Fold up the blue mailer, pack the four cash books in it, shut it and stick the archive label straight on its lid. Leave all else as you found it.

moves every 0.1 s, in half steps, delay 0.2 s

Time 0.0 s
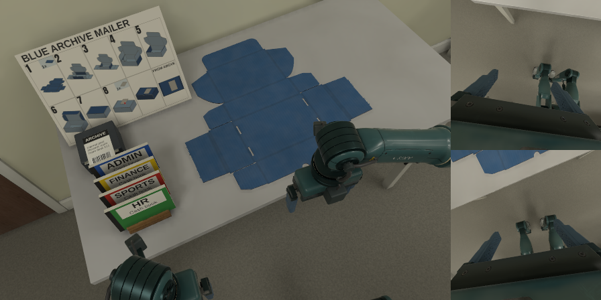C559 R537667322500600500595500531110e607638330 L467663271500600500595500531110e449626200

hold
R500494500 L500494500
R500482500e500482500 L500482500e500482500
R500466500e500466500 L500466500e500466500
R500454500e500456500 L500454500e502456500
R500454500e498456500 L500452500e502454500
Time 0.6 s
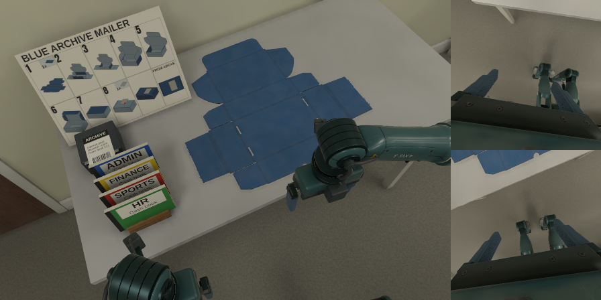C559 R537664322500600500595500531110e606637330 L467660271500600500595500531110e449624200

R500456500e500458500 L500456500e500456500
R500456500e500456500 L500456500e500456500
R500458500e500458500 L500458500e500458500
R500464500e500462500 L500464500e500462500
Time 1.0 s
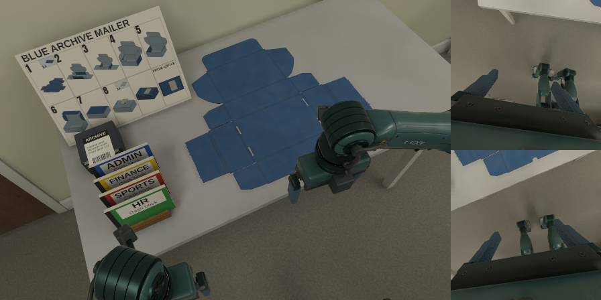C559 R537654322500600500595500531110e606627329 L467650271500600500595500531110e450614200

R500476500e502470502 L500476500e496472499
R500490500
hold
hold
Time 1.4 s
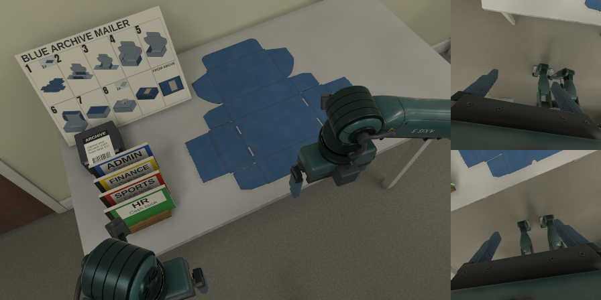C559 R537647322500600500595500531110e606619330 L467643271500600500595500531110e449606200

hold
hold
B501500500
B508497502
B519493505
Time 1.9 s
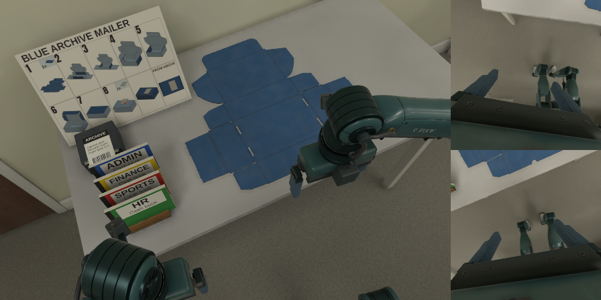C559 R537647322500600500595500531110e607618330 L467643271500600500595500531110e449606200

B531489508
B541486510
B549484513
B555482514
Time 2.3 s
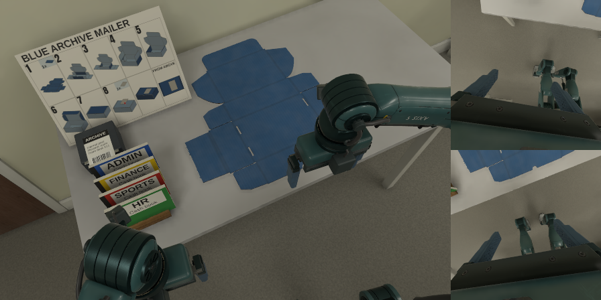C559 R536647329500600500595500533110e605618338 L467643277500600500595500532110e450606206

B559481515
B560480515
B558481515
B554482514
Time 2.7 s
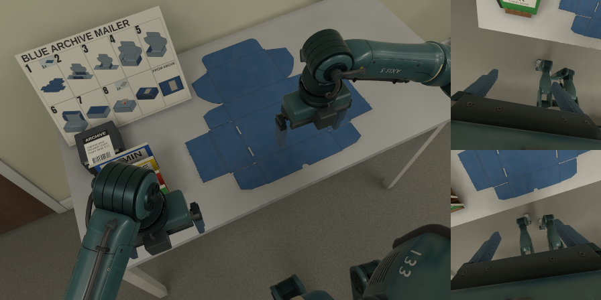C559 R531647352500600500593500537110e600618364 L465643297500600500593500536110e451606226

B549484513
B541486511
B531490508
B519493505
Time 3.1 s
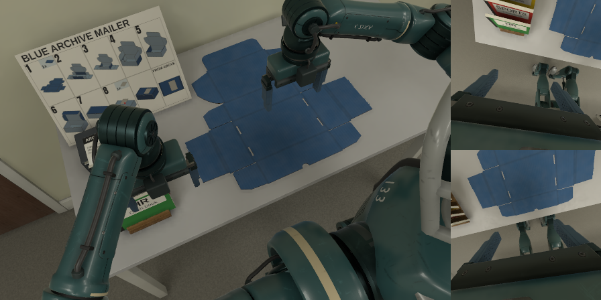C559 R526647376500600500591500541110e594618391 L462643318500600500592500540110e451606246

B508497502
hold
hold
hold
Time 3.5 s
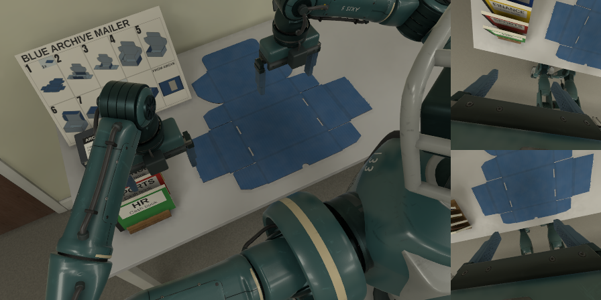C559 R523647386500600499591500542110e592618401 L460643326500600500591500542110e451606254

hold
R529528539500500500460e546488516
R556556575500500500460e588476527
R571566591500500500460e595494526
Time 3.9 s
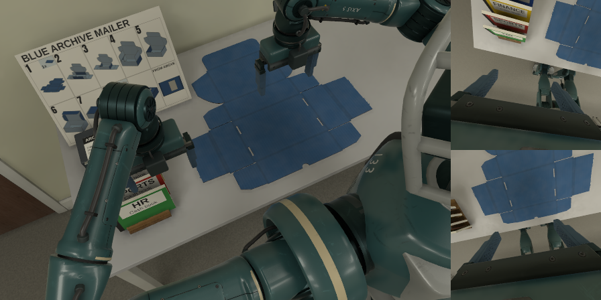C559 R523647385500600500591500542110e592618401 L460643326500600500591500542110e451606254

R569564590e588518521
R567564588
R567564588500500500460
R568564586500500500460
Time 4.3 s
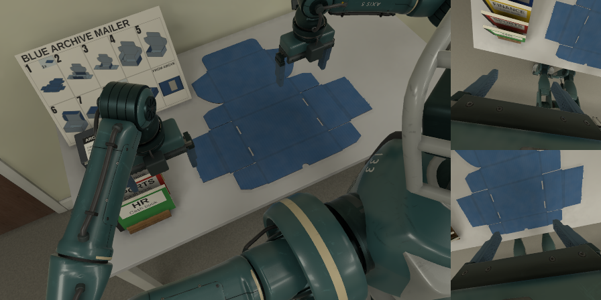C559 R537660403500600500591500542102e611618406 L460643326500600500591500542110e451606254

R567562588500500500460
R565562587500500500460
R567564588500500498460
R567562588502500498460
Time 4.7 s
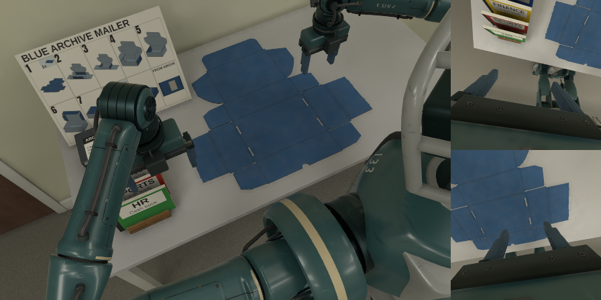C559 R551674423500600499591500543066e625626408 L460643326500600500591500542110e451606254

R562556583502500500460
R538534551500500500461
R513512515
R498500500502500500500
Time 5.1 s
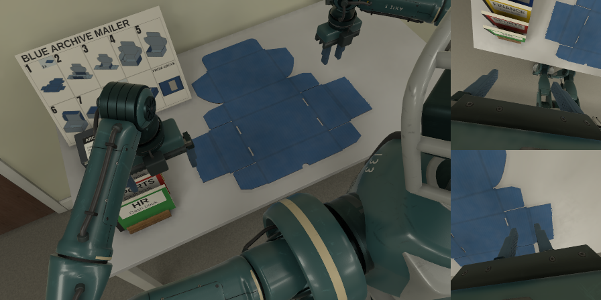C559 R566688442500600499590500543030e632632408 L460643326500600500591500542110e451606254

hold
hold
hold
L500502502
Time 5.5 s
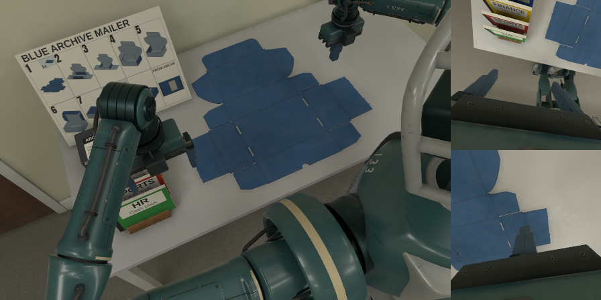C559 R567689444500600500590500543000e633632407 L460643326500600500591500542110e451606254

L497504505502502500500
L494508509506502499500
L493512515509504498500e497512495
L489516522513506499500e499510496
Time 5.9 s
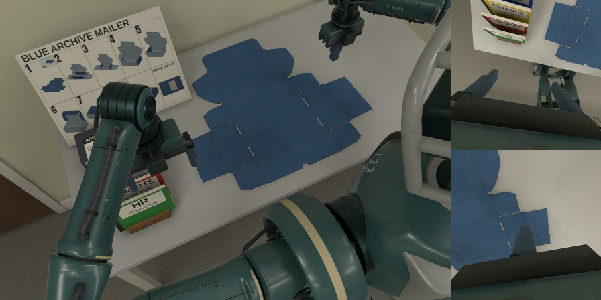C559 R567689444500600500591500543000e633632407 L460643327500600501591500541110e451606254

L486520528515508499500e497516495
L485524532518510500500e497522497
L484526537520510500500e495526497
L483528543524512501500e494530499
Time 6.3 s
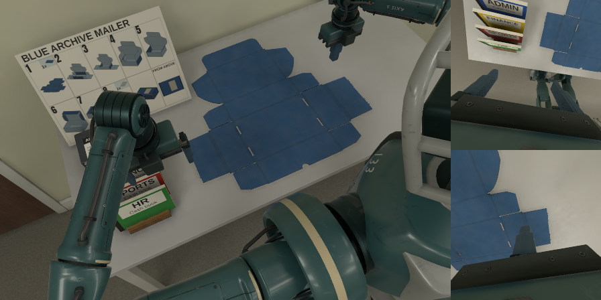C559 R567689444500600500590500543000e633632407 L457648332502599511593495536110e450609253

L479530551526516503500e492536498
L480532555527518506500e492540500
L481534559529520506500e493538503
L484534566533524509500e493540505
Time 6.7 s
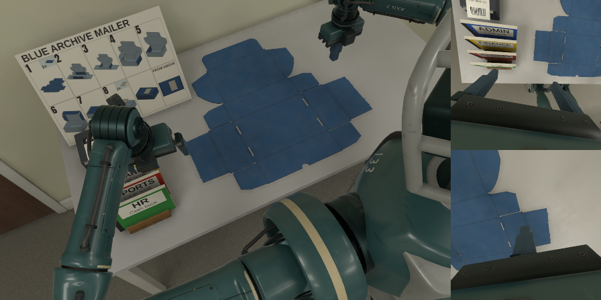C559 R567689444500600500590500543000e633632407 L453654342502596529597491524110e449616253

L489532571536526514500e491544506
L494530576537528516500
L501528580539530520500
L511528582540534523500e492540521
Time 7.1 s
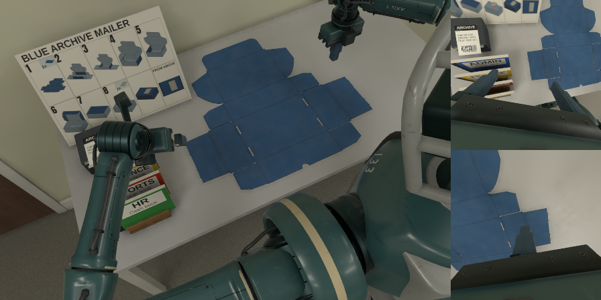C559 R567689444500600500590500543000e633632407 L450662357502586551600495504110e447625254

L523522585541536527500e494542527
L535514587544538532500e494542529
L551510587546542534500e494542536
L561492589552542542500e497544544
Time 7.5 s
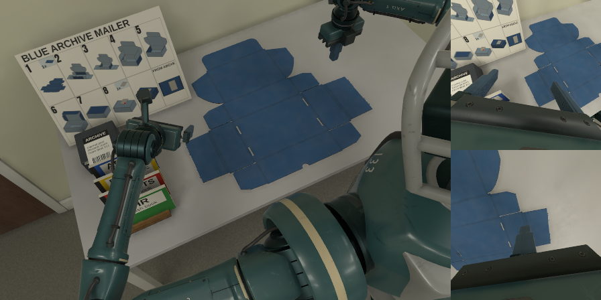C559 R567689444500600500590500543000e633632407 L453667375504567574596517479110e445636259

L559466586557538549500e498542547
L558444576559532549500e500538547
L562432564559530549500e503538546
L567420551561530558500e503530544
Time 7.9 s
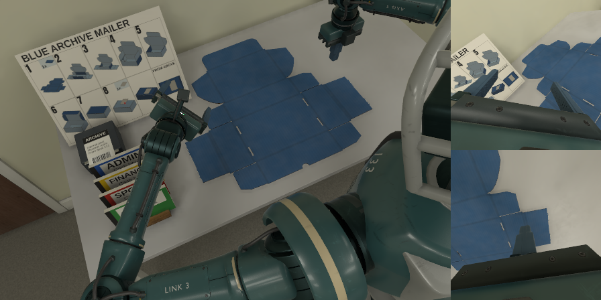C559 R567689444500600500590500543000e633632407 L465663395512537592575558467110e444645269

L566408535567530571500e502516539
L568402517572530585500
L576408500577530592500
L585426485576532594500
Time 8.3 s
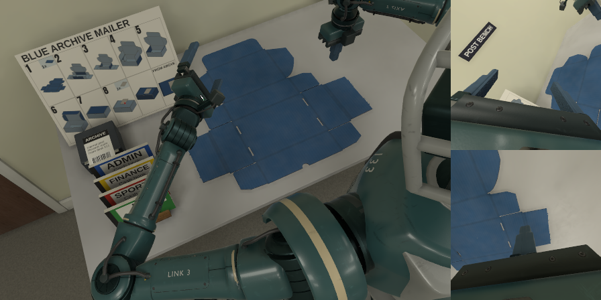C559 R567689444500600500590500543000e633632407 L480644404526500596529595492110e445651278

L594450473574532593500
L598474464574534593500
L595500455572536593500
L588524451568538592500
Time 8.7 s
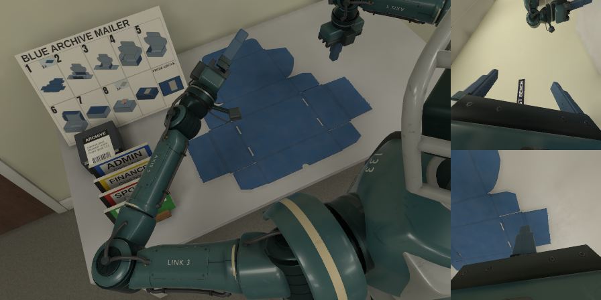C559 R567689444500600500590500543000e633632407 L500630400558478578465580548110e444650285

L574546450565538589500
L559564451561540587500
L540578455556544583500
L519586461552546581500
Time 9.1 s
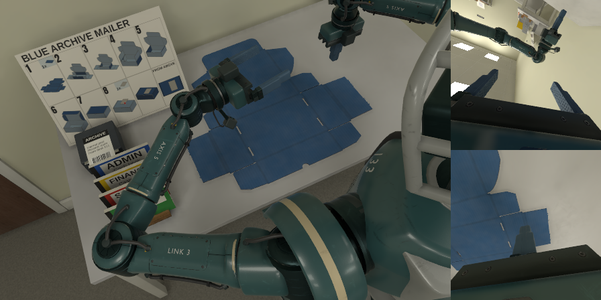C559 R567689444500600500590500543000e633632407 L518637390587498549451511587110e444647292

L501590465547546577500
L482590472539544576500
L466584476534544573500
L450578483528544569500
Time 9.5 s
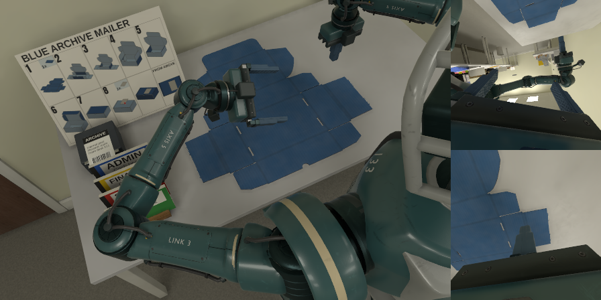C559 R567689444500600500590500543000e633632407 L521656381589539524494457590110e444644298

L439568487523540566500
L432556492518538561500
L429544495513536556500
L429534497507532553500
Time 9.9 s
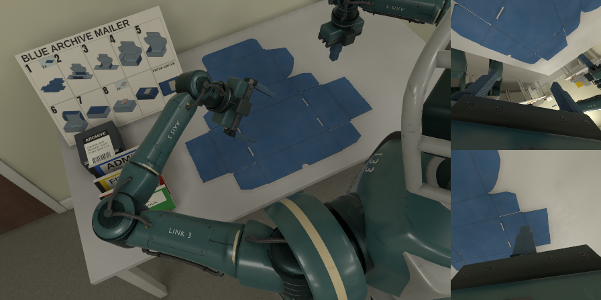C559 R567689444500600500590500543000e633632407 L509673378564576511547451574110e445640303

L429524499506526548500
L433516500503524544500
L439508499500520539500e503490513
L445502499499518535500e502494509
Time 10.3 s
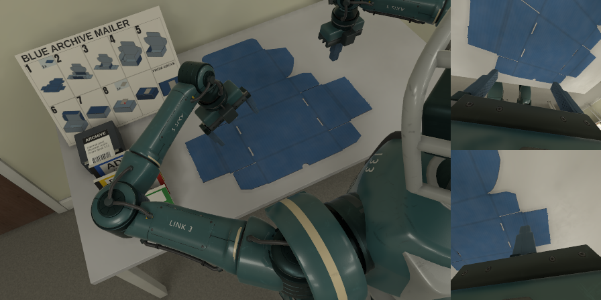C559 R567689444500600500590500543000e633632407 L493680377532595504577471556110e445636306

L453498500500514529500e504494511
L461498500499510522500
L469498500498508518500
L479498502499506514500
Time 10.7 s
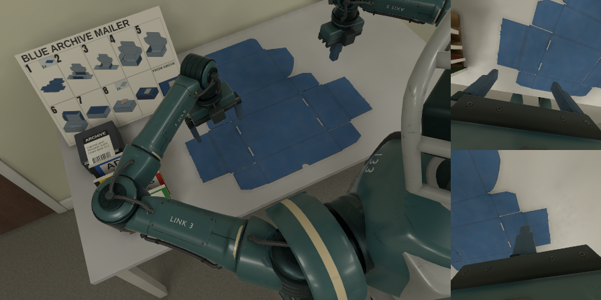C559 R567689444500600500590500543000e633632407 L482680377508600501588492546110e446634308

L488498499498504508500
hold
L500500500
hold
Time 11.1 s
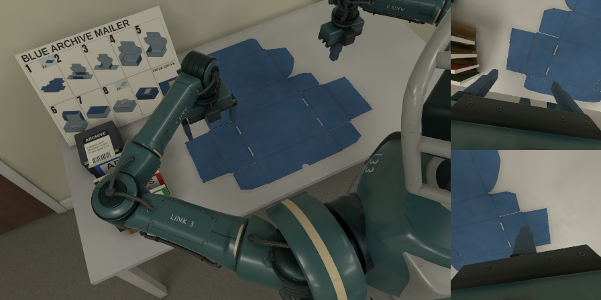C559 R567689444500600500590500543000e633632407 L478679377500600500591500542110e446633309

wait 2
L500500500
R500508502 L496510511500500500460
R496528507 L482532537500500500460
R493546513 L473552560500500500460
R495552515 L470558565500500500460
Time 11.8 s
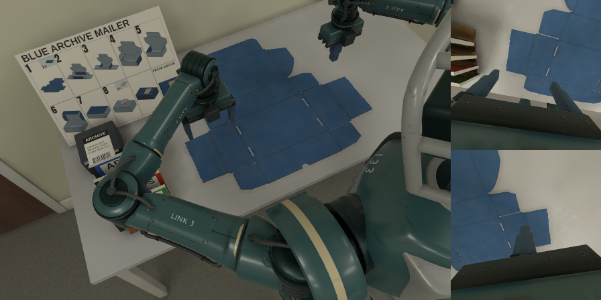C559 R567691444500600500590500543000e633633407 L477681379500600500591500542101e446633310

R495550515 L470558565502500500460
R495546513 L472560566502500500460
R495542513 L473564560502500502460
R496538511 L477564548502500502460
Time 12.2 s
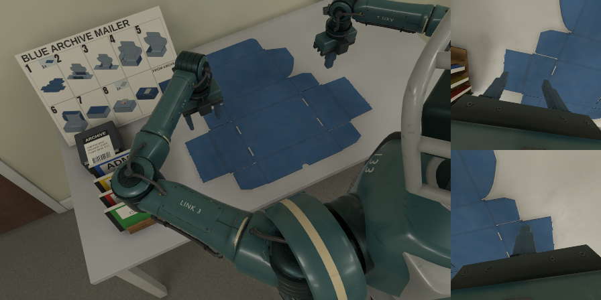C559 R566702448500600500591500543000e629638407 L470694393501600500591500542065e451638319

R496536509 L482562537502500500460
R494536509 L486560526502500500460
R496530509 L490552516502500500466
L496528509
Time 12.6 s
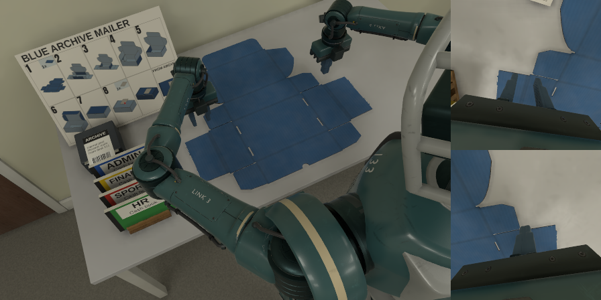C559 R565710450500600500590500543000e625642407 L466708403500600500591500542029e458643328

R500502502
hold
R500500500
R500506498 L500506500
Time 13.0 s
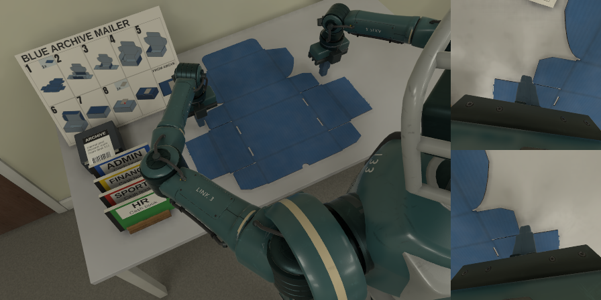C559 R564713451500600500590500543000e623644407 L465713404500600500591500542000e460646330

R501522494 L504524499
R501534494 L508538500
R499532496 L508534502
R495522497 L507520504
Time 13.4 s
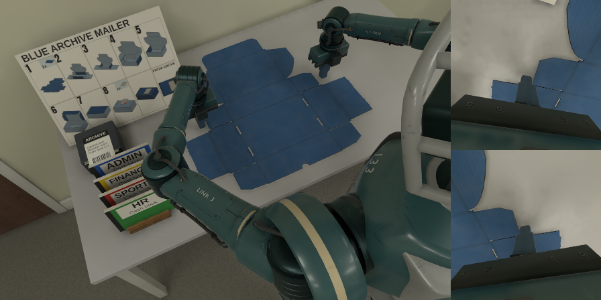C559 R564716450500600500591500543000e623645407 L465716404500600500591500542000e460647330

R489510494 L509508504
R483504492 L515502507
R482488490 L517488508
R482466490 L513464507
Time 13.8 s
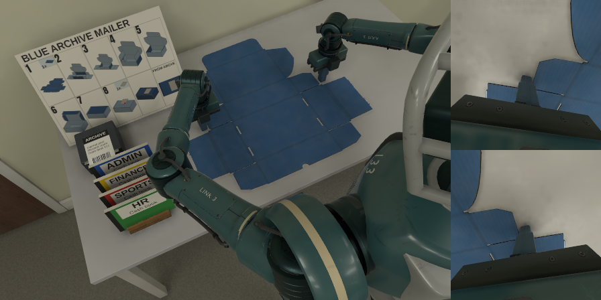C559 R564719450501600500591499542000e622646406 L467719405500600500591500543000e462649331

R474436488 L526434512
R474440488 L526440512500502498500
R500486500 L500486500
R522532511498500502500 L476532489
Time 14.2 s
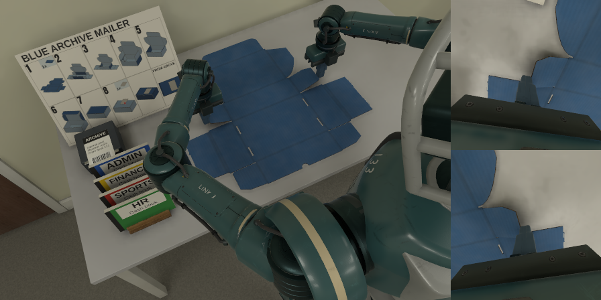C559 R561710448501600500591499542000e622643407 L470710406499600500591501542000e461646332

R517552508 L481552492
R498538500 L502540498
R483498492 L521498508
R470460487 L530460513
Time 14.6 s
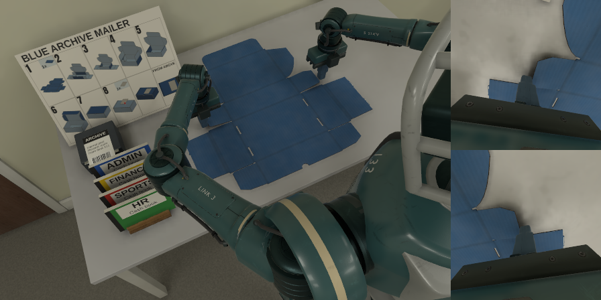C559 R563717449501600499591500542000e623645407 L467716405500600500591500542000e461647331

R453448480 L547448520
R438460473 L562460527
R422484463 L580484537
R409512458 L591512542
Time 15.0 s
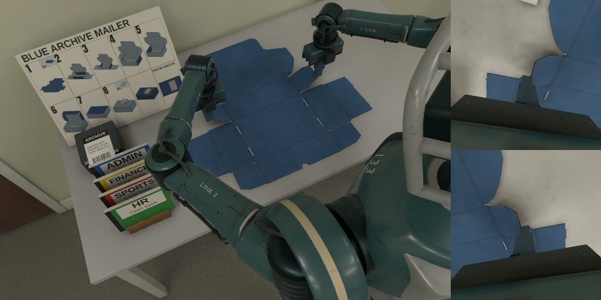C559 R558708447502600500591498542000e620642407 L472708407498600499591502542000e462645333

R421526467 L576526537
R435536470 L566536528
R442568473 L558568527
R466570487 L533568517
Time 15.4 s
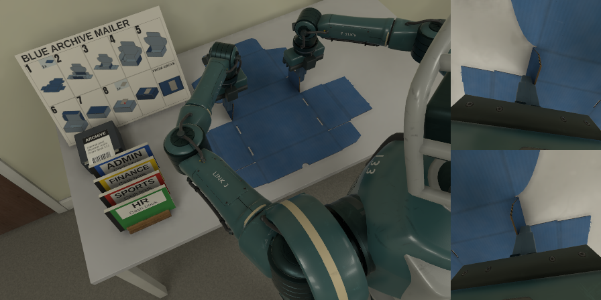C559 R542708439501600500591499542000e609642406 L489708415499600500591501542000e471645342

R485534493 L513536507
R496500499 L502502500
R507460504 L491460496
R529420508 L473422484
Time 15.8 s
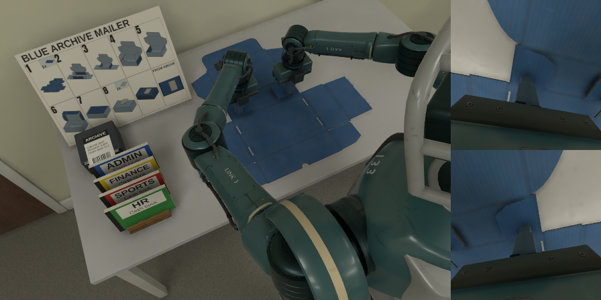C559 R536717437501600500591499542000e600647403 L494717418499600500591501542000e479649346

R555406510 L454406466
R573422503 L450422446
R586444490 L454444429
R591464466 L467464413
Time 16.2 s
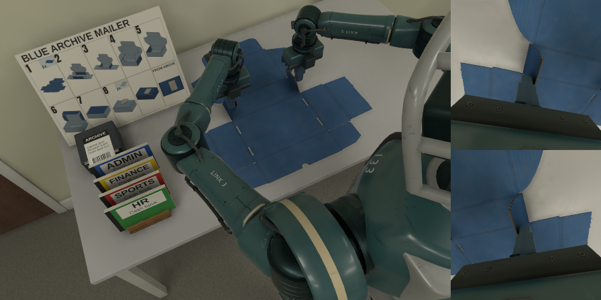C559 R544702438500600500591500542000e610640406 L487702412500600500591500542000e470643341

R584488442e601488495 L488484401
R575506426e592490489 L504502395
R572512419e585498483 L511512390
R572512419 L513514388
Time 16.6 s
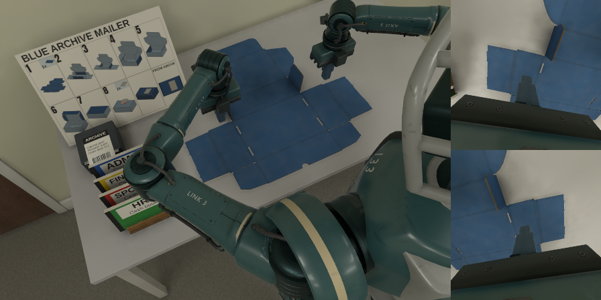C559 R563696429500600500591500542000e632636407 L482696393500600501591500542000e455639325

R573512417 L513512390
R568520420 L512520396
R560536431 L511536410
R546552448 L508554432
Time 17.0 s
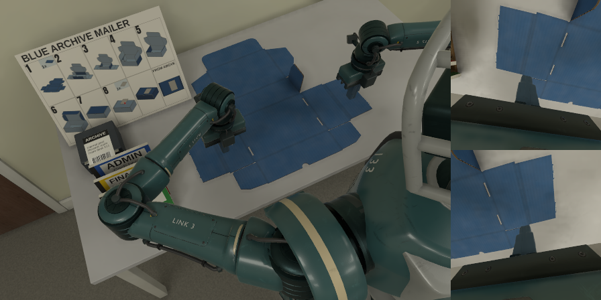C559 R579698412500600500591500542000e651636403 L485698369500600501591500542000e446640307

R524566474 L503566466
R508562493 L500560490
R500534500 L500534500
hold
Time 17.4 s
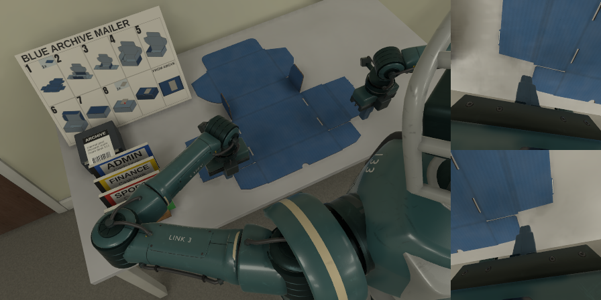C559 R587711403500600500591500542000e660640398 L487711357500600500591500542000e444644296

R500500498
hold
hold
R498518502 L503518503
R496536501 L505536503
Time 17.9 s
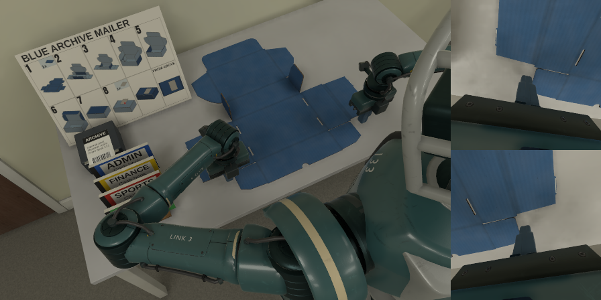C559 R587713403500600499591500542000e660641398 L487713357500600500591500542000e444645297

R494534501 L505536503
R494524499 L505524503
R491512496 L509512504
R485504493 L513504507
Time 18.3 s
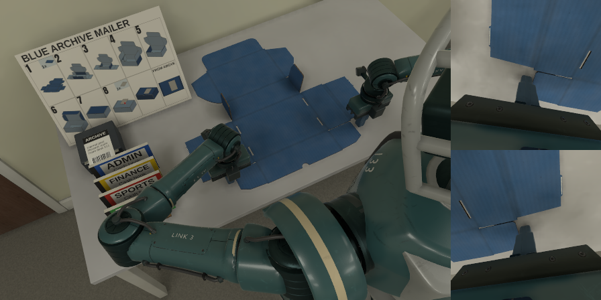C559 R586719403500600499591500542000e658644398 L488719358500600500591500542000e445648298

R483492492 L517490508
R489472496 L515470505
R479442492 L525444509
R470432487e483474513 L530434513
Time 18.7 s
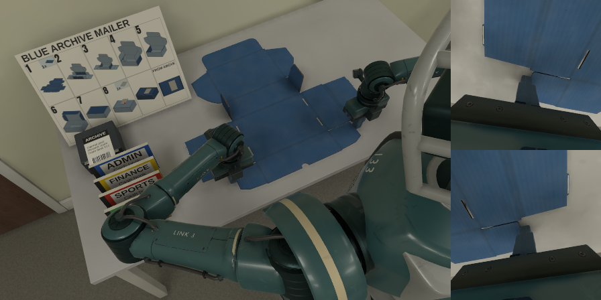C559 R584719402501600500591499542000e656644399 L489719358499600499591501542000e446649300

R491472496e499482504 L509472504
R521520508 L479520492
R523548509 L478548489
R503548503 L497548497
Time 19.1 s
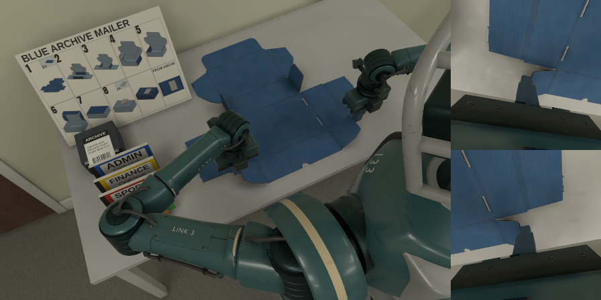C559 R582709401501600500591499542000e655640400 L492709360499600500591501542000e446646302

R485510495 L515512507
R474468488 L528468514
R461450481 L541450519
R448456477 L554458524
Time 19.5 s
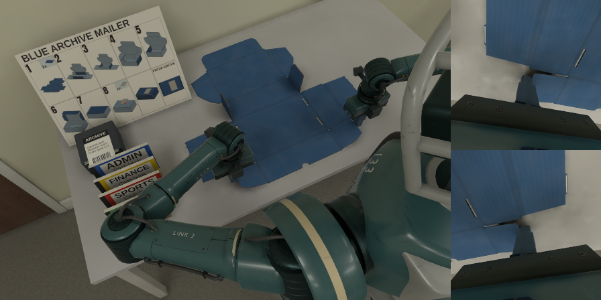C559 R584716402501600499591499542000e656643399 L490717359499600499591501542000e446648300

R429478469 L571478531
R416502462 L584502538
R419520466 L576520537
R429528469 L569528531e540520562
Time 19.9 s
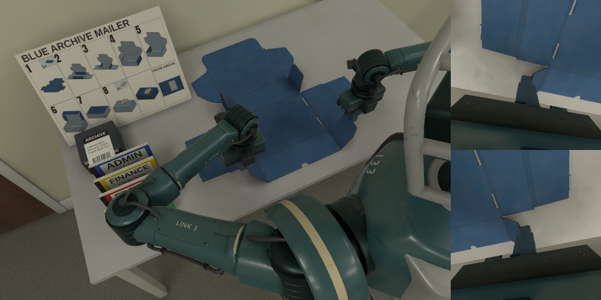C559 R574706398501600500591499543000e648641403 L500706363499600500591501541000e448647309

R446558476 L558558527e537528547
R463568484 L539566520
R482542490 L521542508
R495512497 L506512501
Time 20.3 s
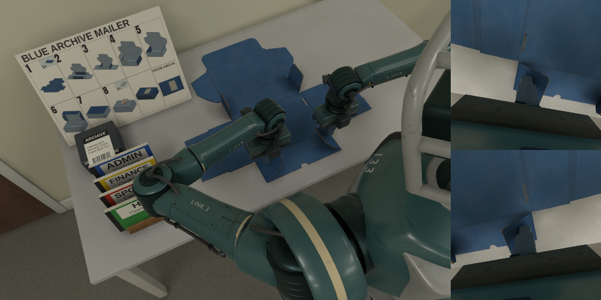C559 R559713391501600499591500542000e631647406 L514714370500600499591501542000e457652323

R504482501 L497484497
R513448505 L486450491
R524422511 L474424488
R532420515 L470420487
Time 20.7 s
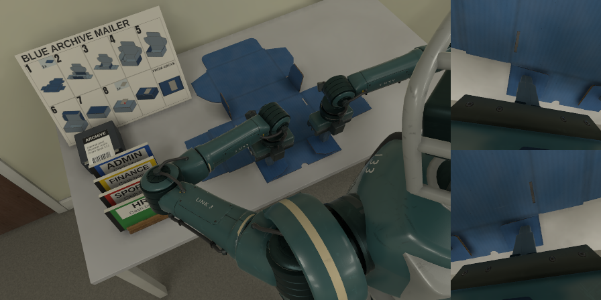C559 R558716390501600500591499542000e630648405 L516716371500600500591500542000e458654324

R537426518 L463426484
R539436519 L459436481
R526462512 L474460488
hold
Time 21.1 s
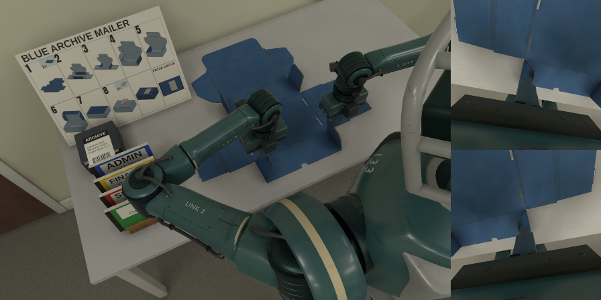C559 R564699393500600500591500542000e638640406 L509700368500600500591500542000e452645319

hold
hold
hold
hold
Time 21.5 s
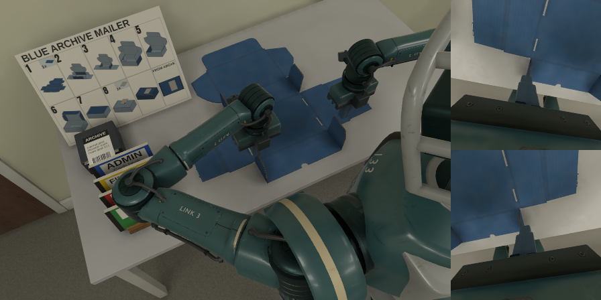C559 R567695395500600499591500542000e642637405 L506695366500600500591500542000e450643316

R490500510500500500540 L500502500498484500540
R479500522500500500540 L500504498498468502540
R474500525500500500540 L502504498496464501540
R474500525502500500540 L502504498496466501540
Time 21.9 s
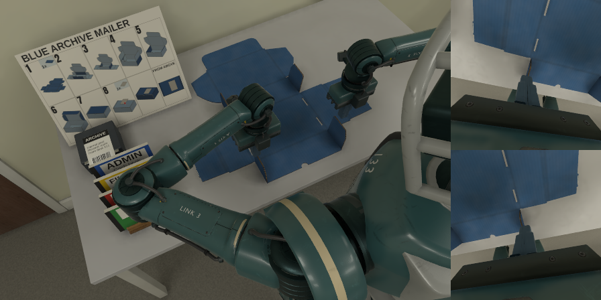C559 R567695396500600499591500542003e641637406 L506695366500600499589500546004e450643316

R474500525502500500540e476492505 L502504500496466501540
R476500526500500500540 L502504500498464502540
R476502526500500500540 L502502498498464502540
R477502524500500500540 L502502498496466501540
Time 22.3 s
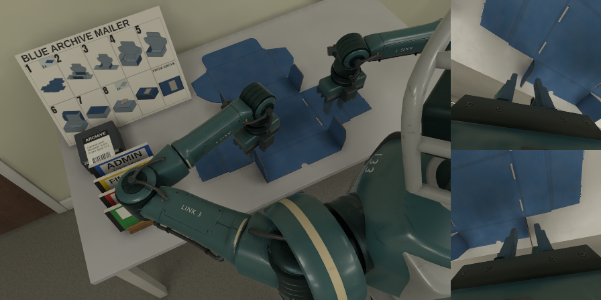C559 R561695401500600500591500542039e636636407 L506696366500600496573503568040e451644318

R475500523500500500540 L502504500496466501532
R476500526502500500540 L502504498496464501500
R476500526502500500535 L502502498496464501500
R474500525 L504502501498466502500
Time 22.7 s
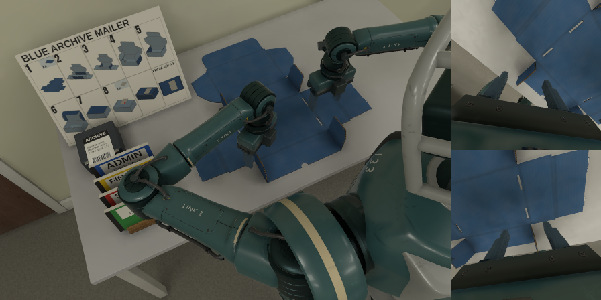C559 R555695407501600499591500542075e630636407 L507696366500600493552506585076e452645319

R474502525 L504504501498466502500
R475502523 L502504498496464501500
R477508522 L502504498496464501500
R477514520 L502504500498466502500
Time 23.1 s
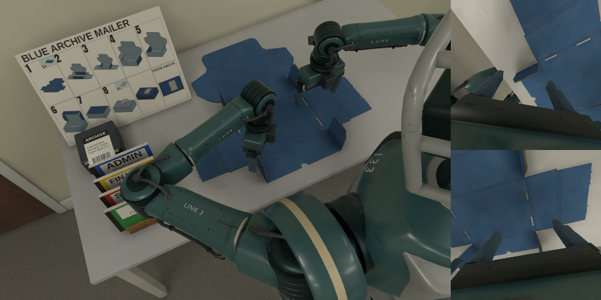C559 R550695412501600500591499542110e624636408 L508697366501600491527508596090e453646319

R485524515 L502504500498466502500
R492530510 L502504498496466501500
R497534503 L502504498496464501500
R498536500 L502502500496464501500
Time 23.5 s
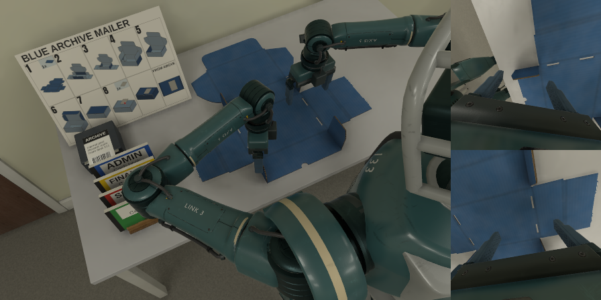C559 R545698416501600500591499542110e619638408 L508698366503599489500511599090e453647319

R498536500 L504502501496466501500
R500534502 L504508501498468502500
R500534502 L503528497498472502500
R500536500 L504550493498480502500
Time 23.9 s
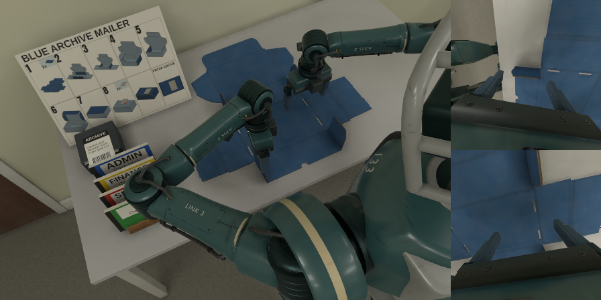C559 R545706417501600500591499542110e618642407 L509698365505599486473515595090e453648320

R500536498 L504568489
R500536498 L504572489500498500500
R500538500 L504546493
R500536500 L500514498
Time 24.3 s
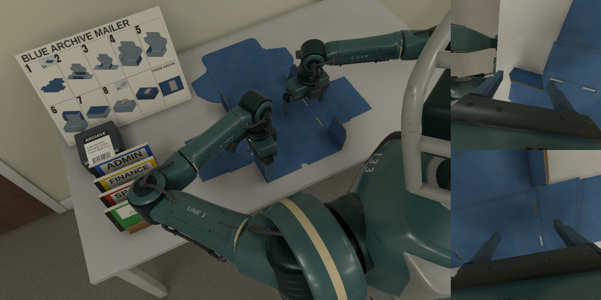C559 R545714417501600500591499542110e618645406 L510708364506599486459516590090e454653318

R502532500 L496500509498500500500
R502538498 L492500519495500497500
R502540498 L492496521485500493500
L492490519476500489500
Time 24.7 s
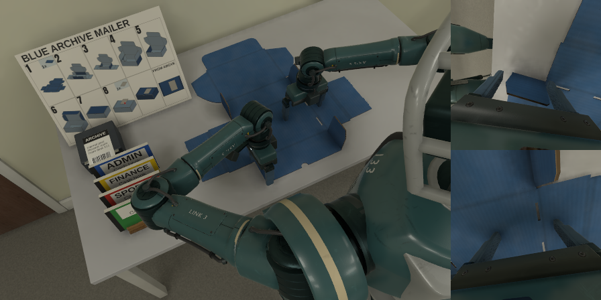C559 R544718417500600501591500542109e617648405 L510714364507599485459516590090e455655317

R504540499 L491480525476500489500
L487472532483500492500
L484470537502500500500
L484468537521500508500
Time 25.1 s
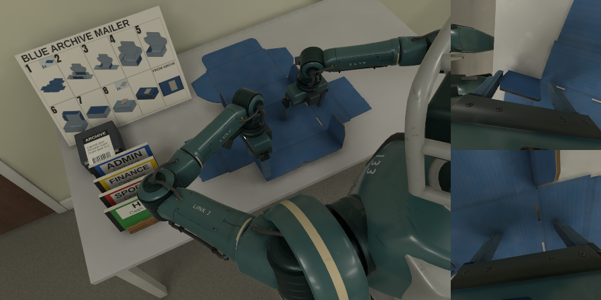C559 R544719417500600501591500542109e617648405 L508712367514595471460532586090e458655323

L484470537530500514500
L484474536534500515500
L481478539534498515500
L480482545530498513500
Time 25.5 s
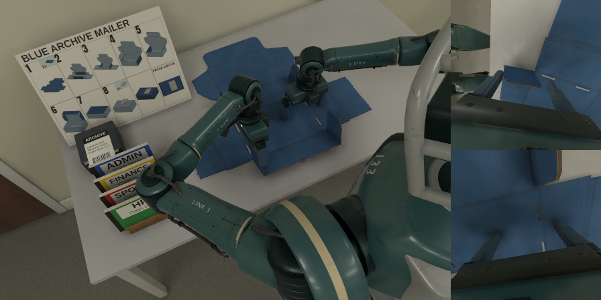C559 R544718417500600501591500541109e617648405 L506704373509597480460522589091e457651324

L475490552521500508500
L471500559
L469516561
R505540497498498500500 L472528555
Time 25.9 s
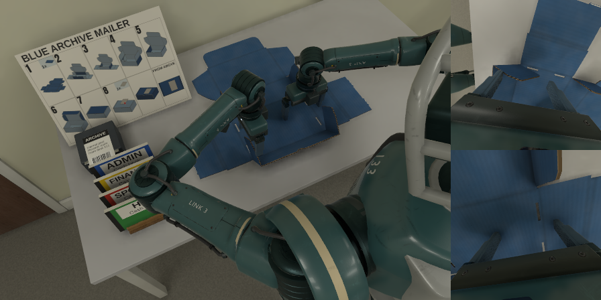C559 R544719417500600501591500541109e616648405 L503699381501600498458502591091e455647323

R505540497505498503500 L482528535
R505538497515498507500 L493524513
R505538497519498508500
R505538497519498508500
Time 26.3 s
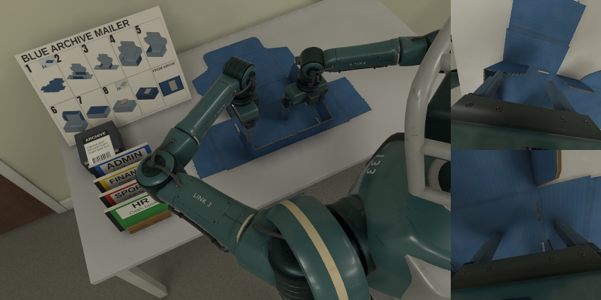C559 R544718417499600503591500541109e617648406 L498699391501600499458502591089e458647328

R505538497519498508500
R505538497517498508500
R505538497515498505500
R505538497513498505500
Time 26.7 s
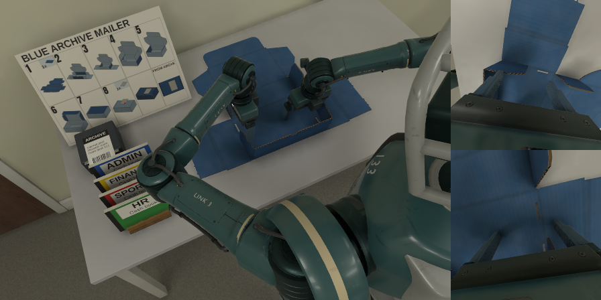C559 R544718417491598520591500541109e622647406 L498699391501600499458501591089e458647328

R505538497507498504500
L495522503
hold
hold
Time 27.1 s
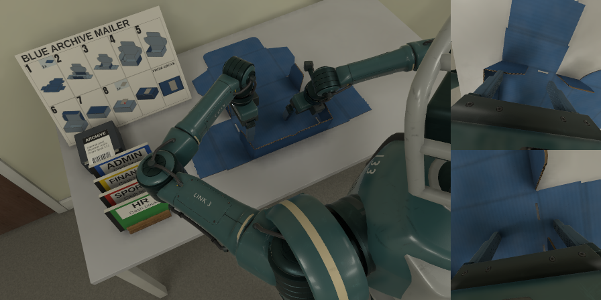C559 R544718417487595529591500542109e624648406 L498699391501600499458502591090e458647328

L486498526507500504500
L475478552511502506500
L468478575517502508500
L463492586517502508500
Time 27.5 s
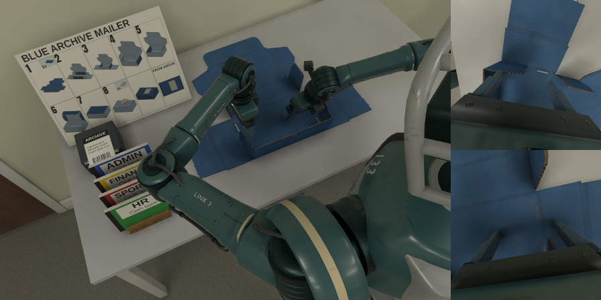C559 R544718417487595529591500542109e624648406 L497699393501600499458501591090e459646329

L460510590515502505500
L463522586513502505500
L474544564509502504500
L485564542
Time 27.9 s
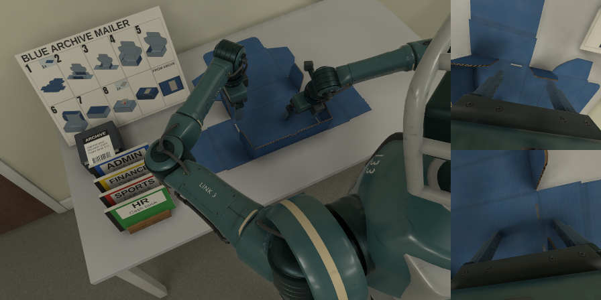C559 R544718417487595529591500542109e624648406 L489697410496599510460489591090e464644335

L491576525
L495574513502500502500
L502546500503500503500
L506516489507500504500
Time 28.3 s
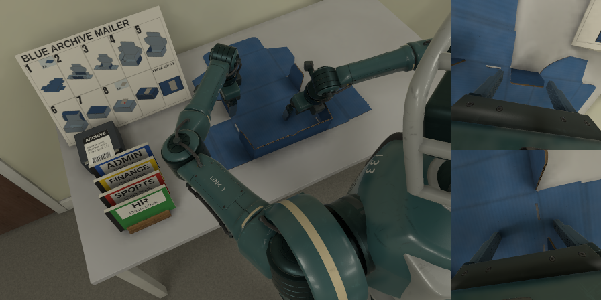C559 R544718417487595529591500542109e624647406 L485708420495599514461485591090e470648340

L505498485517500506500
L508490481527500510500
L514482472521500508500
L516472464
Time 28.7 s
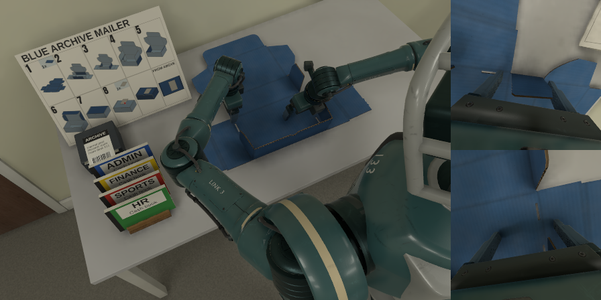C559 R544718417487595529591500542109e624647406 L485713419491597522461476589091e467651336

L516468464487500495500
R499502504500500500500 L499506506500500500500
R499502504
hold
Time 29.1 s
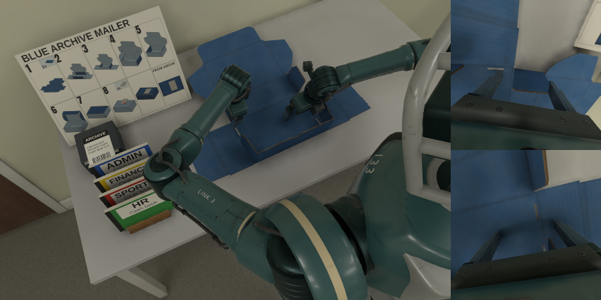C559 R544718417487595528590500544110e624647406 L488707412488595528462470587091e461649330

L500496500
hold
R500506498502502502500
hold
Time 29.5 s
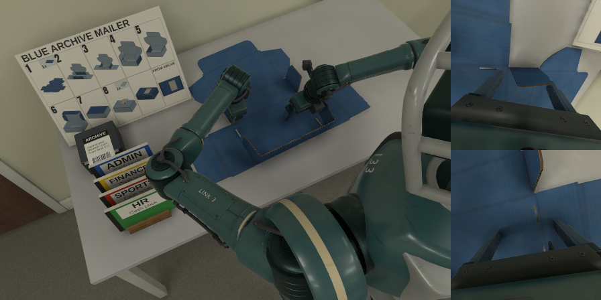C559 R544717417487595528589499545110e624647406 L487709415487594532463466586090e461650331

hold
R501514496503500503500 L493510505
R501520494505498505500 L488516508498500500500
R502528492505500505500 L487518505491496496500
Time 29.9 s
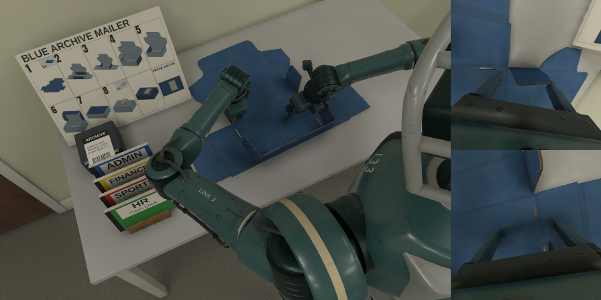C559 R544717417487595528590499544110e624647406 L487709415487594532463466586090e462650331

R503532497505504505500 L490516500481492492500
R505534495 L490516498478490489500
R505534495502506502500 L490516498480492490500
L498512491489496496500
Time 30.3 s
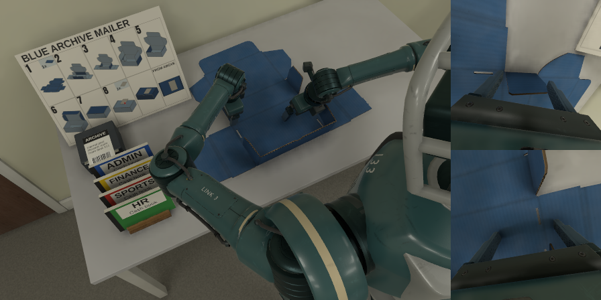C559 R543718417485594531589500546109e624647406 L485712415489596524459473587090e464650333

L507504487500498502500
L507496487514500509500
L505490487524500511500
R505534495503508503500 L510482480523500509500
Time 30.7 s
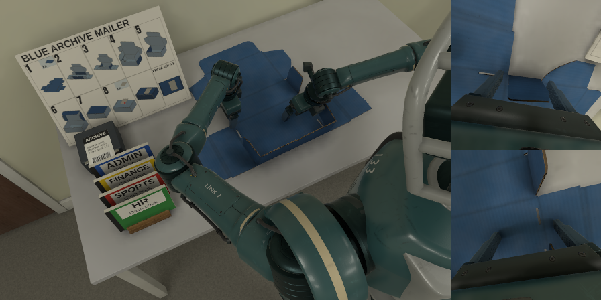C559 R543718417485594531589500545109e624647406 L484714413492598516455482587090e465651334

L514478474515500507500
R505534495502506502500 L516474473496500499500
R505534497502504502500 L516472473480500490500
R506534499 L516472473470500486500
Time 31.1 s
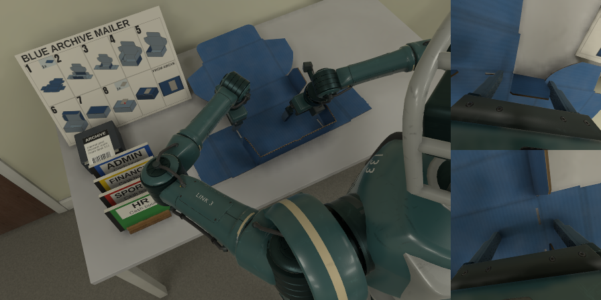C559 R543718417485594531589500545109e624648406 L486710409484594531457465583091e459650327

R506534499503504503500 L517480469465500482500
R506534501503504503500 L519482467465502482500
R508534502503504503500 L522484462468502485500
L526494454478502489500
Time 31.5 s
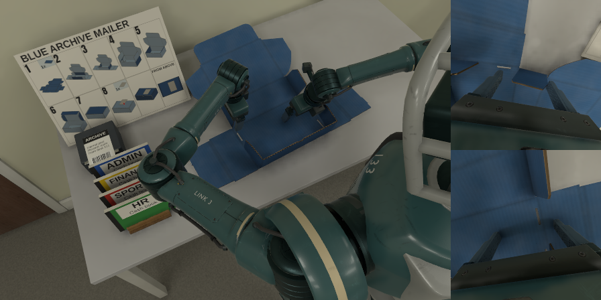C559 R543718416484594530588500547109e624647406 L489703404493599515454483587091e459646329

L527506449
L528520445
L525530448
L518536465
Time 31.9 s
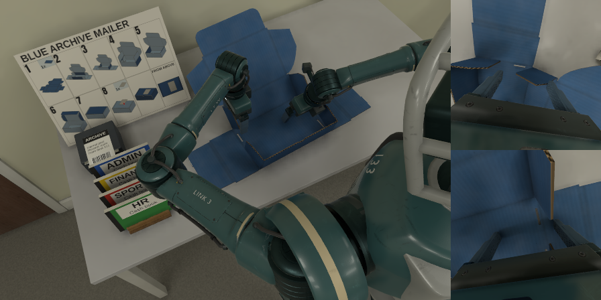C559 R543718416484594530588500547109e624647406 L493698396499600504454496589091e458645328

L506538483
L502536492487500495500
hold
hold
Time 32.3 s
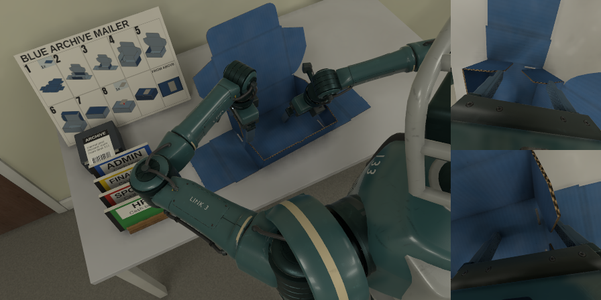C559 R543718416484594530588500547109e624648406 L497698390498600506454494589090e456645325

L504534489481500492500
L508532483478500489500
L508532479478500489500
L508532479479500492500
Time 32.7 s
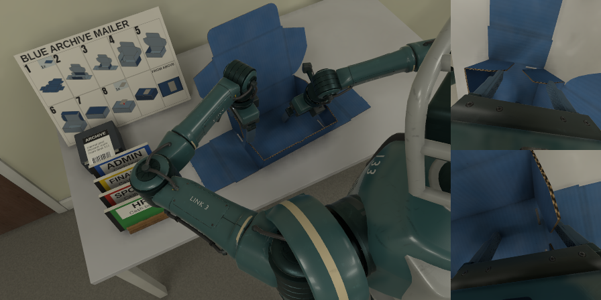C559 R543718416484594530588500547109e624648406 L497698389499600503454497589090e456645325

L508534479
L508534481
L502534488496500499500
L498532498503500503500
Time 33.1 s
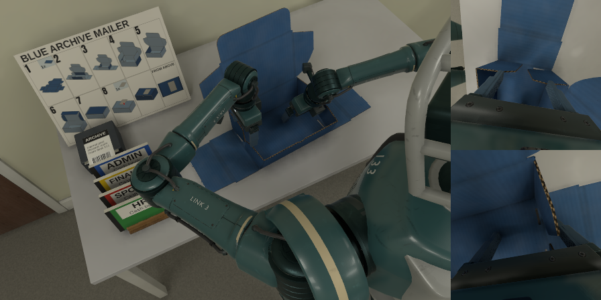C559 R543718416484594530588500547109e624648406 L500698385502600498454503589088e456646325

L498530500502500502500
hold
hold
R511504504496502499460 L501530496498500500490
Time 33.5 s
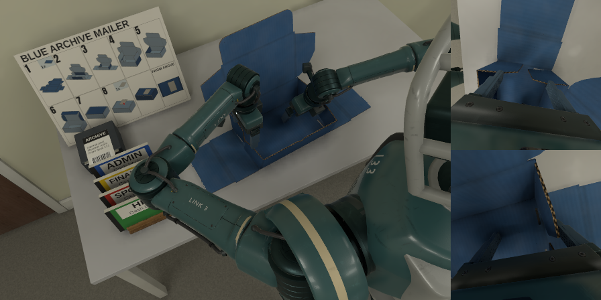C559 R543718416484594530588500547109e624647406 L500699385500600501454499589089e456646324

R519470506489502496460
R523428507481500492460 L501530494
R523400505476498489460
R533400509472498486460
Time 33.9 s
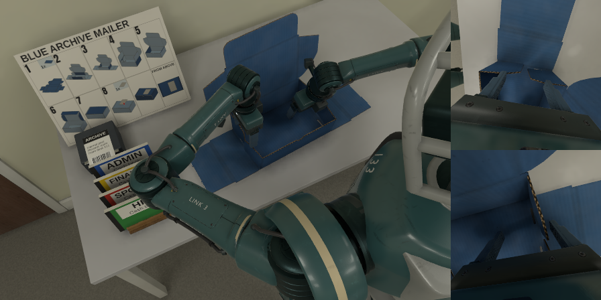C559 R546713417488596524588500547090e625646406 L500699385500600500454500589078e456647324

R546410514472498486460 L501526494
R570446519481498492460 L501528494
R591484523491498496460 L501530494
R600504531497500497460 L501532494
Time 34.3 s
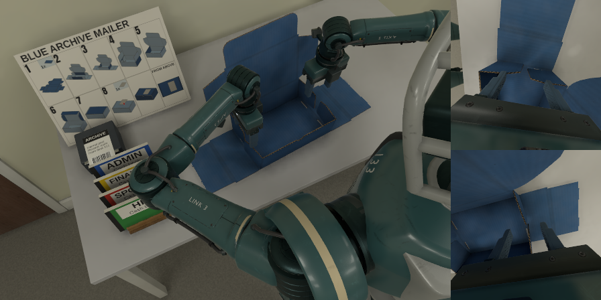C559 R555693419497600505587501549054e629635408 L500699385500600501454500589078e456646324

R596512539497500497460
R590518548
R586526555
R577540551498500498500
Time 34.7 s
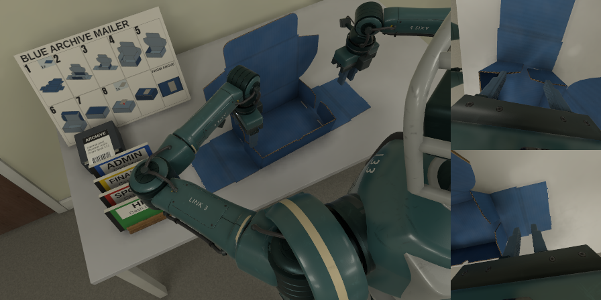C559 R576693426498600502587501549018e647634404 L500699385500600501454499589077e456646324

R566554545
R541578529
R516592514
R501562504
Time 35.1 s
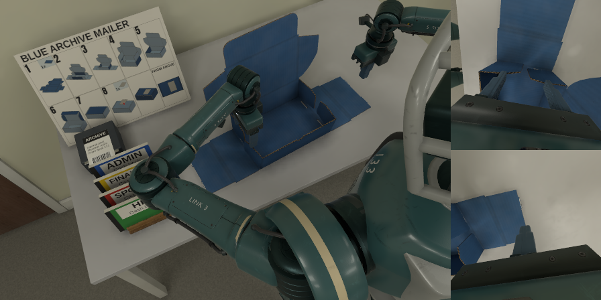C559 R592703437499600501587501549000e657636400 L500699385500600501454499589077e456646324

R498522500500500500500
R498502502
hold
R500504502
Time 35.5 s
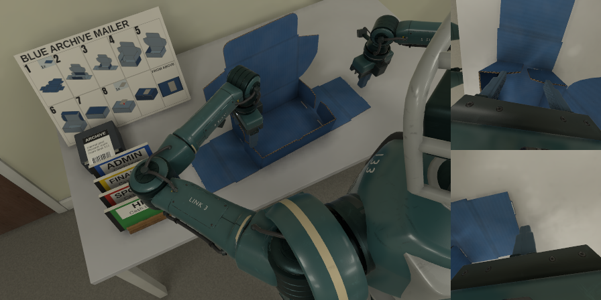C559 R593714437499600501587501549000e656641400 L500699385500600501454499589077e456646324

R498518502
R498532502498500498500
R498530500
R494522499 L502532492
R489512496 L502534492
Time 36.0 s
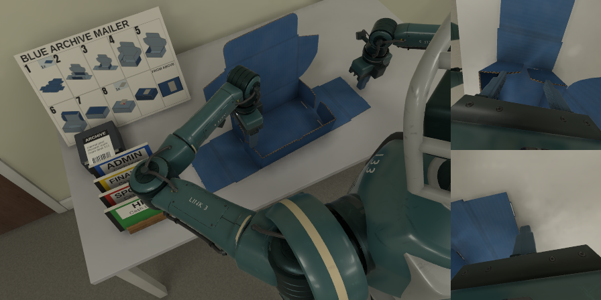C559 R593717438500600500587500549000e655642400 L500699385500600501454499589077e456646324

R483506492 L502536492
R481498492
R487486495
R487468495
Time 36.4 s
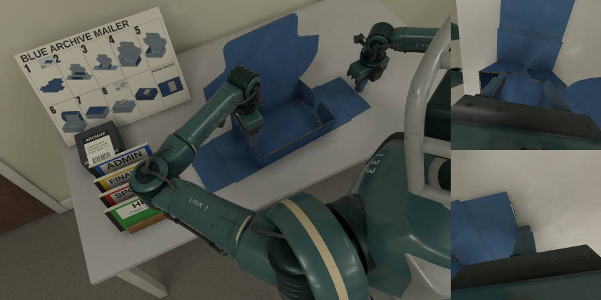C559 R592719437500600500587499549000e654643400 L500699385500600501454499589077e456647324

R481456492e499480504
R474452488e497476505
R466454485
R461458481
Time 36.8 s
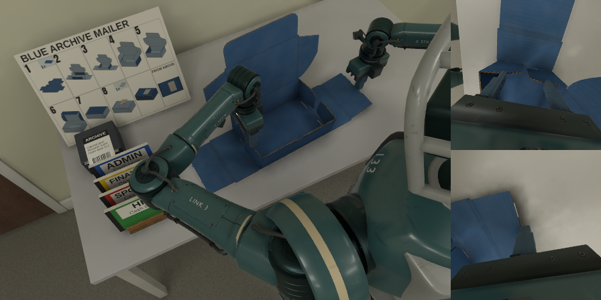C559 R590713436501600501587499549000e654641401 L500699385500600501454499589077e456646324

R461466481
R487494495
R518524512
R534538522
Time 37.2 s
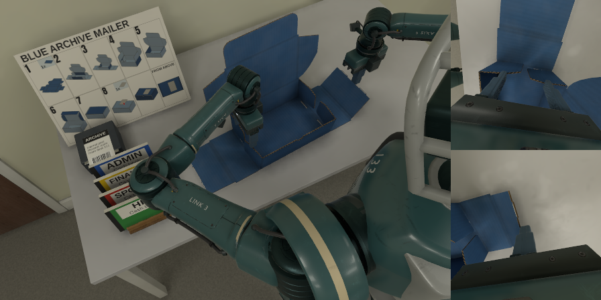C559 R585703433501600501587499549000e652637402 L500699385500600501454499589077e456647324

R534542522
R525558518
R514570509
R496548499
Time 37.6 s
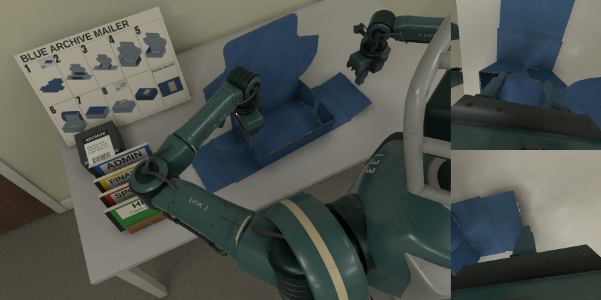C559 R590710436500600500587500549000e655639401 L500699385500600501454499589077e456647324

R483516492
R479494492
R483482492
R479470492
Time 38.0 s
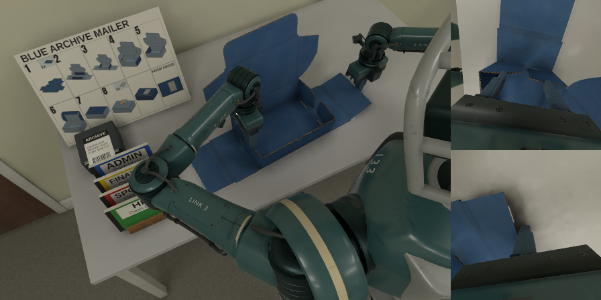C559 R591719436500600500587500549000e653643401 L500699385500600501454499589077e456647324

R476464489
R466454485
R457442479
R452434476
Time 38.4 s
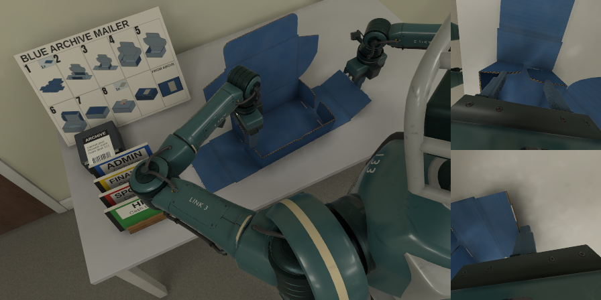C559 R588713435500600500587500549000e653641401 L500699385500600501454499589077e456647324

R448430475
R437434468e464472515
R435446468e458474516
R457470481
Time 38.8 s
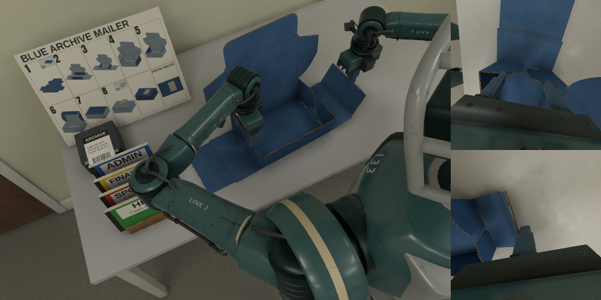C559 R579699430500600500587500549000e648636404 L500699385500600501454499589077e456647324

R485492495
hold
hold
hold
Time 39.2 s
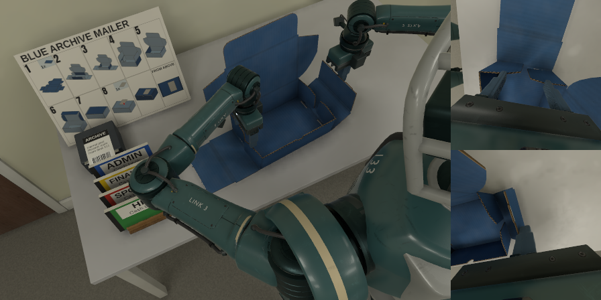C559 R570692425500600500587500549000e642633406 L500699385500600501454499589077e456647324

R486502497500498500540
R475502491500498500540
R464500484500500500540
R455500480500500500540
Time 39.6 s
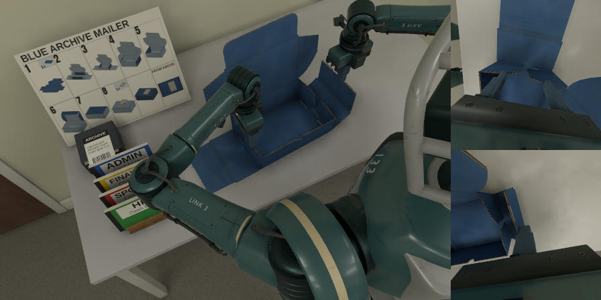C559 R569692424500600500587500550000e642633406 L500699385500600501454499589077e456647324

R452502477500500500540
R454508478500500502540
R459514479500500502540
R465516482500500500540
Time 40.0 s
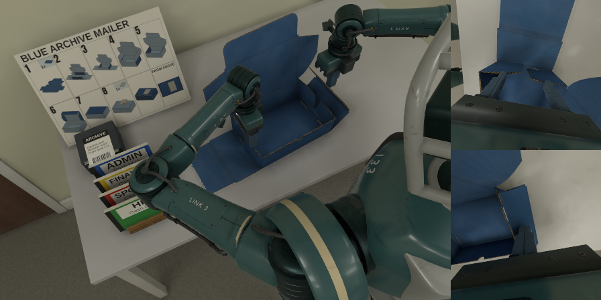C559 R561691420500600500587500550004e635633407 L500699385500600501454499589077e456647324

R470520486498500500540
R478522489498500500540
R483524494500500500540
R488526498500500500540
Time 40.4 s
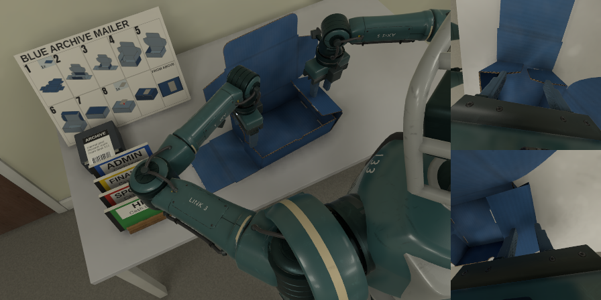C559 R553694415500600500587500550040e628635408 L500699385500600501454499589077e456647324

R494532499500500500533
R498536502
R498526502
hold
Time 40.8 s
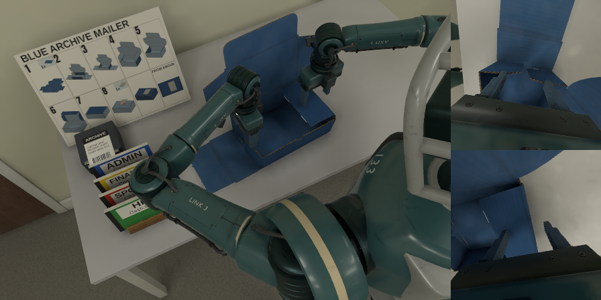C559 R551699414499600500587501550076e626638408 L500699385500600501454499589077e456647324

hold
hold
R489512496507500504460 L502536492498500500484
R477520493515500507460
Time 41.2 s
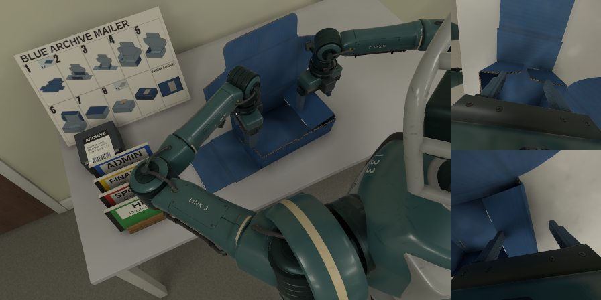C559 R551702414499600500587501550091e625639407 L500699385500600501454499589077e456647324

R484526497519500508460
R497528505522500511460
R506528509524500513460
R510524512524500513460
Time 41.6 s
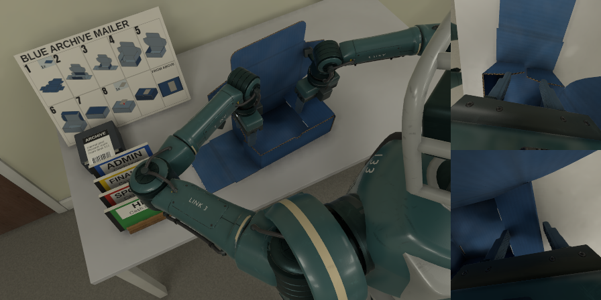C559 R548706413494599511587500550064e625640407 L500701385500600501454499589059e456647324

R512520511522500513460
R512516511520500510466
R514510511516500510500
R514510511515500507500
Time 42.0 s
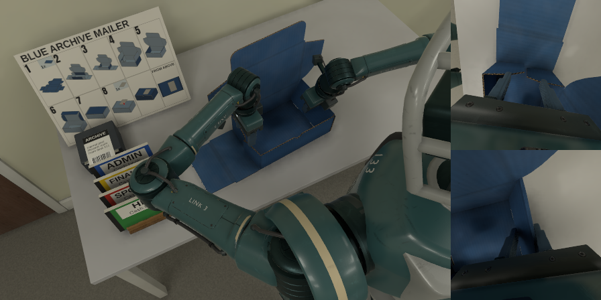C559 R550710415483594528587501550030e632643406 L500701385500600501454499589059e456647324

R509508508
R503506505502500500500
hold
R503508505
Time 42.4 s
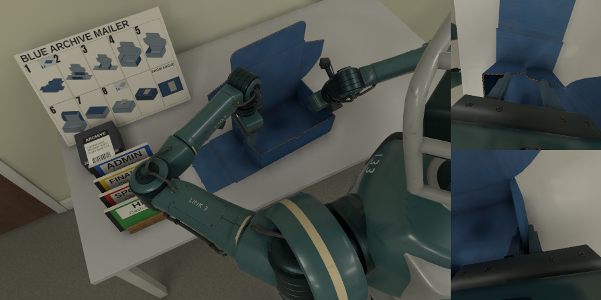C559 R552711416478591537586500550011e636644405 L500701385500600501454499589059e456647324

R502522502500502498497
R502540502
R502554502
R502556500
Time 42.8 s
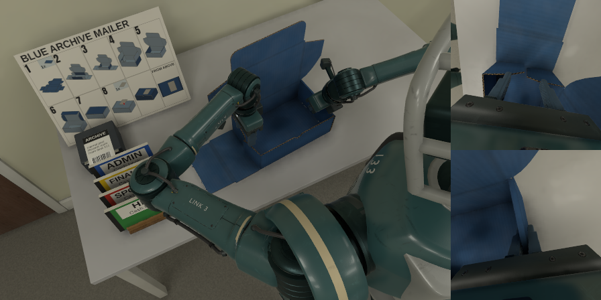C559 R552712417478590538587500550010e636645405 L500701385500600501454499589059e456647324

R502548500494500499500
R502548500
hold
hold
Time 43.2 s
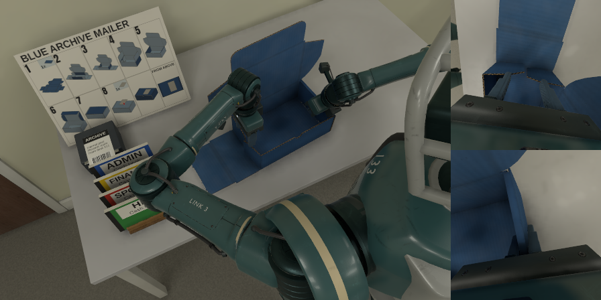C559 R552716417478590537587500550010e636647405 L500701385500600501454499589059e456647324

hold
R502524502500500500500 L499484494496500499460
R502508502 L496450491496504499460
R501504504 L484452497500524500460
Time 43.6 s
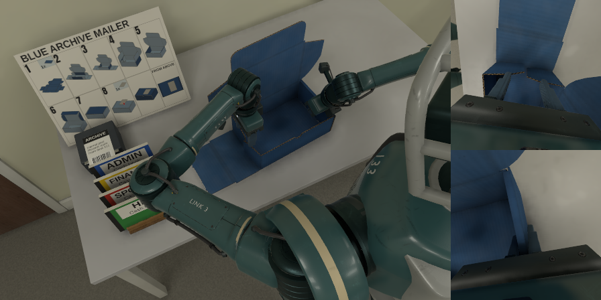C559 R552716416479591536586500550009e636647405 L500700384500600500454500589059e456647324

R503504507 L477482493500546500460
R517504516502504500500 L473500490500556500464
R535504528502508500500 L473502490500556500500
R542504531502510502500 L475502491500556500500
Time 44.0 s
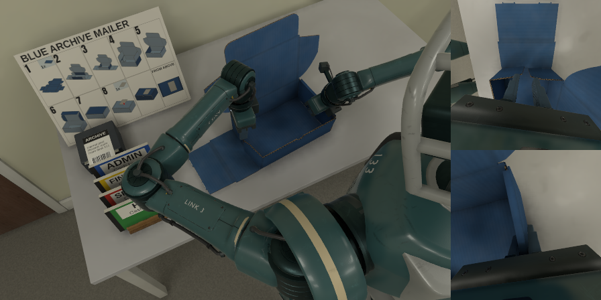C559 R553716417479591536587500550009e636647405 L496693382500600500476500597022e453643322

R538504531502510502500 L473502492500558500500
R524510520502506500500 L471502492500558500500
R508516510 L469504491500556500500
R503518505 L457510491500556500500
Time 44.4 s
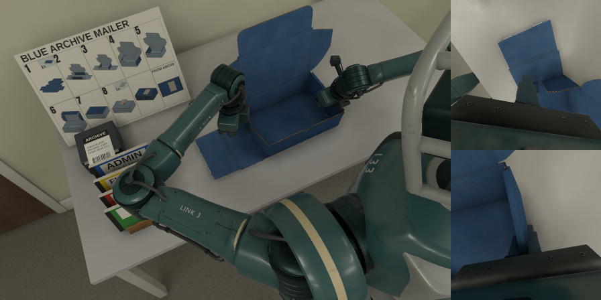C559 R561716423482591537590501543009e643645404 L490693380500600500520500598000e451642317

L444514492500558500500
L436516493498558500500
L432518492498556500500
L432526492500556500500
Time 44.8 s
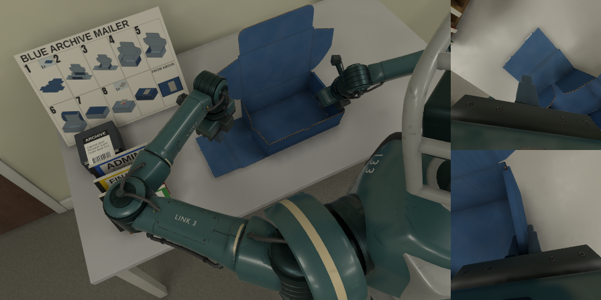C559 R561716423482591537590501543009e643645404 L480695378500600500560500580000e448641311

L438538493500554500500
L462564496500540502500
L484580501500524502500
L498556502500512500500
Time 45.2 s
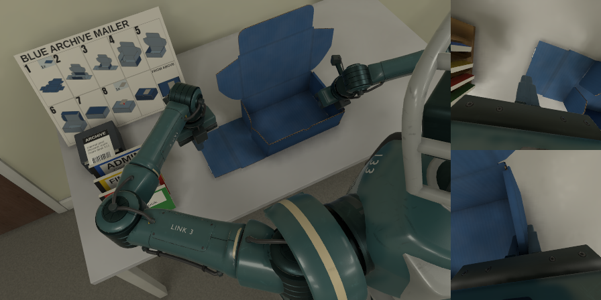C559 R561716423482591537590501543009e643645404 L466702376500600500586500550000e445642304

L500520502
hold
hold
hold
hold
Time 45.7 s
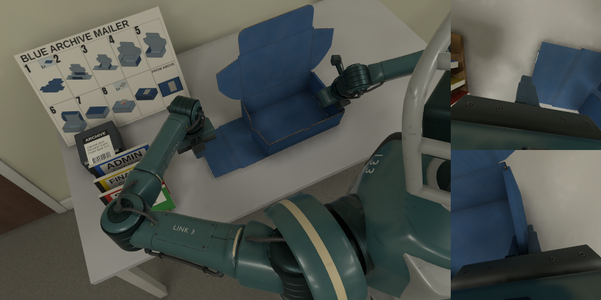C559 R561716423482591537590501543009e643645404 L465712375500600500590500544000e446645304

hold
L499502504
hold
L502502502
hold
L500506502
L500524500500502500500
L502544500
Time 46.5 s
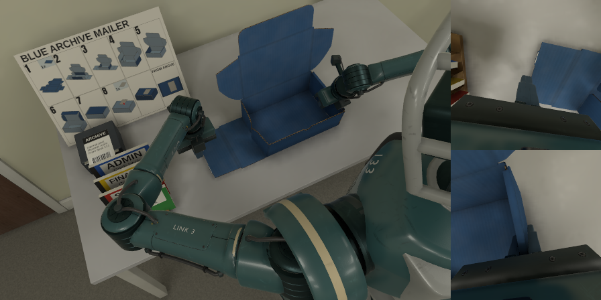C559 R561716423482591537590501543009e643645404 L465712376500600500590500544000e446645304

L502540502
L503524505
L511512506
L515504507
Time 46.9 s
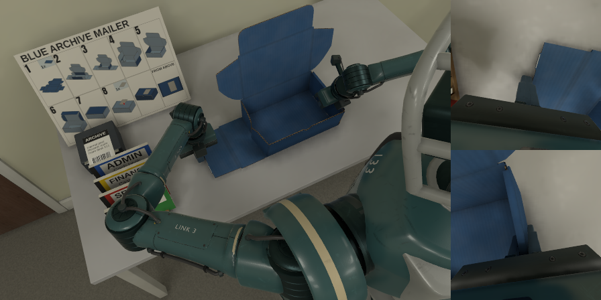C559 R561716423482591537590500543009e643645404 L465719376500600500590500543000e447648305

L517496508
R503518505 L513484507
L514468509
L518458510
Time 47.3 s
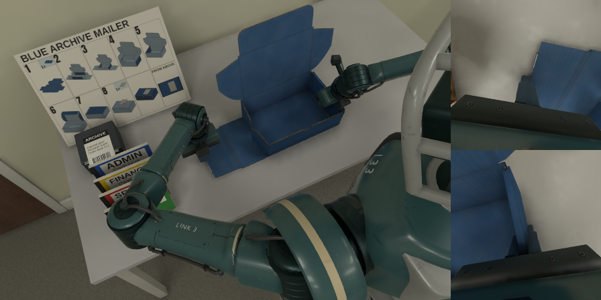C559 R561716423482591537590500543009e643645404 L466719376499600499590501543000e448649306

L526454512e499478512
L532452515
L539456519
L537466518
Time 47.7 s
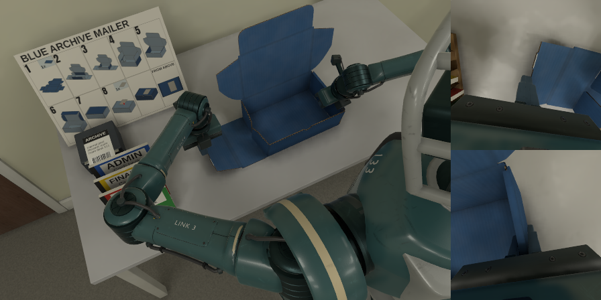C559 R561716423482591537590500543009e643645404 L469709378499600500590501543000e447645307

L511494506
L479522492
L463536484
L461540481
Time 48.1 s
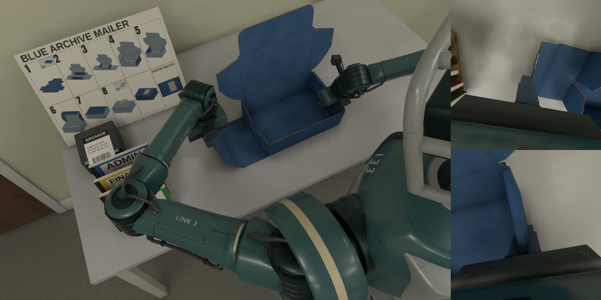C559 R561716423482591537590500543009e643645404 L472705379499600500590501543000e448643310

L472554488
L485568495
L505548503
L516516510
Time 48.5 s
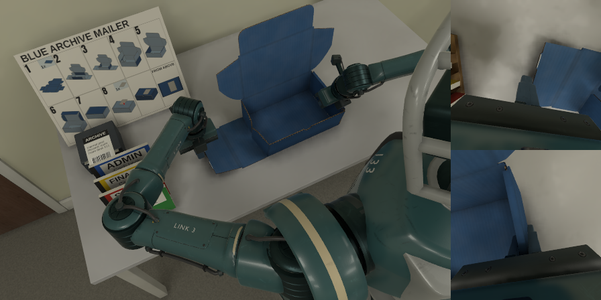C559 R561716423482591537590500543009e643645404 L466715376500600500590500543000e447646305

L518492510
L515482507
L518472510
L524464513
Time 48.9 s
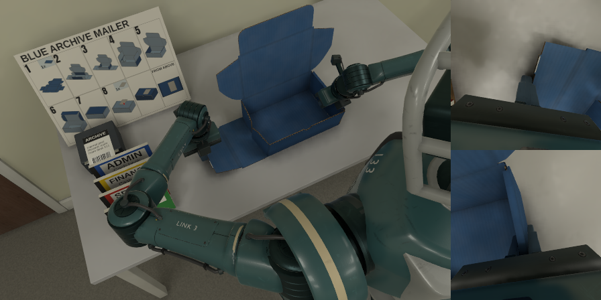C559 R561716423482591537590500543009e643645404 L468718377500600500590500543000e448648307

L533452517
L541442521
L548432524
L555428528
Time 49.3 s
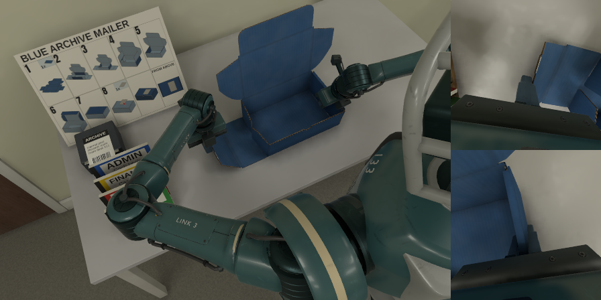C559 R561716423482591537590500543009e643645404 L473709380500600500590500543000e448645309

L563434532
L565446532
L542468523
L514490509
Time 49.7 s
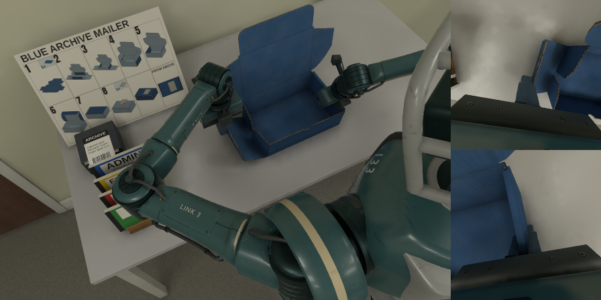C559 R561716423482591537590500543009e643645404 L485694386500600500590500543000e451641317

hold
hold
L512504509500500500540
L525504516500500500540
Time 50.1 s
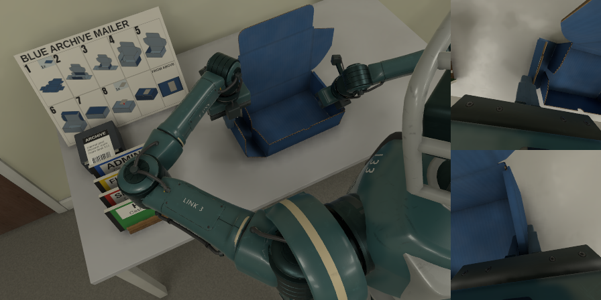C559 R561716423482591537590500543009e643645404 L489691387500600500590500543000e453640322

L537502520500500500540
L544500522500500500540
L546504522500500500540
L544508522500500500540
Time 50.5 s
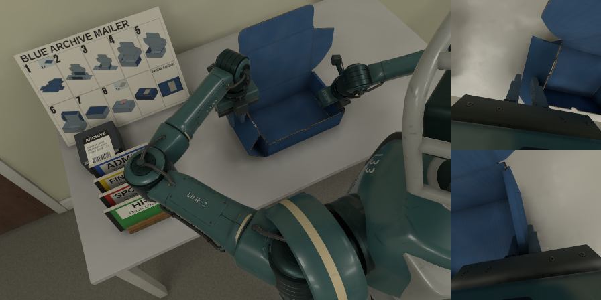C559 R561716423482591537590500543009e643645404 L495691390500600500590500543025e455640326

L539514519500500500540
L533518517498500500540
L528520514498500500535
L522520511
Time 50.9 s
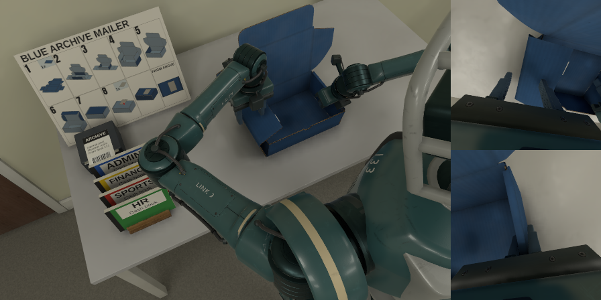C559 R561716423482591537590500543009e643645404 L504693394500600500590500543061e461641333

L515522507
L511524506
L507532506
L503536505
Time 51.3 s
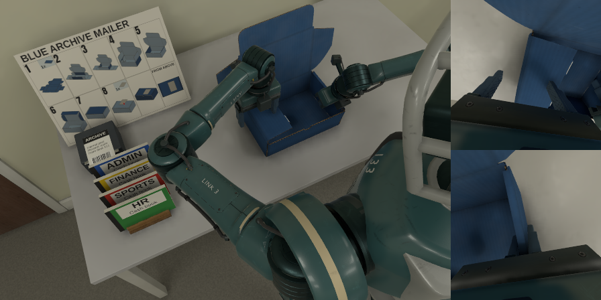C559 R561716423482591537590500543009e643645404 L508697396500600500590500543091e464643336

L500524502
hold
hold
L510512508507500504460
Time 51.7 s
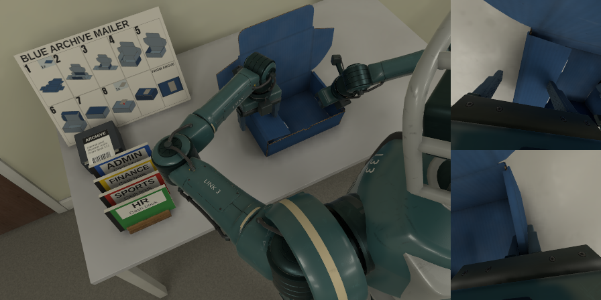C559 R561716423482591537590500543009e643645404 L509702397500600500590500543092e465645336

L519520514515500507460
L512526513518500510460
L498528508522500511460
L487528503524500511460
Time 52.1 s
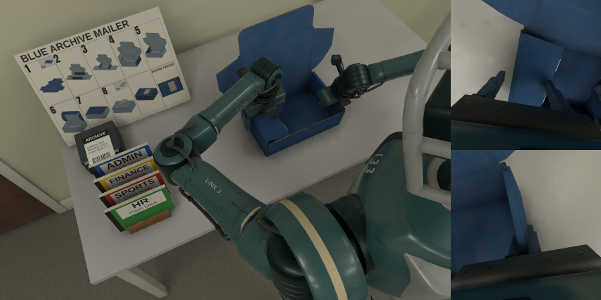C559 R561716423482591537590500543009e643645404 L511705398496600507590500543078e466646337

L485526501524500511460
L484522499522500511460
L484516497520500510490
L485512495519500508490
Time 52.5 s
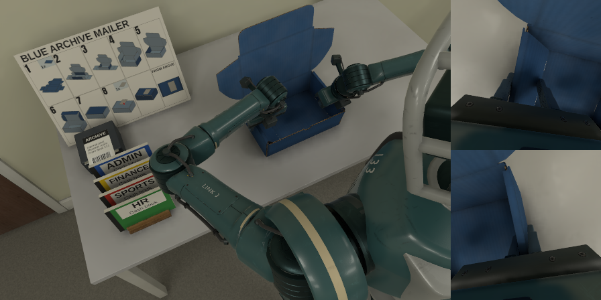C559 R561716423482591537590500543009e643645404 L509710399488596525590500543043e463649333

L487510495517500508477
hold
L492502498502500502500
hold
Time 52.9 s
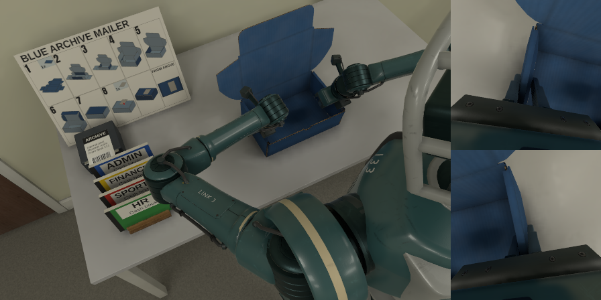C559 R561716423482591537590500543009e643645404 L507712398483591538590499543022e460650329

L498508502
L500524502
L502542502
L502554502
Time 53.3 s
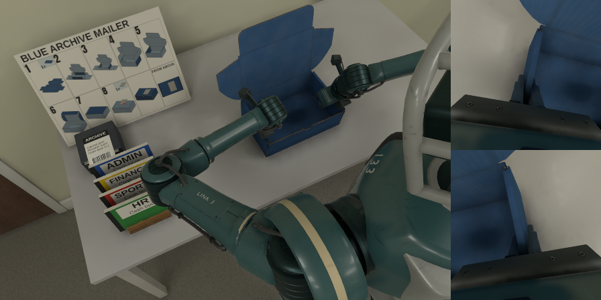C559 R561716423482591537590500543009e643645404 L505711397482590539590499543010e459650327

L504554501
L504544501
L504544501
hold
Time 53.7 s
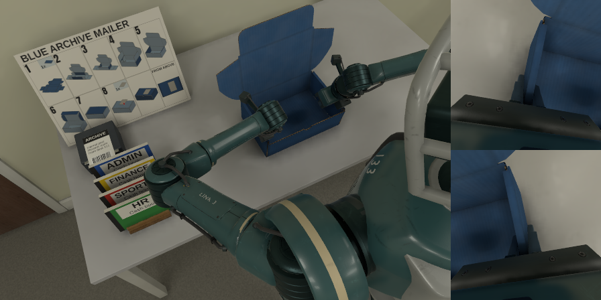C559 R561716423482591537590500543009e643645404 L505716397481590539590500543010e460652328

hold
L504542501
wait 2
R502518502502500500527 L504532501500500500526
R501520504 L504522499
L504520499
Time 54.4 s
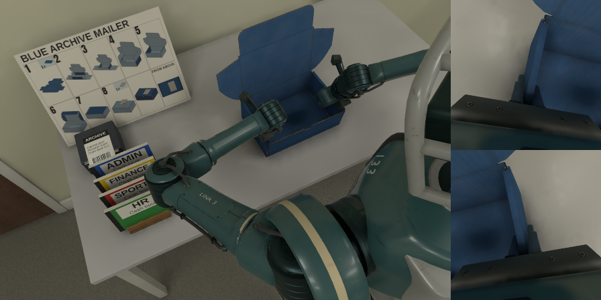C559 R561716423482591537590500543009e643645404 L505716397481591538590500543009e460652328

R503520505504500499500 L502520498501500504500
R510526508509500488500 L495526497497500516500
R516532512513500476500 L487532493490500527500
R514534511512500480500 L491532494493500523500
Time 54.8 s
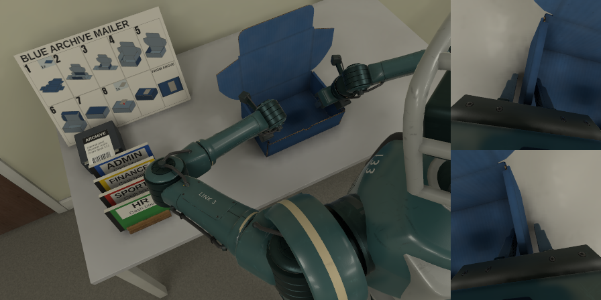C559 R561716423482591537590500543036e643645404 L505716397482591537590500543036e460652328

R507530508506500493500 L497528497498500510500
R499508504497502503500 L504508501500498498500
R495484503492502509500 L507482504502498490500
R493462505488502508500 L507460506499498487500
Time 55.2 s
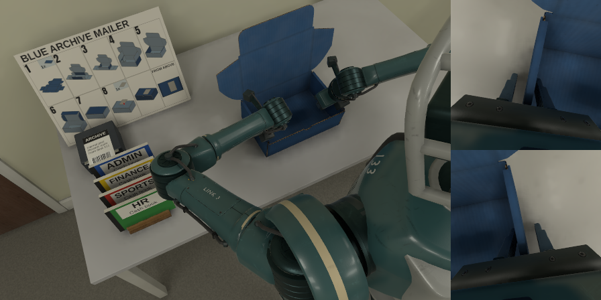C559 R563716424492591541589488544036e639645405 L504716396473591532590512542035e463651331

R494448501485500505500 L505448505493498486500
R494450499482500500500 L505450503489500485500
R494454499480500500500 L503454503489500485500
R496456499480500496500 L502456502486498489500
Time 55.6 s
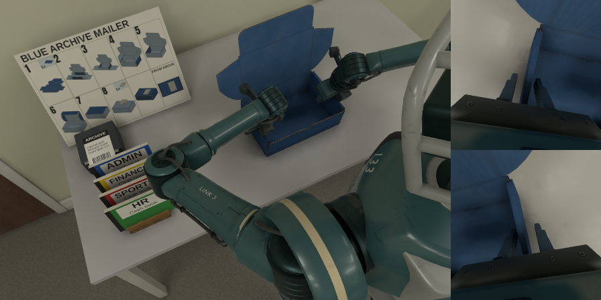C559 R562709424489594532590496543036e642641405 L505709397482594528590504543035e461648330

R498456500481500492500 L500456502484498490500
R498456500481500492500 L500458502482500490500
R500460500483500492500e487472505 L500460500481500492500
R500476500491500496500e489480504 L502474500489500496500
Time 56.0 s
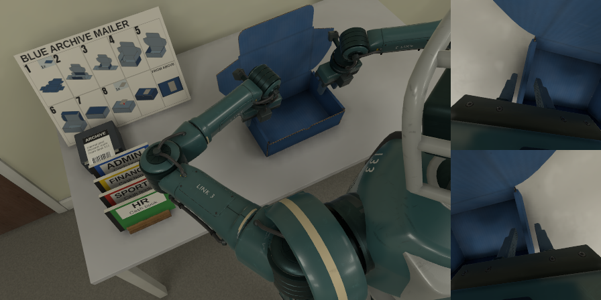C559 R561699424492598517590500543036e640636406 L506699397491598518590500544035e460643332

R500492500
hold
hold
hold
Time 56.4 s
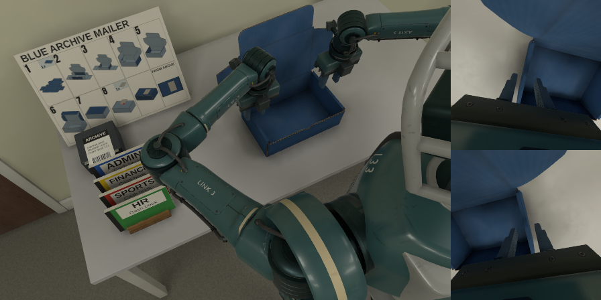C559 R561693424495599509590500543036e638632407 L506693397495599509590500543035e461640334

hold
R500504500 L500502498
L498502498
L498502498
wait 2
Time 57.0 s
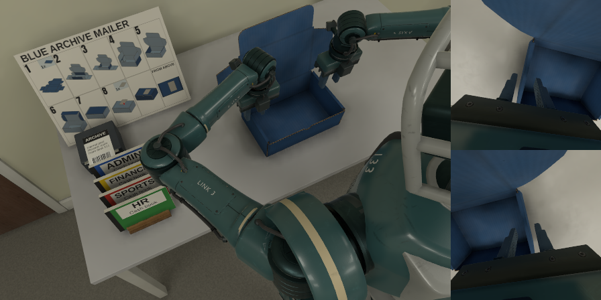C559 R561693424495599510590500543036e638632407 L506693397495599509590500543035e461641333

hold
R532466494497500497500 L483468484498484500490
R568434488495500497500 L466438468494464499500
R594434481493500496500 L454440456492450498500
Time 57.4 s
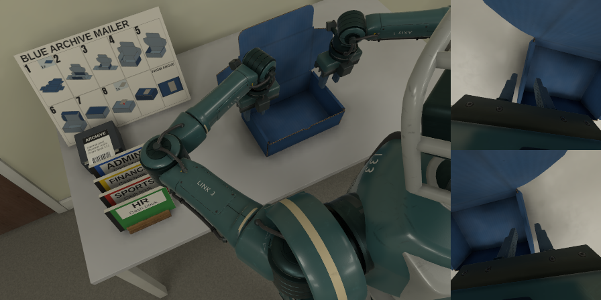C559 R562693423495599509590500544036e638632407 L505693396495600509589500545035e461641333

R611452477491500496500 L448462446490442500500
R618460476489500496500 L444472445488438499500
R612464475489500494500 L444472445488438499500
R571478482 L441472442490438500500e468482446
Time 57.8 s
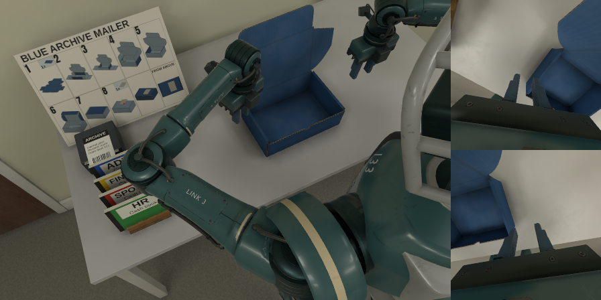C559 R583680420498600504590500543036e655627401 L495682386494600501565503576025e455636326

L431474438490438500500e465464435
L416478433490442498500e464468421
L403484428490446498500
R500498500 L395488427490452498500
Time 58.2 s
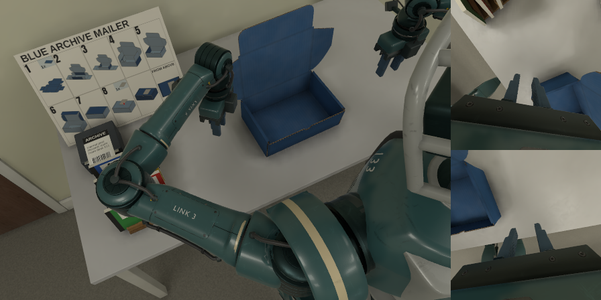C559 R596676417500600500590500544036e667626394 L481676372497600491523510597025e448631314

L393494426492458498500
L391494428492460500500
L391494428492460500500
L393492428494460501500
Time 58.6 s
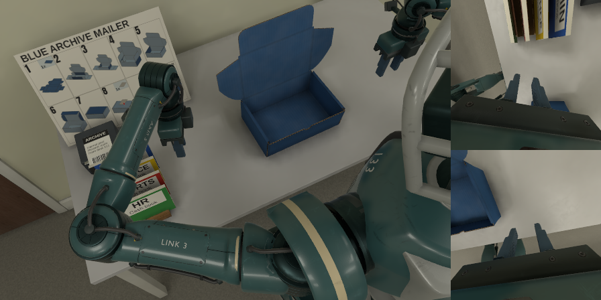C559 R596676417500600500590500543036e667626394 L458673356503599485488516598025e442629294

L396492431494464501500
L416500445496478501500
L442510465498490502500
L471508484
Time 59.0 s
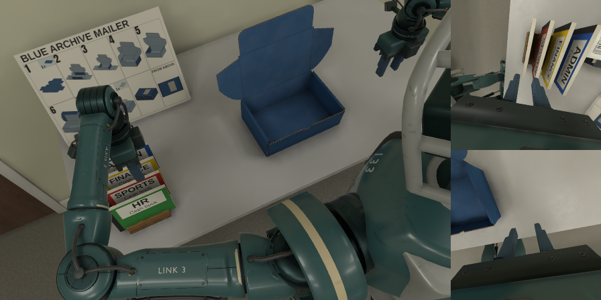C559 R596676417500600500590500543036e667626394 L435671340509598482461520590025e441629278

hold
hold
L500500500
hold
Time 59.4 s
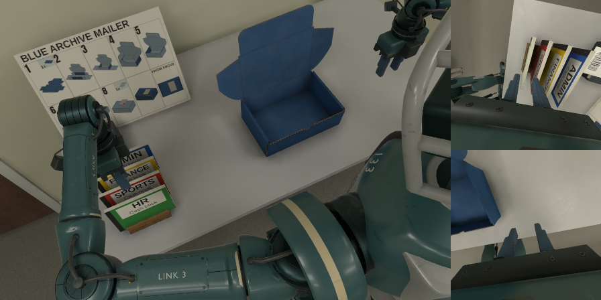C559 R596676417500600500590500543036e667626394 L429673337509598481459521589025e442629275

hold
R500498500
hold
L500498502
hold
L500500500
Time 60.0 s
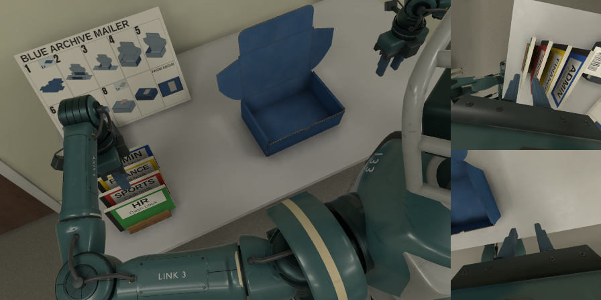C559 R596676417500600500590500543036e667626394 L429673337508598481459521589025e442629275

hold
L503520497
L504554493
L504576491
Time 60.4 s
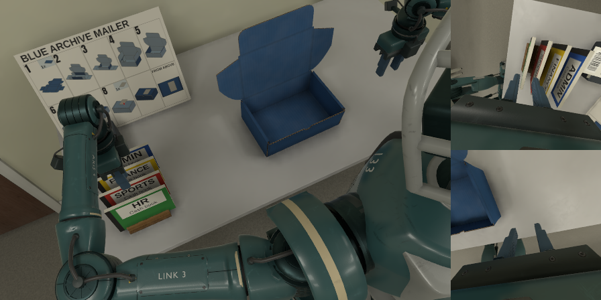C559 R596676417500600500590500543036e667626394 L429673337508598481459520589025e442629275

L507582487
L507574487
L505560487
L502538492
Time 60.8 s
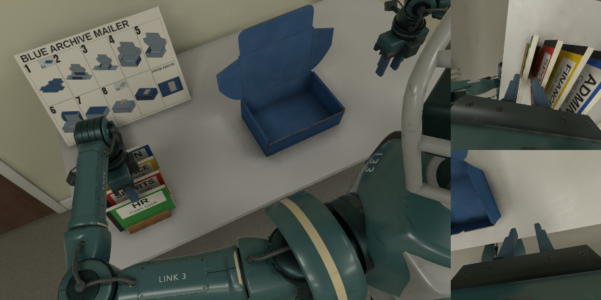C559 R596676417500600500590500543036e667626394 L431689334509598481459521589025e442632272

L501516496
hold
hold
hold
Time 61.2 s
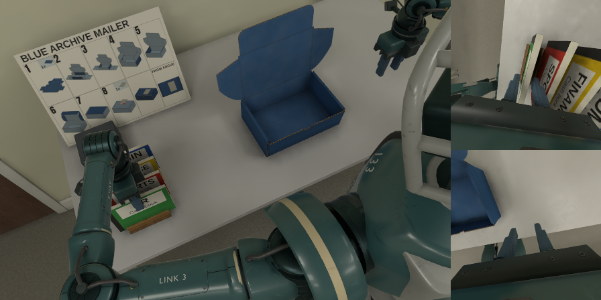C559 R596676417500600500590500543036e667626394 L431696333509598481459521589025e442633271

L500500502500500500475
hold
hold
hold
hold
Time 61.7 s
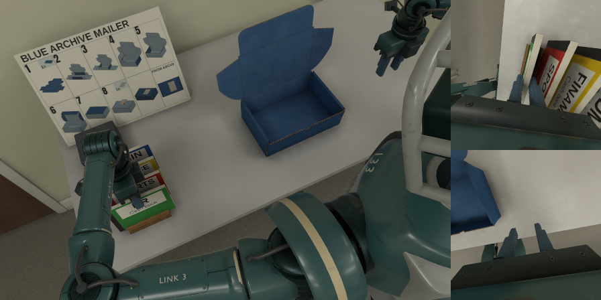C559 R596676417500600500590500543036e667626394 L431696333509598481459521589011e442633271

hold
L499476504
L496436511e496482511
L498406518
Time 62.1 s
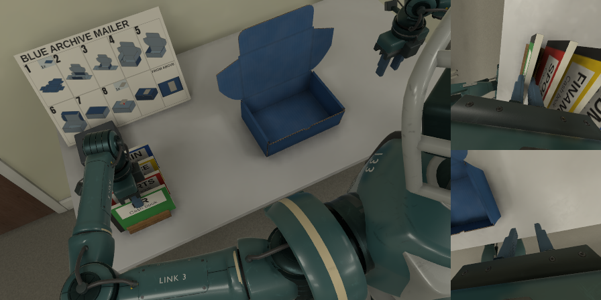C559 R596676417500600500590500543036e667626394 L431696333508598481459520589009e442633271

L505398524
L536420532504500501500
L580454546509500504500
L611480554513500507500
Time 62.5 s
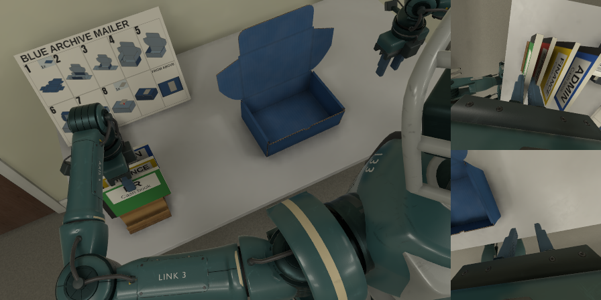C559 R596676417500600500590500543036e667626394 L432676338508598482459520589009e442630274

L623492557515500505500
L624496559515500505500
L621498565515500505500e500498567
L615500576517500506500e509496584
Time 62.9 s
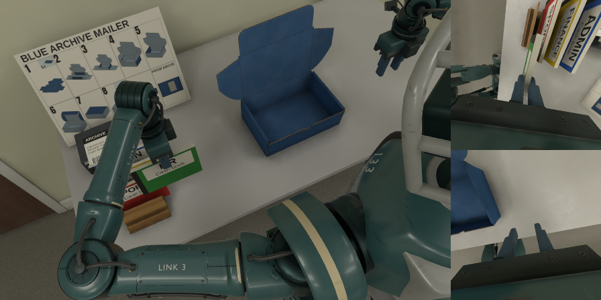C559 R596676417500600500590500543036e667626394 L456672350503600492458509590009e441629280

L607500584517498506500e514496597
L604502588517498506500e524498607
L601500593519500508500e534498611
L599498595519500508500e544494610
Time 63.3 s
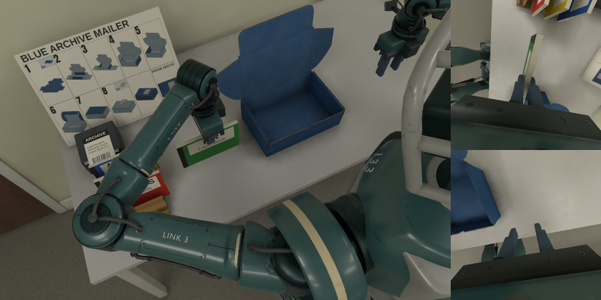C559 R596676417500600500590500543036e667626394 L480672367498600504457496590009e443628298

L596498596519500508500
L596498596519500508500
L598498598519500506500
L598500598519500506500
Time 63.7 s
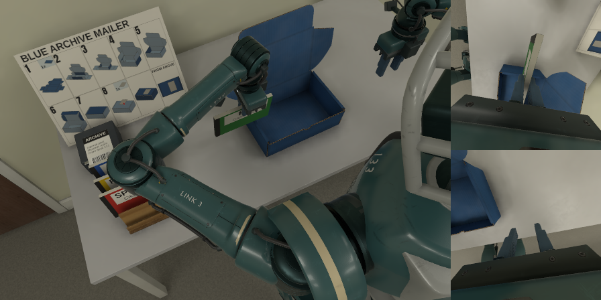C559 R596676417500600500590500543036e667626394 L502672388491598517458481589009e452627323

L596502596521500508500
L586514586517500508500
L567536567511500504500
L542540544508500502500
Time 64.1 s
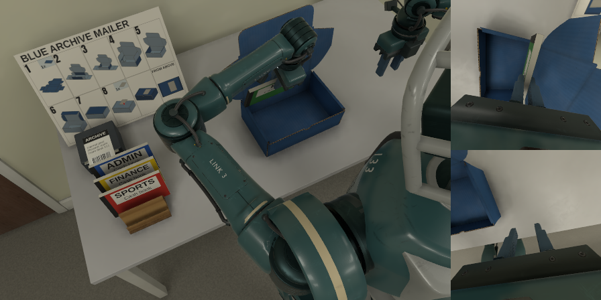C559 R596676417500600500590500543036e667626394 L523672408486594530459467585009e470626343

L516522520
L501506504502500500500
hold
hold
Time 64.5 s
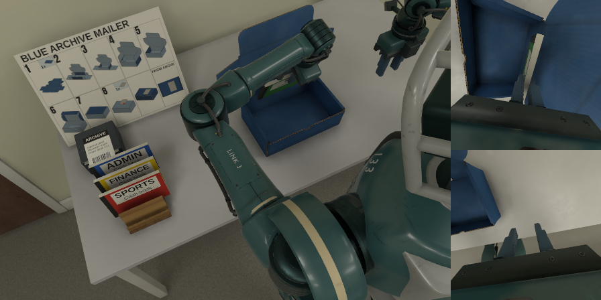C559 R596676417500600500590500543036e667626394 L531678416484593534460463584009e481629351

hold
L497534503
L497568505
R500500502 L497578505
L497570503
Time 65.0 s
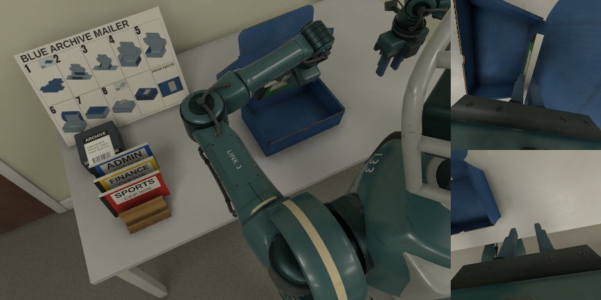C559 R596676417500600500590500543036e667626394 L530681416484593534460463584009e481631350

L500556502
L500540502
L500520500
hold
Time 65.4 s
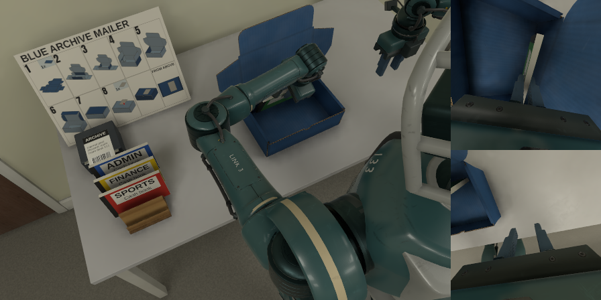C559 R596676417500600500590500543036e667626394 L530697417484593534460463584009e482638350

hold
hold
L498498508500500500540
L498498510500500500540
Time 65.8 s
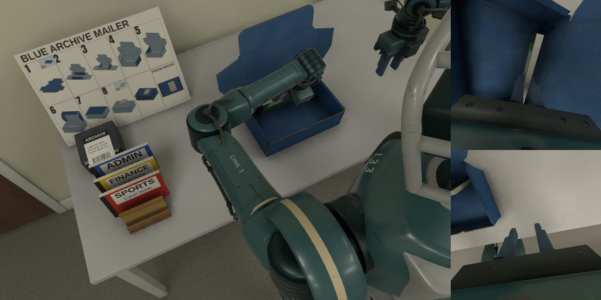C559 R596676417500600500590500543036e667626394 L530700417484593534460463584009e482640350

L506506491498500500540
L517518469496500499540
L518536463496500499532
L515550468497500497500
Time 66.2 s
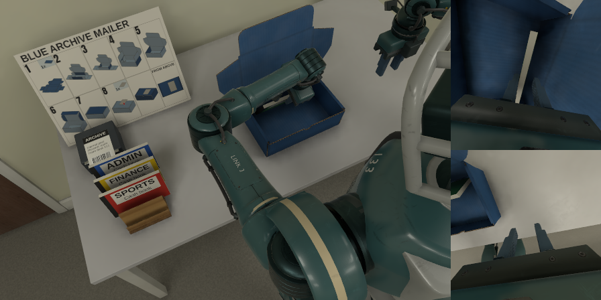C559 R596676417500600500590500543036e667626395 L531700417484593533460464584032e482640350

L509556477497500497500
L508552483497500497500
L507536485496500499500
L508510483496500499500
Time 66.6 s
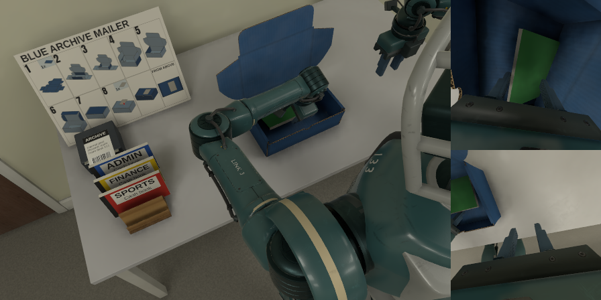C559 R596676417500600500590500543036e667626395 L534711410486594530459467585060e482645349

L507450487
L500398492498500498500
L477386483495500497500
L451400471491500496500
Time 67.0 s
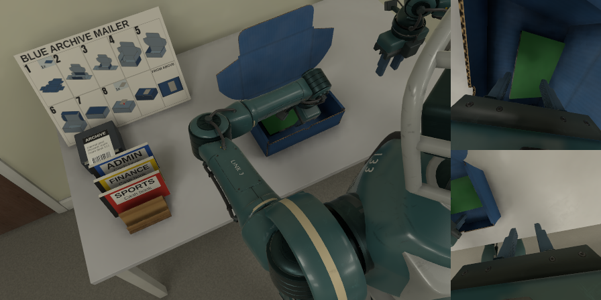C559 R596676417500600500590500543036e667626394 L535706407487595529459469586060e482646349

L421430459489500496500
L398456450485500495500
L387466443483500492500
L385466443481500492500
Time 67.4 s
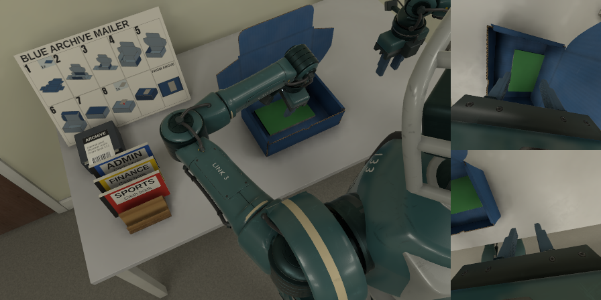C559 R596676417500600500590500543036e667626394 L522688400490597522458476587060e471635343

L385466443481500492500
L385468445483500494500
L385470443483500494500
L386472441483500492500
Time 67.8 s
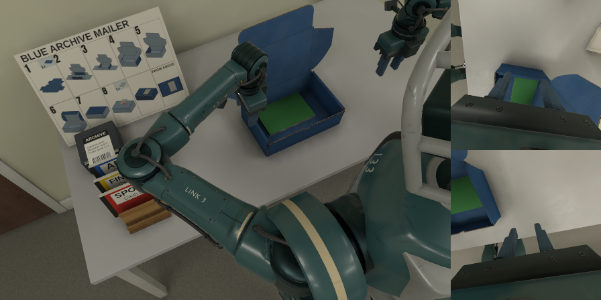C559 R596676417500600500590500543036e667626394 L497680387496599510457490590060e454632326

L386476441485500493500
L386480439485500495500
L386482439485500495500
L387486437487502495500
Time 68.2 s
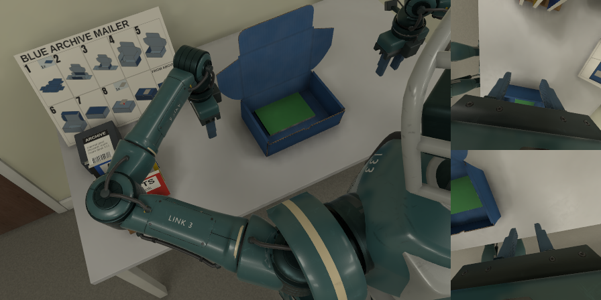C559 R596676417500600500590500543036e667626394 L472674374502600498457502590060e445629308

Re500502500 L387486437487502495500e489488445
L389486437487500495500
L391486438487500495500
L394490441488502498500
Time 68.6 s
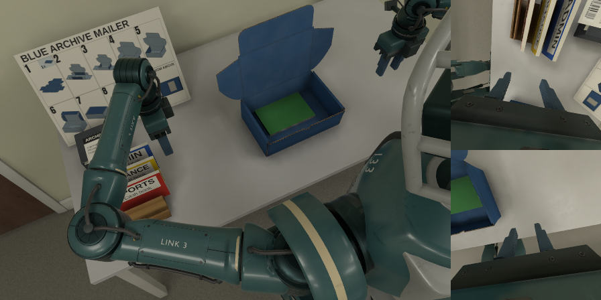C559 R596675417500600500590500543036e667626394 L447671360506599488458513590060e442628294

L416498453492502498500
L444506468
L471508484
L491504494
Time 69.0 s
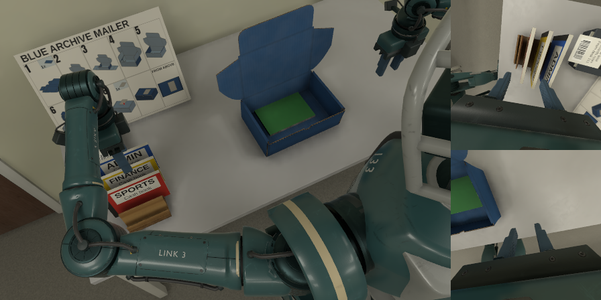C559 R596676417500600500590500543036e667626395 L427669348510598481460521589060e441627287

hold
hold
L501516496500500502466
L502532492
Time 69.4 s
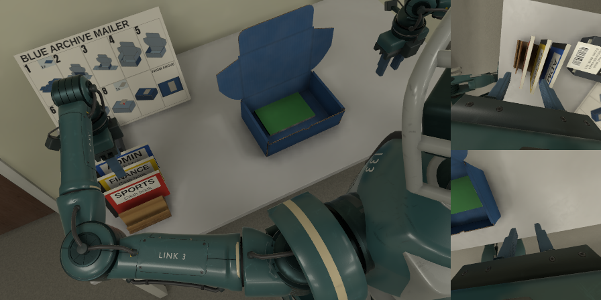C559 R596676417500600500590500543036e667626395 L425670347509598481460521589060e441627286

L502542490
L504546491
L507560487
L507572485
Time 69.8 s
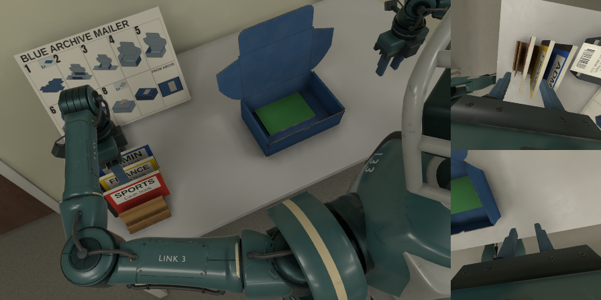C559 R596676417500600500590500543036e667626395 L425677345508598481459521589060e441629284

L505568487
L508576481
L508580481
L493508503498500498503
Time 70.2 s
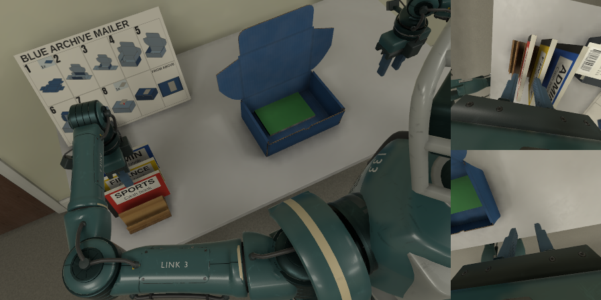C559 R596675417500600500590500543036e667626395 L426684345505599487459514590027e441631280

hold
hold
hold
hold
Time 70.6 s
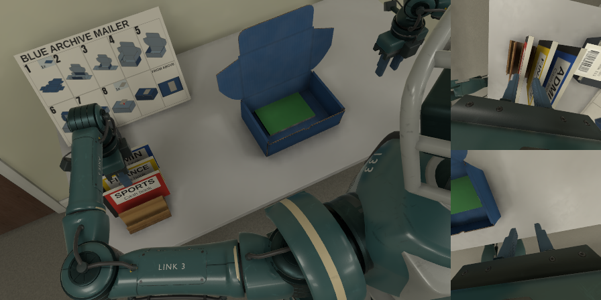C559 R595676417501600500590500543036e667627395 L425685345505599488459513590028e442632279

L502492498493500496494
L505488495487500495500
L507494497491500496500
L505508497
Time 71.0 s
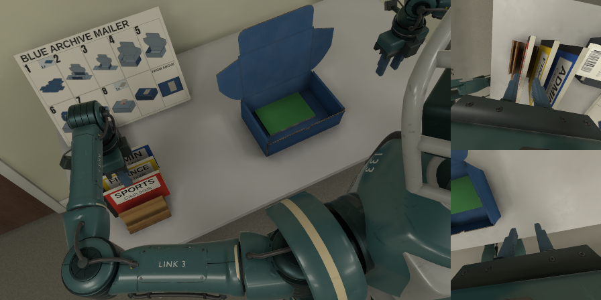C559 R596675417500600500590500543036e667626395 L425684344507598484459518590023e441631281

L501526494
L502538492
L504540493
L504536493
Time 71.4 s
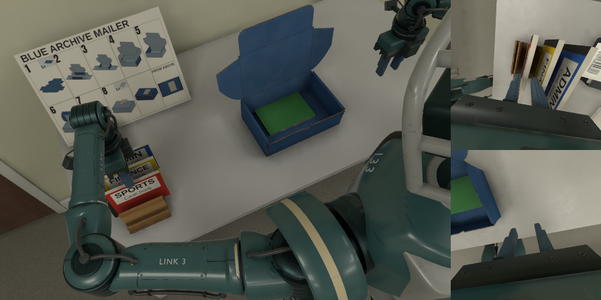C559 R596675417500600500590500543036e667626395 L426687343509598481459521589022e441632282

L501522496
hold
hold
hold
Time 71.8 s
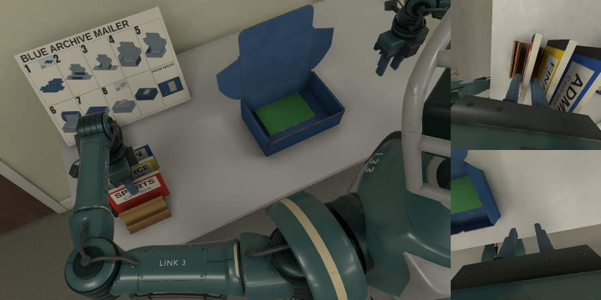C559 R596675417500600500590500543036e667626395 L427693342509598481459521589022e442634281

L500500500500500500478
hold
hold
hold
hold
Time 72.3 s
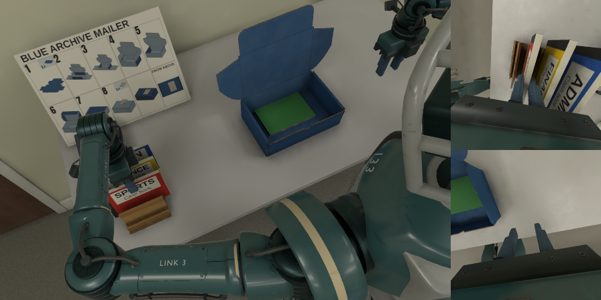C559 R596675417500600500590500543036e667626395 L427693342509598481459521589010e442634281

hold
L499478506
L495438513
L496406520
L503398523
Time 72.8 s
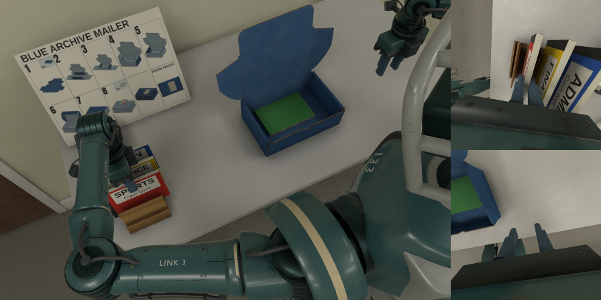C559 R596676417500600500590500543036e667626395 L427692343509598481459521589009e442633281

L534420534503500503500
L580454546509500506500e499486514
L612480552513498507500e503492515
L621492554515498505500e503496525
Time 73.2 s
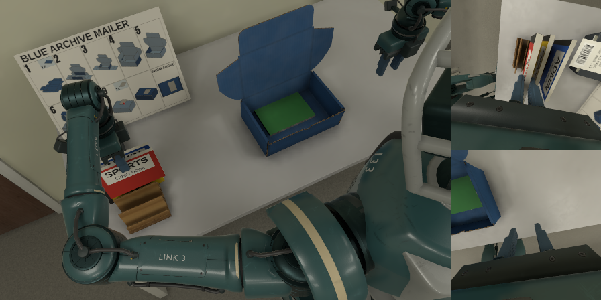C559 R596675417500600500590500543036e667626395 L429672348508598482459519589009e441629286

L621496556515500505500
L618496560515500505500
L617498566515500505500
L613502573517500506500
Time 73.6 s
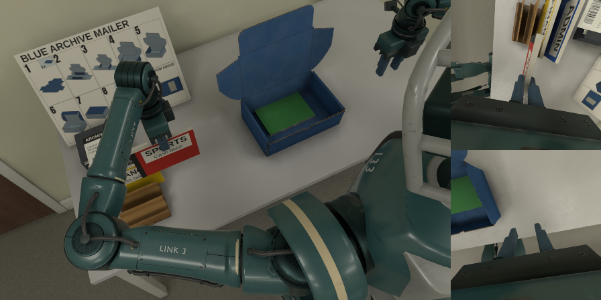C559 R596676417500600500590500543036e667626395 L454669360502600493458507590009e442628292

L610504581517498506500
L607504582517498508500e535496593
L607504584519500508500e545494597
L607502584519500508500e552496593
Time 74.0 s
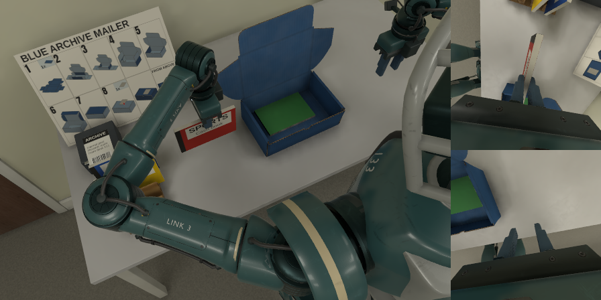C559 R596675417500600500590500543036e667626395 L479669376497600505457494590009e446629309

L607504582519500508500e564496593
L607504584519500508500e571496589
L605504584519500508500e579496582
L605504584521500507500
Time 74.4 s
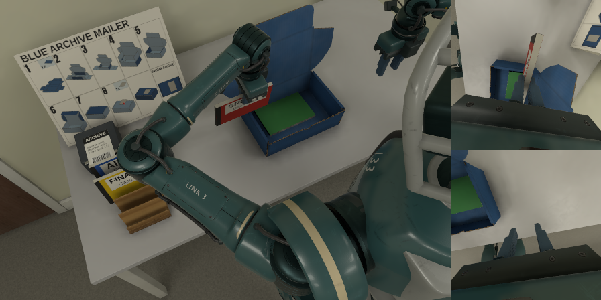C559 R596676417500600500590500543036e667626395 L503670395490598518458480588009e458627330

L592518575517500506500
L571538560511500504500
L541540537507500504500
L515520515
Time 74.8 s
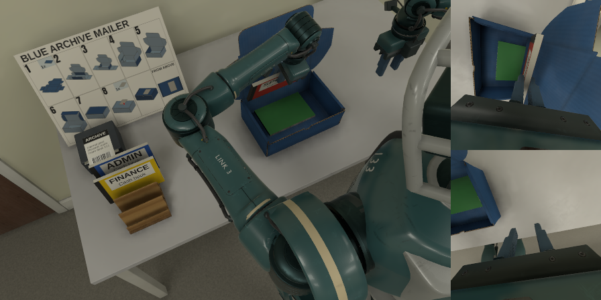C559 R596676417500600500590500543036e667626395 L525672413485594531459466585009e476627348

L501504504
hold
hold
L498532502
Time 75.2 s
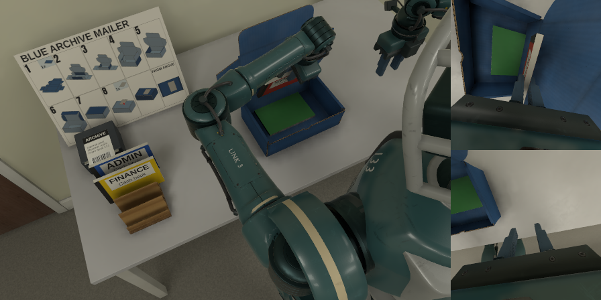C559 R596675417500600500590500543036e667626395 L531678418484593534459463583009e482629351

L496564501
L496572501
L496562501
L498550500
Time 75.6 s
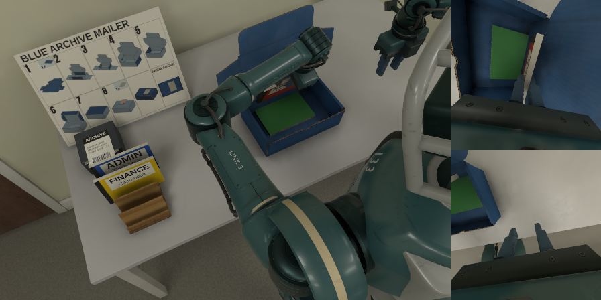C559 R596676417500600500590500543036e667626395 L530687418484593533460463584009e482633351

L500534500
L500518500
hold
hold
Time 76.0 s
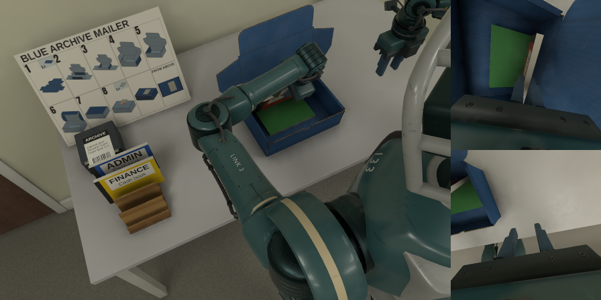C559 R596676417500600500590500543036e667626395 L530697418484593533460463584009e482639351

L497498505500500500540
L496498507500500500540
L506506489498500500540
L517516469497500497540
L519538461495500497540
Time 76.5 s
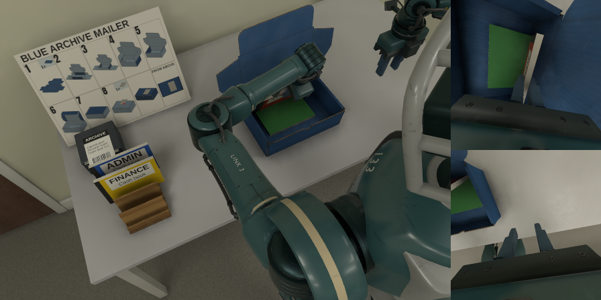C559 R596676417500600500590500543036e667626395 L529697419484593534459463583009e483639351

L516562463493500496540
L512560474495500497540
L508552479495500497534
L507538485494500499500
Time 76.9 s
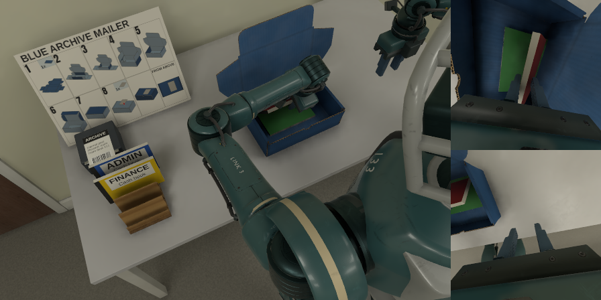C559 R596676417500600500590500543036e667626395 L533704412485594531459465584026e482643350

L507516485496500499500
L505456487
L496404489498500498500
L471392482495500497500
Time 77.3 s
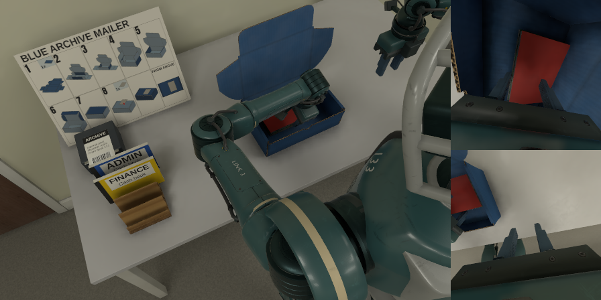C559 R596676417500600500590500543036e667626395 L535712409486595528459469585060e483647349

L443406471491500496500
L412432461487500495500
L391454454483500492500
L383466453483500492500
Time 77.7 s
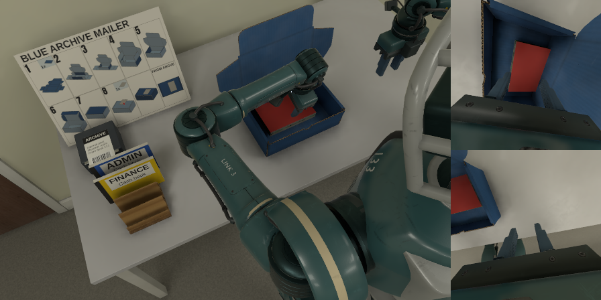C559 R596676417500600500590500543036e667626395 L529691404488596525458472586060e475637346

L384468451483500492500
L386468451483500494500
L386466451483500494500
L386468451483500492500
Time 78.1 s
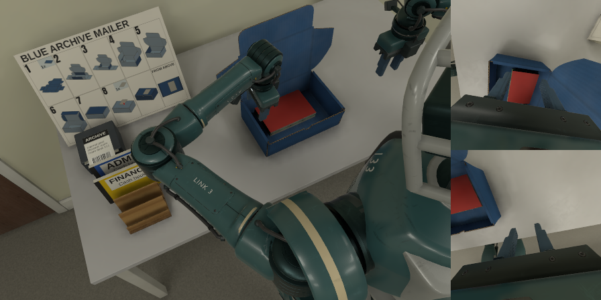C559 R596676417500600500590500543036e667626394 L504682394494599514457485589060e458633330

L386470451483500492500
L386472451485500495500
L384474451485500495500
L384480451487500495500
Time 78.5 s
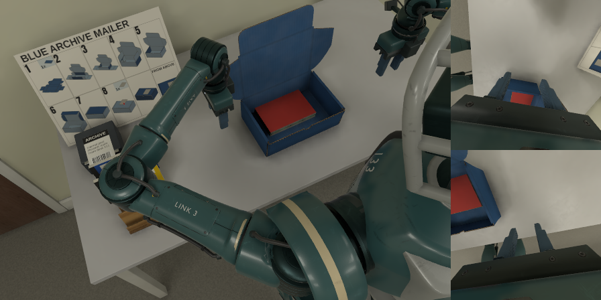C559 R596676417500600500590500543036e667626394 L479675383500600501457499590060e448630314

L384482451487502495500
L382482450487502495500
L382482450489502496500
L382482450489502496500e497484485
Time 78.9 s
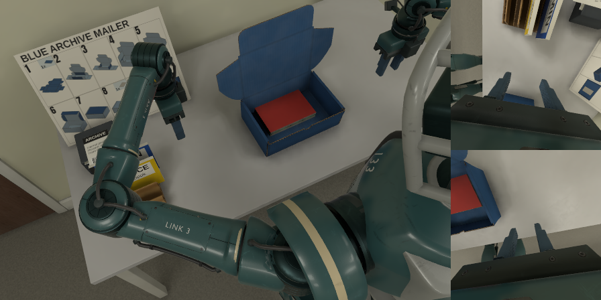C559 R596676417500600500590500543036e667626394 L454670371505599491458510590060e444628303

L388486452488502498500e499470496
L413494459492500498500
L441504469
L469510483
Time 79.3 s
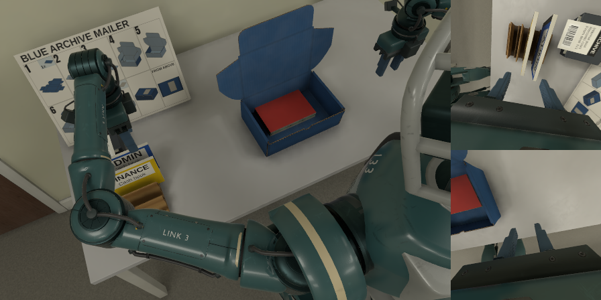C559 R596676417500600500590500543036e667627395 L428667360509598482460520589060e443624298

L491504496
hold
hold
L501514496500500502464
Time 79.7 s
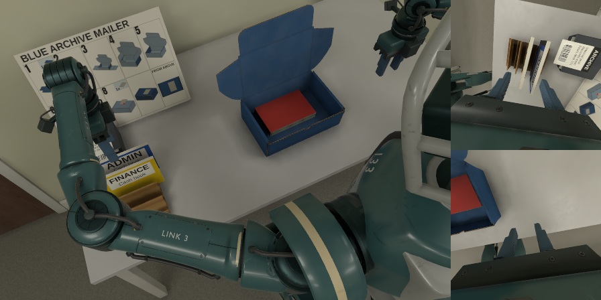C559 R596676417500600500590500543036e667626395 L420667356509598481460521589060e443624297

L502528492
L502532492
L503532495
L506534493
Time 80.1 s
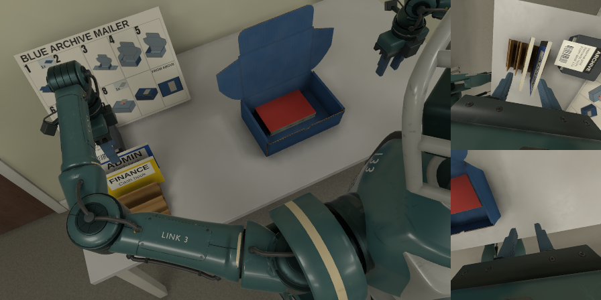C559 R596676417500600500590500543036e667626395 L420670355508598481459521589048e443625296

L504534493
L502536492
L501538494
L504542493
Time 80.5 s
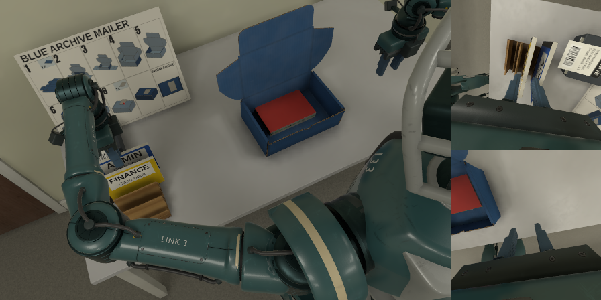C559 R596676417500600500590500543036e667626395 L421678353508598481459521589024e442628293

L506544491
L504540493
L501532494
L503518497
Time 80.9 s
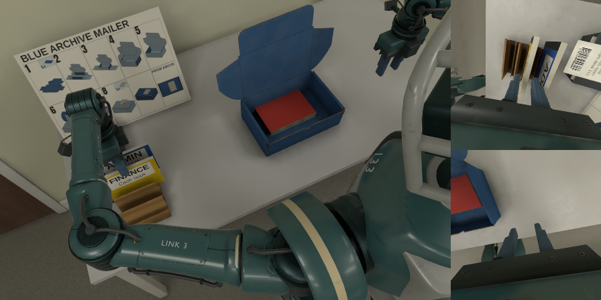C559 R596676417500600500590500543036e667626395 L422687352508598481459521589024e442631291

hold
L500500500
hold
L500500500500500500476
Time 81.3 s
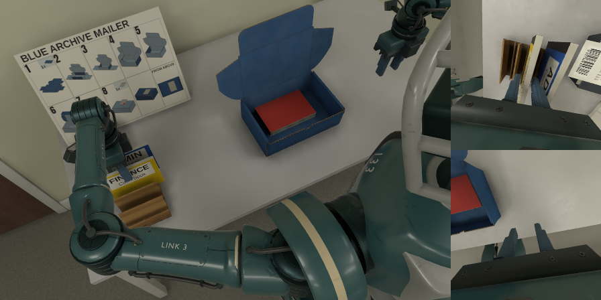C559 R596676417500600500590500543036e667626395 L422691351508598481459521589024e442632290

hold
hold
hold
hold
hold
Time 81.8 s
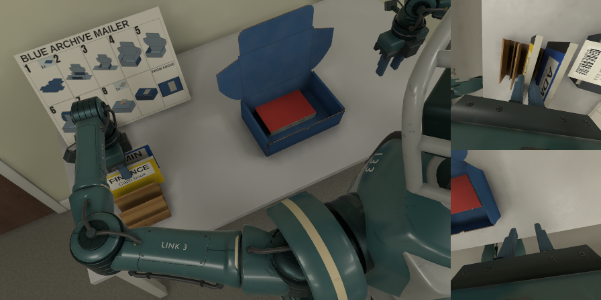C559 R596676417500600500590500543036e667626395 L422691351508598481459520589010e442632290

L500492500
L496458507
L495418515
L501400523
L515404528502500500500
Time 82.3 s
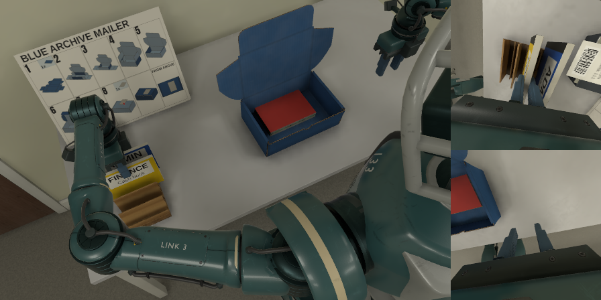C559 R595676417500600500590500543036e667626395 L422688351508598481459521589010e442631291

L555436540507498504500e503472517
L596468549511498506500
L615486553513500507500
L619494556513500505500
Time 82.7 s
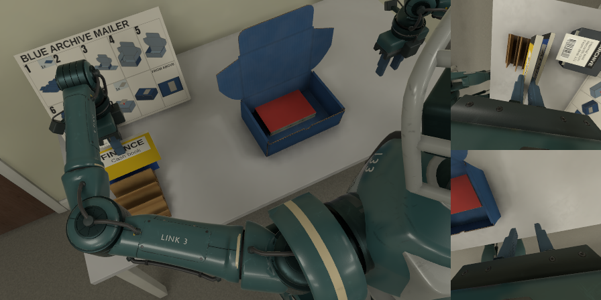C559 R596675417500600500590500543036e667626395 L427669358507598484458518589010e442625295

L619498558515500505500
L618498560515500505500
L618502562517500506500
L617506564517500506500
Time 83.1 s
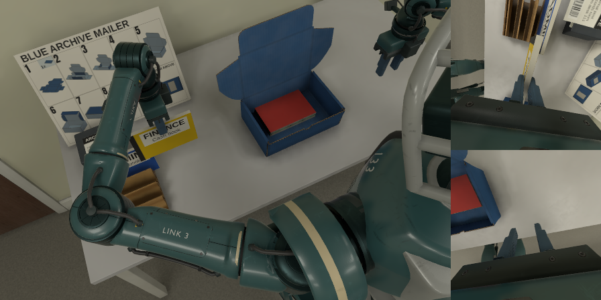C559 R596676417500600500590500543036e667626395 L452667370501600494458506590010e443624300

L617508566517498506500e527494567
L616508570519498508500
L616506570519500508500
L615508567519500508500
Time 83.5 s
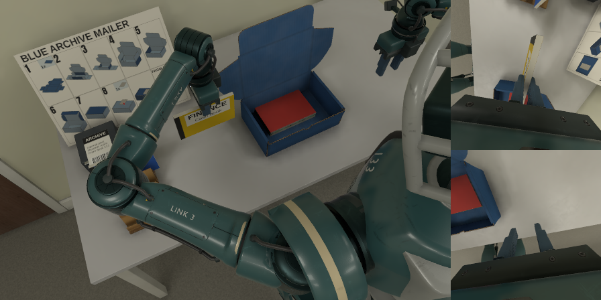C559 R596675417500600500590500543036e667626395 L478668385496600506457493590010e448624314

L613506565519500508500
L613506567519500508500
L612508569519500508500
L611512566519500506500
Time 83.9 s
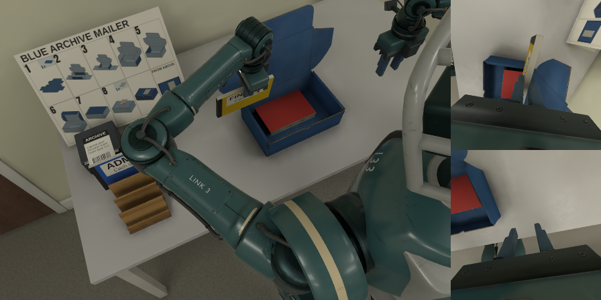C559 R596676417500600500590500543036e667626395 L503670400489597520458478588010e460623333

L588530556515500505500
L560546543509500504500
L530534525
hold
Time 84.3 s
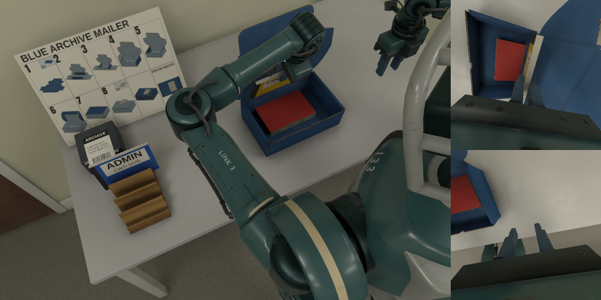C559 R596676417500600500590500543036e667626395 L526674414484593532459465584010e478624348

hold
hold
hold
hold
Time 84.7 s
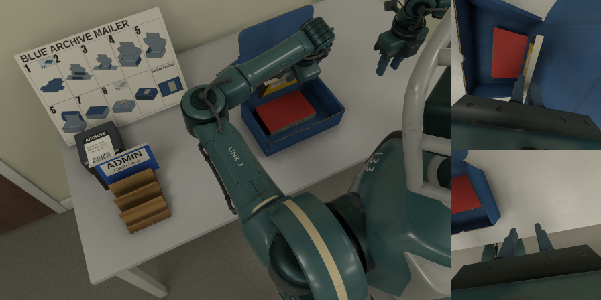C559 R596675417500600500590500543036e667626395 L530678417484593533459463583010e482626351

L498542502
L495582503
L498580502
L500552500
L502526498
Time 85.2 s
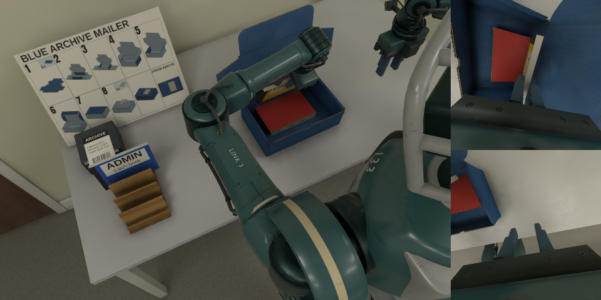C559 R596676417500600500590500543036e667626394 L530687417483593533459463584010e482631351

hold
L500500500
hold
L500500502500502500540
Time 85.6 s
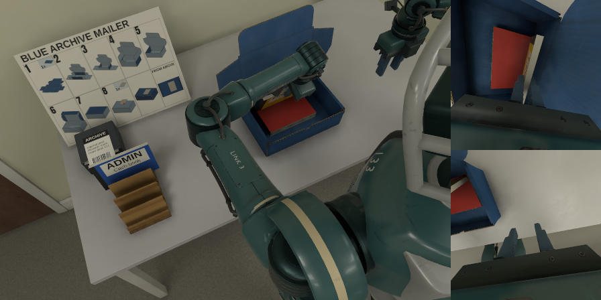C559 R596676417500600500590500543036e667626394 L530694418484593533459463583010e482635351

L499498506500500500540
L498498508500500500540
L506508489498500500540
L515520468498500498532
L516536463497500497500
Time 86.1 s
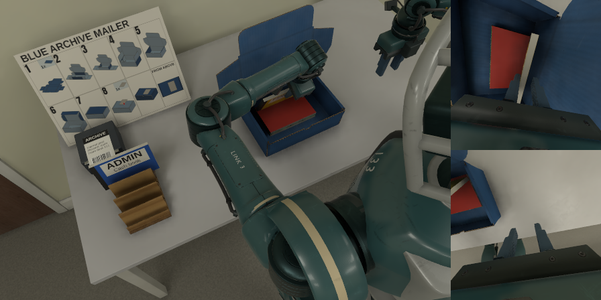C559 R596676417500600500590500543036e667626395 L530694419484593533460463584028e482635351

L513548468
L511556476496500499500
L510554484495500497500
L507540485495500497500
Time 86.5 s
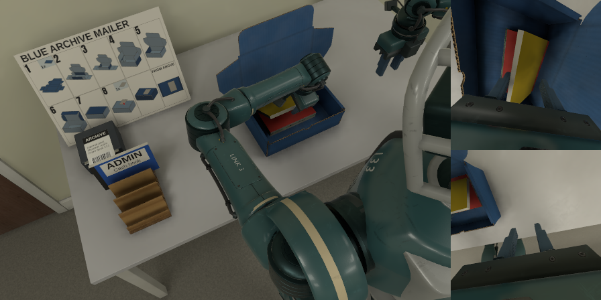C559 R596676417500600500590500543036e667626394 L533701412485594531459465584060e481639350

L507516485496500499500
L505458487498500500500
L499402487498500500500
L466396478495500497500
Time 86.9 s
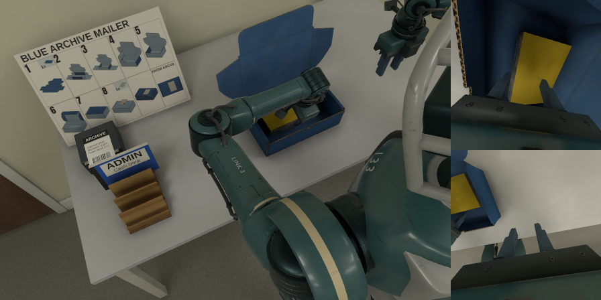C559 R596676417500600500590500543036e667626395 L535710408486595528459469585060e482643350

L431418467489500496500
L402442459485500493500
L389458454483500492500
L383468453483500492500
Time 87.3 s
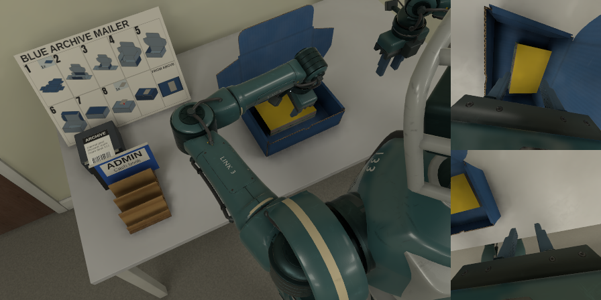C559 R596676417500600500590500543036e667626394 L528690403488596524458473587060e473633345

L383468453483500492500
L385468453483500492500
L385468453483500494500
L384468457483500494500e462482431
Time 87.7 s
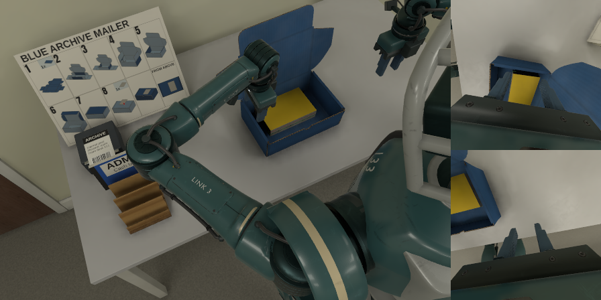C559 R596676417500600500590500543036e667626394 L503682393494599513457486589060e457629329

L384470459485500493500e469484436
L382474461485500495500e477488446
L379474464487500495500e483488455
L380476468487500495500
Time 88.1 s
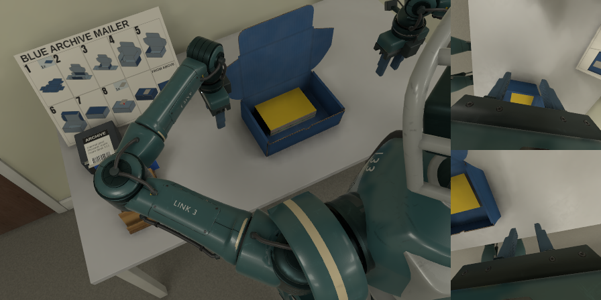C559 R596676417500600500590500543036e667626394 L478675383500600501457499590060e448626313

L380478468487502495500
L380478470489502496500
L377478472488502498500
L377478472488502498500
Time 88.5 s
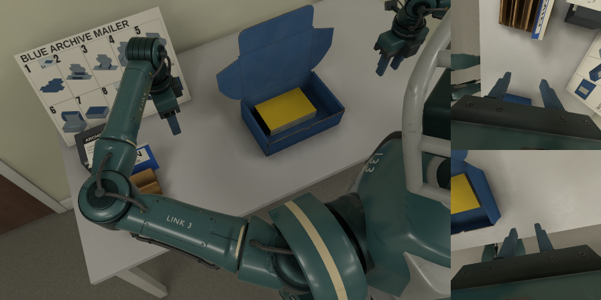C559 R596675417500600500590500543036e667626394 L451669375505599491458510590060e445624306

L383482473488502498500
L408494472492500498500
L440506475
L470508486
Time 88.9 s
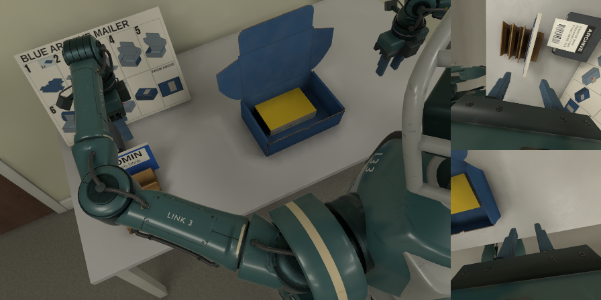C559 R596676417500600500590500543036e667626395 L424665368509598482459520589060e446622308

L491504496
hold
hold
L500512498500500502464
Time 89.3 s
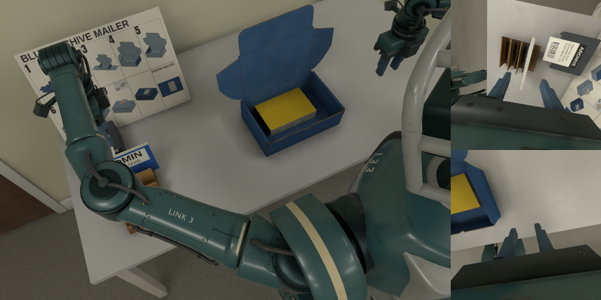C559 R596676417500600500590500543036e667626395 L416666364509598481459521589060e446622309

L503522497
L503530495
L503532495
L503532495
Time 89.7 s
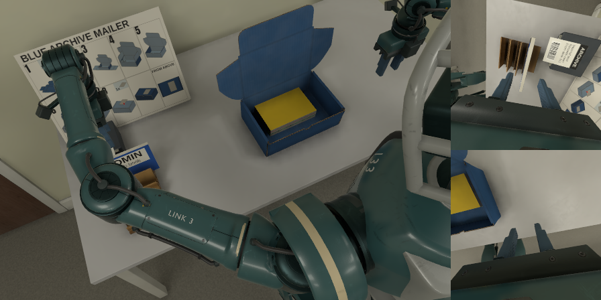C559 R596676417500600500590500543036e667626395 L416668364508598481459521589047e446623308

L503532495
L504536493
L504538493
L504542493
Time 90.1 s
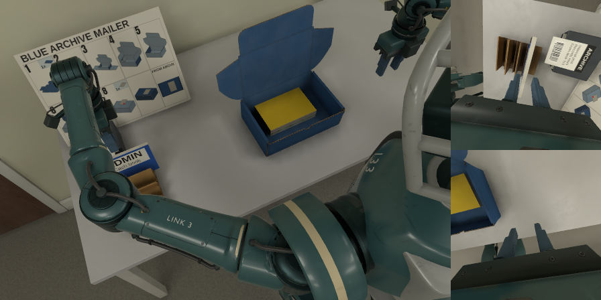C559 R596676417500600500590500543036e667626395 L417675363508598481459521589024e445626306

L504542493
L504540493
L503534495
L503518497
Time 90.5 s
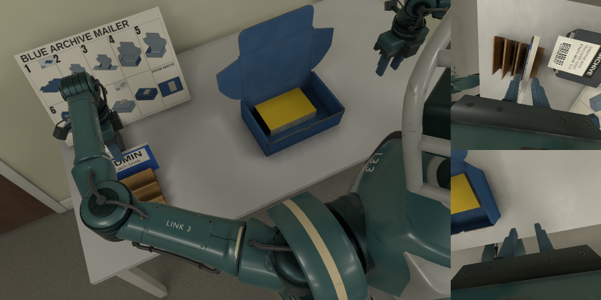C559 R596676417500600500590500543036e667626395 L418684361508598481459521589024e444630303

hold
L500500500
hold
L500500500500500500476
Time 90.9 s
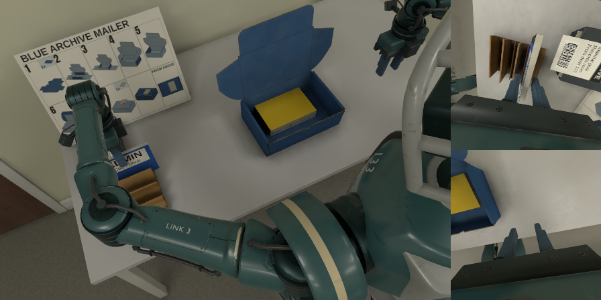C559 R596676417500600500590500543036e667626395 L418689360508598481459521589024e444631302

hold
hold
hold
hold
hold
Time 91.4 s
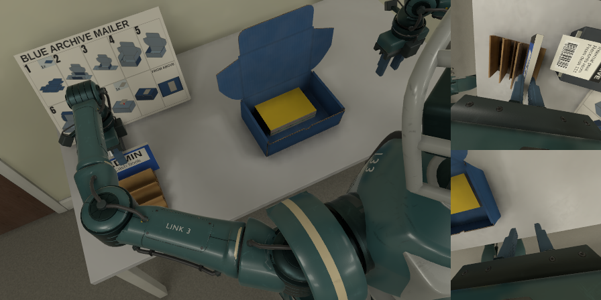C559 R596676417500600500590500543036e667626395 L418689360508598481459520589010e444631302

L500492500
L496458507
L495418515
L502400521
L515406524502500500500
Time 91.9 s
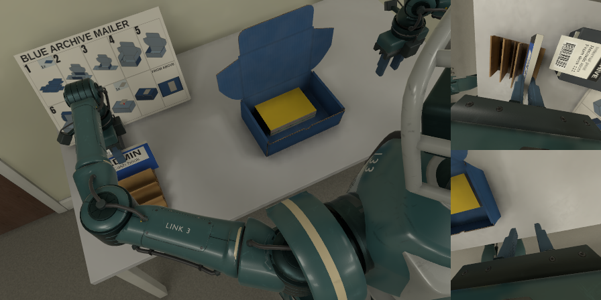C559 R595676417500600500590500543036e667626395 L418685361508598481459521589010e444630303

L559438531507500504500e501470496
L603470534511500504500
L624488534513500505500
L627494537513500505500
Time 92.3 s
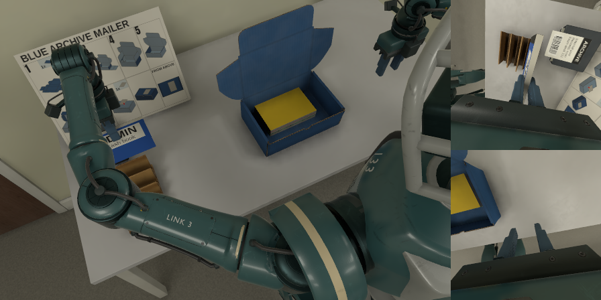C559 R596676417500600500590500543036e667626395 L423667366507598484459517589010e445622305

L627500539513500505500
L626502543515498505500
L625506549517498506500
L623510555517500506500
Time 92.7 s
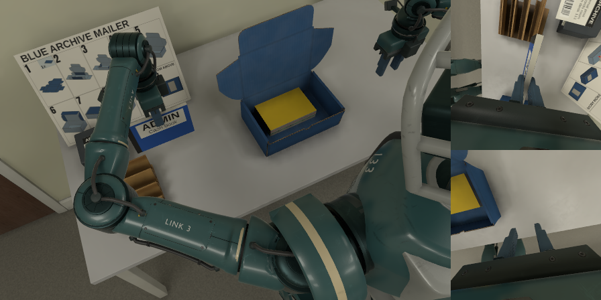C559 R596675417500600500590500543036e667627395 L450665375502600494458506591010e445623304

L621512558517500506500
L616512561519500508500e533492566
L615512563519500508500e541494574
L617510564519500508500e551498578
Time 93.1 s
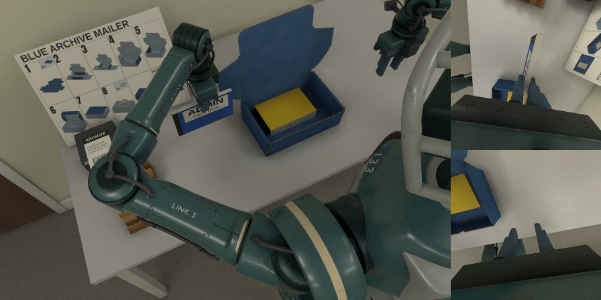C559 R596676417500600500590500543036e667627395 L477667387496600506458493590010e449623315

L618510562519500508500
L616510561519500508500
L618508562519500506500
L614512561519498506500
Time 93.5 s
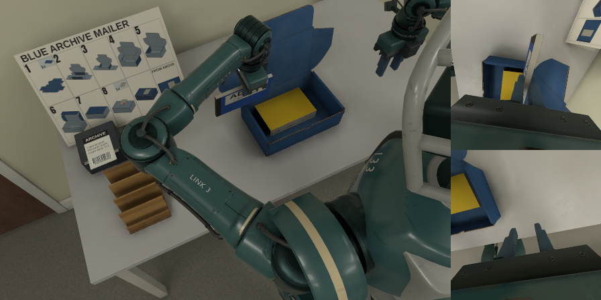C559 R596676417501600500590500543036e667626395 L503670401489597520458478588010e460622333

L591532554515500505500
L561548542509500504500
L530536523
hold
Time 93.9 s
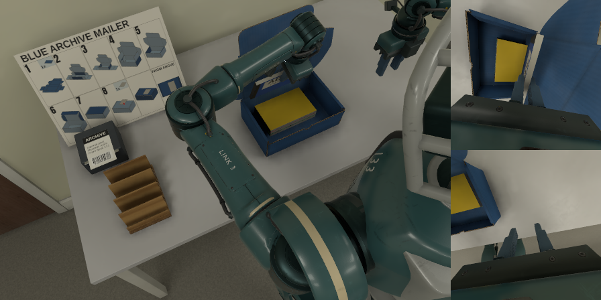C559 R596676417500600500590500543036e667626395 L527674414484593532459464584010e477623348

hold
hold
hold
hold
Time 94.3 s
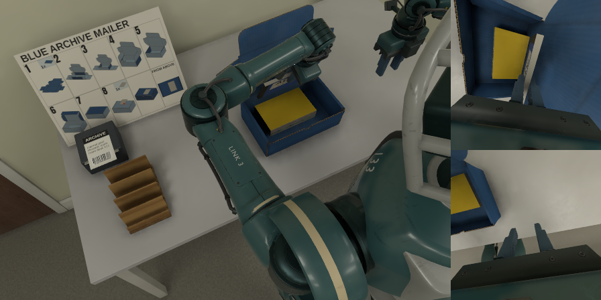C559 R596675417500600500590500543036e667626395 L531678417484593534459463583010e481625351

L497534503
L495568505
L495566503
L498542502
L502520500
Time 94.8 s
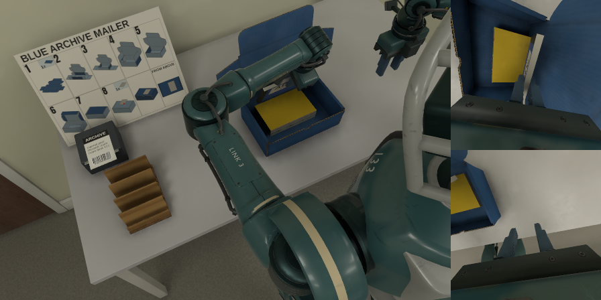C559 R596676417500600500590500543036e667626395 L530686417484593533459463584010e482629351

hold
L500500500
hold
R500500500500500500524 L498500502500502500540
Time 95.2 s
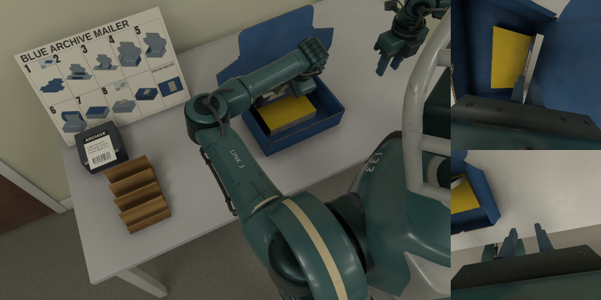C559 R596676417500600500590500543036e667626395 L530692418484593534459463583010e482632351

L496498507500500500540
L498498508500500500540
L508506490498500500540
L517520469496500499532
L518538465496500499500
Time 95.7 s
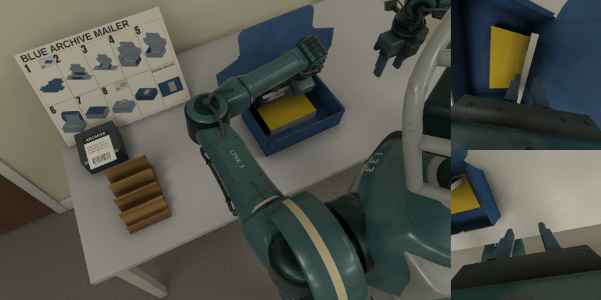C559 R596676417500600500590500543056e667626395 L529691419484593533460463584028e482632351

L513550470497500497500
L509554475497500497500
R498498502498504500500 L508554481497500497500
R490490516489522502500 L507540485497500497500
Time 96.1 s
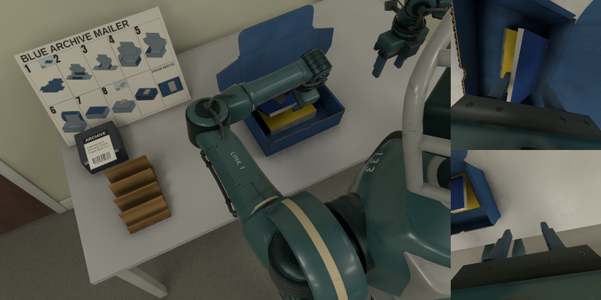C559 R596676417500600500590500543060e667626395 L533699412485594531459465585060e482636350

R481484533481540504500 L505516485494500499500
R476480538476548505500 L503460486496500499500
R476480536474548507500 L497408487499500496500
R476478536476548507500 L468396477501502488500
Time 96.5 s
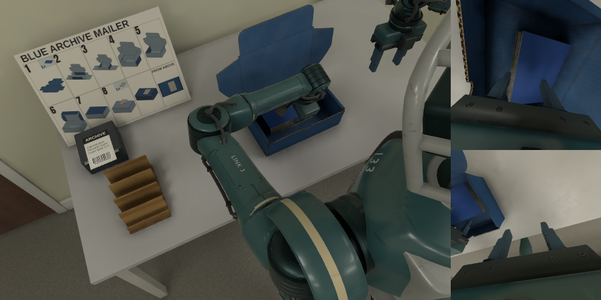C559 R593674421498600492596504528060e664626397 L534707408486595528459469586060e482641350

R474480537476550505500 L440412463500504482500
R471480539476550505500 L421428457499504475500
R473478539476548505500 L413438455500504471500
R475478540476548505500 L410440454500504469500
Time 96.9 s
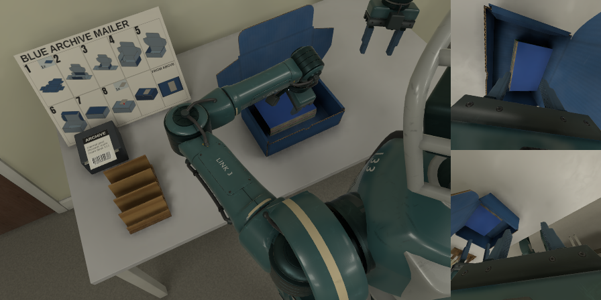C559 R588669429488596476599510489060e656626401 L528687403495596528458472586060e470632343

R473480541476550505500 L407442458500504469500
R472480543476550505500e467492511 L405442474497504467500
R474478544476548505500 L405444496496504462500
R474478544476548505500 L407448525494504460500
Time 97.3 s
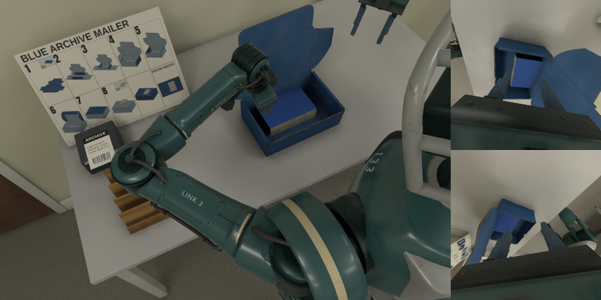C559 R582664438473590465587508452060e649626404 L509674393517594529455481587060e451630320

R472480543476548505500 L410454546494504460500
R473484541478544506500 L422464557493504464500
R474488535481540504500 L435474558492502470500
R470504526485532503500 L457494556495502476500
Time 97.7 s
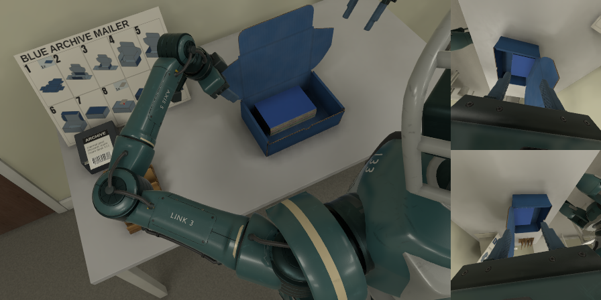C559 R576659447456581462563498423060e641625406 L488662397545586525455498589060e447632312

R459530512493516503500 L495524554497500485500
R461540502498506502500 L516540542
R478524499 L512526521500500500500
hold
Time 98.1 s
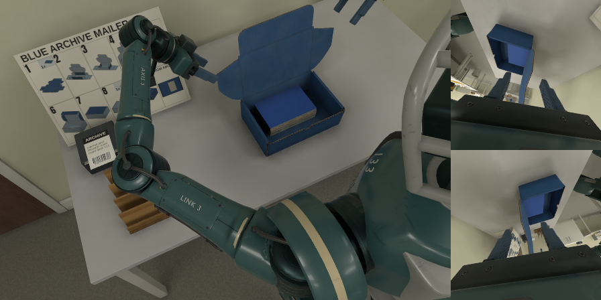C559 R568661452446576465544490411060e635627407 L479660409561576521457510590060e454633325

hold
hold
R478532487502500500460 L527534508500500500460e502508500
R459560473502500500460 L550562515500500500460e507520506
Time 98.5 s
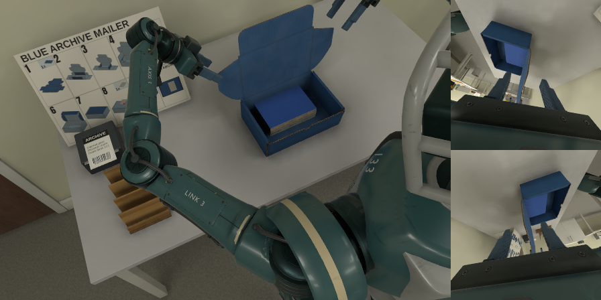C559 R566664452445576465544490411060e634628407 L481663412561576521457510590060e455634327

R464554476500500500460 L544554513500500500460e509524508
R480528488500500500460 L525528509502500500460
R491510492500500500460 L512510502502500500461
R497504495500504500467 L504502499500494502500
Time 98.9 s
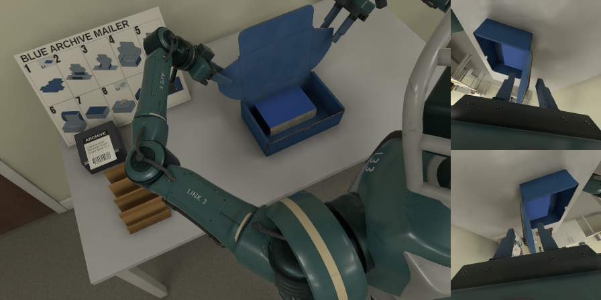C559 R559673448445576465544491410042e634632407 L488673414561576520457510590039e456638328

R504500493503526497500 L503500495497472503500
R505498487503552495500 L509498488497448503500
R505496478503562497500 L514496483499438506500
R503496478503564497500 L516496483497436505500
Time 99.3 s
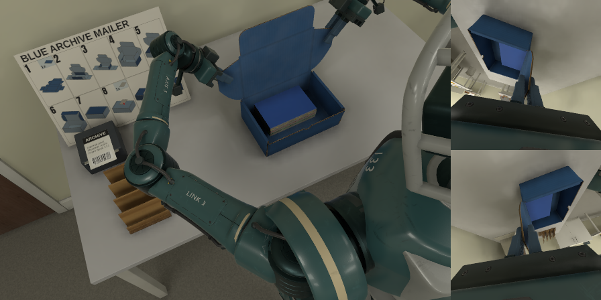C559 R558675447443577471536491407006e639633406 L490674414558577526449510586004e455638325

R500496480501564494500 L517498487497436503500
R498498481501564494500 L517498489495438505500
R494498480501564494500 L520498492495438505500
R492498480499564494500e498464500 L520498494495436505500
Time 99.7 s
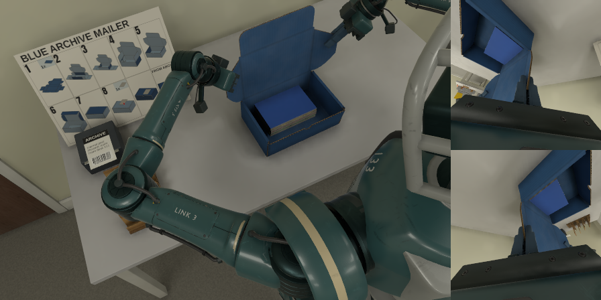C559 R559674442439580501488493401002e655630401 L493674411537579549415507552002e448635313

R490498481499564494500e480468508 L521498496495436505500
R487498483501562494500 L520498500495438505500
R484498486501562494500 L522498503495438505500
R482498488501562494500 L522500505495436505500
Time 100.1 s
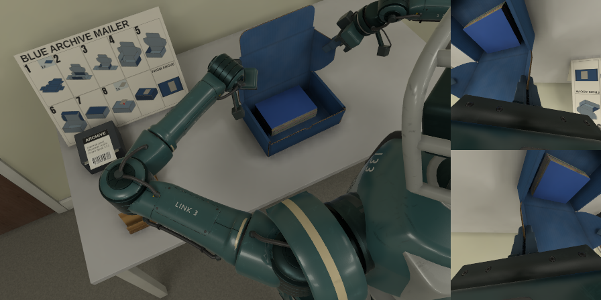C559 R557674438451581531443496418002e656623401 L498673409507581558400505506002e449631317

R482498490501562494500 L521500507497436505500
R480498490503562495500 L519500508497438505500
R479500493501564494500 L518500512497438505500
R480500496501554494500e414490510 L516500512497446505500
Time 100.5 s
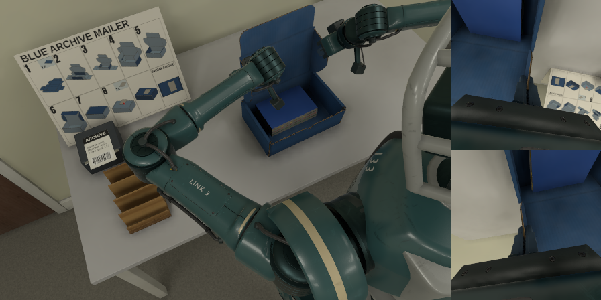C559 R554674435474582551411500454002e643620405 L502673410476582552409500458002e459629332

R496498499500508498500e485492501 L504500501498492502500
R512498502497458503500e561502492 L491500492501542496500
R520498504497436505500e595510485 L484500488503564495500
R519500506497434505500e594512479 L482500488501566494500
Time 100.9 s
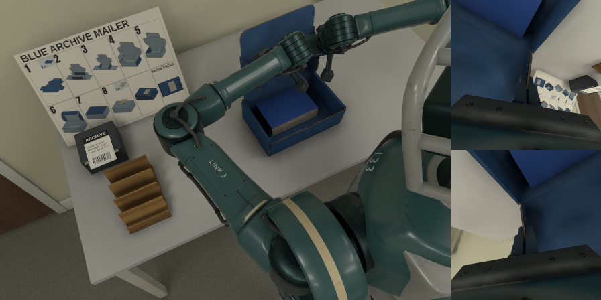C559 R551674434493582557401503483002e629618407 L504673412460582540426497433002e468629342

R516500510497436505500e583514477 L481500492501564494500
R514500509497440505500e562514478 L481500494501560494500
R507500508499464504500e534504487 L488500498501536496500
R502500502502488502500 L496500499502512500500
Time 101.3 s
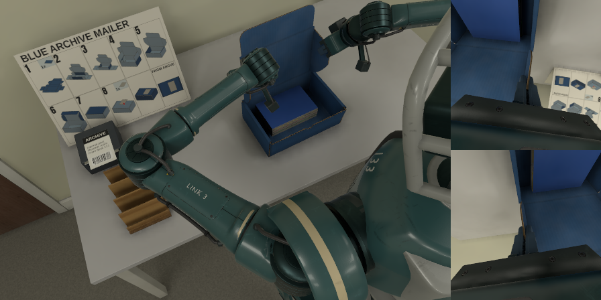C559 R555673436464582544422498438002e649621403 L500673410489582556403502477002e454630325

hold
R498500500500500500500
hold
R500500502500498500540 L500500500500502500540
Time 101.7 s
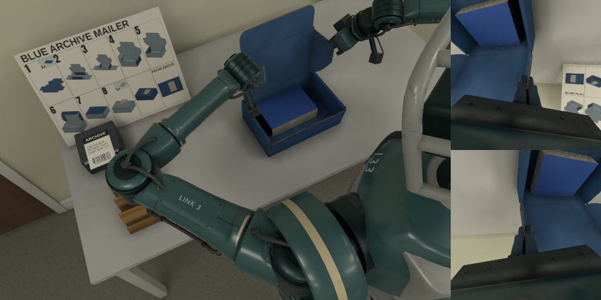C559 R556673437456582536433497426002e654622401 L499673409499582557400504494002e451631320

R501502506500484500540 L496500501500512500540
R506502511500472502540 L492502500500522498540
R507502514499468504533 L490502498500528498500
R512496513500466502500 L489496496502530498500
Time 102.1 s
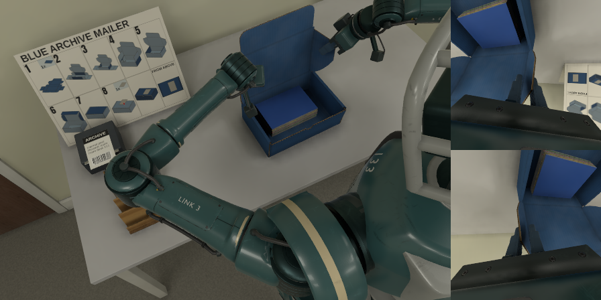C559 R556674438453582533439496421020e654622401 L498673409503582557400504500022e450631319

R533466509500460502500 L476464479503536497500
R552438505499454506500 L465438462503544495500
R543452511498446510500e521524490 L467452474506554491500
R518486522497438516500e483550511 L471486500511562488500e495508485
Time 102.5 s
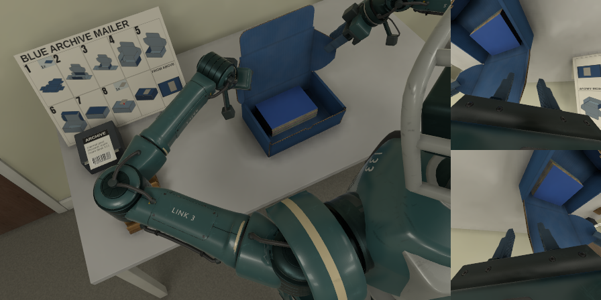C559 R562669440443581517464494407048e659624399 L494668406520581556404506526048e447631312

R502512531494434519500 L472510518514566484500e506542509
R497516532495434522500 L473514521514566484500e520570533
R489518524497438522500 L486520519514562484500e531564556
R472526508498448518500 L509526524513552486500
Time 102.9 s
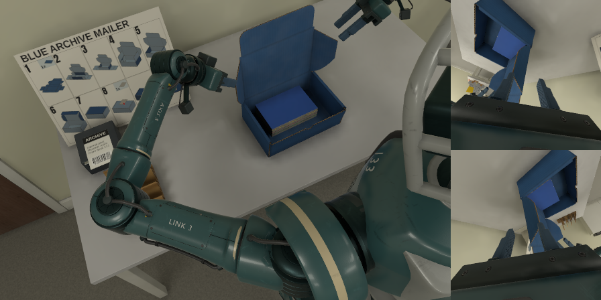C559 R566666445433573485510489401048e658631400 L487665406551573545426511567048e445634307

R454530494499462512500 L534530532510538490500
R439524479501480506500 L556524536505520495500
R429516467 L570516537
R426510462 L576510537
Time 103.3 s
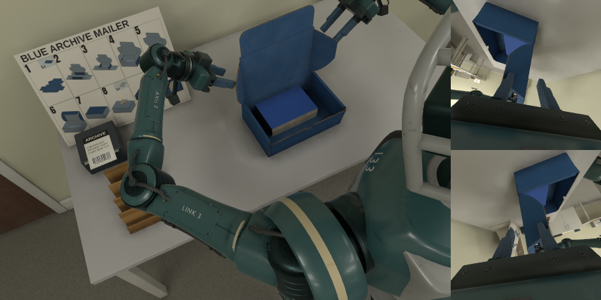C559 R558671446434564460545491411048e639637406 L491671412571564529455510589048e453645320

R433508467500502500500 L567506533
R461506483 L539504519
R487502495 L513500507
hold
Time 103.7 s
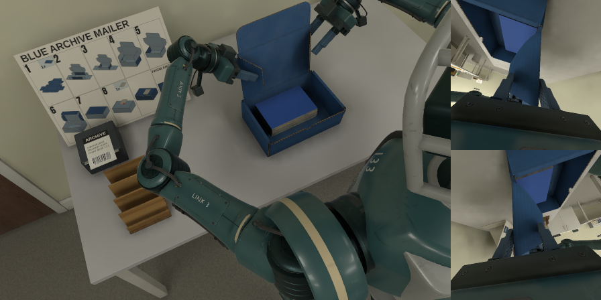C559 R544673439434564460546491412048e633639407 L506673419572564528456510589048e459646329

hold
hold
R498500502505500503460 L502500502505500503490
R494500499511500504460 L503500503511500506490
R495500497511500504460 L506500501511500506490
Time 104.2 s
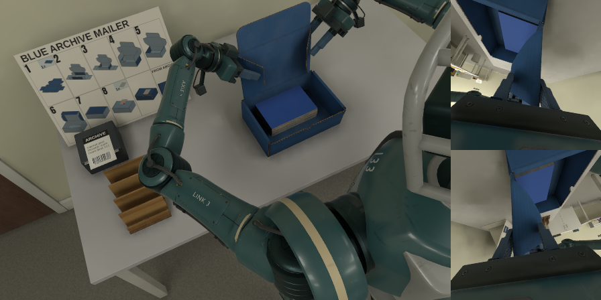C559 R544673438434564460545491411048e632639407 L506673419571564529455510589048e460646330

R497500497507502504461 L508500502509498504490
R497500497503500503500 L506502501506498501490
R499500496503500503500 L502502498504500501490
R508502483513500507500 L507502485513500507473
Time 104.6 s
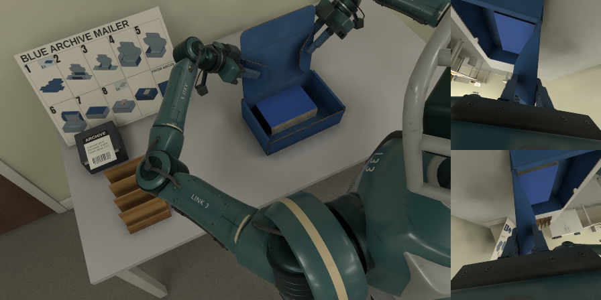C559 R543673438432564464545499411022e635640406 L507673420569564534455501589029e459647328

R515504468524500511500 L514504470524500513500
R520506465530502514500 L520506463528500514500
R517508467530502514500 L520508465530500514500
R514510470528502514500 L516510471530498514500
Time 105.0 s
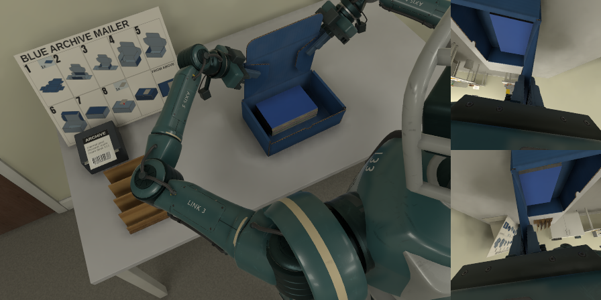C559 R544673434429564471546511412008e643641405 L509673417565564540455490589008e455648322

R514512474528502514500 L516512473528498514500
R513514476528502514500 L513514476528498512500
R511514478527500516500 L513514476528500512500
R511516478527500516500 L511516478528500512500
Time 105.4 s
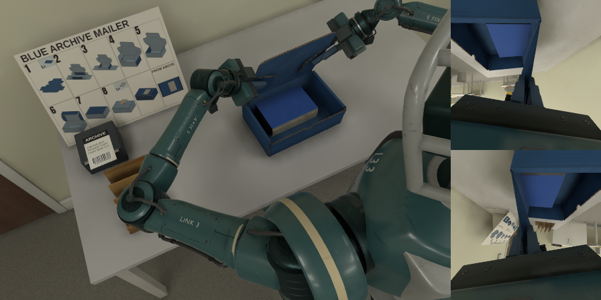C559 R547675427422560485543536417008e656643399 L513675410558561554458465584008e450650312

R511518478527502516500 L511518478528500512500
R511518478525502516500 L510518480528498512500
R510518480524500513500 L510516482527500510500
R506510489514500509500 L506510489515500505500e498508481
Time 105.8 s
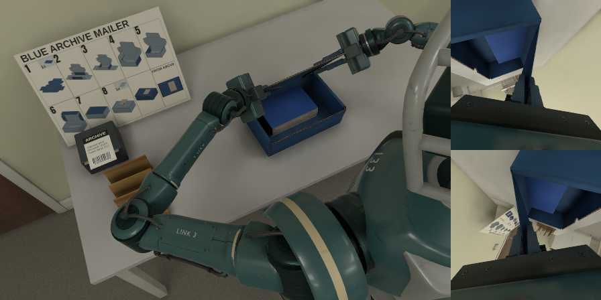C559 R550678422415553498538558428008e665645393 L515678405551553567464442573007e448653303

R503504497 Le499500496
hold
hold
R500500500500502502516
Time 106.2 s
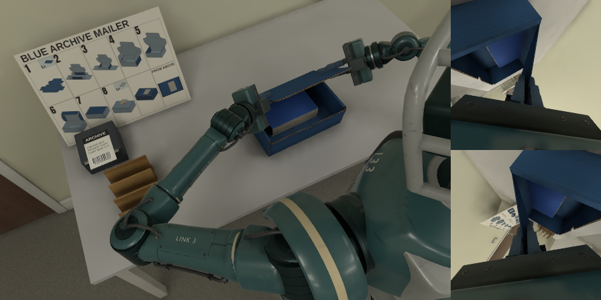C559 R551681420412547504534569436007e669646390 L517680402548548573468432566007e448655299

hold
hold
hold
R506494499
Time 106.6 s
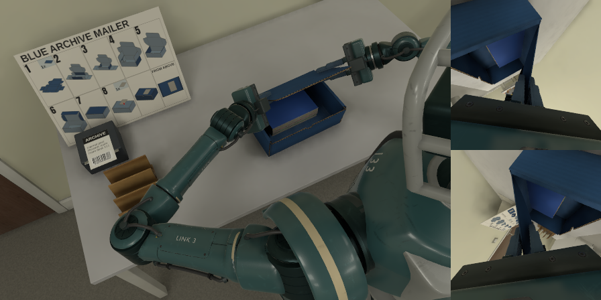C559 R552681420412547505533569436020e670646390 L516680402548548573468432566007e448655300

R548474496
R587452494502498498500
R578446490512482484500 L500502498502500498500
R546450487521466468500
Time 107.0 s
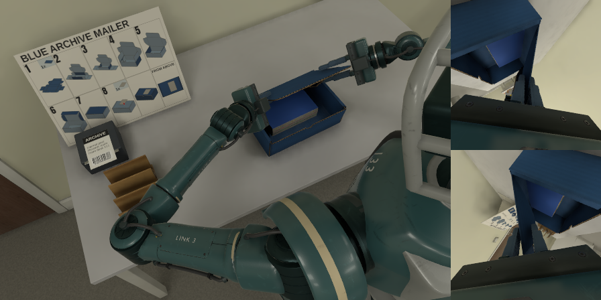C559 R556679419412547505533569435024e673644387 L516680402548548573467432566007e448655300

R523452489527456459500e478472528
R515454489528452453500e460474545
R511456488529450451500e444474553
R508458490531450451500e435472554
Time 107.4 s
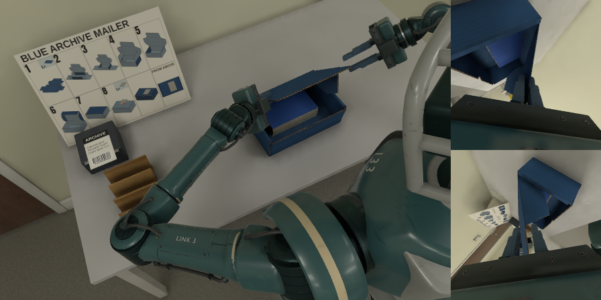C559 R568667417423563495558568455023e677637386 L517680402548548573468432566007e448655299

R497460487530450453500e425462556
R479466481530452453500e406456556
R444482468528456455500
R409496456527460459500
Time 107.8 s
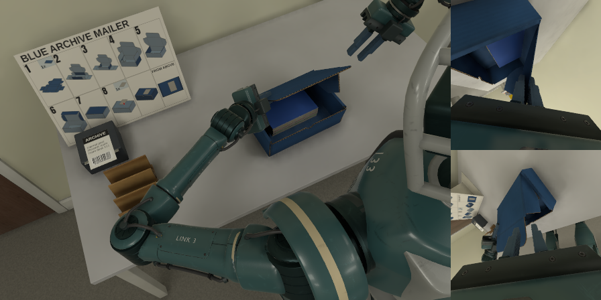C559 R569658414453588489588547497023e663630397 L517680402548548573468432566007e448655299

R394504449524462462500
R397506447524464466500
R414518445517474477500
R439530442509486488500
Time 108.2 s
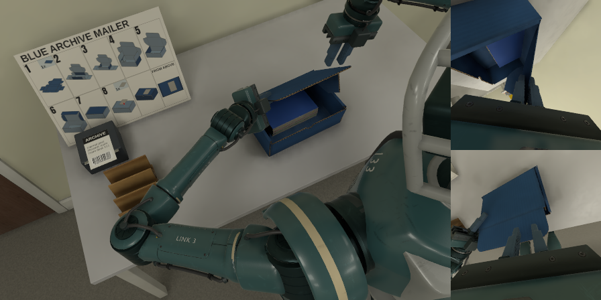C559 R552656405485599499593514533023e633622407 L517680402548548573468432566007e448655299

R476544450
R504554462 L500500500
R509566477503500503500
R504574493507500506500
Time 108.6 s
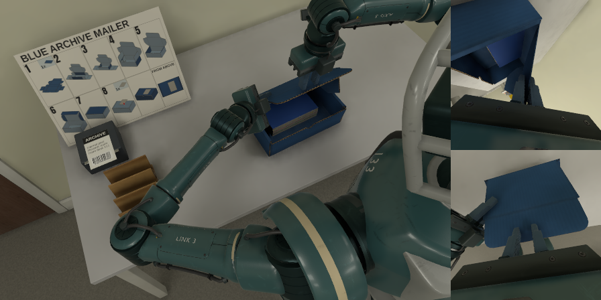C559 R539662394497600507589499546023e613620407 L517681402548548573468431565007e448655299

R495572515512500509500
R490566529514500509500 L502498502502498498500
R494558517511502506500 L505504495512498502500
R502550500507502504500 L508512490521500507500
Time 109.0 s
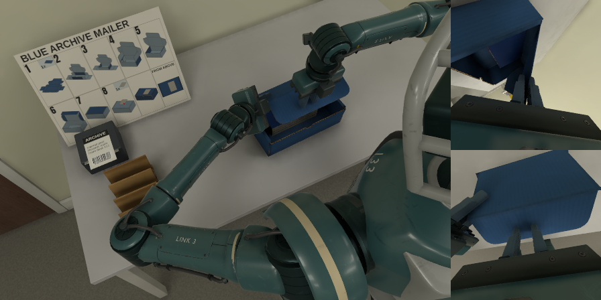C559 R540675392493599513589500546023e615626408 L516681402548548573468431565007e448655299

R505542495 L510518484527500510500
R505540495503500503500 L512522482529502510500
R505538495 L512522484527504510500
R505538495503502503500 L512524484526504512500e529556459
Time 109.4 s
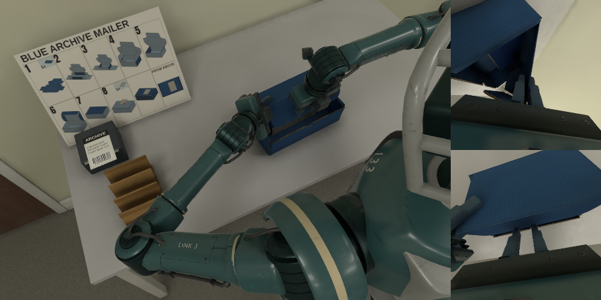C559 R539686393490598519589500546023e615632408 L517683400544540580472421555007e450661295

R505538497 L512526484528502512500e538564455
R504534499 L509524486527502510500e538556457
R502522500 L506514489515502505500
R502502500500500500500
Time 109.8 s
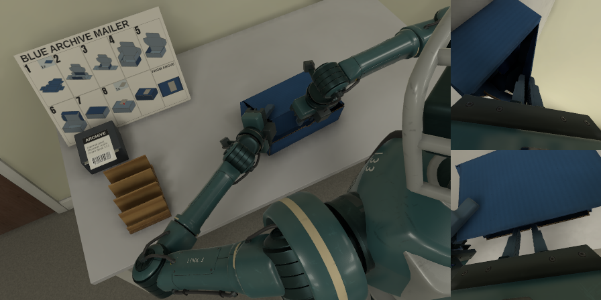C559 R540694391489597521589500546023e616636407 L519689398541527587482409537007e456674286

R506464493496500499500
R510430490495502497500
R508418520495502497500
R504428550491500496500
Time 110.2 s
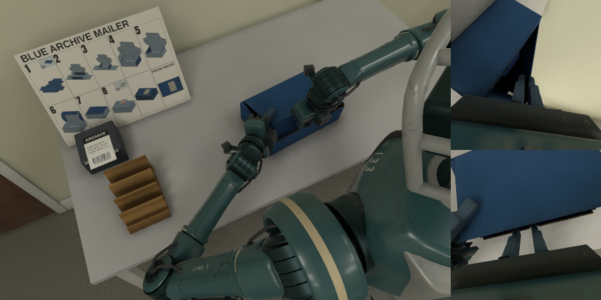C559 R541694390490597520589500546023e616636407 L519690397540523589485406531007e459678283

R497480554481500492500
R490534539472500486500
R490538518480500490500
hold
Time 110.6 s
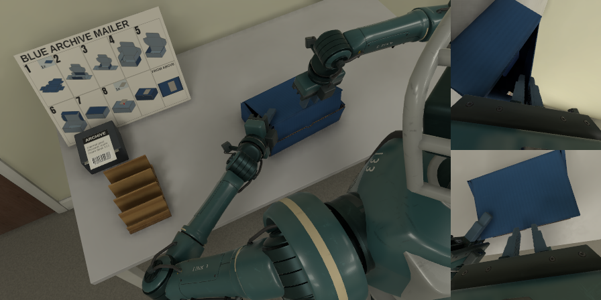C559 R542681397494599512589500545023e618629408 L519690396541523588485406532007e459677283

hold
hold
R499506504500496500500 L502502498500500498519
R501508506500492500500 L501504494
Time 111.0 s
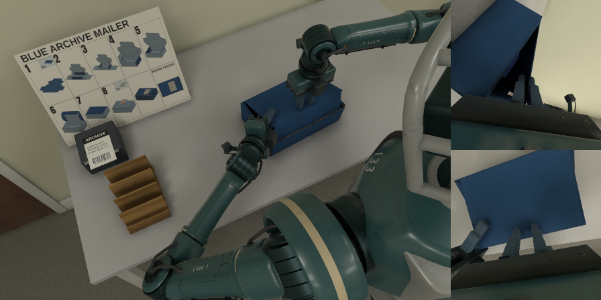C559 R540686399499600503589500546024e616632408 L519691396541523588485406531007e459677283

R501508506502492500500 L492500478e500500471
L479494455e493488445
L457480425e482464412
L435472411498498500500e476438393
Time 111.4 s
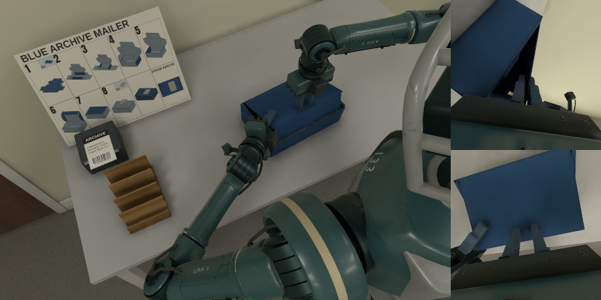C559 R540687401499600503587500549023e616632408 L519691395541523589485406531007e459678280

L411480430491490504500e472422408
R500504498 L386490457484482507500e469408436
R501520494 L373496471480478508500
R504534491 L376496476480478508500
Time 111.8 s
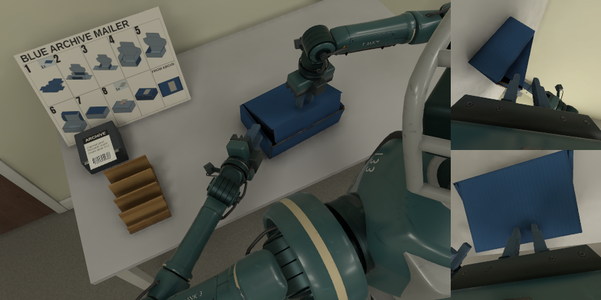C559 R540687401499600503587500550023e616633408 L505686378537526589484407534026e455666260

R504532493 L407498484485482505500
R501520496 L442498492491488504500
R500514498 L457498493493492505500
R500514498 L459500493493492503500
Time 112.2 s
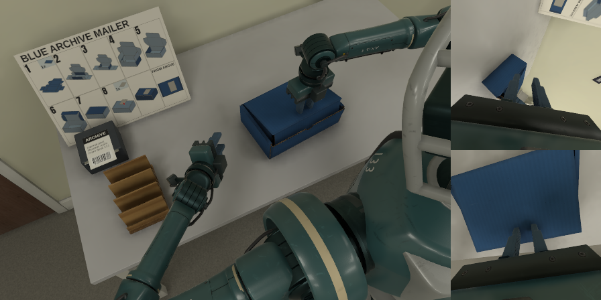C559 R541692399499600503587500550023e616635408 L481686372523540589483412544026e449644253

R500514498 L459500493493492503500
R500512498 L462500494493492503500
R500514498 L459500491493492503500
R500522498 L439498487491488504500
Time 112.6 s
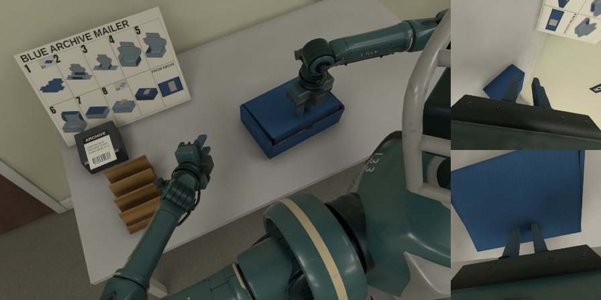C559 R541695399499600503587500550023e616637407 L472685370517545588482414547026e448635253

R500528500 L422498481489486506500e519528467
R502520502498502502500 L416496480487486505500e518530473
R510476519498510502500 L400496479482482506500e512520484
R524436542496518501500 L381498475480478508500e506508491
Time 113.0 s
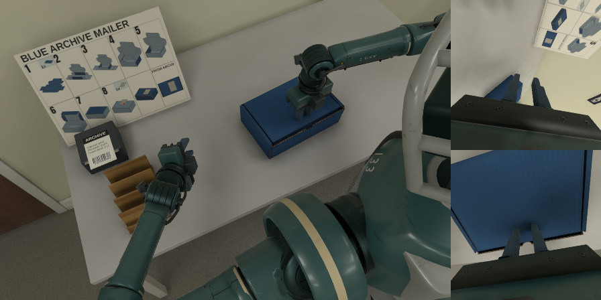C559 R541699399499600503587500550023e616639407 L459685368508551585481417552026e450636248

R538436569492530500500 L371494471479478510500e500498500
R551458588485542501500 L370494468479476510500e494490507
R555470598485548501500 L370494468478476510500
R555470599485548501500 L371496471478476510500
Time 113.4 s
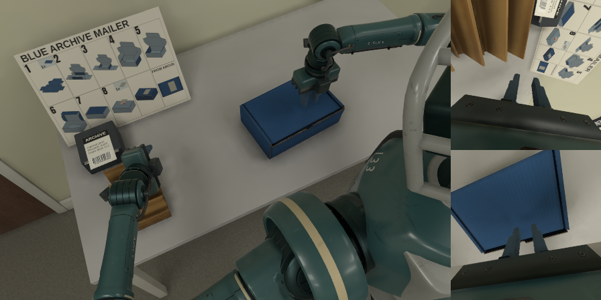C559 R546690407498600499593502537023e622634408 L435684362493563577477424560026e452639246

R554470601485546501500 L379504482482478508500
R549474594487544501500 L395520496484482507500
R531486558494528501500 L430538522491490504500
R510496519 L463550537495496503500e478432585
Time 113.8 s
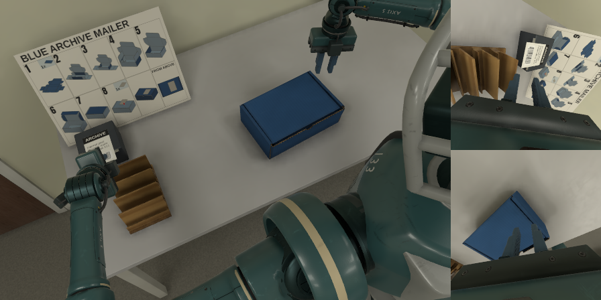C559 R558683429495599489600505501023e631632408 L407684355477573564470432567026e448633251

L484536527e487458561
L494512511e498484520
hold
hold
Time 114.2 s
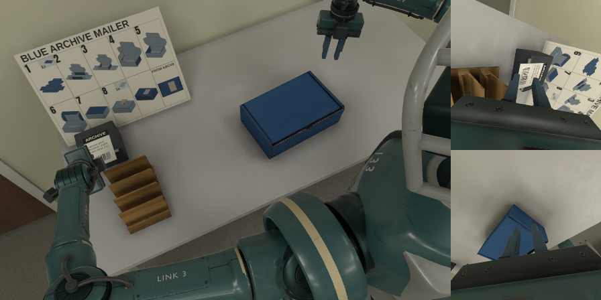C559 R562681437493599486599506488023e631632408 L397692361473576559468435569026e443621267

hold
hold
L497504503500500500524
L494508507
L493512513e499484526
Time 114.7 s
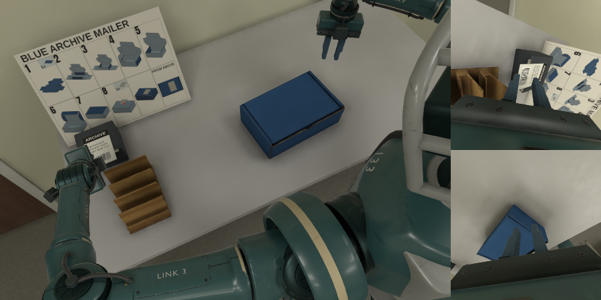C559 R562681437493599487599506489023e631632408 L397692361472576559468434568026e443620267

L493516515e497486532
L490518516e497492534
L492522517e497498534
L495518515e498500528
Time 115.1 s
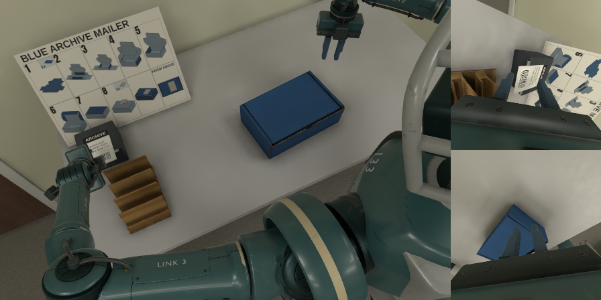C559 R562681437493599487599506489023e631632408 L395694363472575559468434568050e443618272

L496512511e500498520
L497506505
hold
hold
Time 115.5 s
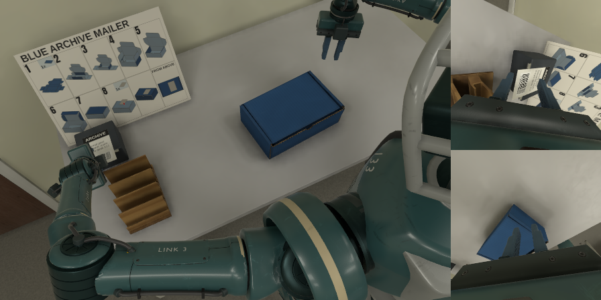C559 R562681437493599487599506489023e631632408 L394698366472576559468434568050e442618279

hold
R500500500500500500476 L500500500500500500460
L500500500500500500460
L500500500500500500460
L500500500500500500461
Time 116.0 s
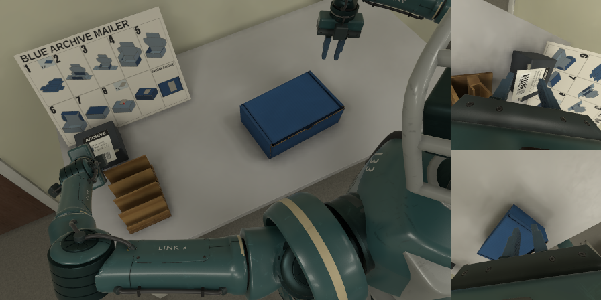C559 R562681437493599487599506489022e631632408 L394699367472575559468434568048e442618279

hold
hold
hold
hold
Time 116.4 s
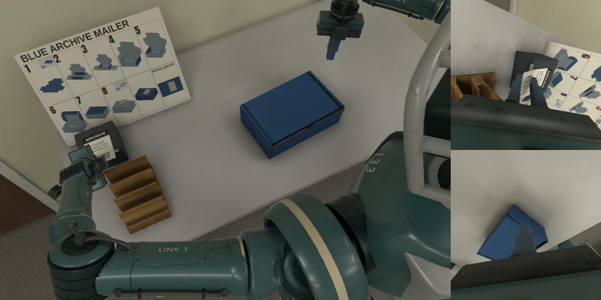C559 R562681437493599487599506489000e631632408 L394699365473576559468435569014e442618278

hold
hold
L503512497
L503504497
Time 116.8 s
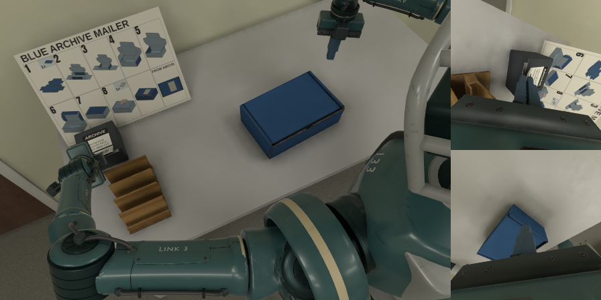C559 R562681437493599487599506489000e631632408 L393697367472574561469433567002e442618279

L503498497e501488506
L503494495e503482505
L504496493
L501496496
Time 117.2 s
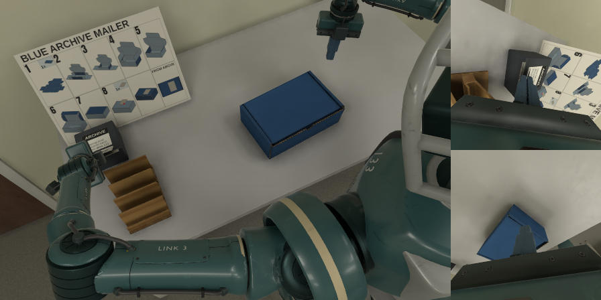C559 R562681437493599487599506489000e631632408 L393696368471574561469433567000e442616279

L497484503
L495460513
L491436523
L488418528
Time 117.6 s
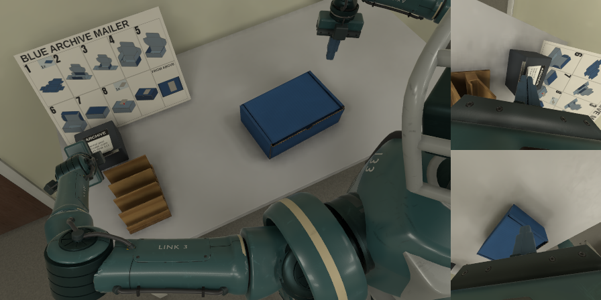C559 R562681437493599487599506489000e631632408 L393694367472575559468434568000e443615279

L500412518502500500500
L523418499505498503500
L544440477507496504500
L558472459507496504500
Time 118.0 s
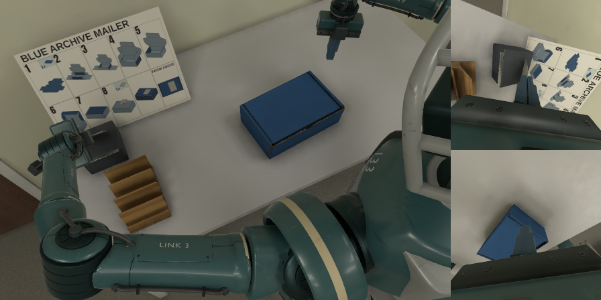C559 R562681437493599487599506489000e631632408 L392677372472575560468434568000e444609279

L567494453507496504500
L576498449509494504500e528468434
L581498444509494504500e531472431
L589500447509496504500e528496428
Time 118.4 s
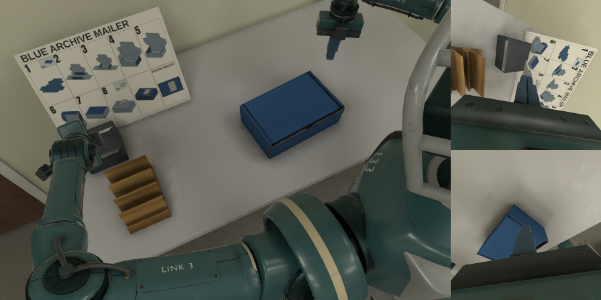C559 R562681437493599487599506489000e631632408 L404669364468571563469429563000e448602265

L595502459509496504500
L601502478506496501500
L606504502504498501500
L607508525
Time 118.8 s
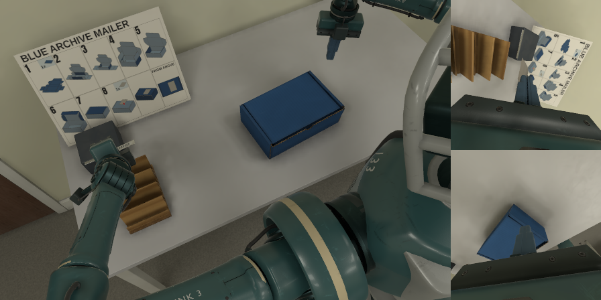C559 R562681437493599487599506489000e631632408 L423668354462564567469423556000e454601249

L601508542498500498500
R496502499498508502500 L592508546497500497500
R493502496494518501500 L583508544497498497500e469674571
R491504494492524500500 L581506544496498499500e486668597
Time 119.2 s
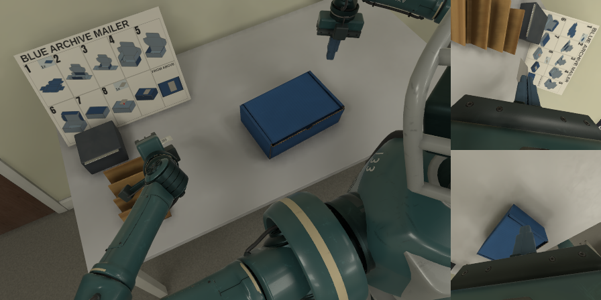C559 R562681437493599487599506489000e631632408 L446669358462563567469422555000e450615250

R487504493491528502500 L587506551496500499500
R487504495491530502500 L595508555496500499500
R487502495492530500500 L597508553497500497500
R487504493490530500500 L597508553497500497500e538558637
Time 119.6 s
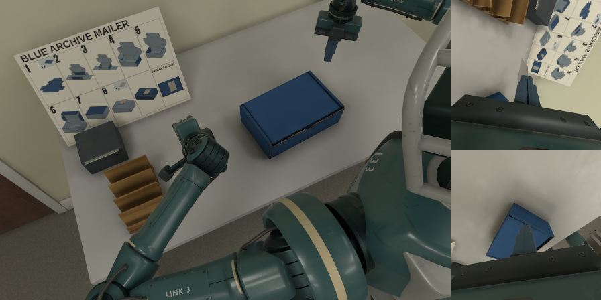C559 R560682436489598483596505472000e631633408 L464670369462565566467424557000e446651271

R487504493489530502500 L599508556497500497500e535520634
R489504496491530502500 L598506558497500497500e532490627
R489504494491530502500 L597506555496500499500e535468622
R487504493491530502500 L595506553496502499500e543458613
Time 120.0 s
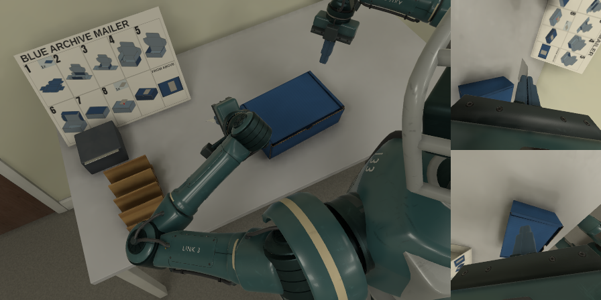C559 R557683434484596479587503450000e630634408 L486672381463568564466427559000e453665302

R487504495492530500500 L595506553497502497500e547454604
R487502495492530500500 L595506553497500495500e555448598
R487502495491530502500 L595506553497500497500e561442591
R489504496489530502500 L597506553497502497500e568440582
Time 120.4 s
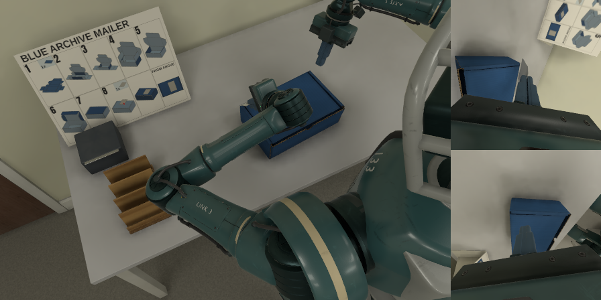C559 R554684433478595477573500431000e631635407 L507673393464570562465428561000e462656328

R487504495489528502500 L597508553495502497500e572438573
R489502496494524501500 L581506544e564446555
R495502497498514502500 L542502523e533472526
L511500504e507492506
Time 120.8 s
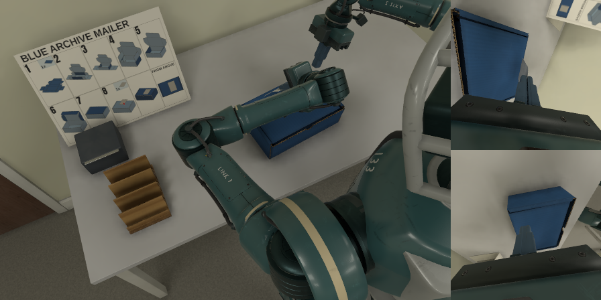C559 R551684432472593475555494417000e631637407 L528675406465572560464431563000e477643347

R498500500
L500500500500500498500
hold
L502508498
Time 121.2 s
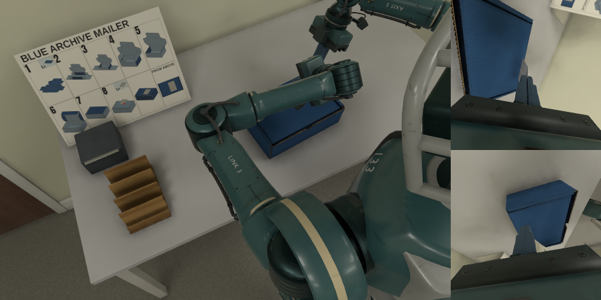C559 R551685431470592476550494414000e632637407 L533675408465573559464431563000e482639350

L505524495e503492503
R487504493e494494501 L511538488e505482505
R458512475 L515540477e505482505
R433520459 L516542471e512476509
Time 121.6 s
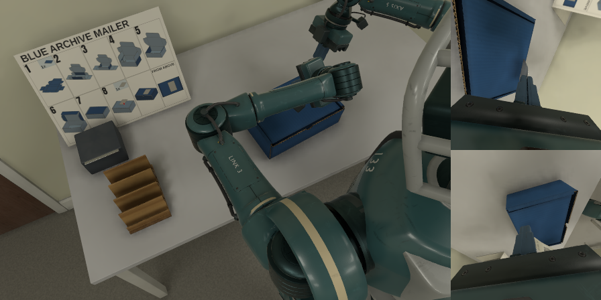C559 R551685431470592476550494414000e632637407 L534677408466573559464432563000e482639350

R426526454498498498500 L513548476e509490506
R435530460 L510550482e511510504
R453544470 L507546485e510520502
R474550478 L506534489
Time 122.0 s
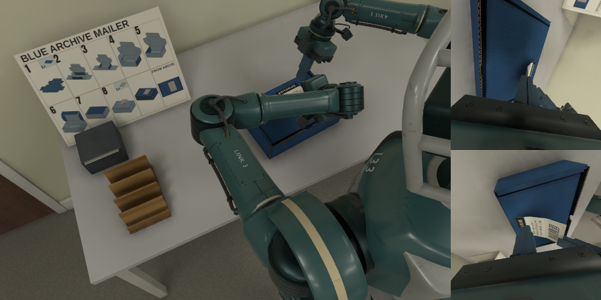C559 R538688424471592475551493414000e623638408 L537687403466573560464431563000e484635352

R490538492 L503516495
R498526498
L500502500498500498500
R500510500
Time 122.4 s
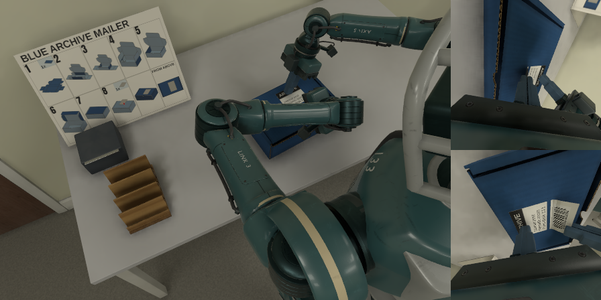C559 R532698419471592475551493414000e617642407 L539694401466573560464431563000e486638352

R500510500500500500500
hold
L500502500500500500516
hold
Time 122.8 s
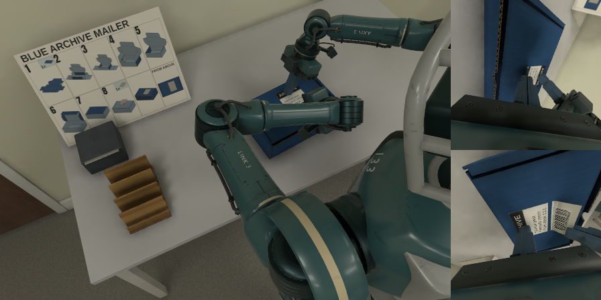C559 R532698419471592475551493414000e618643407 L539694401466573559463432563000e485639352

hold
hold
L505496495
L513492476e510478508
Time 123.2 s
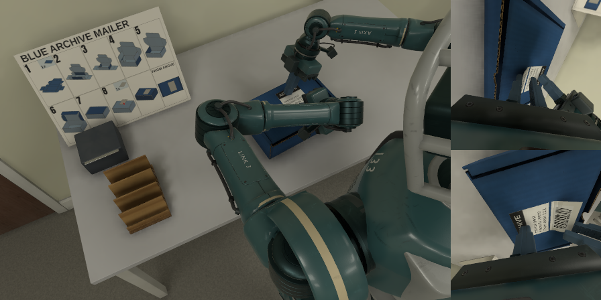C559 R532698419471592475551493414000e618643407 L539695401466573559463431563016e486639352

L513484458e509468508
L496470442e496450501
R503504497 L471462433495500497500e468444489
R509490486 L446466437487500493500
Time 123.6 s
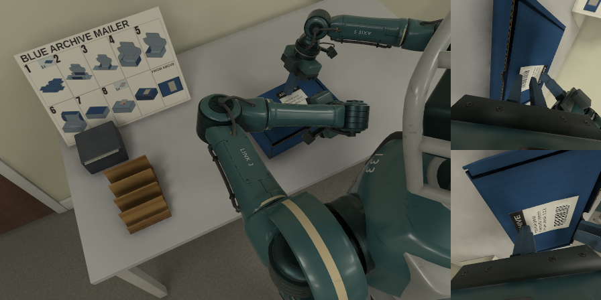C559 R531698419470592475551493414000e618643407 L541693395466573560463431563016e487635353

R516482471 L427472448482498490500
R522488462 L417476458476498487500
R522504462 L412482461470500486500
R513518478 L409484464469500483500
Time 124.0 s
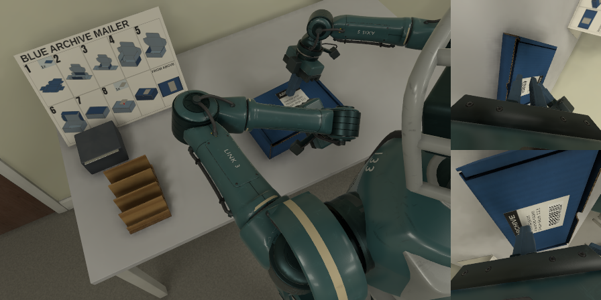C559 R533696416471592475551493414000e621642407 L531685382470579554460438568016e474626346

R504520493 L409484464469500483500
R500512498 L412482463469500483500
R503502497 L414480463471500484500
R507488487 L413480465471500484500
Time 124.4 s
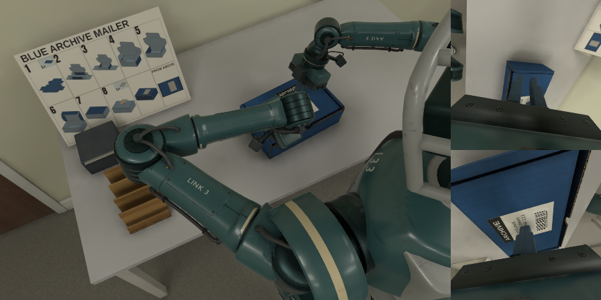C559 R536698411471592476551493414000e625643407 L511681373481592534454461579016e453623324

R516482473 L427482470474500486500
R522490462 L461490483485500493500
R522506462
R513520478
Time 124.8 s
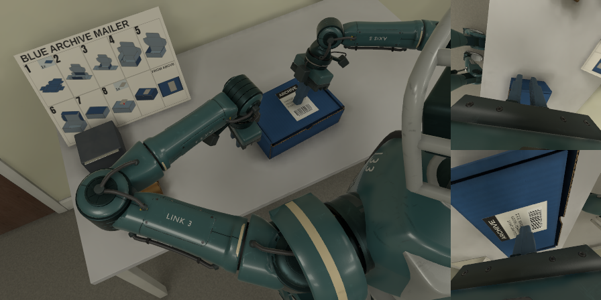C559 R538696408471592475551493414000e628642407 L493677365493599514450484585016e445622304

R503520495
R498512500
R498500500
R500480500
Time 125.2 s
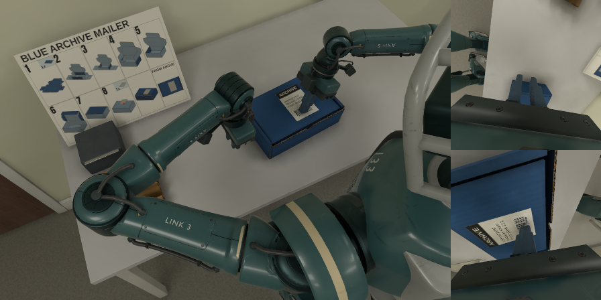C559 R541698402471592475551493414000e631643406 L492676365494599512450486586016e444622303

R500466500
R500474500
hold
L500500500
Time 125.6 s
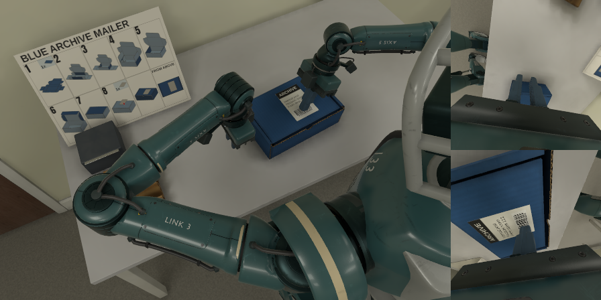C559 R541695402471592475551493414000e632642406 L492677365493599512450486586016e444622303

hold
R508486500500500500540 L500500500500500500540
R526450501500500500540 L500500500500500500540
R552426507505500497540 L500500500500500500538
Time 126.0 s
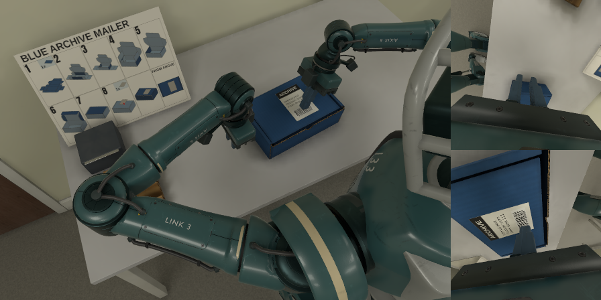C559 R541693402471592475551493414000e632641407 L492677365493599512450486586018e444622303

R577438512510500490540
R594462518515500487540
R603474524520500484500
R607480527522500482500e575466475
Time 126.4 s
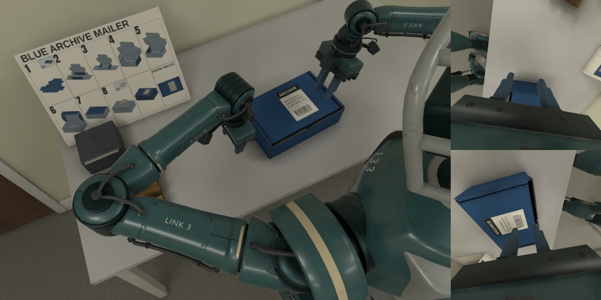C559 R555681404475595481550496414033e641635406 L492677365493599512450486586054e444622303

R607482525520500482500
R607482525520500482500
R607480525522500482500
R592484521518500483500
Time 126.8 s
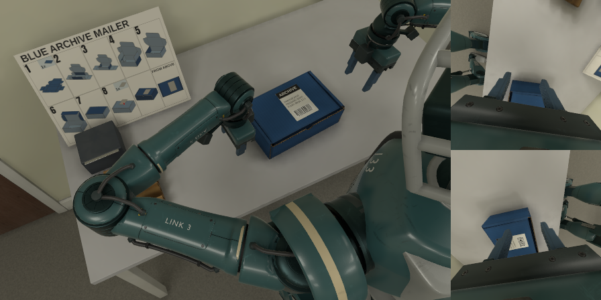C559 R578676410487599497550504413060e657628400 L492677365493599512450486586060e444622303

R548492512508500490500
R511498504503500497500
hold
hold
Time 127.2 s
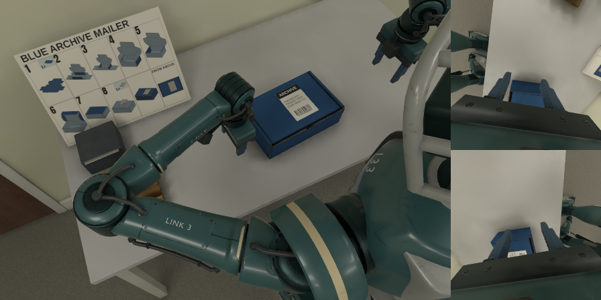C559 R593673414495600507550508414060e668627394 L492676365493599512450486586060e444622303

hold
hold
hold
hold
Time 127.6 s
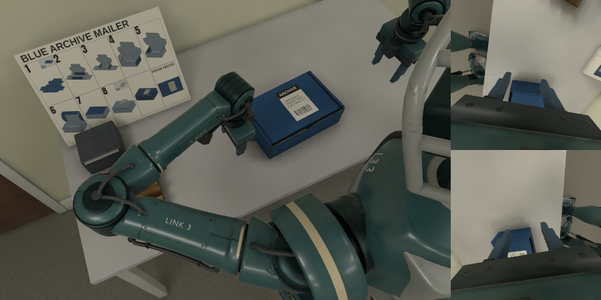C559 R593673414495600507550509414060e668627394 L492677365493599512450486586060e444622303

hold
hold
hold
hold
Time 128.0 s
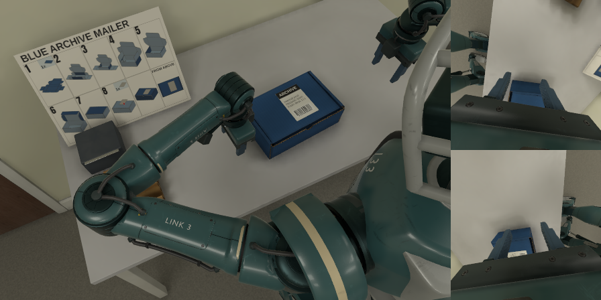C559 R593673414495600507550509414060e668627394 L492677365493599512450486586060e444622303

done
